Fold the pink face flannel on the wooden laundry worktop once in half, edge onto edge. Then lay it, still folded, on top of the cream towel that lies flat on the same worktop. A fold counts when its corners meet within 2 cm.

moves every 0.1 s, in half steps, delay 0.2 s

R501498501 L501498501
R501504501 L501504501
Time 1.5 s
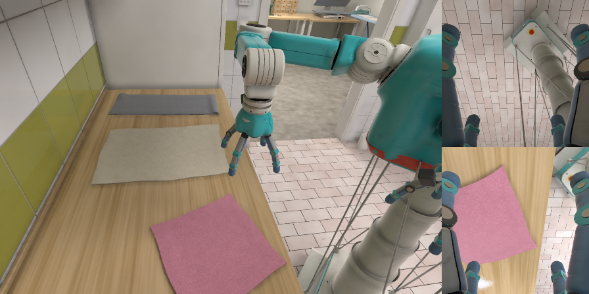C536 R521597368501600501581500441126t500427623i572500623m500572623r428500623e525549440 L600591321501600500419500559126t500573623i573500623m500427623r427500623e657543278

R501518501e500520500 L501518501e501508499
R501534501e500536500 L501532501e501518499
R500542500e500546500 L500542500e501530499
R500540500e499546499 L500542500e501532499
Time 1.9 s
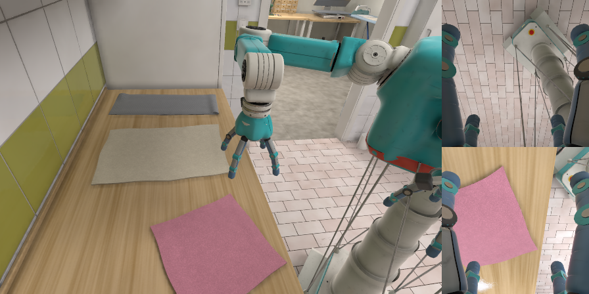C536 R522601368501600501581500441126t500427623i572500623m500572623r428500623e525551440 L600594321501600500419500559126t500573623i573500623m500427623r427500623e657544278

R501534501e500542500 L501534501e501530499
R501520501e499530501 L503520503
R501504501
hold
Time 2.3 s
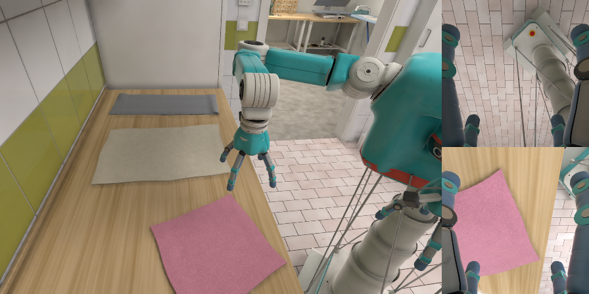C536 R521610368501600501581500441126t500427623i572500623m500572623r428500623e525560440 L600603321501600500419500559126t500573623i573500623m500427623r427500623e658551278

hold
hold
hold
R495496472500490500500t500507500i493500500m500493500r507500500 L524486470
R489492442500480500500t500508502i495500502m500495502r505500502 L546474438
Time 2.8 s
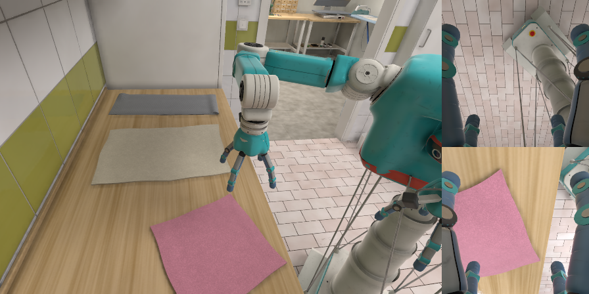C536 R521610368501600501581500441126t500427623i572500623m500572623r428500623e525562440 L600603321501600500419500559126t500573623i573500623m500427623r427500623e658551277

R487492427499476501500t500512503i482500504m500482504r518500504 L555470421
R487492430499476501500t500502499i497500499m500497499r503500499 L557470423
R487492436499476501500i500500498m500500498r500500498 L555470430
R488492434500476500500t500498498i504500497m500504497r496500497e496500428 L556470428
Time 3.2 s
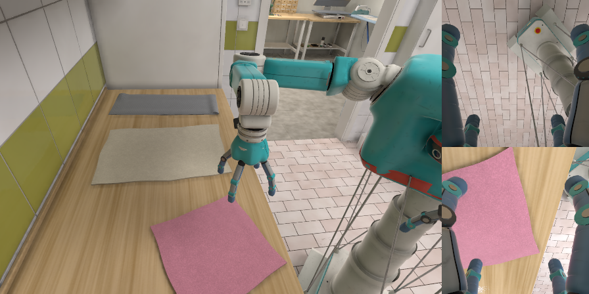C536 R520609360501600500586499449120t500434624i568500624m500568624r432500624e522567430 L606600312500600500419500559126t500573623i573500623m500427623r427500623e667550270

R488492432500476500500t500501499i500500498m500500498r500500498e498488431 L556470426
R487492436499478501500t500506501i490500501m500490501r510500501 L553472431
R493494463499486501500t500518501i474500501m500474501r526500501 L533482462
R499496490t500501500i501500500m500501500r499500500 L512492489
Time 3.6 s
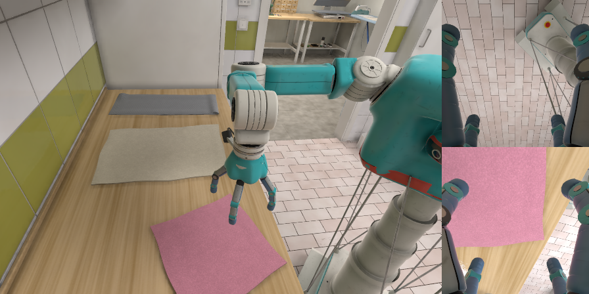C536 R517608345501600501594499466115t500436623i564500624m500564624r436500624e521568414 L618594295500600501419500559126t500573623i573500623m500427623r427500623e684548261

R500498503499500501500i507500499m500507499r493500499
R500498503
hold
hold
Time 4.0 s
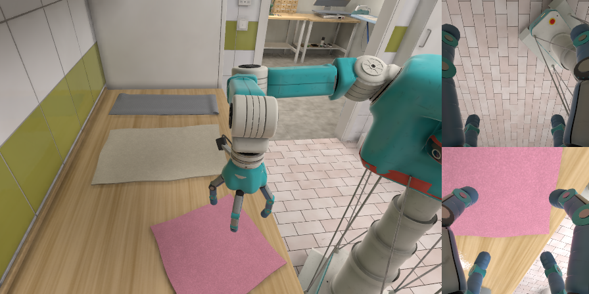C536 R515608338501600500597500475093t500445624i551500625m500551625r449500625e522568409 L623591288501600501419500559126t500573623i573500623m500427623r427500623e689547260

R500494503 L500496503
R501494504 L500494503
hold
hold
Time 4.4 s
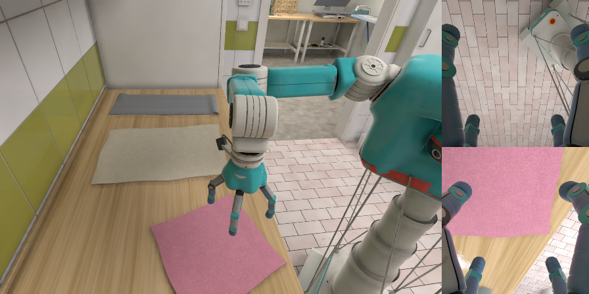C536 R515608338500600500597500474110t500439623i562500623m500562623r438500623e522567409 L623591288501600500419500559126t500573623i573500623m500427623r427500623e689547260

hold
R497526506
R491556511
R488568514
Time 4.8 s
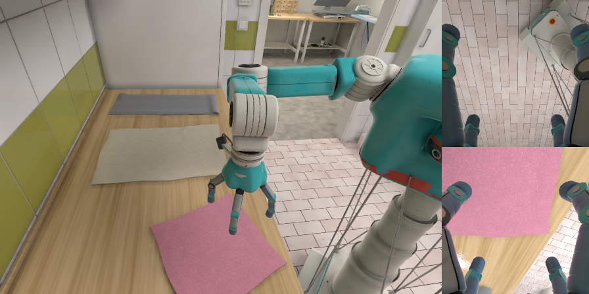C536 R515608338500600500597500474110t500439623i562500623m500562623r438500623e522567409 L623591288501600500419500559126t500573623i573500623m500427623r427500623e689547260

R488564511
R490564510
R491564511500498500500
R494552508
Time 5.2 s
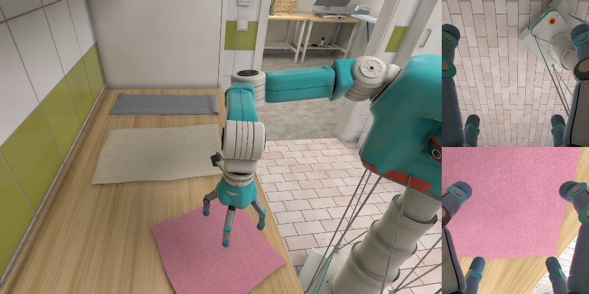C536 R513623340500600500597500474110t500439623i562500623m500562623r438500623e522573412 L623591288501600500419500559126t500573623i573500623m500427623r427500623e689547260

R498536504
R501526501
R503520500
R501510501
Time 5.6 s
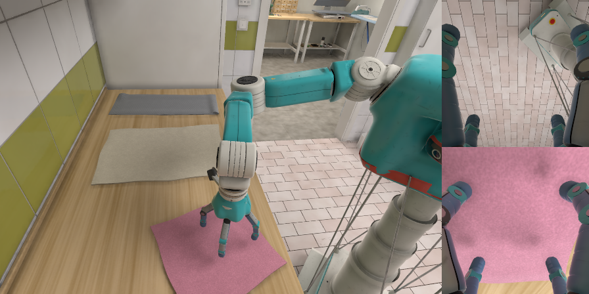C536 R511633342501600500597500475110t500439623i562500623m500562623r438500623e523578413 L623591288501600500419500559126t500573623i573500623m500427623r427500623e689547260

hold
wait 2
R500500500
R500504500
hold
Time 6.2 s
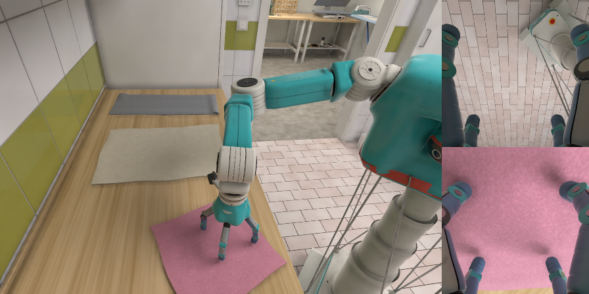C536 R511636342501600500597500475110t500439623i562500623m500562623r438500623e523579413 L623591288501600500419500559126t500573623i573500623m500427623r427500623e689547260

hold
hold
R501506501
R501514501
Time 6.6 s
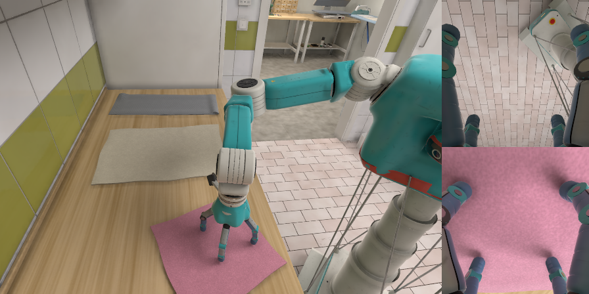C536 R511637342500600500597500475110t500439623i562500623m500562623r438500623e523580413 L623591288501600500419500559126t500573623i573500623m500427623r427500623e689547260

R501510501
hold
hold
R528504501500514500500
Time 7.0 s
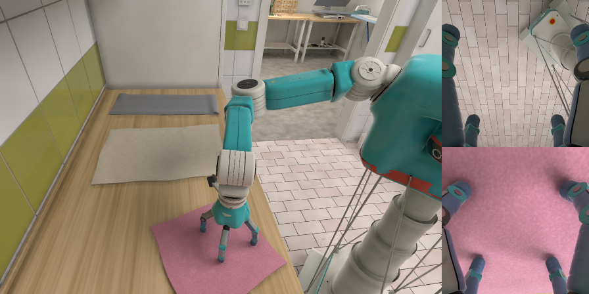C536 R511638342500600500597500475110t500439623i562500623m500562623r438500623e523580413 L623591288501600500419500559126t500573623i573500623m500427623r427500623e689547260

R557502502500530500500
R566502504500536500500
R566502504500536500500i499500500
R568502502500534500500
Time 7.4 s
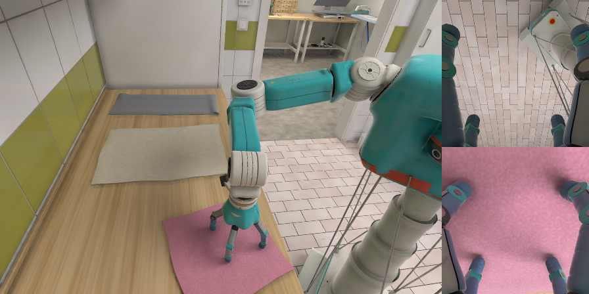C536 R517638341500600500594500465110t500438623i562500623m500562623r438500623e523581414 L623591288501600500419500559126t500573623i573500623m500427623r427500623e689547260

R564502501500532500500
R542502502500522500500 L501498501
hold
Rr501500500
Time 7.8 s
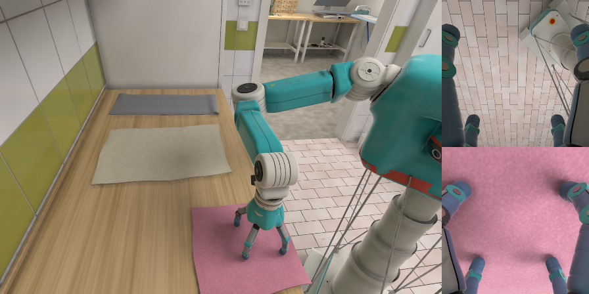C536 R530638341500600500582500442110t500438623i561500623m500562623r438500623e524583414 L623591288501600500419500559126t500573623i573500623m500427623r427500623e689547260

hold
Ri501500500
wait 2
R506502503
R508500503t500500499
R506492503
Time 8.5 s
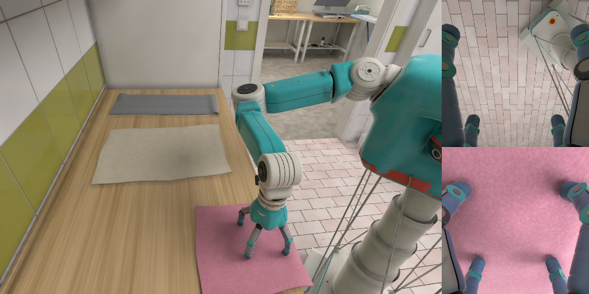C536 R532638341500600500580500439110t500438623i561500623m500562623r438500623e524584414 L623591288501600500419500559126t500573623i573500623m500427623r427500623e689547260

R503484503
R501476501500500500500
R504474502500498500500t500496501i504500500m500504500r496500500
R515482505500488506500t500492501i510500500m500510500r490500500
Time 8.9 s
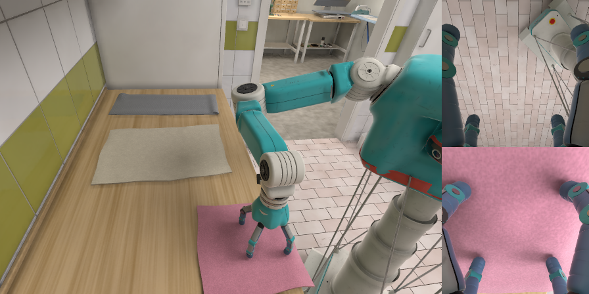C536 R533637342500600500580500439110t500438622i562500623m500562623r439500623e524583414 L623591288501600500419500559126t500573623i573500623m500427623r427500623e689547260

R527492505502476511500t500493501r490500500
R534496504505470514500t500494500
R534498504504470516500
R534498507502470514500
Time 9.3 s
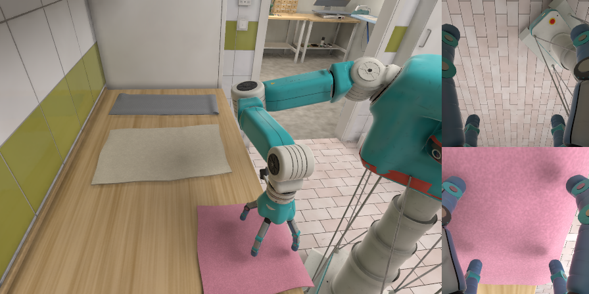C536 R536634342496600501585504447126t500432623i570500623m500570623r430500623e523582413 L623591288501600500419500559126t500573623i573500623m500427623r427500623e689547260

R535496506504470513500
R535496506505470514500
R534498504504472516500
R532498505502472514500
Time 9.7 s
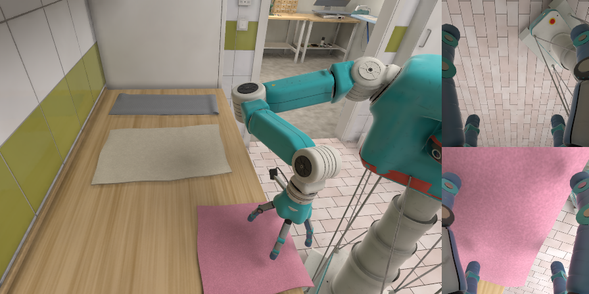C536 R543633343484599501594515468126t500428623i572500623m500572623r428500623e524582410 L623591288501600500419500559126t500573623i573500623m500427623r427500623e689547260

R532496505504470513500
R534496507505470514500e501488475
R535498506504470516500e500478470
R535498506502470514500e502484470
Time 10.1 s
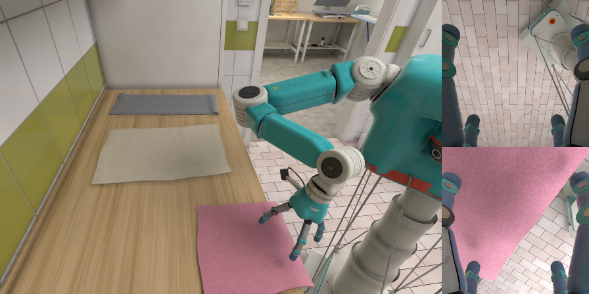C536 R550633344474596499596526490126t500428623i572500623m500572623r428500623e524582405 L623591288501600500419500559126t500573623i573500623m500427623r427500623e689547260

R532500505504474513500e504488469
R524516505502484517500e508492462
R517532503498494521500e511500459
R513538502496500523500e516508455
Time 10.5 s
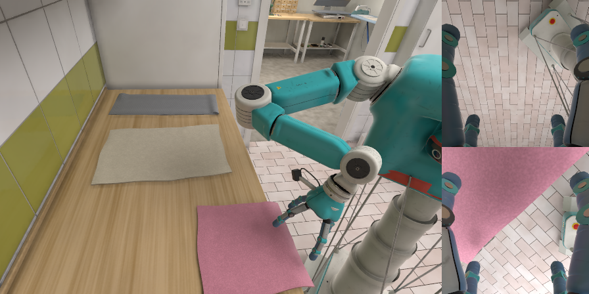C536 R557633345464593495592537512126t500428623i572500623m500572623r428500623e525579399 L623591288501600500419500559126t500573623i573500623m500427623r427500623e689547260

R507538502496500523500e517510457
R501538501495500521500e517508462
R497534500496500520500e515512469
R490528501498500518500e515508472
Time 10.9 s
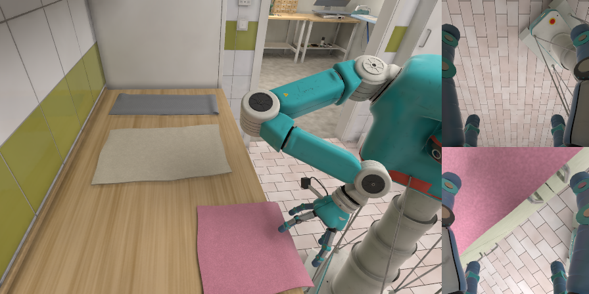C536 R559641345449585492584552514126t500428623i572500623m500572623r428500623e528580389 L623591288501600500419500559126t500573623i573500623m500427623r427500623e689547260

R483522499498500518500e511500476
R472512496497500517500e503490486
R466506496497500511500
R470492498
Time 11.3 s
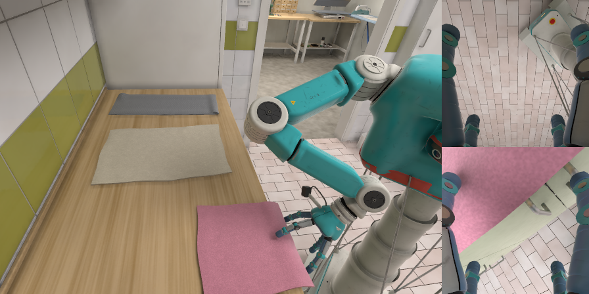C536 R556648345437577490576564512126t500428623i572500623m500572623r428500623e531581383 L623591288501600500419500559126t500573623i573500623m500427623r427500623e689547260

R479478498
R490470498
R499470501501500501500
R501474501
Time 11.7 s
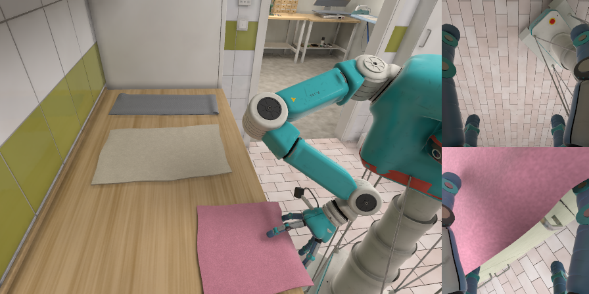C536 R550647344433573489573568511126t500428623i572500623m500572623r428500623e529577384 L623591288501600500419500559126t500573623i573500623m500427623r427500623e689547260

R501480501t500503500i496500500m500496500r503500500
R501488501t500505501i493500502m500493502r507500502
R501492501t500503500i497500500m500497500r503500500
Rt500503500i498500500m500498500r503500500
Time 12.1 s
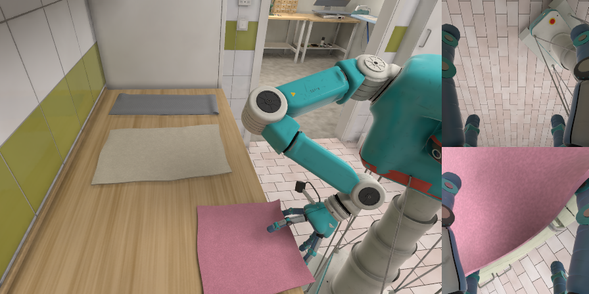C536 R550642343433573489572568512126t500429623i571500623m500571623r429500623e529574385 L623591288501600500419500559126t500573623i573500623m500427623r427500623e689547260

R501496501t500507502i489500502m500490502r510500502
R501496501t500501499i498500499m500499499r501500499
R501494501t500502499i497500499m500498499r503500499
R500494500t500501498i500500498m500500498
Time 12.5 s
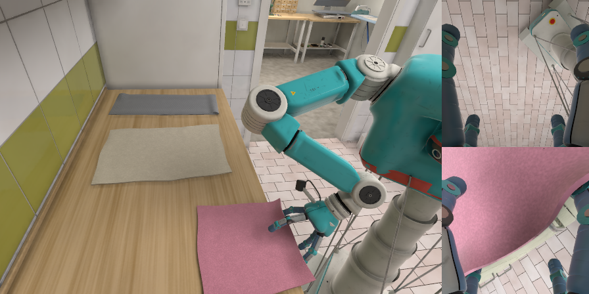C536 R550641344433573489572568512118t500434624i566500624m500566624r435500624e528574385 L623591288501600500419500559126t500573623i573500623m500427623r427500623e689547260

R500494500t500507500i497500499m500494499r506500499
Rt500504500i495500500m500496500r504500500
R501494501t500508500i495500500m500495500r505500500
Rt500507500i494500500m500495500r505500500
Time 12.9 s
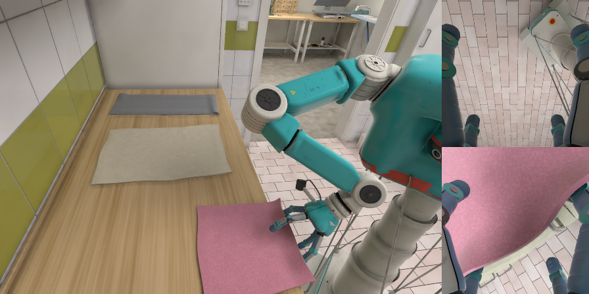C536 R550641343433573490572568512110t500438623i561500623m500562623r439500623e528574385 L623591288501600500419500559126t500573623i573500623m500427623r427500623e689547260

R501494501i495500500m500491500
Rt500507500i495500500m500495500r505500500
R501494501t500507500i495500500m500495500r505500500
Rt500507500i495500500m500495500r505500500
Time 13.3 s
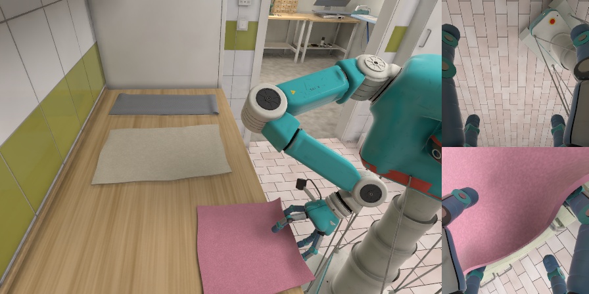C536 R550640343433573489572568512095t500446623i555500623m500555623r445500623e528573385 L623591288501600500419500559126t500573623i573500623m500427623r427500623e689547260

R499494501t500506500i495500500r508500500
Rt500505500i495500500m500495500r505500500
R501496501t500505500i491500500m500495500r508500500
R501496501i495500500m500495500r505500500
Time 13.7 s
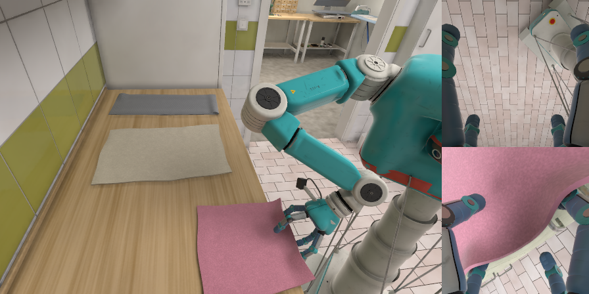C536 R550640344433573489572568512083t500453623i551500623m500550623r449500623e528573385 L623591288501600500419500559126t500573623i573500623m500427623r427500623e689547260

R501494501t500504500i492500500m500492500r509500500
R501494501t500505500m500495500r505500500
R501494501i491500500m500492500r505500500
R499494501t500505500i495500500m500495500r505500500
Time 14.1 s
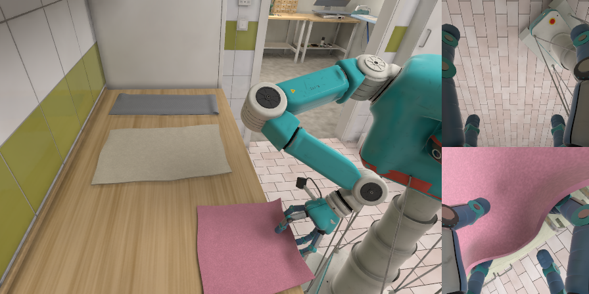C536 R549639343433573489572568512071t500459623i543500623m500544623r457500623e528573385 L623591288501600500419500559126t500573623i573500623m500427623r427500623e689547260

R497492500t500505500i495500500m500491500r505500500
R499492501t500505500i495500500m500495500r505500500
R499492501t500505500i491500500m500495500r509500500
R499492501t500505500i495500500m500495500r505500500
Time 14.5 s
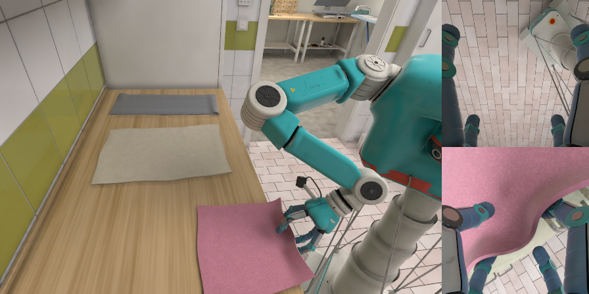C536 R549638343433573489572568512058t500465623i536500623m500536623r463500623e528572385 L623591288501600500419500559126t500573623i573500623m500427623r427500623e689547260

R499492501t500505500i492500500m500495500r508500500
R499492501t500505500i495500500m500495500
R497494500t500505500i495500500m500491500r506500500
R497494500t500505500i495500500m500495500r505500500
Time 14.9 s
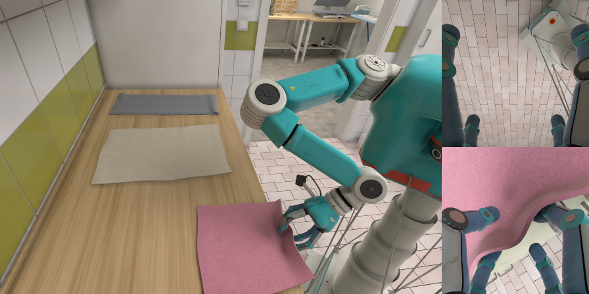C536 R549637343433573490572568512046t500471623i529500623m500530623r470500623e527571386 L623591288501600500419500559126t500573623i573500623m500427623r427500623e689547260

R497494500t500508500i495500500m500492500r505500500
R499494501t500505500i495500500r505500500
R497494500t500505500i492500500m500495500r509500500
R497494500t500505500i495500500m500494500r506500500
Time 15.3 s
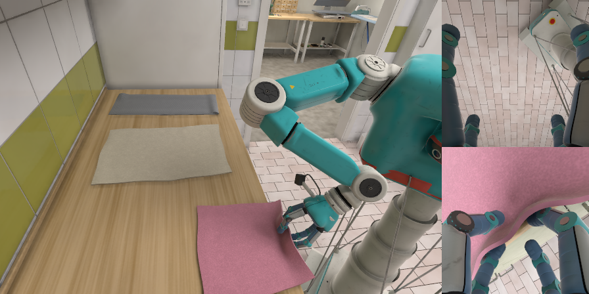C536 R548636343433573489572568512033t500477623i523500623m500523623r476500623e527570386 L623591288501600500419500559126t500573623i573500623m500427623r427500623e689547260

R496496501i492500500m500494500r506500500
R496496501t500505500m500494500r506500500
Rt500505500i494500500m500494500r506500500
R499494501t500505500i494500500m500494500r506500500
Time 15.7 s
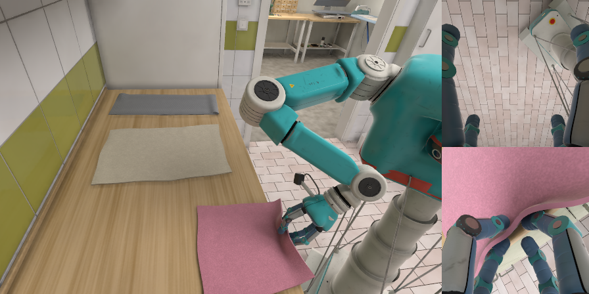C536 R547636343433573489572568512020t500484623i517500623m500517624r483500624e527570387 L623591288501600500419500559126t500573623i573500623m500427623r427500623e689547260

R497494500t500505500i494500499m500494499r507500499
Rt500505500i494500499m500494499r507500499
Rt500506499i493500499m500494499r507500499
Rt500506499m500495500r508500499
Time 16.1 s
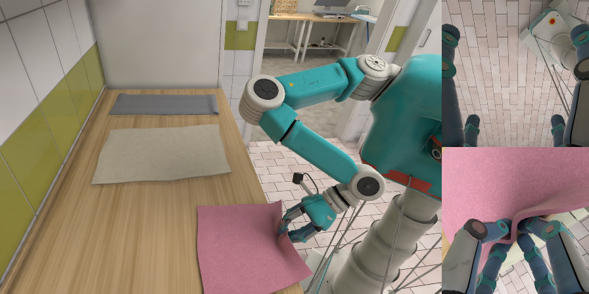C536 R546635343433573490572568512009t500489623i511500624m500511624r489500624e527569388 L623591288501600500419500559126t500573623i573500623m500427623r427500623e689547260

Rt500502499i492500499m500495500r510500500
Ri496500498m500493502r509500500
Rm500492501r504500497
Rt500508496i488500494m500488497r512500494
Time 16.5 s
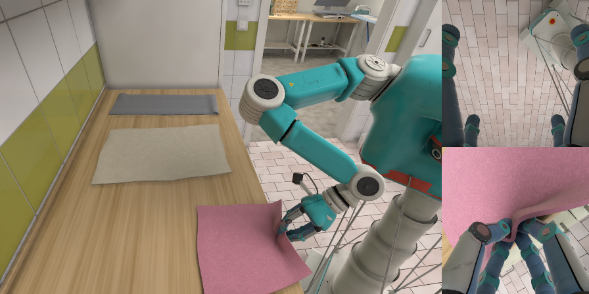C536 R546635343433573490572568512005t500489625i511500626m500507624r491500626e527569388 L623591288501600500419500559126t500573623i573500623m500427623r427500623e689547260

Rt500518490i475500485m500479482r526500483
Rt500525483i465500473m500469469r537500472
Rt500528480i462500467m500466463r540500465
Ri464500468m500466466r539500466
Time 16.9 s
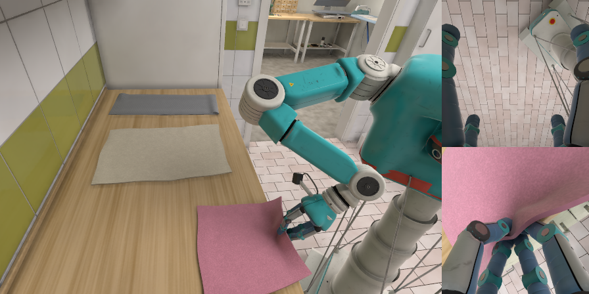C536 R546635343433573490572568512002t500489625i509500625m500504627r493500626e527569388 L623591288501600500419500559126t500573623i573500623m500427623r427500623e689547260

Ri465500469m500467468
R496496501500500494500m500467469
R483492499502500482500
R473490498504500472500
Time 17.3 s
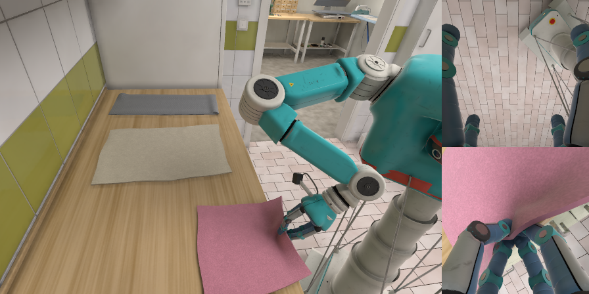C536 R546635343433573490572568512001t500490624i506500624m500504624r494500626e527569388 L623591288501600500419500559126t500573623i573500623m500427623r427500623e689547260

R475488499504500472500
R480490499502500476500
R485490498502500479500
R483492499504500477500
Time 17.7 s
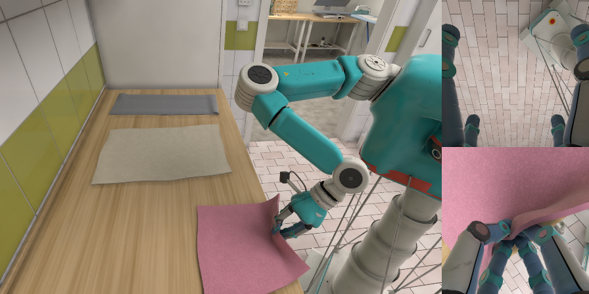C536 R542634342446584492583555513001t500490624i507500624m500504624r494500626e523564397 L623591288501600500419500559126t500573623i573500623m500427623r427500623e689547260

R476490498505500473500e493474534
R472490499504500469500
R475490496504500472500
R482494498504500477500
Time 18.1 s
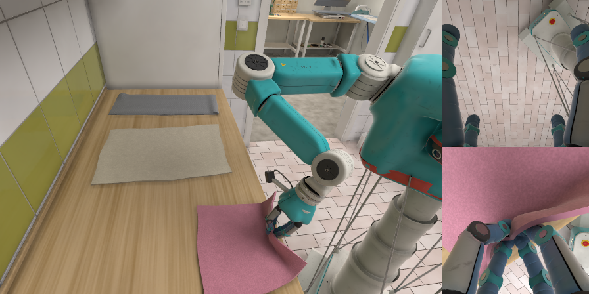C536 R538633342462592494591538515001t500490624i507500624m500504624r494500626e522560404 L623591288501600500419500559126t500573623i573500623m500427623r427500623e689547260

R483494499504500480500
R480494499504500477500
R473494498504500472500
R466492496505500468500
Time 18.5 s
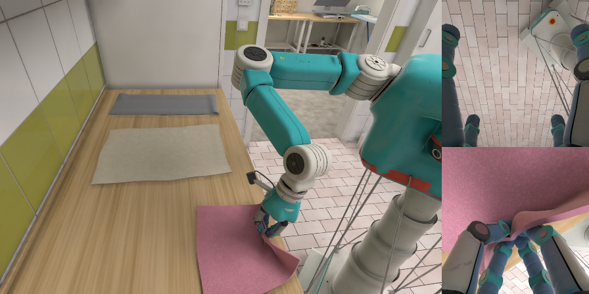C536 R534632341478598497596522515001t500490624i507500624m500504624r494500626e521557409 L623591288501600500419500559126t500573623i573500623m500427623r427500623e689547260

R462492497506500465500
R461492496504500466500
R456490494504498475500
R452488495
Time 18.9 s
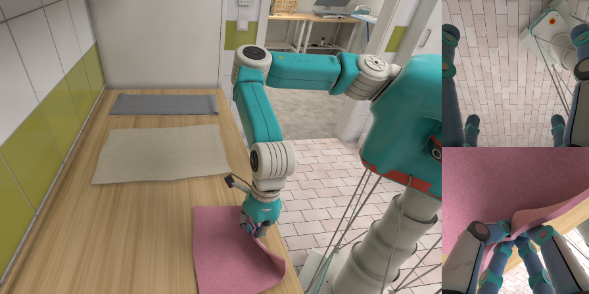C536 R528631341500600500599500515001t500490624i506500624m500504624r494500626e521558410 L623591288501600500419500559126t500573623i573500623m500427623r427500623e689547260

R449490495498500510500
R448492494495500527500
R449498495495500532500
R454506494495500532500
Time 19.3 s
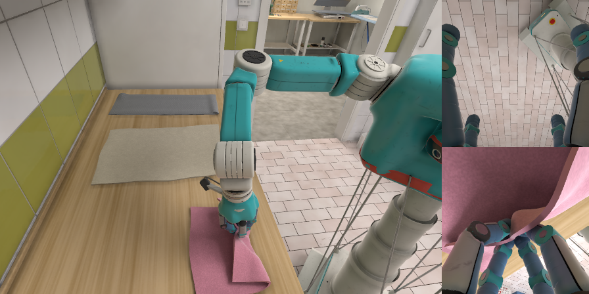C536 R516630339512599502598487516001t500490624i506500624m500504624r494500626e521560408 L623591288501600500419500559126t500573623i573500623m500427623r427500623e689547260

R463514496496500528500
R473516498496500523500
R477516499497500514500
R483512499498500507500
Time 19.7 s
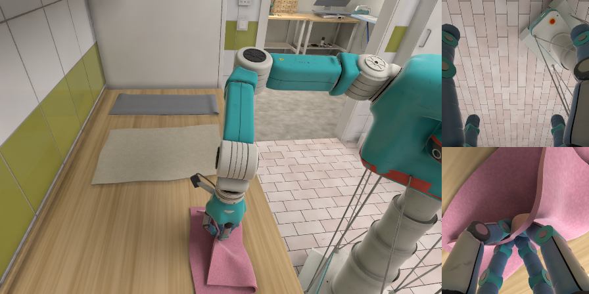C536 R506631338492600499598508516001t500490624i506500624m500504624r494500626e521559408 L623591288501600500419500559126t500573623i573500623m500427623r427500623e689547260

R493506501
hold
R501498501
hold
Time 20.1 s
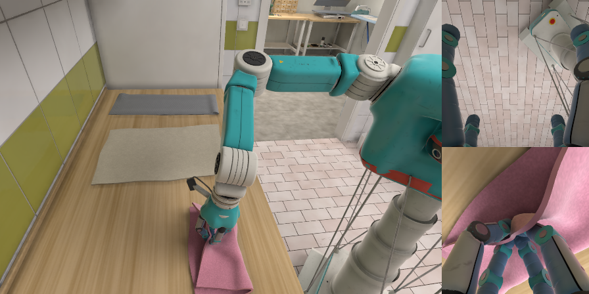C536 R502634337483598497597517516001t500490624i506500624m500504624r494500626e521560408 L623591288501600500419500559126t500573623i573500623m500427623r427500623e689547260

hold
hold
hold
R502498496
R503498492t500526481i466500470m500468470r538500468
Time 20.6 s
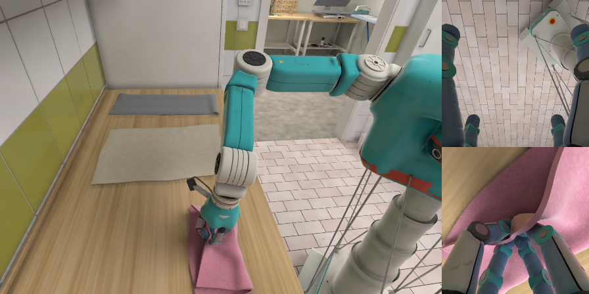C536 R502634337483598497597517516001t500490624i506500624m500504624r494500626e521560408 L623591288501600500419500559126t500573623i573500623m500427623r427500623e689547260

Rt500517488i476500481m500479482r526500479
Rt500498496i501500495m500505497r500500494
Rt500484499i520500499m500524501r480500498
Rt500481499i523500499m500525500r476500498
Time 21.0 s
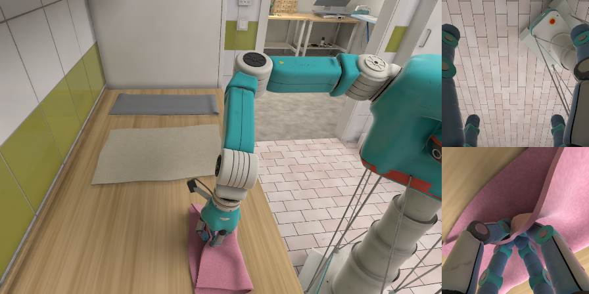C536 R502635336483599497597517516002t500489624i507500624m500504623r494500626e522561407 L623591288501600500419500559126t500573623i573500623m500427623r427500623e689547260

Rt500481500i523500500m500522501r476500499
Rt500492501i512500501m500511500r488500500
Rt500499501i504500501r496500500
R499496501t500500501m500499500r501500500
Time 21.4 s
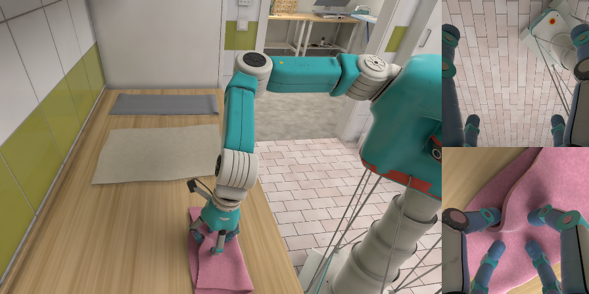C536 R502635336483598497597517516039t500472623i525500622m500525623r475500623e522561407 L623591288501600500419500559126t500573623i573500623m500427623r427500623e689547260

R492494500t500506498i490500497m500489497r510500497
R487492498t500510496i484500494m500482494r517500494
R485490498t500501500i500500501m500502501r499500501
R486484499i506500502m500508502
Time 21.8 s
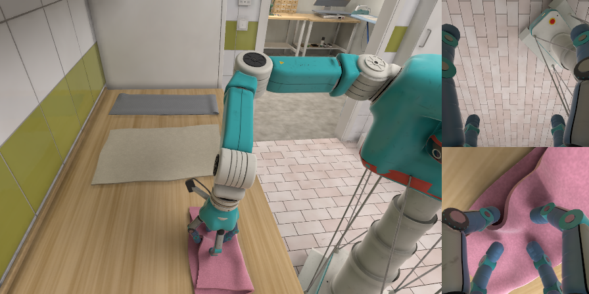C536 R501634336483599497597517516039t500472623i526500622m500524622r475500622e522561406 L623591288501600500419500559126t500573623i573500623m500427623r427500623e689547260

R489470500500500497500
R494458500500504492500t500495501i507500501m500509501r492500501
R503466500500516492500t500488500i513500500m500513500r487500500
R509478497499526493500t500481500i520500500m500520500r480500500
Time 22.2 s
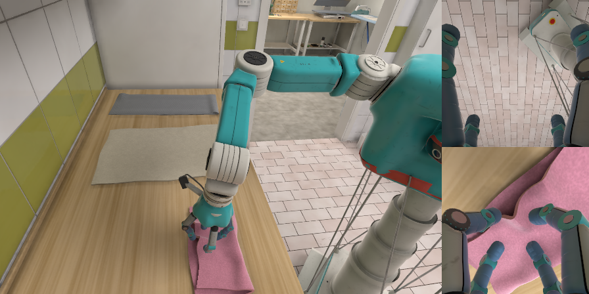C536 R498630335485599497598515515042t500472623i528500623m500527623r473500623e522560406 L623591288501600500419500559126t500573623i573500623m500427623r427500623e689547260

R511484498497532494500t500483500i518500500m500518500r482500500
R511486498499534496500
R511486498500536494500
R511486498499536493500
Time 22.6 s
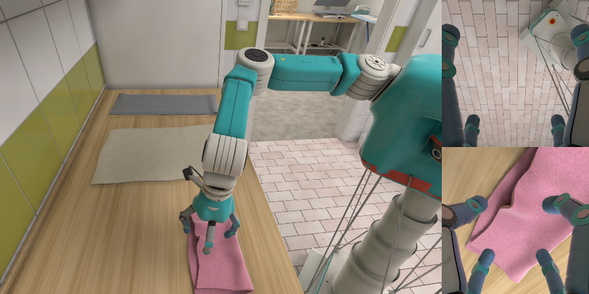C536 R499625335489599499599510495078t500454623i545500623m500545623r455500623e522558405 L623591288501600500419500559126t500573623i573500623m500427623r427500623e689547260

R511484498497534494500
R511484498497534494500e502490496
R511484498499534493500
R510486499499532493500
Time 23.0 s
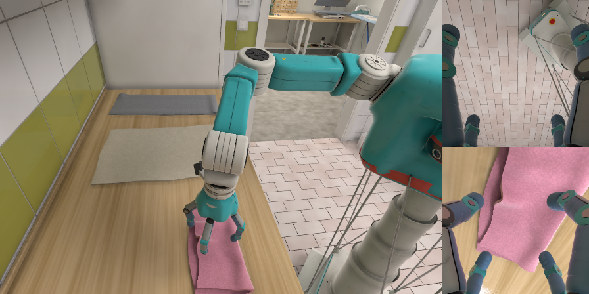C536 R502623334494600500595506469084t500452623i548500623m500548623r452500623e522557404 L623591288501600500419500559126t500573623i573500623m500427623r427500623e689547260

R510484496497532494500
R510486499497532494500
R508490500499520496500
hold
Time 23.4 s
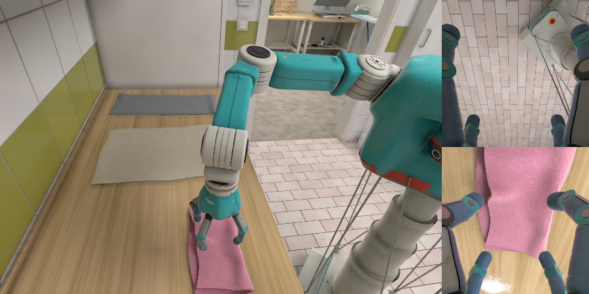C536 R504621333498600500586502449084t500452623i549500623m500549623r452500623e522556403 L623591288501600501419500559126t500573623i573500623m500427623r427500623e689547260

hold
hold
R496504504500486500500t500497500i503500500m500503500r497500500
R493510507500472497500
R491512508500466497500t500497500
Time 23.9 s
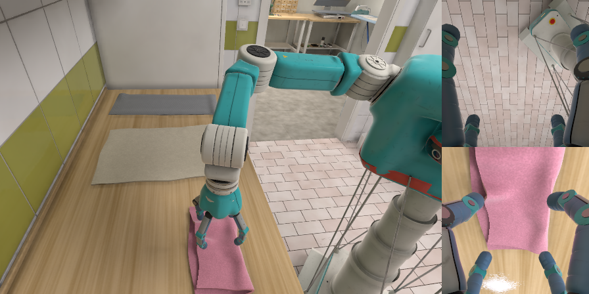C536 R505620333500600500581500441084t500452623i549500623m500549623r452500623e522555403 L623591288501600500419500559126t500573623i573500623m500427623r427500623e689547260

R491510508499464499500
R490510507499464499500
R490510507500466497500
R493512507500466497500
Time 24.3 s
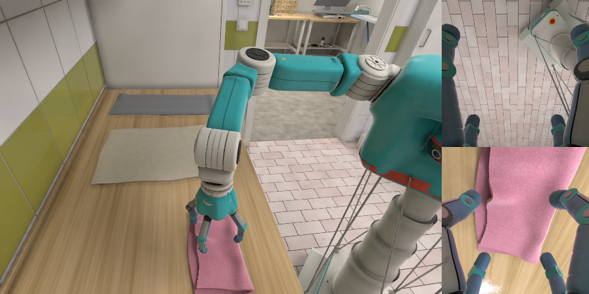C536 R503623334502600500593498462089t500449623i551500623m500551623r449500623e522557403 L623591288501600500419500559126t500573623i573500623m500427623r427500623e689547260

R491512508497466497500
R491512508497466497500
R491510508500466497500
R493510507500466497500
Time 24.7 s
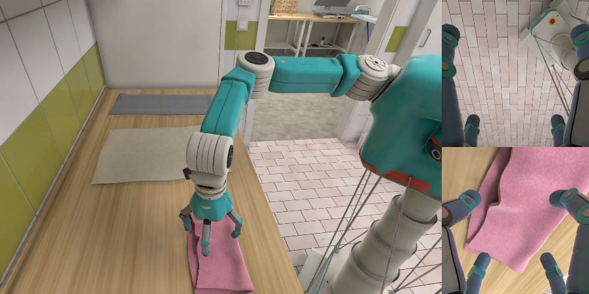C536 R501626335505600500599495487090t500448623i551500623m500551623r449500623e522559403 L623591288501600500419500559126t500573623i573500623m500427623r427500623e689547260

R491514508499468499500
R493526507499480499500
R496538504500494500500
R499532501
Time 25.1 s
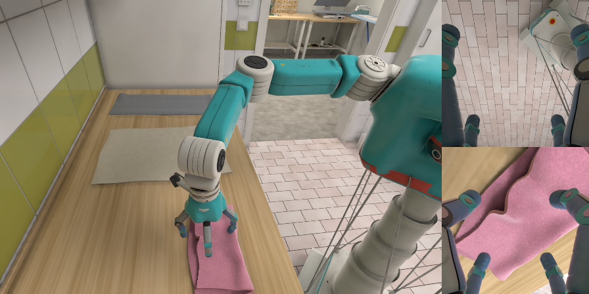C536 R499628337507600501599493510090t500448623i551500623m500551623r449500623e522562403 L623591288501600500419500559126t500573623i573500623m500427623r427500623e689547260

R500518500
R500510500
R501510501t500497500i503500500m500503500r497500500
hold
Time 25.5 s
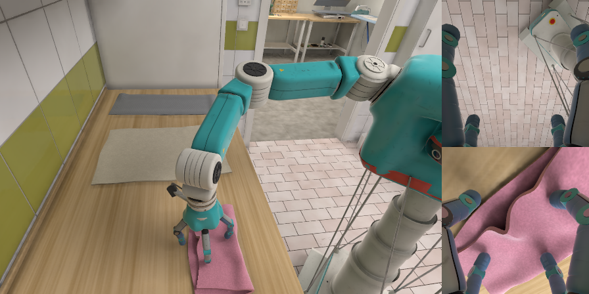C536 R498636337507600501599493516090t500448623i551500623m500551623r449500623e522565402 L623591288501600500419500559126t500573623i573500623m500427623r427500623e689547260

R499500501t500497500i504500500m500503500r496500500
Rt500497500i506500500m500504500r494500500
R499498501i506500500m500503500
R496498501t500495500i510500500m500505500r491500500
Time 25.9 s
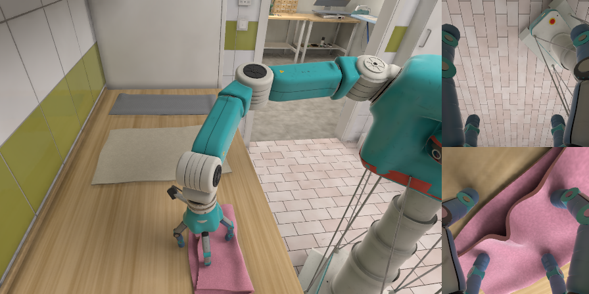C536 R498637337507600501599493516095t500446623i552500623m500554623r447500623e523566401 L623591288501600500419500559126t500573623i573500623m500427623r427500623e689547260

Rt500498500i508500500m500503500r494500500
R499500501t500495500i512500499m500506500r490500499
R499500501t500498500i508500499m500503500r493500499
R499498501t500494500i511500498m500506500r489500498
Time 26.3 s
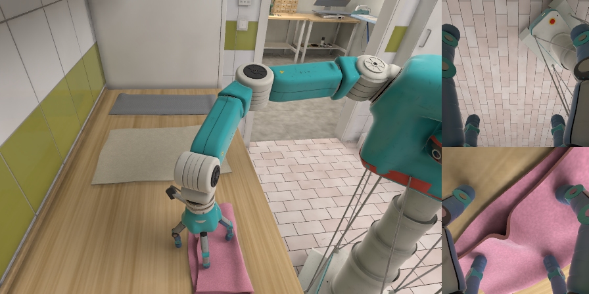C536 R497637337507600501599493515103t500442623i559500623m500558623r441500624e523566401 L623591288501600500419500559126t500573623i573500623m500427623r427500623e689547260

R499498501t500497500i508500499m500503500r493500499
R497498500t500494500i510500498m500506500r490500498
R497498500t500497500i506500499m500504500r494500499
R499498501t500494500i507500499m500506500r493500499
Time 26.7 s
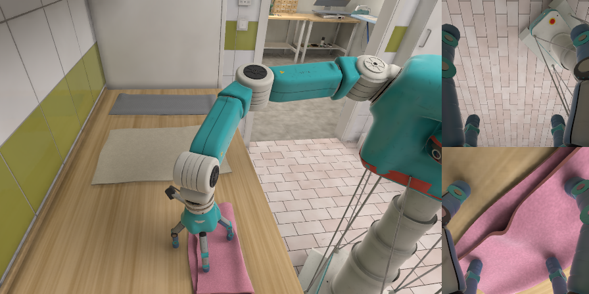C536 R496637337507600501599493516113t500437623i568500623m500563623r432500623e523566400 L623591288501600500419500559126t500573623i573500623m500427623r427500623e689547260

R499498501
R497498503t500495500i506500499m500506500r495500499
R499496501t500497500i503500499r501500501
Ri501500500r504500502
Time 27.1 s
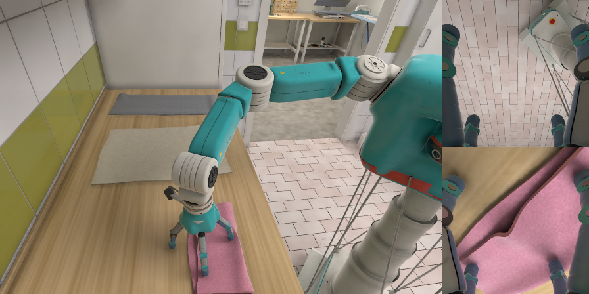C536 R496638337507600501599493516123t500432623i575500622m500568623r425500621e523566400 L623591288501600500419500559126t500573623i573500623m500427623r427500623e689547260

Ri498500501
Ri497500502
Ri496500502
Ri495500502r502500501
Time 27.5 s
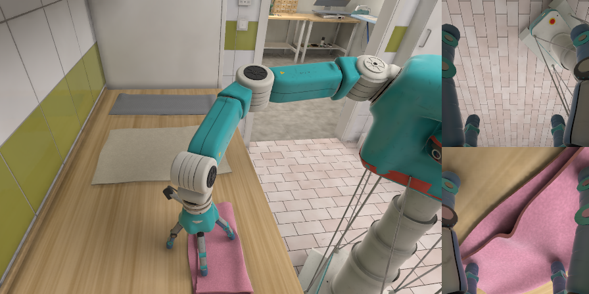C536 R495637337507600501599493515126t500427623i578500621m500573623r425500622e523566400 L623591288501600500419500559126t500573623i573500623m500427623r427500623e689547260

R501494501i495500502r502500501
R501476501503500500500i495500501r502500501
R501458501t500503500i494500501m500497500r504500501
R503464503503500500500t500505501i492500502m500493502r508500502
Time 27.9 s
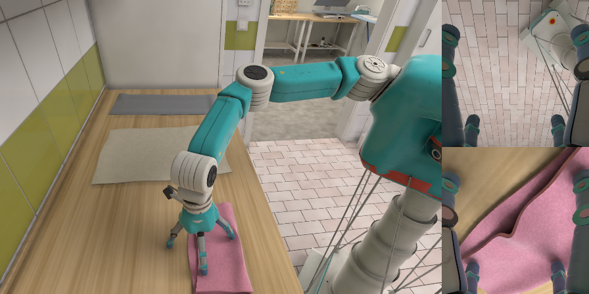C536 R495637337507600502599493516126t500428623i574500623m500573623r427500623e523566400 L623591288501600500419500559126t500573623i573500623m500427623r427500623e689547260

R504484504t500502500i498500500m500497500r503500500
R504494504t500503499i498500499m500497499r503500499
R504496504t500505501i493500502m500492502r507500502
R505498506t500501499i500500499m500500499r500500499
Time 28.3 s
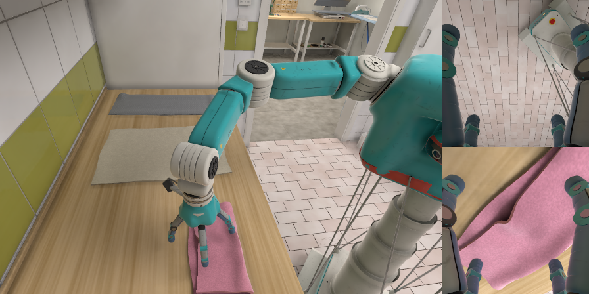C536 R496631337507600503599493515124t500431624i567500625m500568624r433500625e523563400 L623591288501600500419500559126t500573623i573500623m500427623r427500623e689547260

R507502504t500503500i498500499m500497499r503500499
R504506504t500502499r500500498
R504508504t500504500i498500499m500498499r502500499
R504514504t500504500i497500500m500497500r503500500
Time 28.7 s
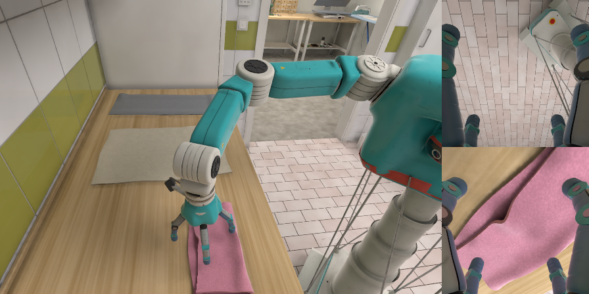C536 R497632338507600503599493515118t500434623i565500624m500565624r435500624e522563401 L623591288501600500419500559126t500573623i573500623m500427623r427500623e689547260

R503520503t500505501i491500501m500491501r509500501
R501520501t500512502i481500502m500480502r520500502
R500516500t500498500i502500500m500502500r498500500
R499508499t500495499i507500499
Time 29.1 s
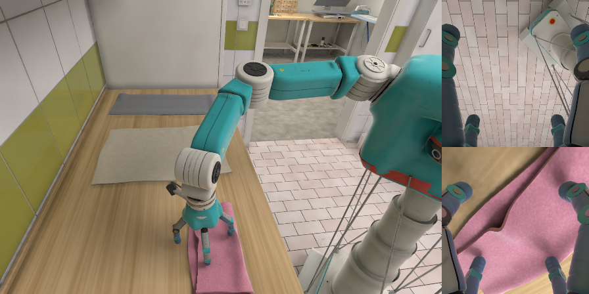C536 R497636338507600503599493515105t500440624i559500624m500559624r441500624e522565401 L623591288501600500419500559126t500573623i573500623m500427623r427500623e689547260

Rt500491498i513500498m500513498r486500498
R499502499t500494499i512500498m500509499r486500498
R497502497i510500498r488500498
R499500496t500496500i511500498m500506500r487500497
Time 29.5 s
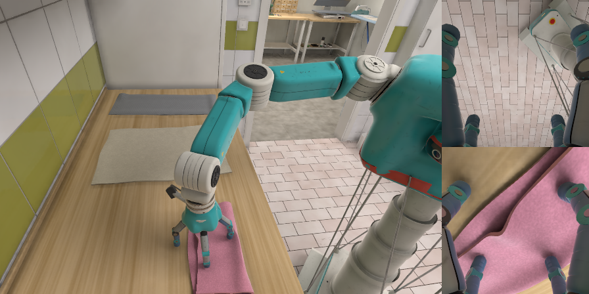C536 R497637338507600503599493515111t500437623i561500624m500561624r440500624e523566401 L623591288501600500419500559126t500573623i573500623m500427623r427500623e689547260

R499500496t500499500i507500498m500503499r491500497
R499500496t500496500i509500498m500507499r488500497
R499500496i505500499
R499498496t500495500i507500499m500509499r490500497
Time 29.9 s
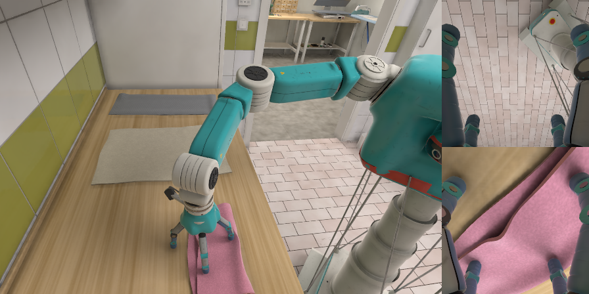C536 R496638337507600503599493515120t500433623i572500622m500566624r430500622e523567399 L623591288501600500419500559126t500573623i573500623m500427623r427500623e689547260

Ri503500500m500507499r494500498
R500498500i501500500r497500499
R500498500t500499500i498500501r500500501
Ri497500501r503500502
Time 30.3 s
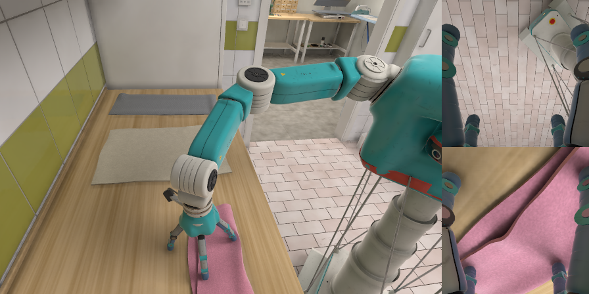C536 R496638336507600503599493515126t500428623i579500621m500576622r420500620e523567398 L623591288501600500419500559126t500573623i573500623m500427623r427500623e689547260

Ri496500502m500499500r505500503
R503498500499498501500i496500502r506500503
R510498502499486501500i496500501m500498500r506500502
R518498502499472501500i496500501m500498500r506500502
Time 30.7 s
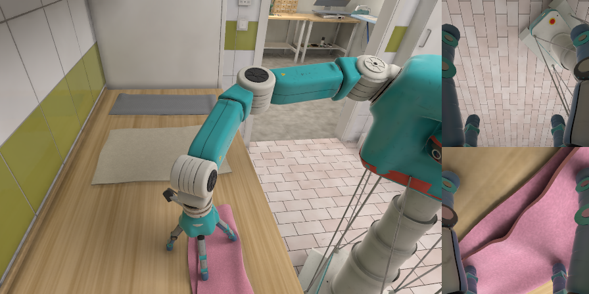C536 R496638336507600503598493516126t500427623i577500622m500575623r421500621e523567398 L623591288501600500419500559126t500573623i573500623m500427623r427500623e689547260

R521498502499466501500i496500501r506500501
R523500501500464503500i496500501m500499500r505500501
R523500501498464504500
R521500502497464503500i497500501m500499501
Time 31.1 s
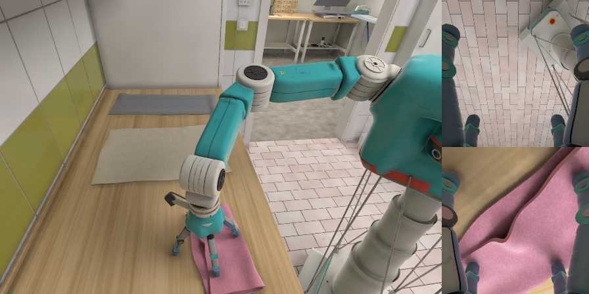C536 R499638336505600503593494535126t500427623i573500623m500573623r427500623e523566399 L623591288501600500419500559126t500573623i573500623m500427623r427500623e689547260

R521500502499464501500
R523500501500464500500r501500501
R523500501500466500500
R523500501500466500500r500500501
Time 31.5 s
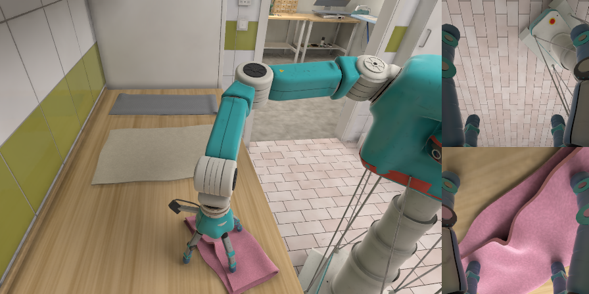C536 R504638335503600503580496560126t500427623i572500623m500573623r429500623e522566402 L623591288501600500419500559126t500573623i573500623m500427623r427500623e689547260

R521500502500464500500e500492503
R521500502501464501500
R523500501501464501500
R523500501500464500500i499500501r501500500
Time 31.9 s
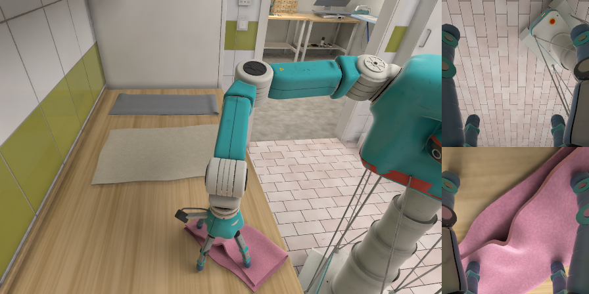C536 R508637335502600503562496579126t500427623i572500623m500572624r427500623e522565402 L623591288501600500419500559126t500573623i573500623m500427623r427500623e689547260

R521500502500464500500m500500499
R521500502500464500500
R521500502501464501500
R521500502501464501500
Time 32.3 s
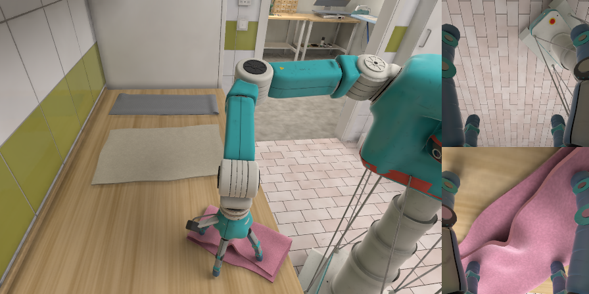C536 R513637335501600504539496592126t500427623i573500623m500572623r428500623e522564403 L623591288501600500419500559126t500573623i573500623m500427623r427500623e689547260

R523500501500464500500m500501500
R523500501500464500500
R521500502500464500500
R521500502500466500500
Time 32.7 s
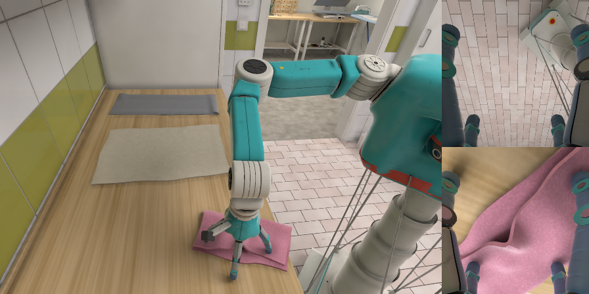C536 R517637335500600504512496599126t500427623i573500623m500573623r428500623e522564403 L623591288501600500419500559126t500573623i573500623m500427623r427500623e689547260

R523500501500466500500
R520500501501466501500r500500501
R511500500501478501500r499500500
Rr501500500
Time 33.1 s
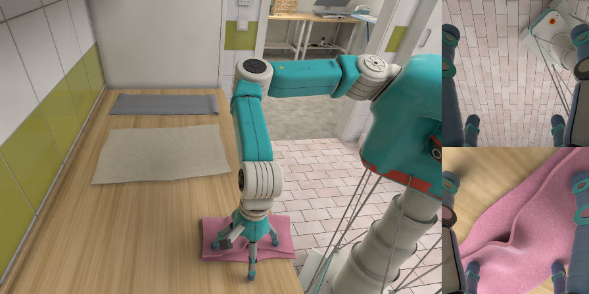C536 R521637335499600504490496599126t500427623i573500623m500573623r428500623e522564403 L623591288501600500419500559126t500573623i573500623m500427623r427500623e689547260

Rr501500500
hold
R501500501
R501498501
R501478501
R501458501t500503500i496500500m500497500r504500500
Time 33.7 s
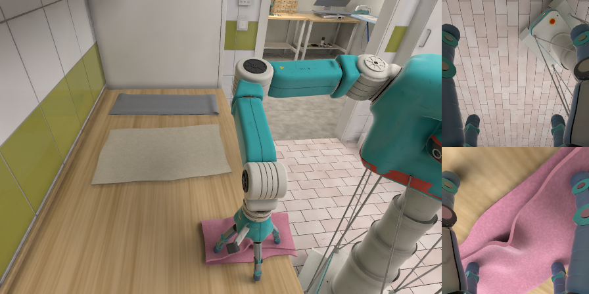C536 R523637335498600504480495598126t500427623i573500623m500573623r427500623e522564403 L623591288501600500419500559126t500573623i573500623m500427623r427500623e689547260

R501464501503506500500t500505502i494500502m500492503r507500503
R501480501508510500500t500503500i498500499m500496500r503500500
R500492503t500504501i495500501m500494502r506500502
Rt500511502i484500503m500483503r517500503
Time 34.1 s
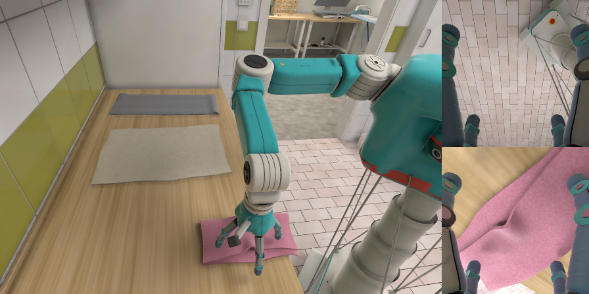C536 R523632335498600505481495598126t500429623i570500624m500571623r429500623e522561403 L623591288501600500419500559126t500573623i573500623m500427623r427500623e689547260

R500498506t500503499i497500499m500497499r502500499
Rt500501499r499500498
R501498504t500499498i504500497m500504497r495500497
Rt500502499i500500498m500500498r499500498
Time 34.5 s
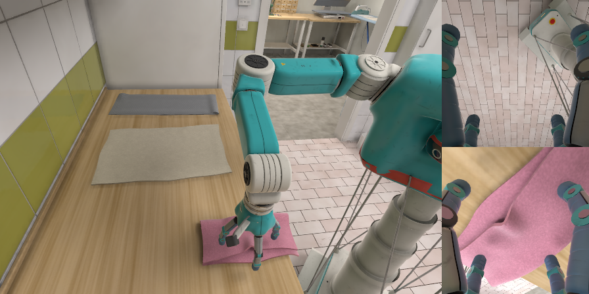C536 R523631335498600508484491598110t500437625i561500626m500560626r440500626e522561402 L623591288501600500419500559126t500573623i573500623m500427623r427500623e689547260

R501498504t500504499i497500499m500497499r502500499
Rt500506500i496500500m500495500r504500500
R500502503i495500500m500495500r504500500
R498504504i494500500m500494500r505500500
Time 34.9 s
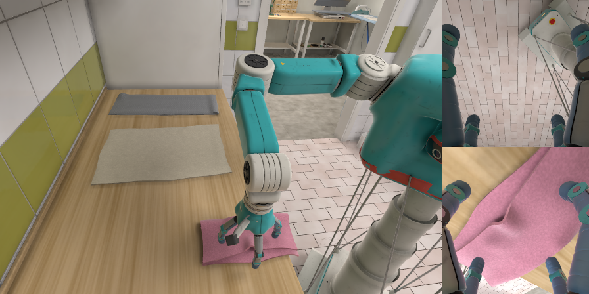C536 R523631336498600508484492598109t500438623i561500623m500561623r438500623e522561403 L623591288501600500419500559126t500573623i573500623m500427623r427500623e689547260

R500508506t500502500m500495500r504500500
R501510504t500502500i496500500r505500500
R503514503t500502500r505500500
R501516501t500503500
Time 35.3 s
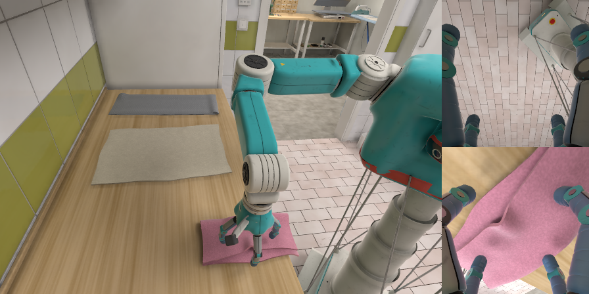C536 R522633337498600508484492598098t500443623i555500623m500555623r443500623e522561403 L623591288501600500419500559126t500573623i573500623m500427623r427500623e689547260

R500516500t500501500i495500500m500496500r503500500
R500512500t500503500i492500500m500492500r506500500
R501506501t500502500i495500500m500495500r504500500
R500502500t500499500i503500500m500503500r498500500
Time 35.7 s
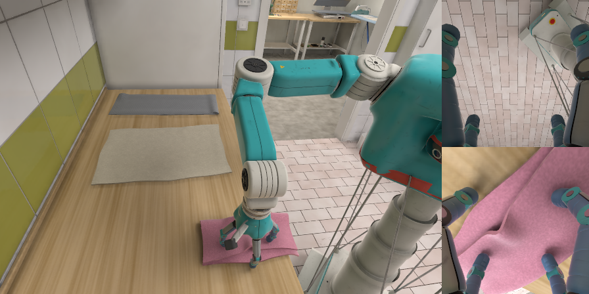C536 R522637337498600508484492598094t500446623i553500623m500553623r447500623e522563403 L623591288501600500419500559126t500573623i573500623m500427623r427500623e689547260

R501500499t500495500i509500500m500509500r494500500
R501500499t500497500i507500500m500507500r496500500
R501500499t500494500i512500500m500509500r491500500
R499500499t500499500i506500500m500503500r495500500
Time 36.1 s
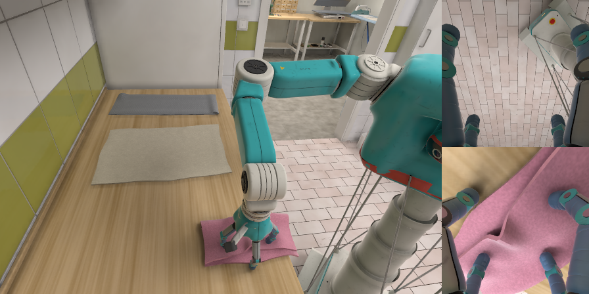C536 R522637337498600508484492598090t500446623i550500623m500550623r448500623e522564402 L623591288501600500419500559126t500573623i573500623m500427623r427500623e689547260

R500500497t500493500i512500500m500508500r488500500
Rt500499500i507500500m500502500r493500500
R501500499t500493500i513500499m500508500r486500499
R501500499t500498500i508500499m500503500r491500499
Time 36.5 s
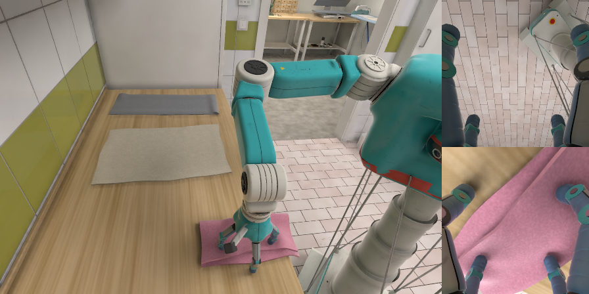C536 R522637336498600508484492598103t500442623i558500623m500558623r442500623e522564401 L623591288501600500419500559126t500573623i573500623m500427623r427500623e689547260

R501500499t500493499i513500497m500509499r486500497
R501500499t500495500m500508499r489500497
Rm500509499r490500497
Ri503500499
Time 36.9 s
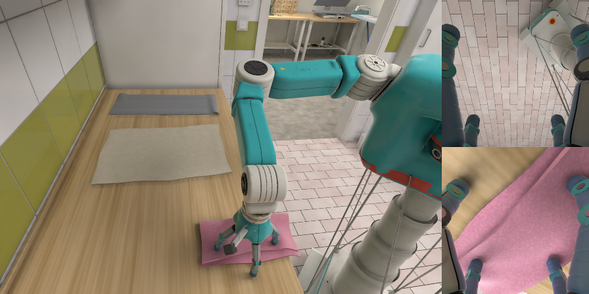C536 R522637335498600508484492598114t500436623i569500623m500563624r433500624e523564401 L623591288501600500419500559126t500573623i573500623m500427623r427500623e689547260

Ri499500500
Rr499500500
Ri497500501r502500501
Ri496500501m500499500r503500501
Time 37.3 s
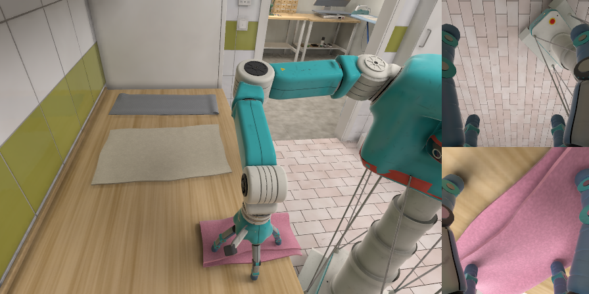C536 R522638335498600508484492598126t500431623i576500621m500572623r424500621e523564401 L623591288501600500419500559126t500573623i573500623m500427623r427500623e689547260

Ri495500502r505500501
Ri495500502m500498500r505500501
Ri495500502r506500501
Ri495500501m500498500r505500501
Ri495500501r505500501
Ri495500501m500498500r504500501
hold
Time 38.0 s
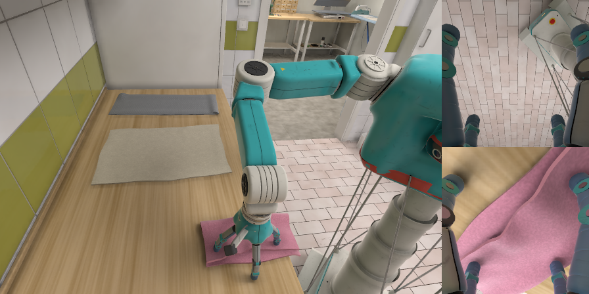C536 R522638335498600508484491598126t500431624i571500623m500570623r429500622e523564401 L623591288501600500419500559126t500573623i573500623m500427623r427500623e689547260

Rr503500501
R501494501499500499500
R501482501493500498500
R503472503489500500500i498500501
R501468504487500498500i501500500m500501500r500500501
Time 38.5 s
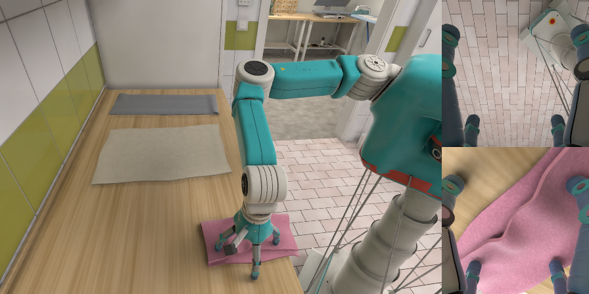C536 R522637335499600508484492598124t500431624i568500623m500568623r431500623e523564401 L623591288501600500419500559126t500573623i573500623m500427623r427500623e689547260

R505474506490508498500r499500500
R515486510494522503500i502500500r498500500
R521494513497532506500
R522496515497534506500i501500500e498486513
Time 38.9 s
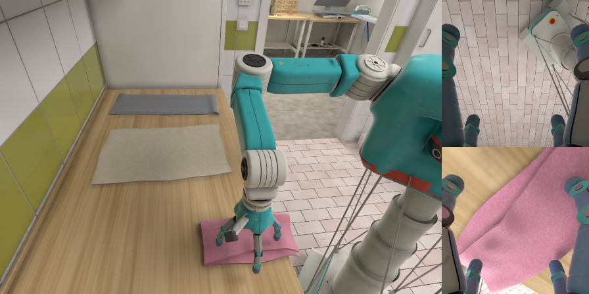C536 R523632335500600500485499599124t500431624i567500624m500569623r433500623e522561406 L623591288501600500419500559126t500573623i573500623m500427623r427500623e689547260

R523496516496534504500
R522494518496534504500
R522496515497534506500
R522496515497534506500
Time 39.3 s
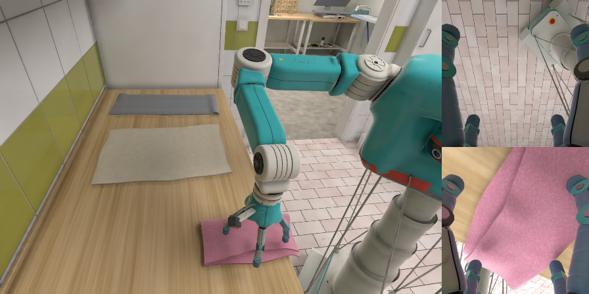C536 R527631338495600498511503599125t500431624i569500624m500569623r431500623e521559409 L623591288501600501419500559126t500573623i573500623m500427623r427500623e689547260

R522494515497534506500
R522494515497536506500
R523496516497536506500
R522496515496534504500
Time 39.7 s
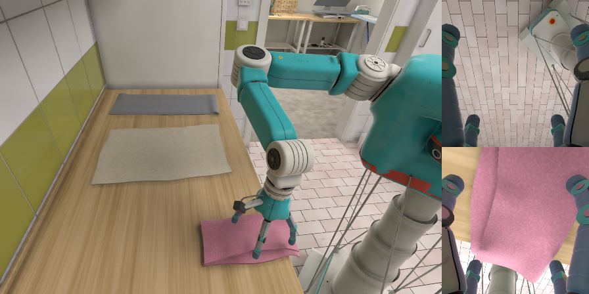C536 R532631341490599497536506593125t500431624i569500624m500569623r431500623e521558412 L623591288501600500419500559126t500573623i573500623m500427623r427500623e689547260

R536498515497526511500
R562502516498512524500
R570508514496502534500
R556516508493500537500
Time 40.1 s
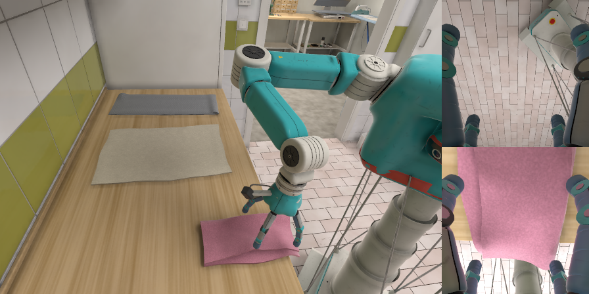C536 R536630344486599497556510582125t500431624i569500624m500569623r431500623e521558412 L623591288501600500419500559126t500573623i573500623m500427623r427500623e689547260

R538522506493500537500
R525526507494500535500
R517528503494500535500
R510528502494502535500e522534439
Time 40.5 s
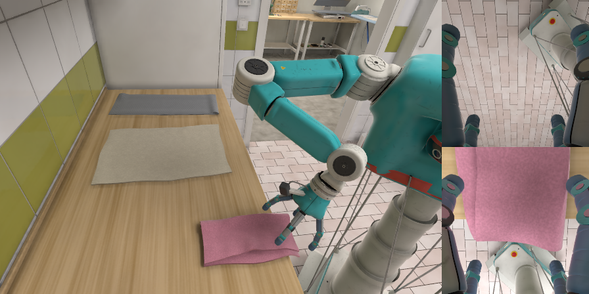C536 R549634346459591493552530580125t500431624i569500624m500569623r431500623e523564400 L623591288501600500419500559126t500573623i573500623m500427623r427500623e689547260

R499524501495502532500e522518444
R486516499496500525500e515506464
R475506496498498515500e503488486
R463500496e499470499
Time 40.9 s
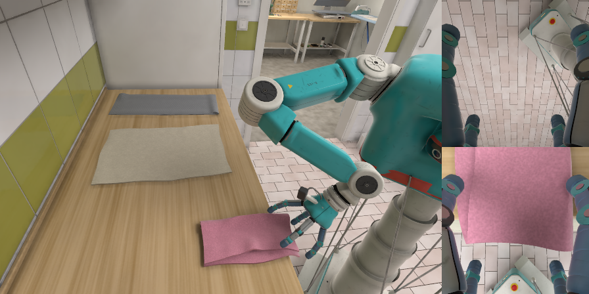C536 R550640346437577490543545578125t500431624i569500624m500569623r431500623e527571387 L623591288501600500419500559126t500573623i573500623m500427623r427500623e689547260

R463494496e494466508
R470490498e495472510
R483490499t500505500i496500500m500495501r505500500e497486508
R496494501
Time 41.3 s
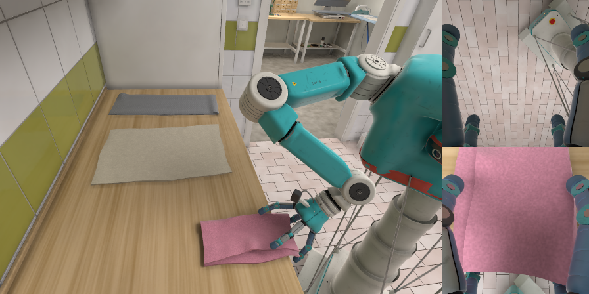C536 R543641345431572489539549578125t500431624i568500624m500569623r431500623e527566386 L623591288501600500419500559126t500573623i573500623m500427623r427500623e689547260

R504498502m500494501
Rt500503500i497500500m500496500r504500500
R506496503i497500500m500496500r504500500
R506494503i497500500m500497500r504500500
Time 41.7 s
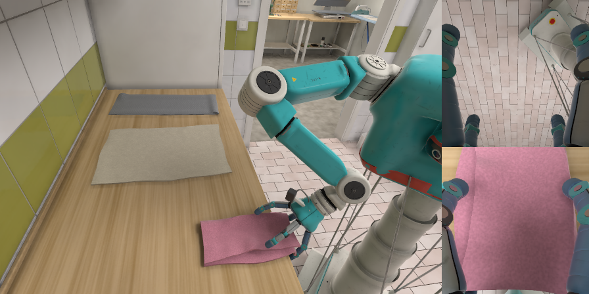C536 R541640345432572489539549578116t500436624i565500624m500565624r436500623e526564387 L623591288501600500419500559126t500573623i573500623m500427623r427500623e689547260

R504494502t500508500i491500500m500496500r504500500
R504494502i497500500r504500500
R506494503t500509500i491500500m500490500r504500500
R506494503t500506500i497500500m500496500r504500500
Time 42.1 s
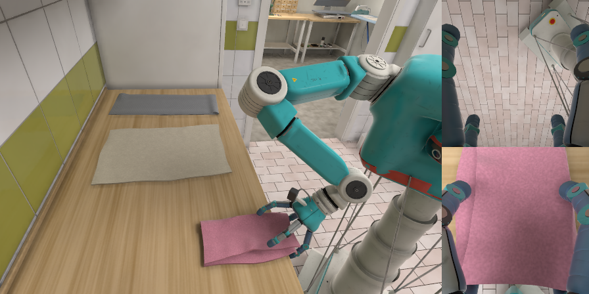C536 R542639345432572489539549578108t500439624i560500624m500561624r440500623e526564387 L623591288501600500419500559126t500573623i573500623m500427623r427500623e689547260

R506494500t500506500i491500500m500490500r510500500
R506494500t500505500i497500500m500496500r504500500
R504494502500500497500t500506500i491500500m500491500r510500500
R504494502i497500500m500496500r505500500
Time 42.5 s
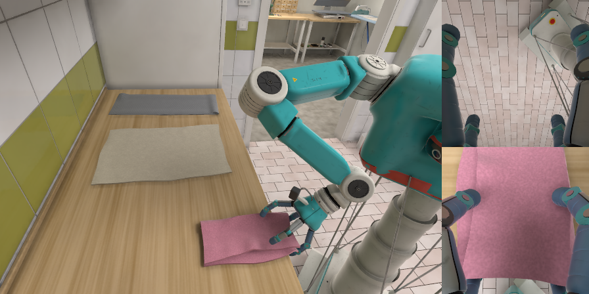C536 R543639345432572489539549578093t500448624i554500624m500554624r444500623e527564387 L623591288501600500419500559126t500573623i573500623m500427623r427500623e689547260

R504494502t500506500i491500500m500496500r510500500
R504494502500500497500i496500500m500496500r505500500
R504492502t500506500i496500500m500496500r505500500
Ri495500500m500496500r505500500
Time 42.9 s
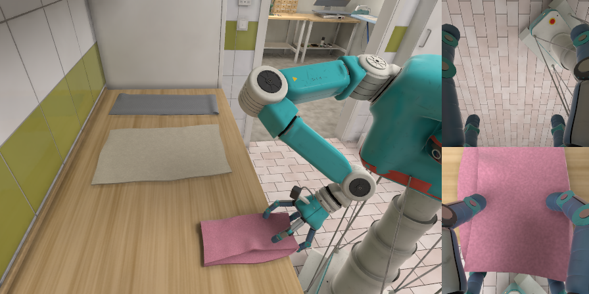C536 R544638345433573489540548578080t500454624i548500624m500547624r453500623e527564387 L623591288501600500419500559126t500573623i573500623m500427623r427500623e689547260

R504494502500500497500t500505500m500490500r505500500
R504494502t500506500i495500500m500495500r505500500
R504494502t500506499i495500499m500489499r505500499
R504494502500500497500t500506499i494500499m500494499r505500499
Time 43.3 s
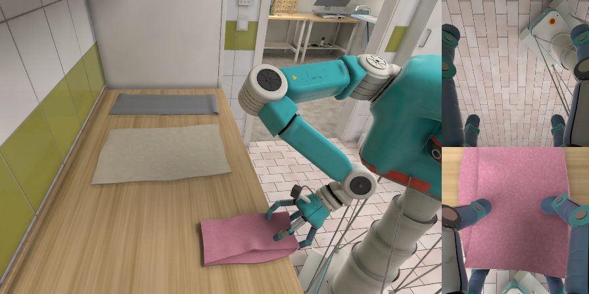C536 R544637346434575489541547578069t500461624i541500624m500542624r459500623e526563388 L623591288501600500419500559126t500573623i573500623m500427623r427500623e689547260

R504494502t500506500i494500500m500494500r505500500
R501494501t500505500i495500500m500495500r504500500
R499494501501500499500t500505500i490500500m500495500r510500500
R499494501t500505500i495500500m500495500r505500500
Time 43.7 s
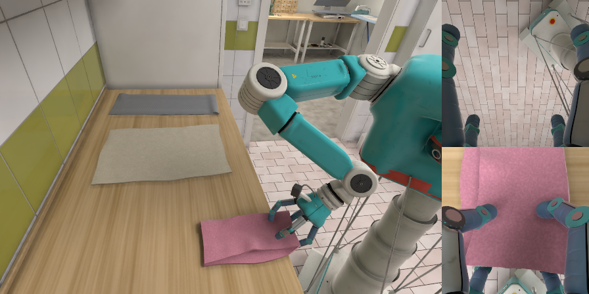C536 R545637346436576489542546578053t500468623i536500623m500534623r465500623e526562388 L623591288501600500419500559126t500573623i573500623m500427623r427500623e689547260

R499494501t500505500i492500500m500495500r511500500
R499494501499500499500t500505500m500495500r504500500
R499494501t500505500i495500500m500495500r507500500
R499496501t500505500i494500500m500495500r505500500
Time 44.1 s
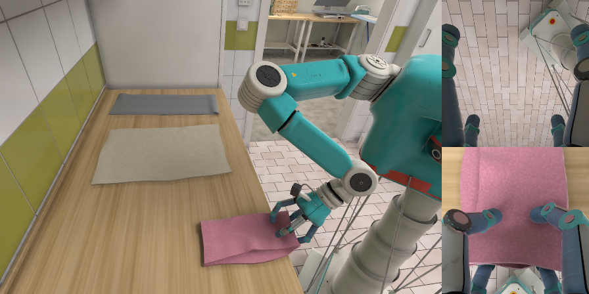C536 R545636346436576490542545579041t500474623i528500623m500529623r472500623e526562389 L623591288501600500419500559126t500573623i573500623m500427623r427500623e689547260

R499496501t500505500i495500500m500490500
R497494500t500505500i494500500m500495500r505500500
R500494500t500505500i494500500m500492500r505500500
Rt500505500i494500500m500494500r505500500
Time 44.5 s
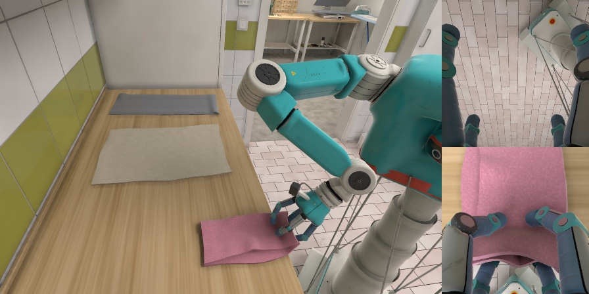C536 R544635346437577490542546578030t500480623i522500623m500523623r478500623e526561390 L623591288501600500419500559126t500573623i573500623m500427623r427500623e689547260

R504496502t500505500i494500500r510500500
R506494503t500505500i494500500m500494500r505500500
R506494503t500505500i494500499m500493499r506500499
Rt500506500i493500499m500492499r508500499
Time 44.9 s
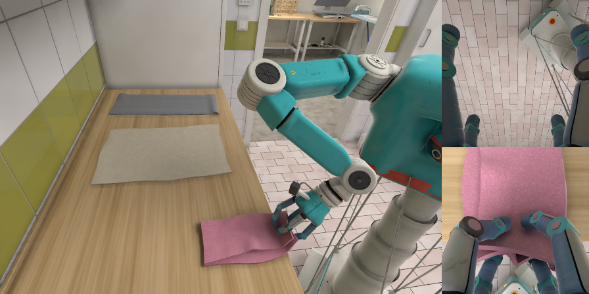C536 R544635345437577490542546578017t500486623i516500624m500516624r483500624e526561390 L623591288501600500419500559126t500573623i573500623m500427623r427500623e689547260

R504496502t500507499i492500499m500491498
Rt500506499m500496498r509500498
Rt500502498i491500498r505500497
Ri490500498
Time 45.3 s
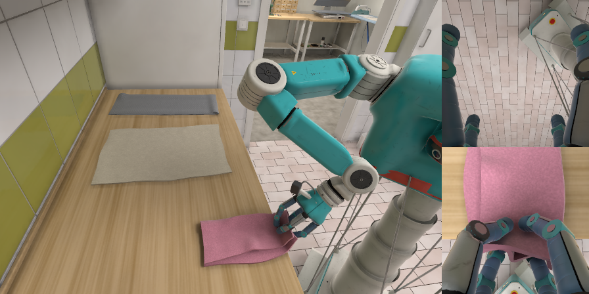C536 R545634346437577490542546578013t500488625i513500625m500515626r484500626e526560389 L623591288501600500419500559126t500573623i573500623m500427623r427500623e689547260

Ri490500500r505500497
Rt500509496i488500494m500487494r515500494
Rt500518490i476500482m500473484r528500484
Rt500526483i467500469m500463473r538500472
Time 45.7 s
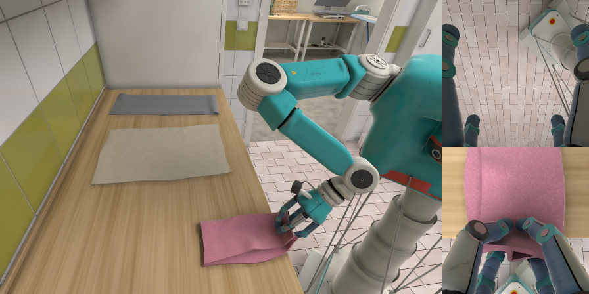C536 R545634346437577490542546578014t500488624i510500626m500516625r484500625e526560389 L623591288501600500419500559126t500573623i573500623m500427623r427500623e689547260

Rt500526482i466500468m500463471r539500469
hold
Ri468500470
Ri468500471
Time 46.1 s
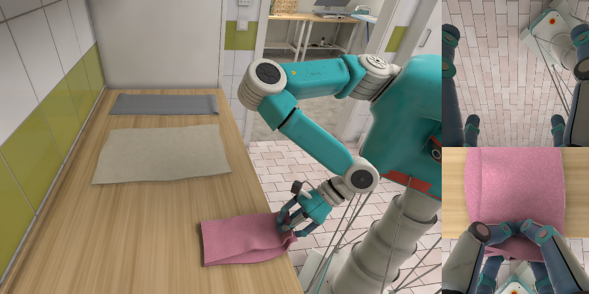C536 R545634346437577490542546578007t500492623i506500624m500513623r487500624e526560389 L623591288501600500419500559126t500573623i573500623m500427623r427500623e689547260

R496488501
R486466499500500497500
R477444496500500494500
R469428496502500493500
R463422496502500493500
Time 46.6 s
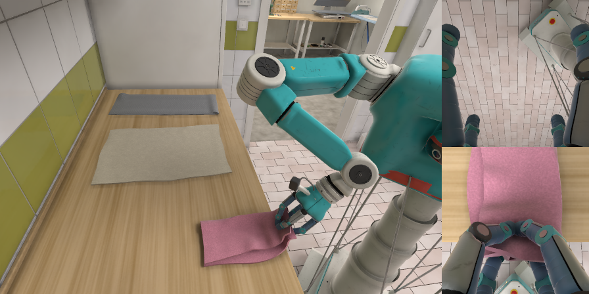C536 R543630345438578490543545578007t500492623i506500624m500513623r487500624e525558391 L623591288501600501419500559126t500573623i573500623m500427623r427500623e689547260

R458418496500500492500e498440557
R454416494500502492500e502444552
R449414492502502493500e502452552
R444414492502500493500e505460550
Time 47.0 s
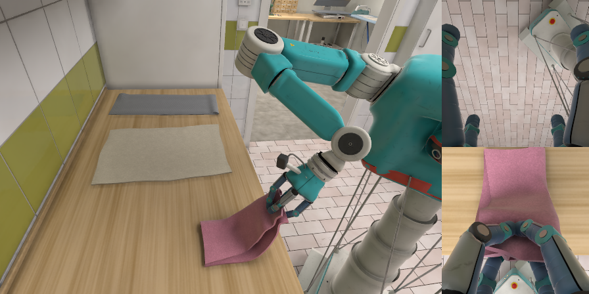C536 R534613344443581491546541579007t500493623i506500624m500513623r487500625e524546402 L623591288501600500419500559126t500573623i573500623m500427623r427500623e689547260

R439416491502500493500
R434420493500500494500
R428426496
R423432503
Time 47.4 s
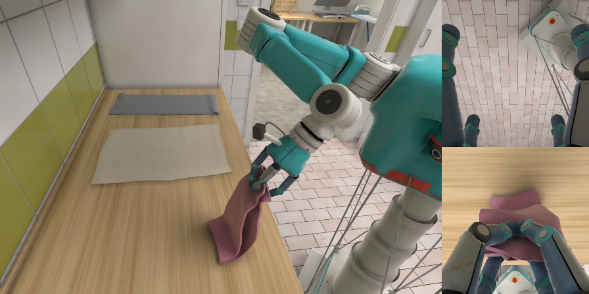C536 R521595342447585492548538579007t500493623i506500624m500513623r487500625e525537413 L623591288501600500419500559126t500573623i573500623m500427623r427500623e689547260

R420438511
R416446521
R411462531
R411476539500500503500
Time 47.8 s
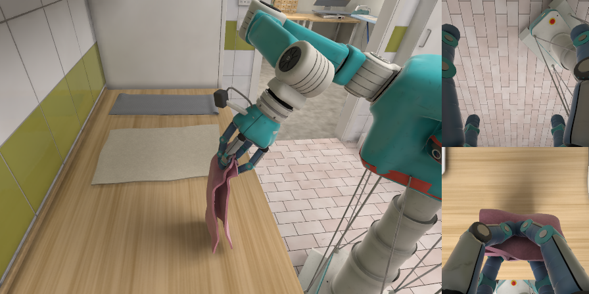C536 R506583342448585492549537579007t500493623i506500624m500513623r487500625e526534419 L623591288501600500419500559126t500573623i573500623m500427623r427500623e689547260

R412486549e504502540
R419490559498500504500e507502546
R424492568498500507500e508504550
R428494572498500507500
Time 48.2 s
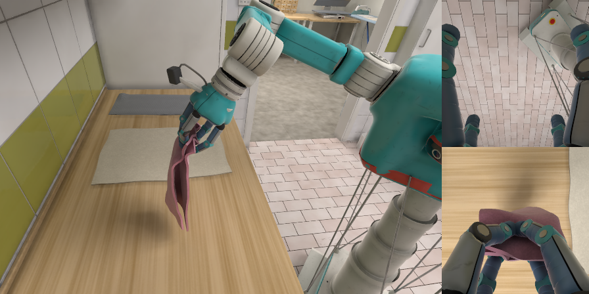C536 R486577351447585492548537579007t500493623i506500624m500513623r487500625e527534427 L623591288501600500419500559126t500573623i573500623m500427623r427500623e689547260

R431494575498500507500
R432496580498500507500
R436496581498500507500
R440496583498500507500
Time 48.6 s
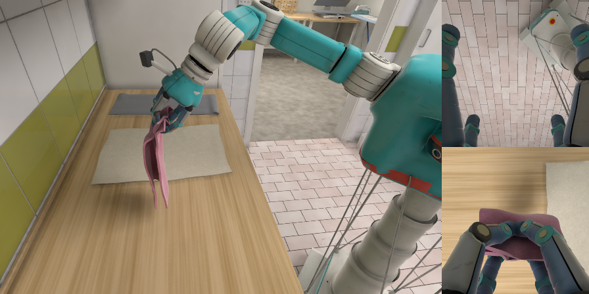C536 R468576368443582491546541579007t500493623i506500624m500513623r487500625e529535438 L623591288501600500419500559126t500573623i573500623m500427623r427500623e689547260

R443496586498500507500
R446496586500500506500
R449498586500500506500
R452500586498500507500
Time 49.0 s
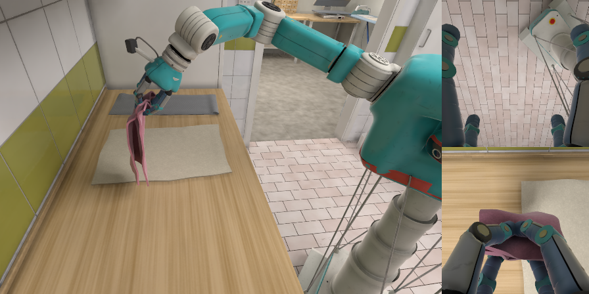C536 R456576384440579490544543578007t500493623i506500624m500513623r487500625e532537448 L623591288501600500419500559126t500573623i573500623m500427623r427500623e689547260

R456502585498502507500m500465473
R463502581500502506500
R467502577
R472502573498500504500
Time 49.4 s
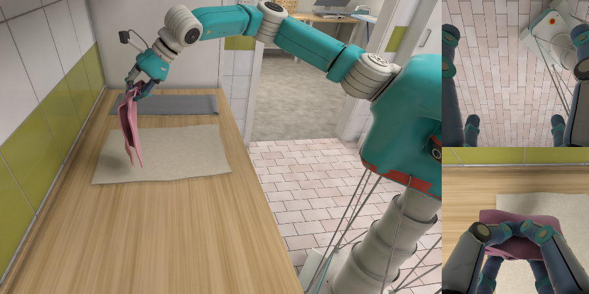C536 R444577405436576490543546578007t500493623i506500624m500513623r487500624e536538454 L623591288501600500419500559126t500573623i573500623m500427623r427500623e689547260

R476504566498500504500
R481502553500500503500
R490498528500500503500
hold
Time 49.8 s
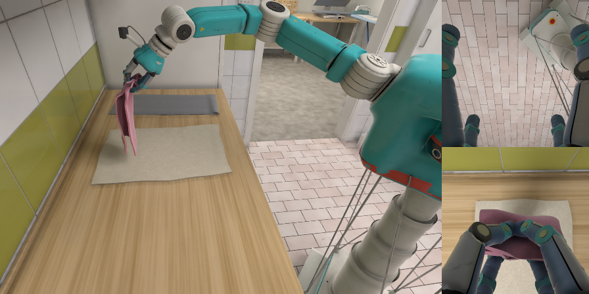C536 R438578420434575490541547578007t500493623i506500624m500513623r487500624e538538458 L623591288501600500419500559126t500573623i573500623m500427623r427500623e689547260

hold
hold
hold
hold
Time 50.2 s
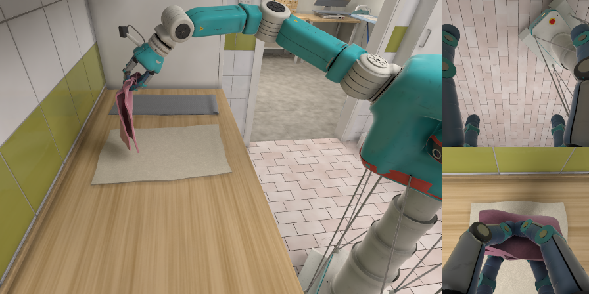C536 R437578422434574490541547578007t500493623i506500624m500513623r487500624e539538459 L623591288501600500419500559126t500573623i573500623m500427623r427500623e689547260

hold
hold
hold
hold
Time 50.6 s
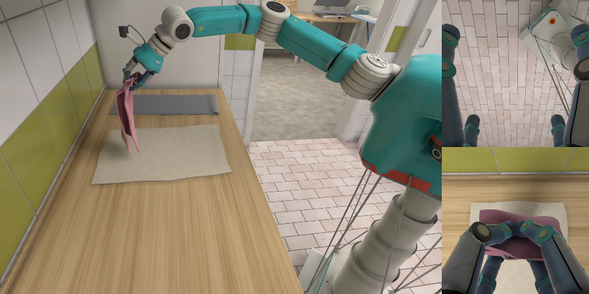C536 R437578422434574490541547578007t500493623i506500624m500513623r487500624e539538459 L623591288501600500419500559126t500573623i573500623m500427623r427500623e689547260

hold
hold
hold
hold
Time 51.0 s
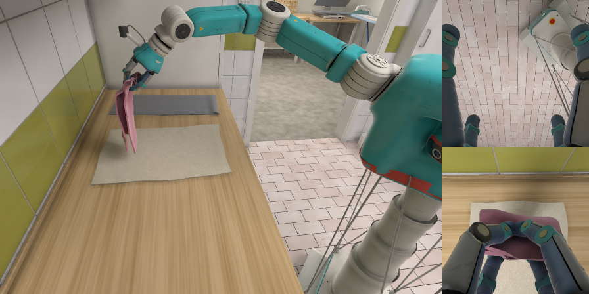C536 R437578422434574490541547578007t500493623i506500624m500513623r487500624e539538459 L623591288501600500419500559126t500573623i573500623m500427623r427500623e689547260

hold
hold
hold
hold
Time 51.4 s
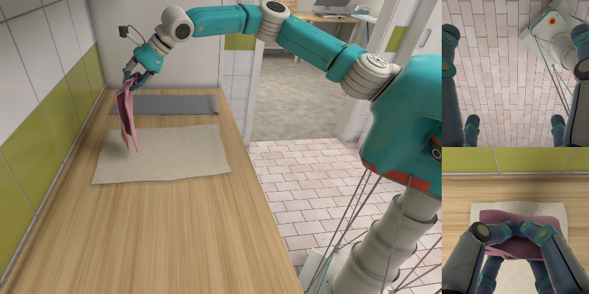C536 R437578422434574490541547578007t500493623i506500624m500513623r487500624e539538459 L623591288501600500419500559126t500573623i573500623m500427623r427500623e689547260

hold
hold
hold
hold
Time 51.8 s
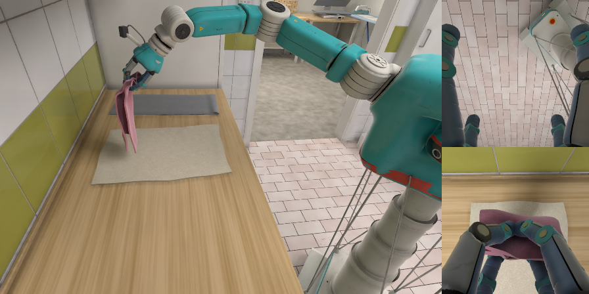C536 R437578422434574490541547578007t500493623i506500624m500513623r487500624e539538459 L623591288501600500419500559126t500573623i573500623m500427623r427500623e689547260

hold
hold
hold
hold
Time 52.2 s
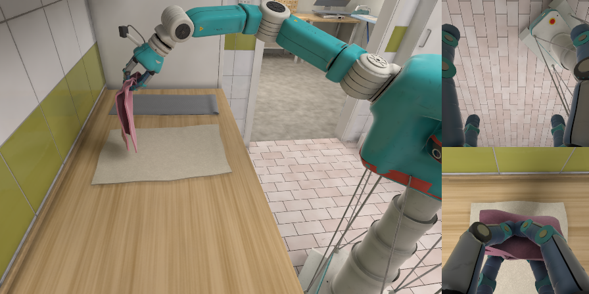C536 R437578422434574490541547578007t500493623i506500624m500513623r487500624e539538459 L623591288501600500419500559126t500573623i573500623m500427623r427500623e689547260

hold
hold
hold
hold
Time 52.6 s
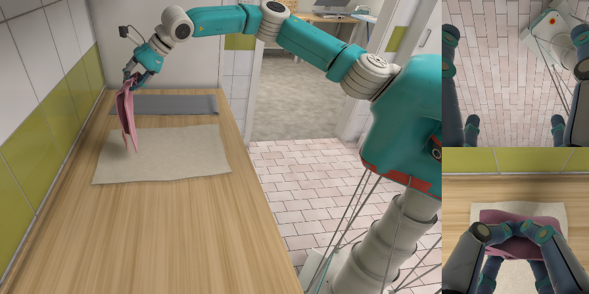C536 R437578422434574490541547578007t500493623i506500624m500513623r487500624e539538459 L623591288501600500419500559126t500573623i573500623m500427623r427500623e689547260

hold
R501524501
R501550501
R504560502
R510560502
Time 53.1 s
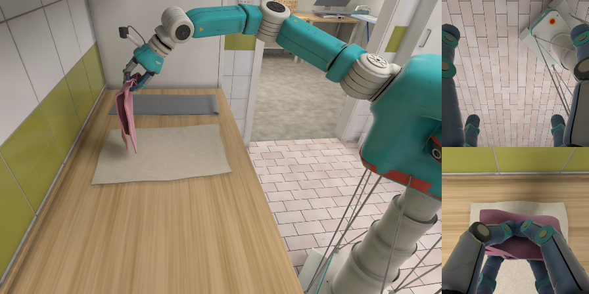C536 R437580422434574490541547578007t500493623i506500624m500513623r487500624e539538459 L623591288501600500419500559126t500573623i573500623m500427623r427500623e689547260

R523560504
R537562507
R546562509
R549564509
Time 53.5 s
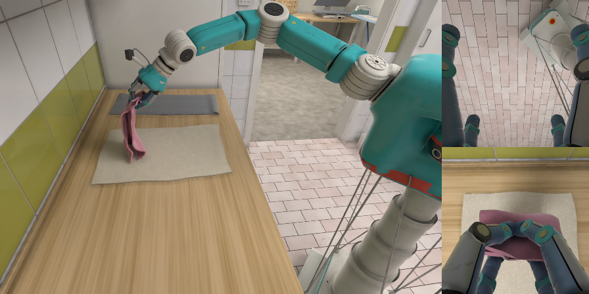C536 R440594422434574490541547578007t500493623i506500624m500513623r487500624e539539460 L623591288501600500419500559126t500573623i573500623m500427623r427500623e689547260

R553560510e519502523
R558558509
R561554509
R563556512500500497500
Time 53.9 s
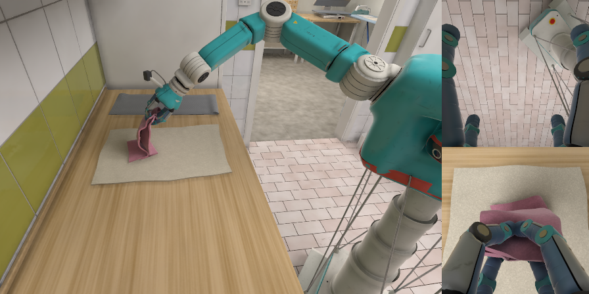C536 R450609424434574490541547578007t500493623i506500624m500513623r487500624e543538464 L623591288501600500419500559126t500573623i573500623m500427623r427500623e689547260

R562552511
R562548511500500497500
R562544511500500497500
R562540511500500497500
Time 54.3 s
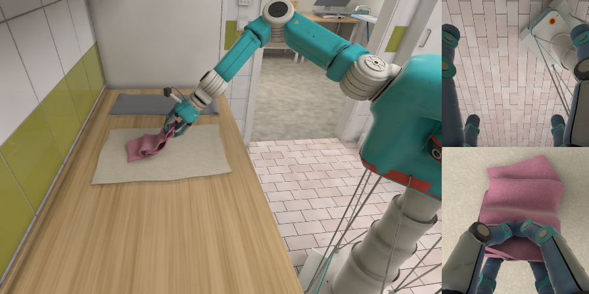C536 R464621426434575489541547578007t500493623i506500624m500513623r487500624e546538468 L623591288501600500419500559126t500573623i573500623m500427623r427500623e689547260

R559532511500500497500
R556526511
R553520508500500497500
R551512508
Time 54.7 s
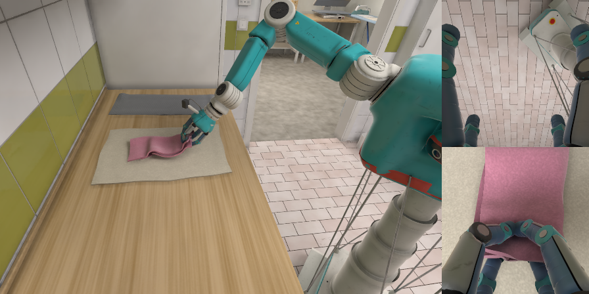C536 R477630428436576490542546578007t500493623i506500624m500513623r487500624e549538470 L623591288501600500419500559126t500573623i573500623m500427623r427500623e689547260

R544508509
R537504507
R523500504
R510498502
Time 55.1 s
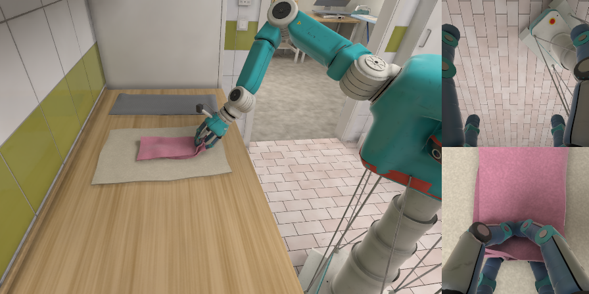C536 R488634430437577490542545578007t500493623i506500624m500513623r487500625e552538473 L623591288501600500419500559126t500573623i573500623m500427623r427500623e689547260

R501498501
hold
R501498501e503506506
R511498503e511510512
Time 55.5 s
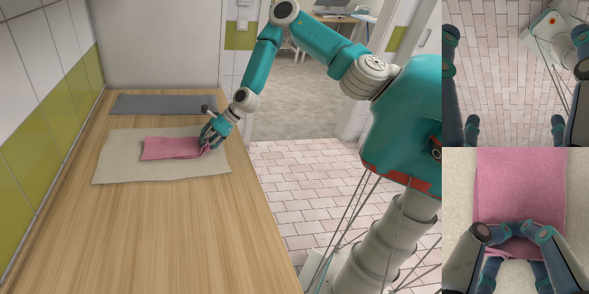C536 R491634430437577490542546578007t500493623i506500624m500513623r487500625e553538474 L623591288501600500419500559126t500573623i573500623m500427623r427500623e689547260

R522496506e519510518
R528496507e525512521
R528496504e525516521
R528498504e528520521
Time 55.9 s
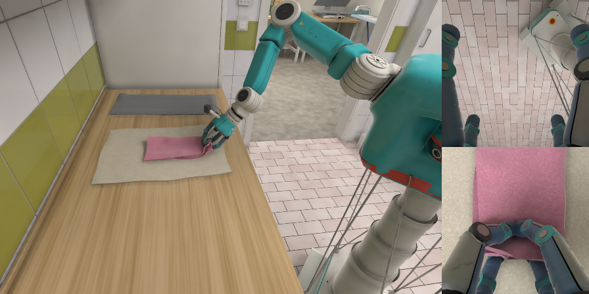C536 R493634431437577490543545578007t500493623i506500624m500513623r487500625e556539477 L623591288501600500419500559126t500573623i573500623m500427623r427500623e689547260

R525498504e526518519
R517498503
hold
hold
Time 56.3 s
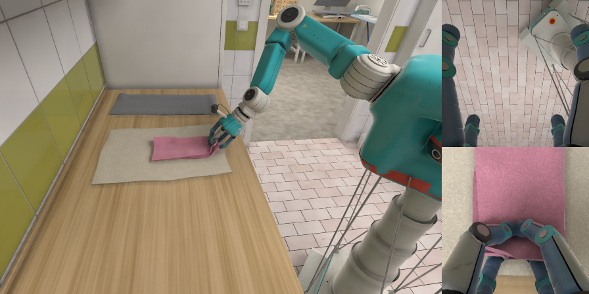C536 R500634431437577490543545578007t500493623i506500624m500513623r487500625e562543481 L623591288501600500419500559126t500573623i573500623m500427623r427500623e689547260

hold
hold
R477482496
R454466494
R444458492501500501500
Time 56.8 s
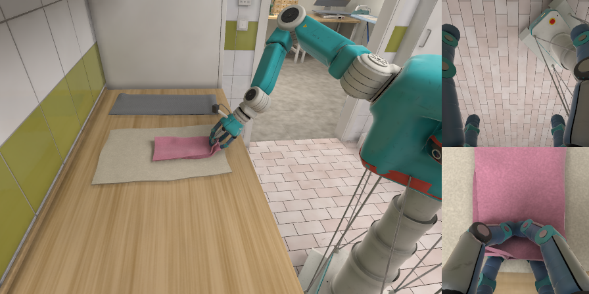C536 R500634431437577490542545578007t500493623i506500624m500513623r487500625e562543482 L623591288501600500419500559126t500573623i573500623m500427623r427500623e689547260

R441450492500500503500
R439442491498500504500
R439438491498502507500
R438434492
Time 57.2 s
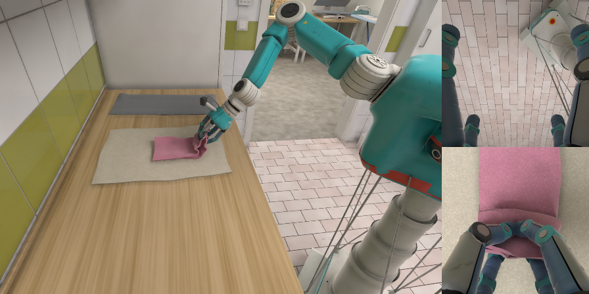C536 R490627430436577490542545579007t500493623i506500624m500513623r487500625e559539479 L623591288501600500419500559126t500573623i573500623m500427623r427500623e689547260

R438432492500500503500
R438432489
R439430491e482500487
R438430492e479504487
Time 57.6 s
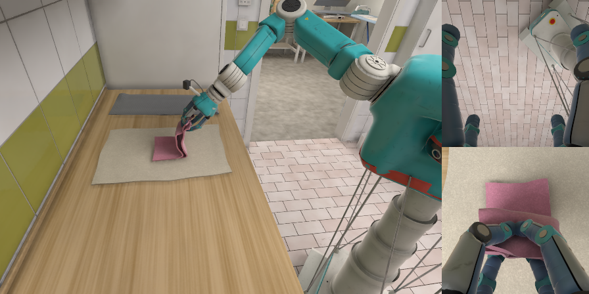C536 R474612428434574490541547578007t500493623i506500624m500513623r487500624e557536476 L623591288501600500419500559126t500573623i573500623m500427623r427500623e689547260

R438430492e475504482
R442434491
R447438492
R451444494
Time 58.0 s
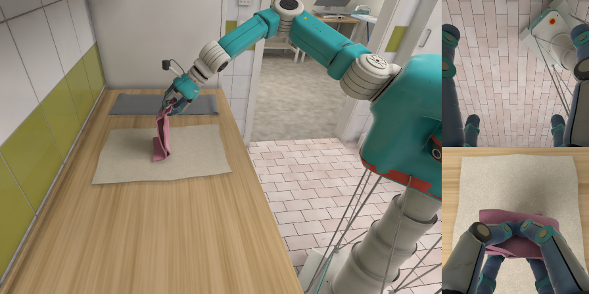C536 R461598425434574490541547578007t500493623i506500624m500513623r487500624e552537473 L623591288501600500419500559126t500573623i573500623m500427623r427500623e689547260

R461452496
R479472498
R494488500
hold
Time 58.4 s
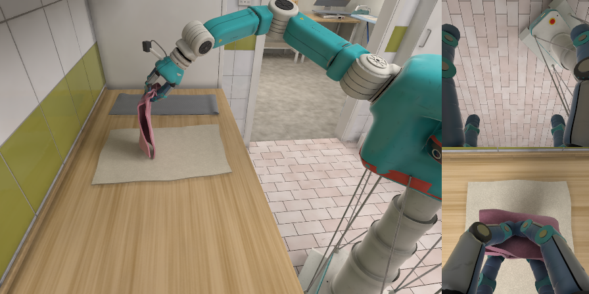C536 R450586424434574490541547578007t500493623i506500624m500513623r487500624e546537468 L623591288501600500419500559126t500573623i573500623m500427623r427500623e689547260

hold
hold
hold
hold
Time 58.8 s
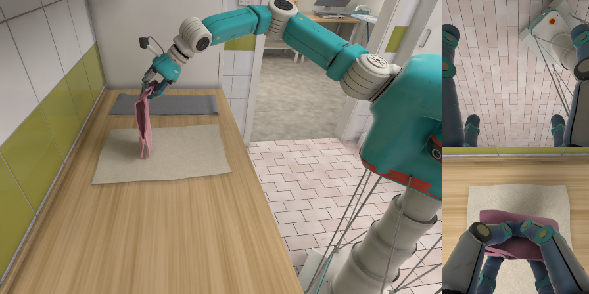C536 R449585423434574490541547578007t500493623i506500624m500513623r487500624e546537467 L623591288501600500419500559126t500573623i573500623m500427623r427500623e689547260

hold
hold
hold
hold
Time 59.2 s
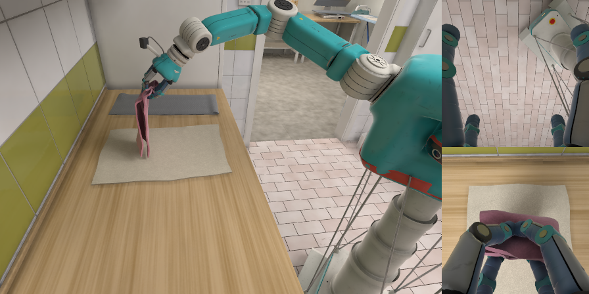C536 R449585423434574490541547578007t500493623i506500624m500513623r487500624e546537467 L623591288501600500419500559126t500573623i573500623m500427623r427500623e689547260

hold
hold
hold
hold
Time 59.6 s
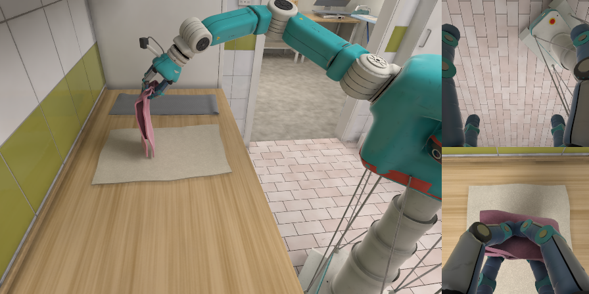C536 R449585423434574490541547578007t500493623i506500624m500513623r487500624e546537467 L623591288501600500419500559126t500573623i573500623m500427623r427500623e689547260

hold
hold
hold
hold
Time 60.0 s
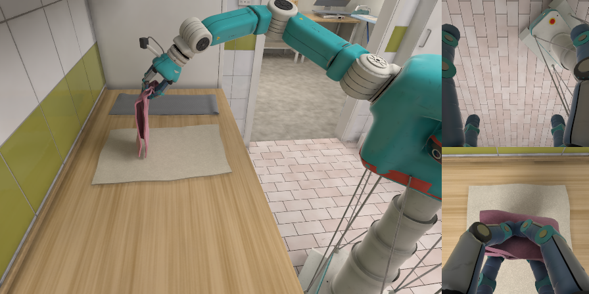C536 R449585423434574490541547578007t500493623i506500624m500513623r487500624e546537467 L623591288501600500419500559126t500573623i573500623m500427623r427500623e689547260

hold
hold
hold
hold
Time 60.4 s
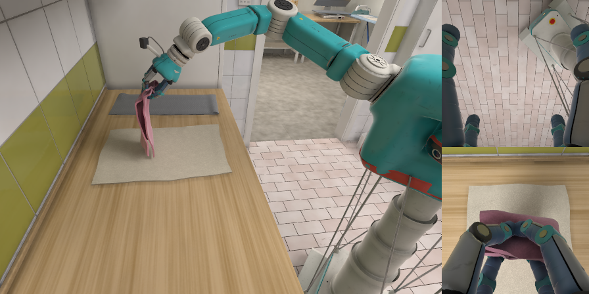C536 R449585423434574490541547578007t500493623i506500624m500513623r487500624e546537467 L623591288501600500419500559126t500573623i573500623m500427623r427500623e689547260

hold
hold
hold
hold
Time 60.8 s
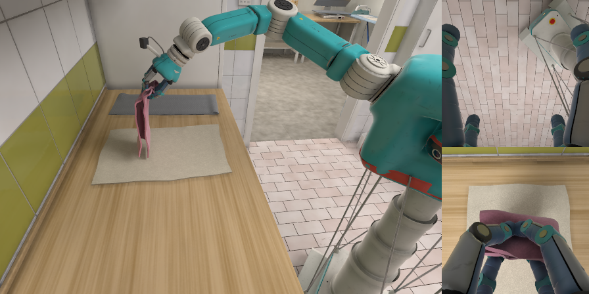C536 R449585423434574490541547578007t500493623i506500624m500513623r487500624e546537467 L623591288501600500419500559126t500573623i573500623m500427623r427500623e689547260

hold
hold
hold
hold
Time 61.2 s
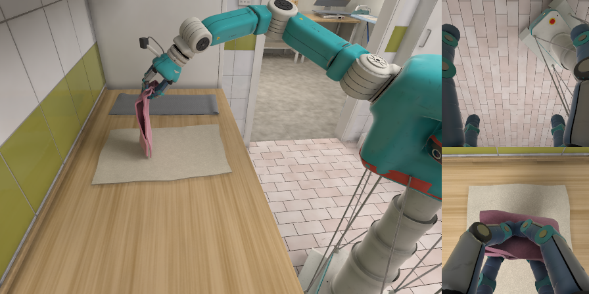C536 R449585423434574490541547578007t500493623i506500624m500513623r487500624e546537467 L623591288501600500419500559126t500573623i573500623m500427623r427500623e689547260

hold
hold
hold
hold
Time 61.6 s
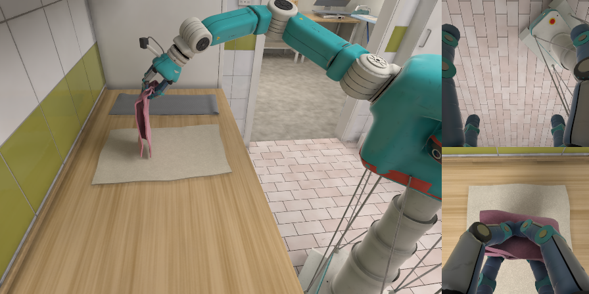C536 R449585423434574490541547578007t500493623i506500624m500513623r487500624e546537467 L623591288501600500419500559126t500573623i573500623m500427623r427500623e689547260

hold
hold
hold
hold
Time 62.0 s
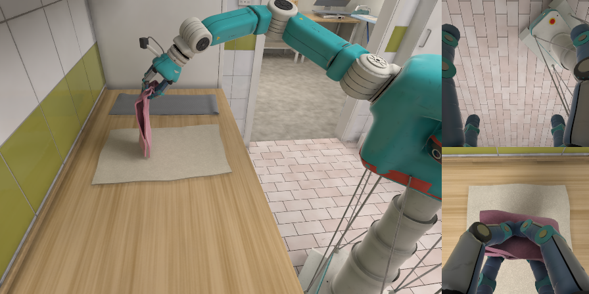C536 R449585423434574490541547578007t500493623i506500624m500513623r487500624e546537467 L623591288501600500419500559126t500573623i573500623m500427623r427500623e689547260

hold
hold
hold
hold
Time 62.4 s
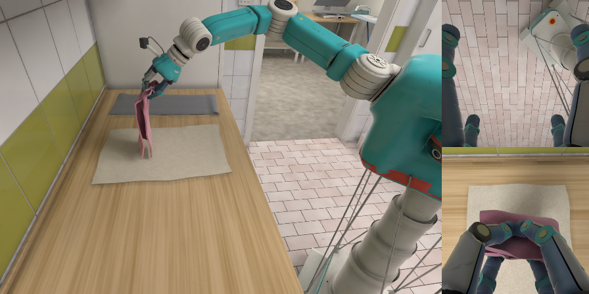C536 R449585423434574490541547578007t500493623i506500624m500513623r487500624e546537467 L623591288501600500419500559126t500573623i573500623m500427623r427500623e689547260

hold
hold
hold
hold
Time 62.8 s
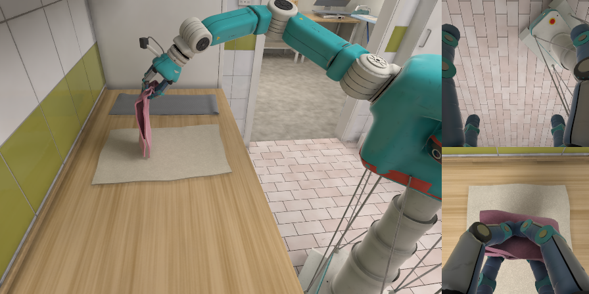C536 R449585423434574490541547578007t500493623i506500624m500513623r487500624e546537467 L623591288501600500419500559126t500573623i573500623m500427623r427500623e689547260

hold
hold
hold
hold
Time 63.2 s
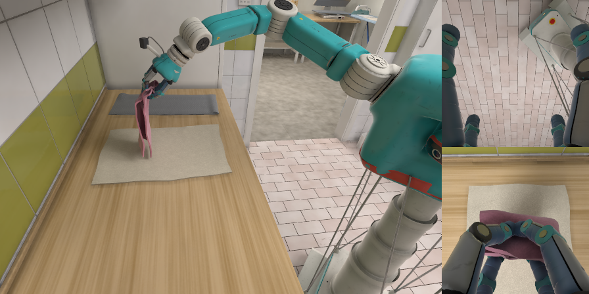C536 R449585423434574490541547578007t500493623i506500624m500513623r487500624e546537467 L623591288501600500419500559126t500573623i573500623m500427623r427500623e689547260

hold
hold
hold
hold
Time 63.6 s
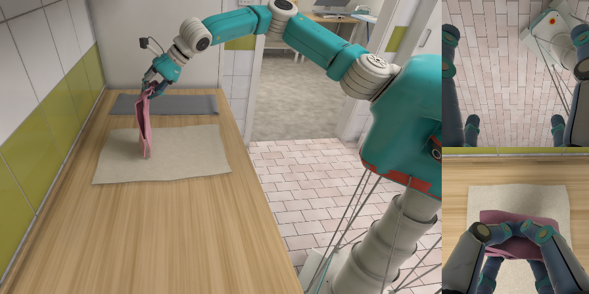C536 R449585423434574490541547578007t500493623i506500624m500513623r487500624e546537467 L623591288501600500419500559126t500573623i573500623m500427623r427500623e689547260

hold
hold
hold
hold
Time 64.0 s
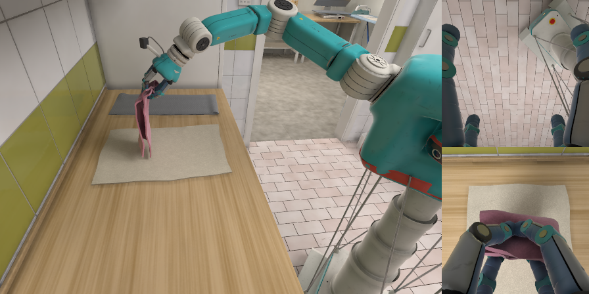C536 R449585423434574490541547578007t500493623i506500624m500513623r487500624e546537467 L623591288501600500419500559126t500573623i573500623m500427623r427500623e689547260

hold
R506508503
R508518506
R507516516
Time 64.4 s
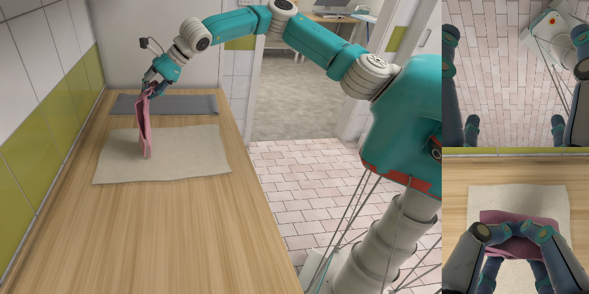C536 R449585423434574490541547578007t500493623i506500624m500513623r487500624e546537467 L623591288501600500419500559126t500573623i573500623m500427623r427500623e689547260

R505508526
R504504534
R507508534
R516516526
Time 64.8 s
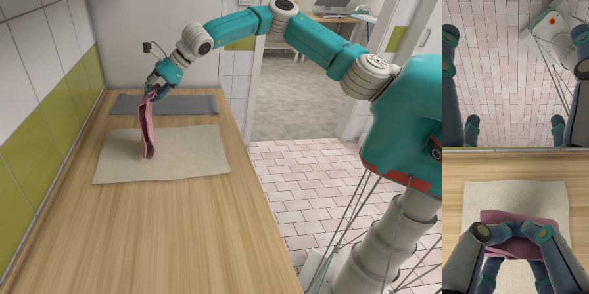C536 R450588426434574490541547578007t500493623i506500624m500513623r487500624e548537469 L623591288501600500419500559126t500573623i573500623m500427623r427500623e689547260

R526522517
R536530513
R545538510e525502521
R551544508e526504522
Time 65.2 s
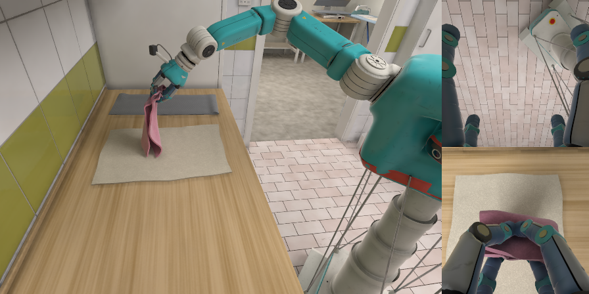C536 R453591432434574490541547578007t500493623i506500624m500513623r487500624e551536472 L623591288501600500419500559126t500573623i573500623m500427623r427500623e689547260

R555550509
R556554511
R556556511
R558556509
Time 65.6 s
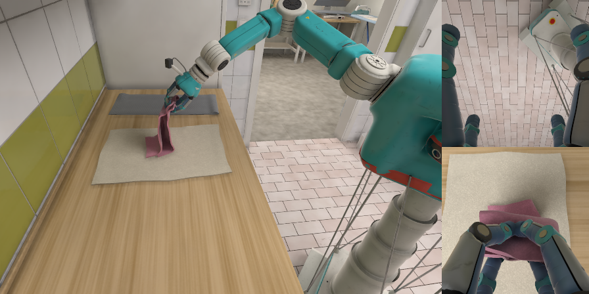C536 R463601434434574490541548578007t500493623i506500624m500513623r487500624e557536476 L623591288501600500419500559126t500573623i573500623m500427623r427500623e689547260

R559556511
R558554509500500497500
R556554511500500494500
R555552509500500494500
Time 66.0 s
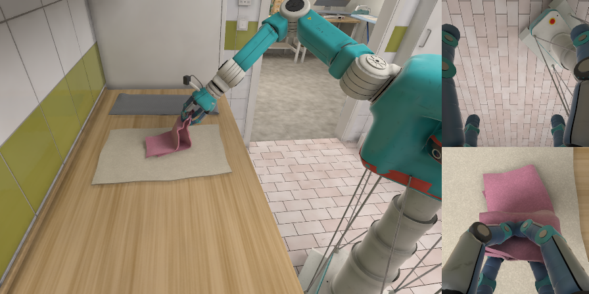C536 R477615436434574490541548578007t500493623i506500623m500513623r487500624e562537480 L623591288501600500419500559126t500573623i573500623m500427623r427500623e689547260

R552546509
R549540509500500497500e519526518
R545536507
R539530507
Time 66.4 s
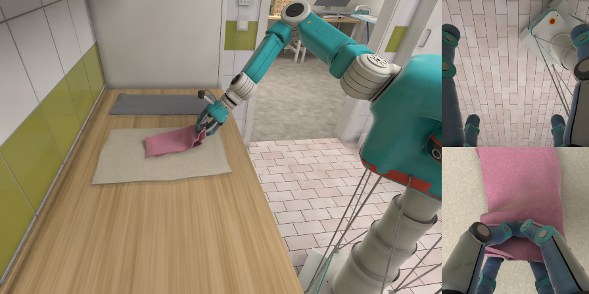C536 R489626438436576490542546578007t500493623i506500623m500513623r487500625e565541482 L623591288501600500419500559126t500573623i573500623m500427623r427500623e689547260

R534522504
R520512504
R507502502
hold
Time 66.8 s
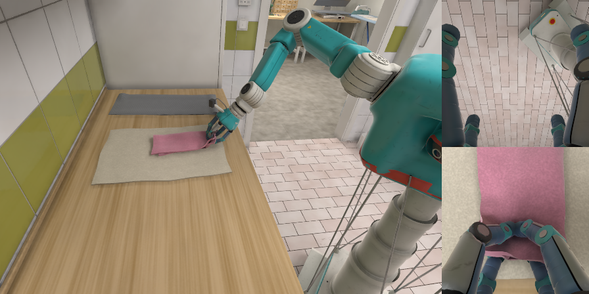C536 R497633439437577490543546578007t500493623i506500623m500513623r487500625e569546486 L623591288501600500419500559126t500573623i573500623m500427623r427500623e689547260

hold
R507498502
R511498500
R513498502
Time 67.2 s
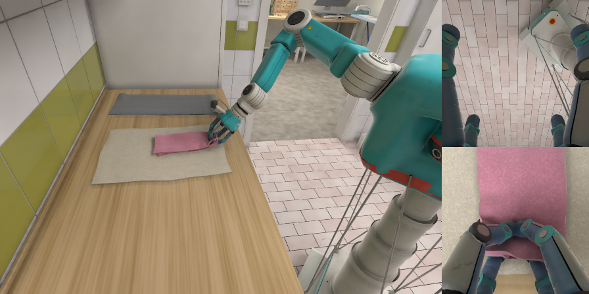C536 R498634439437577490543546578007t500493623i506500623m500513623r487500625e569546486 L623591288501600500419500559126t500573623i573500623m500427623r427500623e689547260

R513498502
R508498500
hold
hold
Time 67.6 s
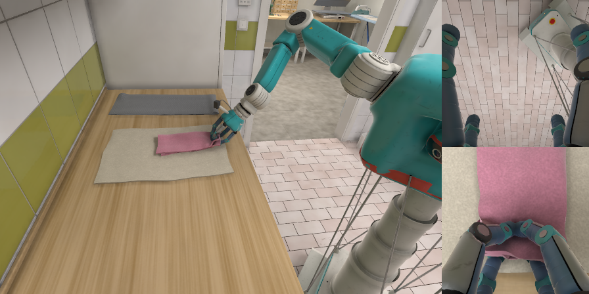C536 R501634439437577490543546578007t500493623i506500623m500513623r487500625e571546487 L623591288501600500419500559126t500573623i573500623m500427623r427500623e689547260

R489478500
R479456498
R468446495
R458442493500500503500
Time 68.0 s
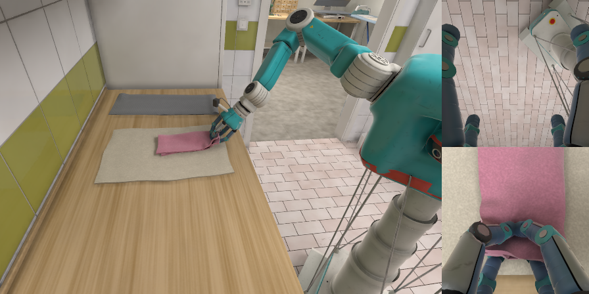C536 R499631439437577490543546578007t500493623i506500623m500513623r487500625e571545487 L623591288501600500419500559126t500573623i573500623m500427623r427500623e689547260

R447440492500500506500
R438438492500500506500
R435436489498500504500
R435432489500500503500
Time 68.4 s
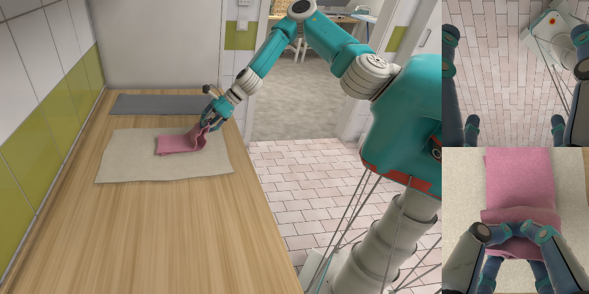C536 R489619437435575490542546578007t500493623i506500623m500513623r487500625e569538484 L623591288501600500419500559126t500573623i573500623m500427623r427500623e689547260

R435428489
R435428489e477494484
R438428486
R440426485499500501500
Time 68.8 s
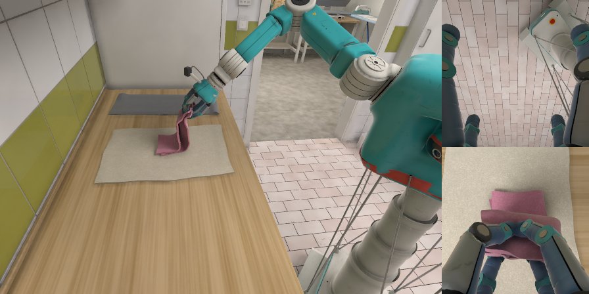C536 R475605435434575490541547578007t500493623i506500623m500513623r487500625e564532479 L623591288501600500419500559126t500573623i573500623m500427623r427500623e689547260

R443426482
R443428480
R441436478
R439448472
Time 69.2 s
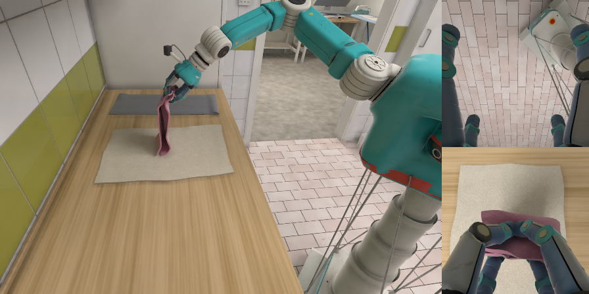C536 R461589431434574489541547578007t500493623i506500623m500513623r487500625e558533475 L623591288501600500419500559126t500573623i573500623m500427623r427500623e689547260

R439460464
R442472461
R445484464
R449492468
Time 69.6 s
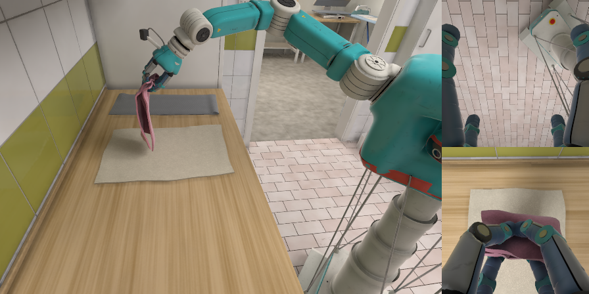C536 R449580425434575489541547578007t500493623i506500623m500513623r487500625e547535468 L623591288501600500419500559126t500573623i573500623m500427623r427500623e689547260

R458502476
R469508485
R483506494
R494500500
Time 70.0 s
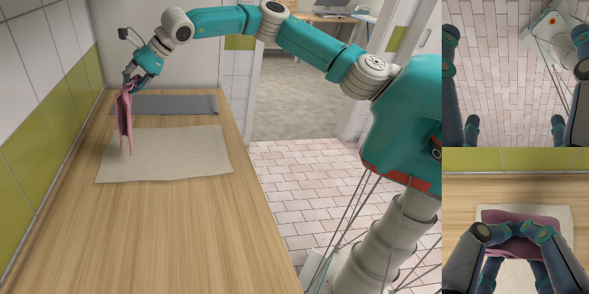C536 R438579418434574489541547578007t500493623i506500623m500513623r487500625e538538458 L623591288501600500419500559126t500573623i573500623m500427623r427500623e689547260

hold
hold
hold
hold
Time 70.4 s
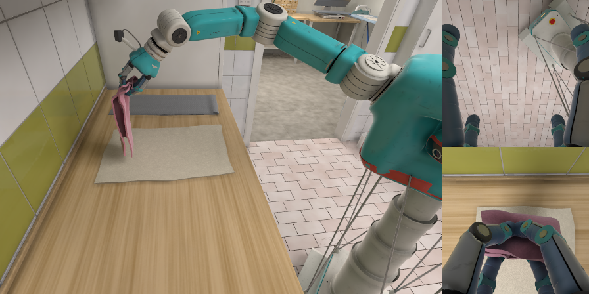C536 R436580417434574490541547578007t500493623i506500623m500513623r487500624e536539456 L623591288501600500419500559126t500573623i573500623m500427623r427500623e689547260

hold
hold
hold
hold
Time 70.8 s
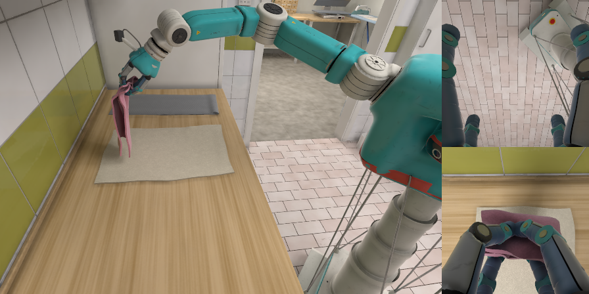C536 R436580417434574490541547578007t500493623i506500623m500513623r487500624e536539456 L623591288501600500419500559126t500573623i573500623m500427623r427500623e689547260

hold
hold
hold
hold
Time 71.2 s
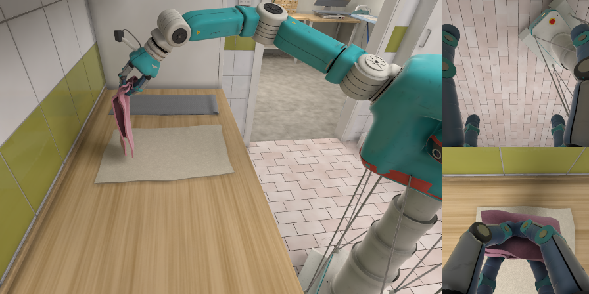C536 R436580417434574490541547578007t500493623i506500623m500513623r487500624e536539456 L623591288501600500419500559126t500573623i573500623m500427623r427500623e689547260

hold
hold
hold
hold
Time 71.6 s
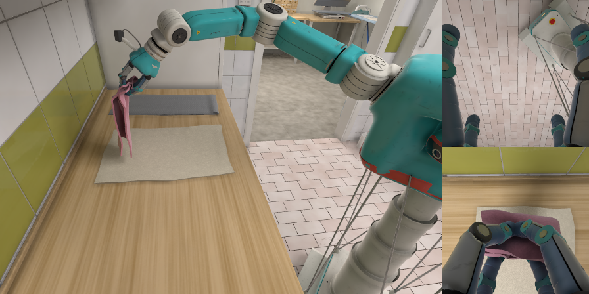C536 R436580417434574490541547578007t500493623i506500623m500513623r487500624e536539456 L623591288501600500419500559126t500573623i573500623m500427623r427500623e689547260

hold
hold
hold
hold
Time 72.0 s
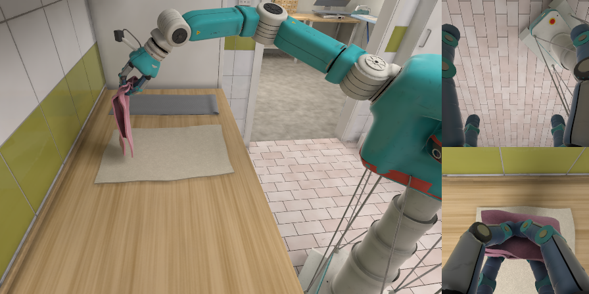C536 R436580417434574490541547578007t500493623i506500623m500513623r487500625e536539456 L623591288501600500419500559126t500573623i573500623m500427623r427500623e689547260

hold
hold
hold
hold
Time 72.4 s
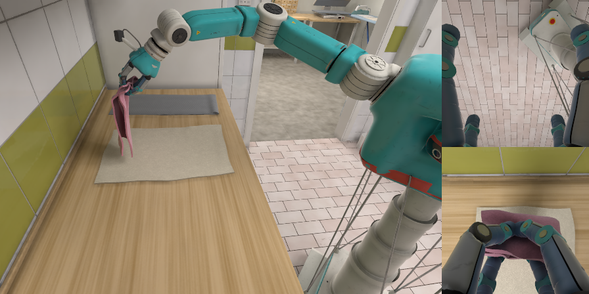C536 R436580417434574490541547578007t500493623i506500623m500513623r487500624e536539456 L623591288501600500419500559126t500573623i573500623m500427623r427500623e689547260

hold
hold
hold
hold
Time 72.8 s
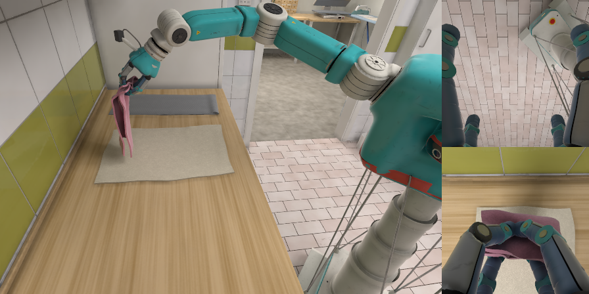C536 R436580417434574490541547578007t500493623i506500623m500513623r487500624e536539456 L623591288501600500419500559126t500573623i573500623m500427623r427500623e689547260

hold
hold
hold
hold
hold
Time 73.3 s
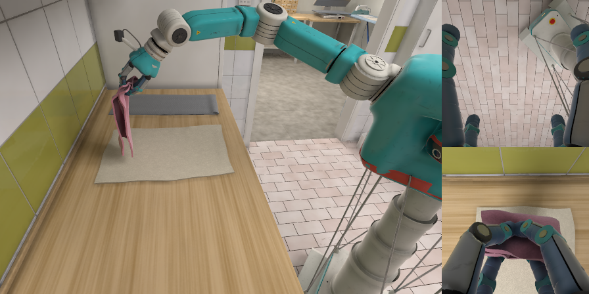C536 R436580417434574490541547578007t500493623i506500623m500513623r487500624e536539456 L623591288501600500419500559126t500573623i573500623m500427623r427500623e689547260

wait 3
R501512501
R503528500
R504532502
R504528504
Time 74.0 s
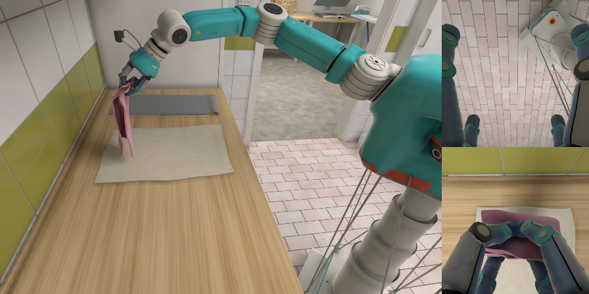C536 R436581417434574490541547578007t500493623i506500623m500513623r487500624e536539456 L623591288501600500419500559126t500573623i573500623m500427623r427500623e689547260

R505520512
R506518519
R513520520
R521524519
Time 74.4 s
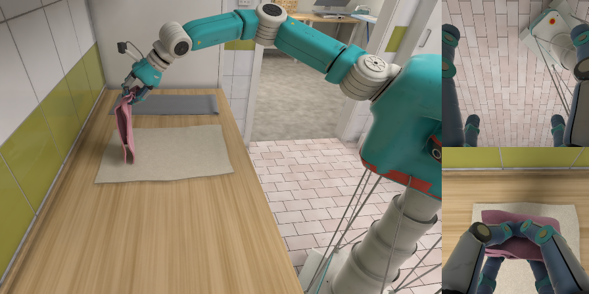C536 R436588418434574490541547578007t500493623i506500623m500513623r487500624e536539456 L623591288501600500419500559126t500573623i573500623m500427623r427500623e689547260

R532530514
R544536509
R552540509
R556544511
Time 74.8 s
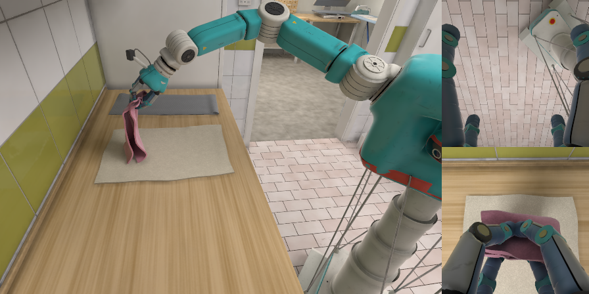C536 R441594421434574490541547578007t500493623i506500623m500513623r487500625e539538460 L623591288501600500419500559126t500573623i573500623m500427623r427500623e689547260

R556550511e522496523
R556552511
R556554508
R559556511
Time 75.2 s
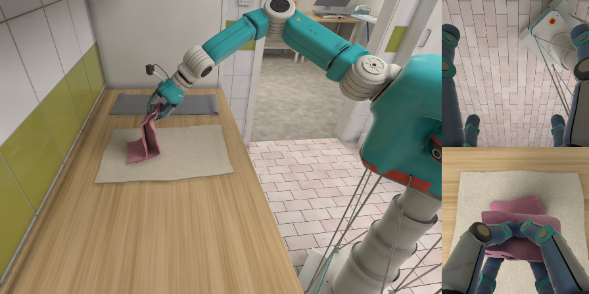C536 R453604424434574490541547578007t500493623i506500623m500513623r487500625e545536466 L623591288501600500419500559126t500573623i573500623m500427623r427500623e689547260

R558556509500500497500
R556554511
R556550511502500496500
R555546509500500494500
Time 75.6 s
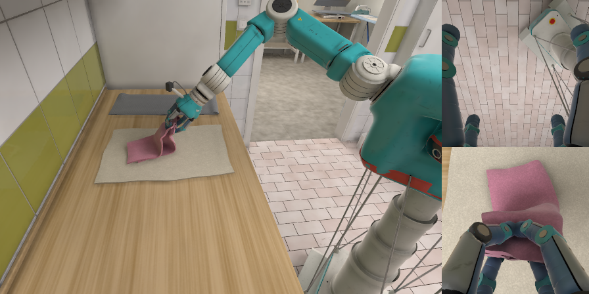C536 R464615425434574490541547578007t500493623i505500623m500513623r487500625e548535468 L623591288501600500419500559126t500573623i573500623m500427623r427500623e689547260

R552542509
R549536509500500497500
R544528509
R539522507
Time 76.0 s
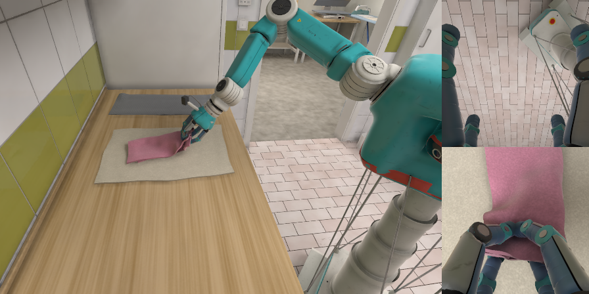C536 R476626427436576490542546578007t500493623i505500623m500513623r487500625e549536470 L623591288501600500419500559126t500573623i573500623m500427623r427500623e689547260

R537514507
R531508507
R520502504
R507500502
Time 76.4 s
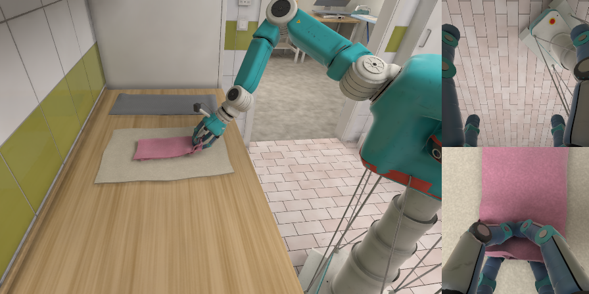C536 R486633429437577490542545578007t500493623i505500623m500513623r487500625e550536471 L623591288501600500419500559126t500573623i573500623m500427623r427500623e689547260

hold
hold
hold
Rt500522483i470500472r537500470
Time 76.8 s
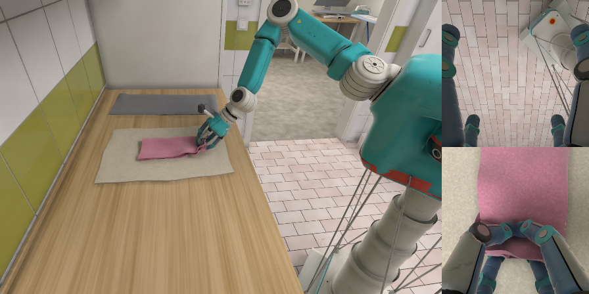C536 R489634429437577490542545578007t500493623i505500623m500513623r487500625e551536471 L623591288501600500419500559126t500573623i573500623m500427623r427500623e689547260

Rt500513489i480500482m500475482r527500480
Rt500495498i502500496m500496495r506500494
Rt500482501i519500500m500512500r489500499
Rt500481501i522500501m500514500r487500499
Rt500481502i523500502m500514501r486500500
Rt500491500i512500501m500508500r491500500
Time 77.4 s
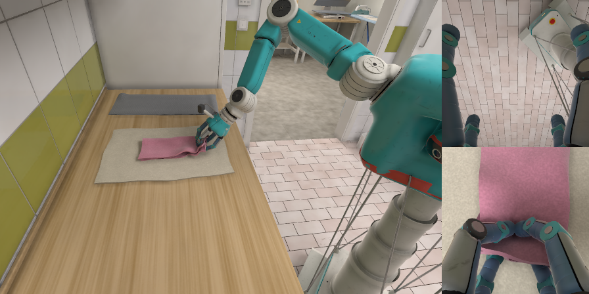C536 R489634429437577490542545578011t500491621i508500622m500515623r485500623e551536471 L623591288501600500419500559126t500573623i573500623m500427623r427500623e689547260

Rt500498500i503500500m500502500r497500500
R503496500t500502500
R514494503i498500500r501500500
R527492505
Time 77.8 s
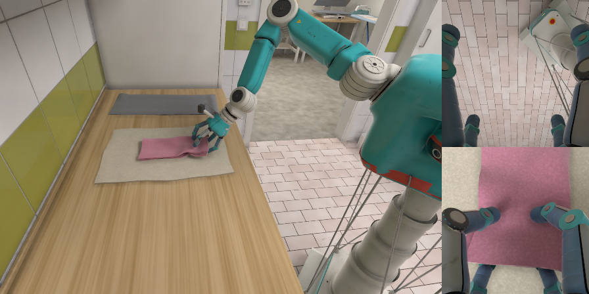C536 R489634429437577490542545578044t500471623i529500623m500528623r472500623e551536471 L623591288501600500419500559126t500573623i573500623m500427623r427500623e689547260

R538488508i499500500e530502524
R544480509t500495500i504500500m500505500r495500500e543502534
R535460506t500490500i509500500m500510500r490500500
R521440505t500496500i504500500m500504500r496500500
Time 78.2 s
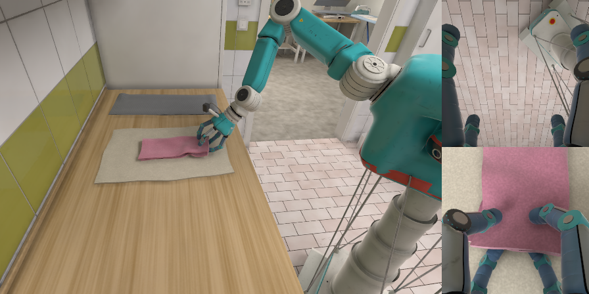C536 R492633429437577490542545578041t500473623i527500623m500527623r473500623e554536474 L623591288501600500419500559126t500573623i573500623m500427623r427500623e689547260

R501436501500500503500t500491500i510500500m500510500r491500500
R485438498500500506500t500485500i516500500m500515500r485500500
R476442498498500507500t500477500i523500500m500523500r477500500
R472442496498500507500t500474500i527500500m500527500r473500500
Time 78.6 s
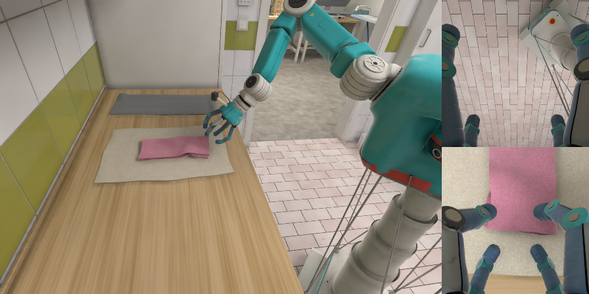C536 R498621430436576490542546578054t500466623i533500623m500534623r466500623e565531479 L623591288501600500419500559126t500573623i573500623m500427623r427500623e689547260

R462442494498500507500t500476500i525500500m500525500r475500500
R451444494500500506500t500484500i520500499m500520499r480500499
R444446492500500506500
R445446491t500495499
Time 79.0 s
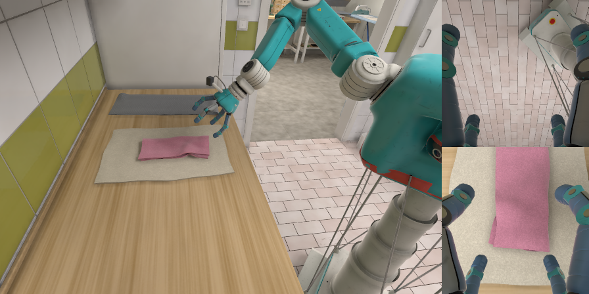C536 R493611429433573489540548578103t500441624i557500624m500557624r443500624e568527479 L623591288501600500419500559126t500573623i573500623m500427623r427500623e689547260

R448444491498500504500i501500500m500501500r499500500
R449448492500500506500
R469466496
R489488500499500501500t500501500
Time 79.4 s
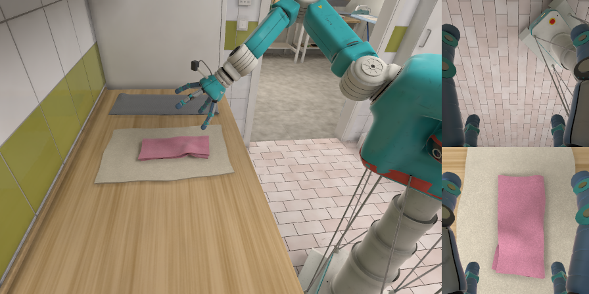C536 R479598427430571489538550578126t500427623i573500623m500573623r427500623e565525476 L623591288501600500419500559126t500573623i573500623m500427623r427500623e689547260

R499496501
hold
hold
hold
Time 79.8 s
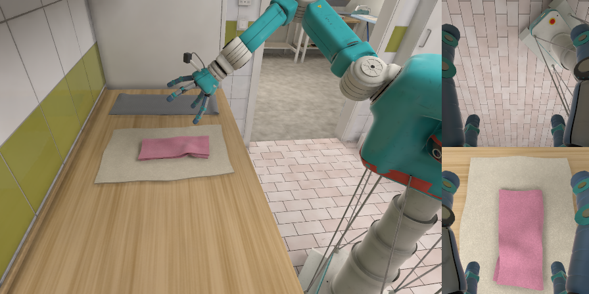C536 R475594427429570489538551577126t500427623i573500623m500573623r427500623e564525475 L623591288501600500419500559126t500573623i573500623m500427623r427500623e689547260

hold
hold
hold
hold
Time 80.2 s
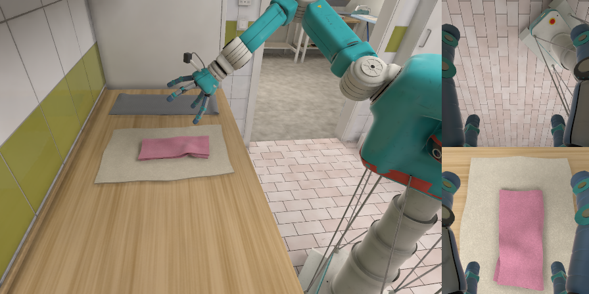C536 R475594427429570489538551577126t500428623i573500623m500573623r427500623e564525475 L623591288501600500419500559126t500573623i573500623m500427623r427500623e689547260

hold
hold
hold
hold
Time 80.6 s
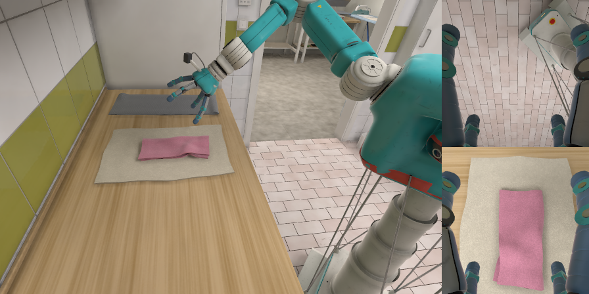C536 R475594427429570489538551577126t500428623i573500623m500573623r427500623e564525475 L623591288501600500419500559126t500573623i573500623m500427623r427500623e689547260

done
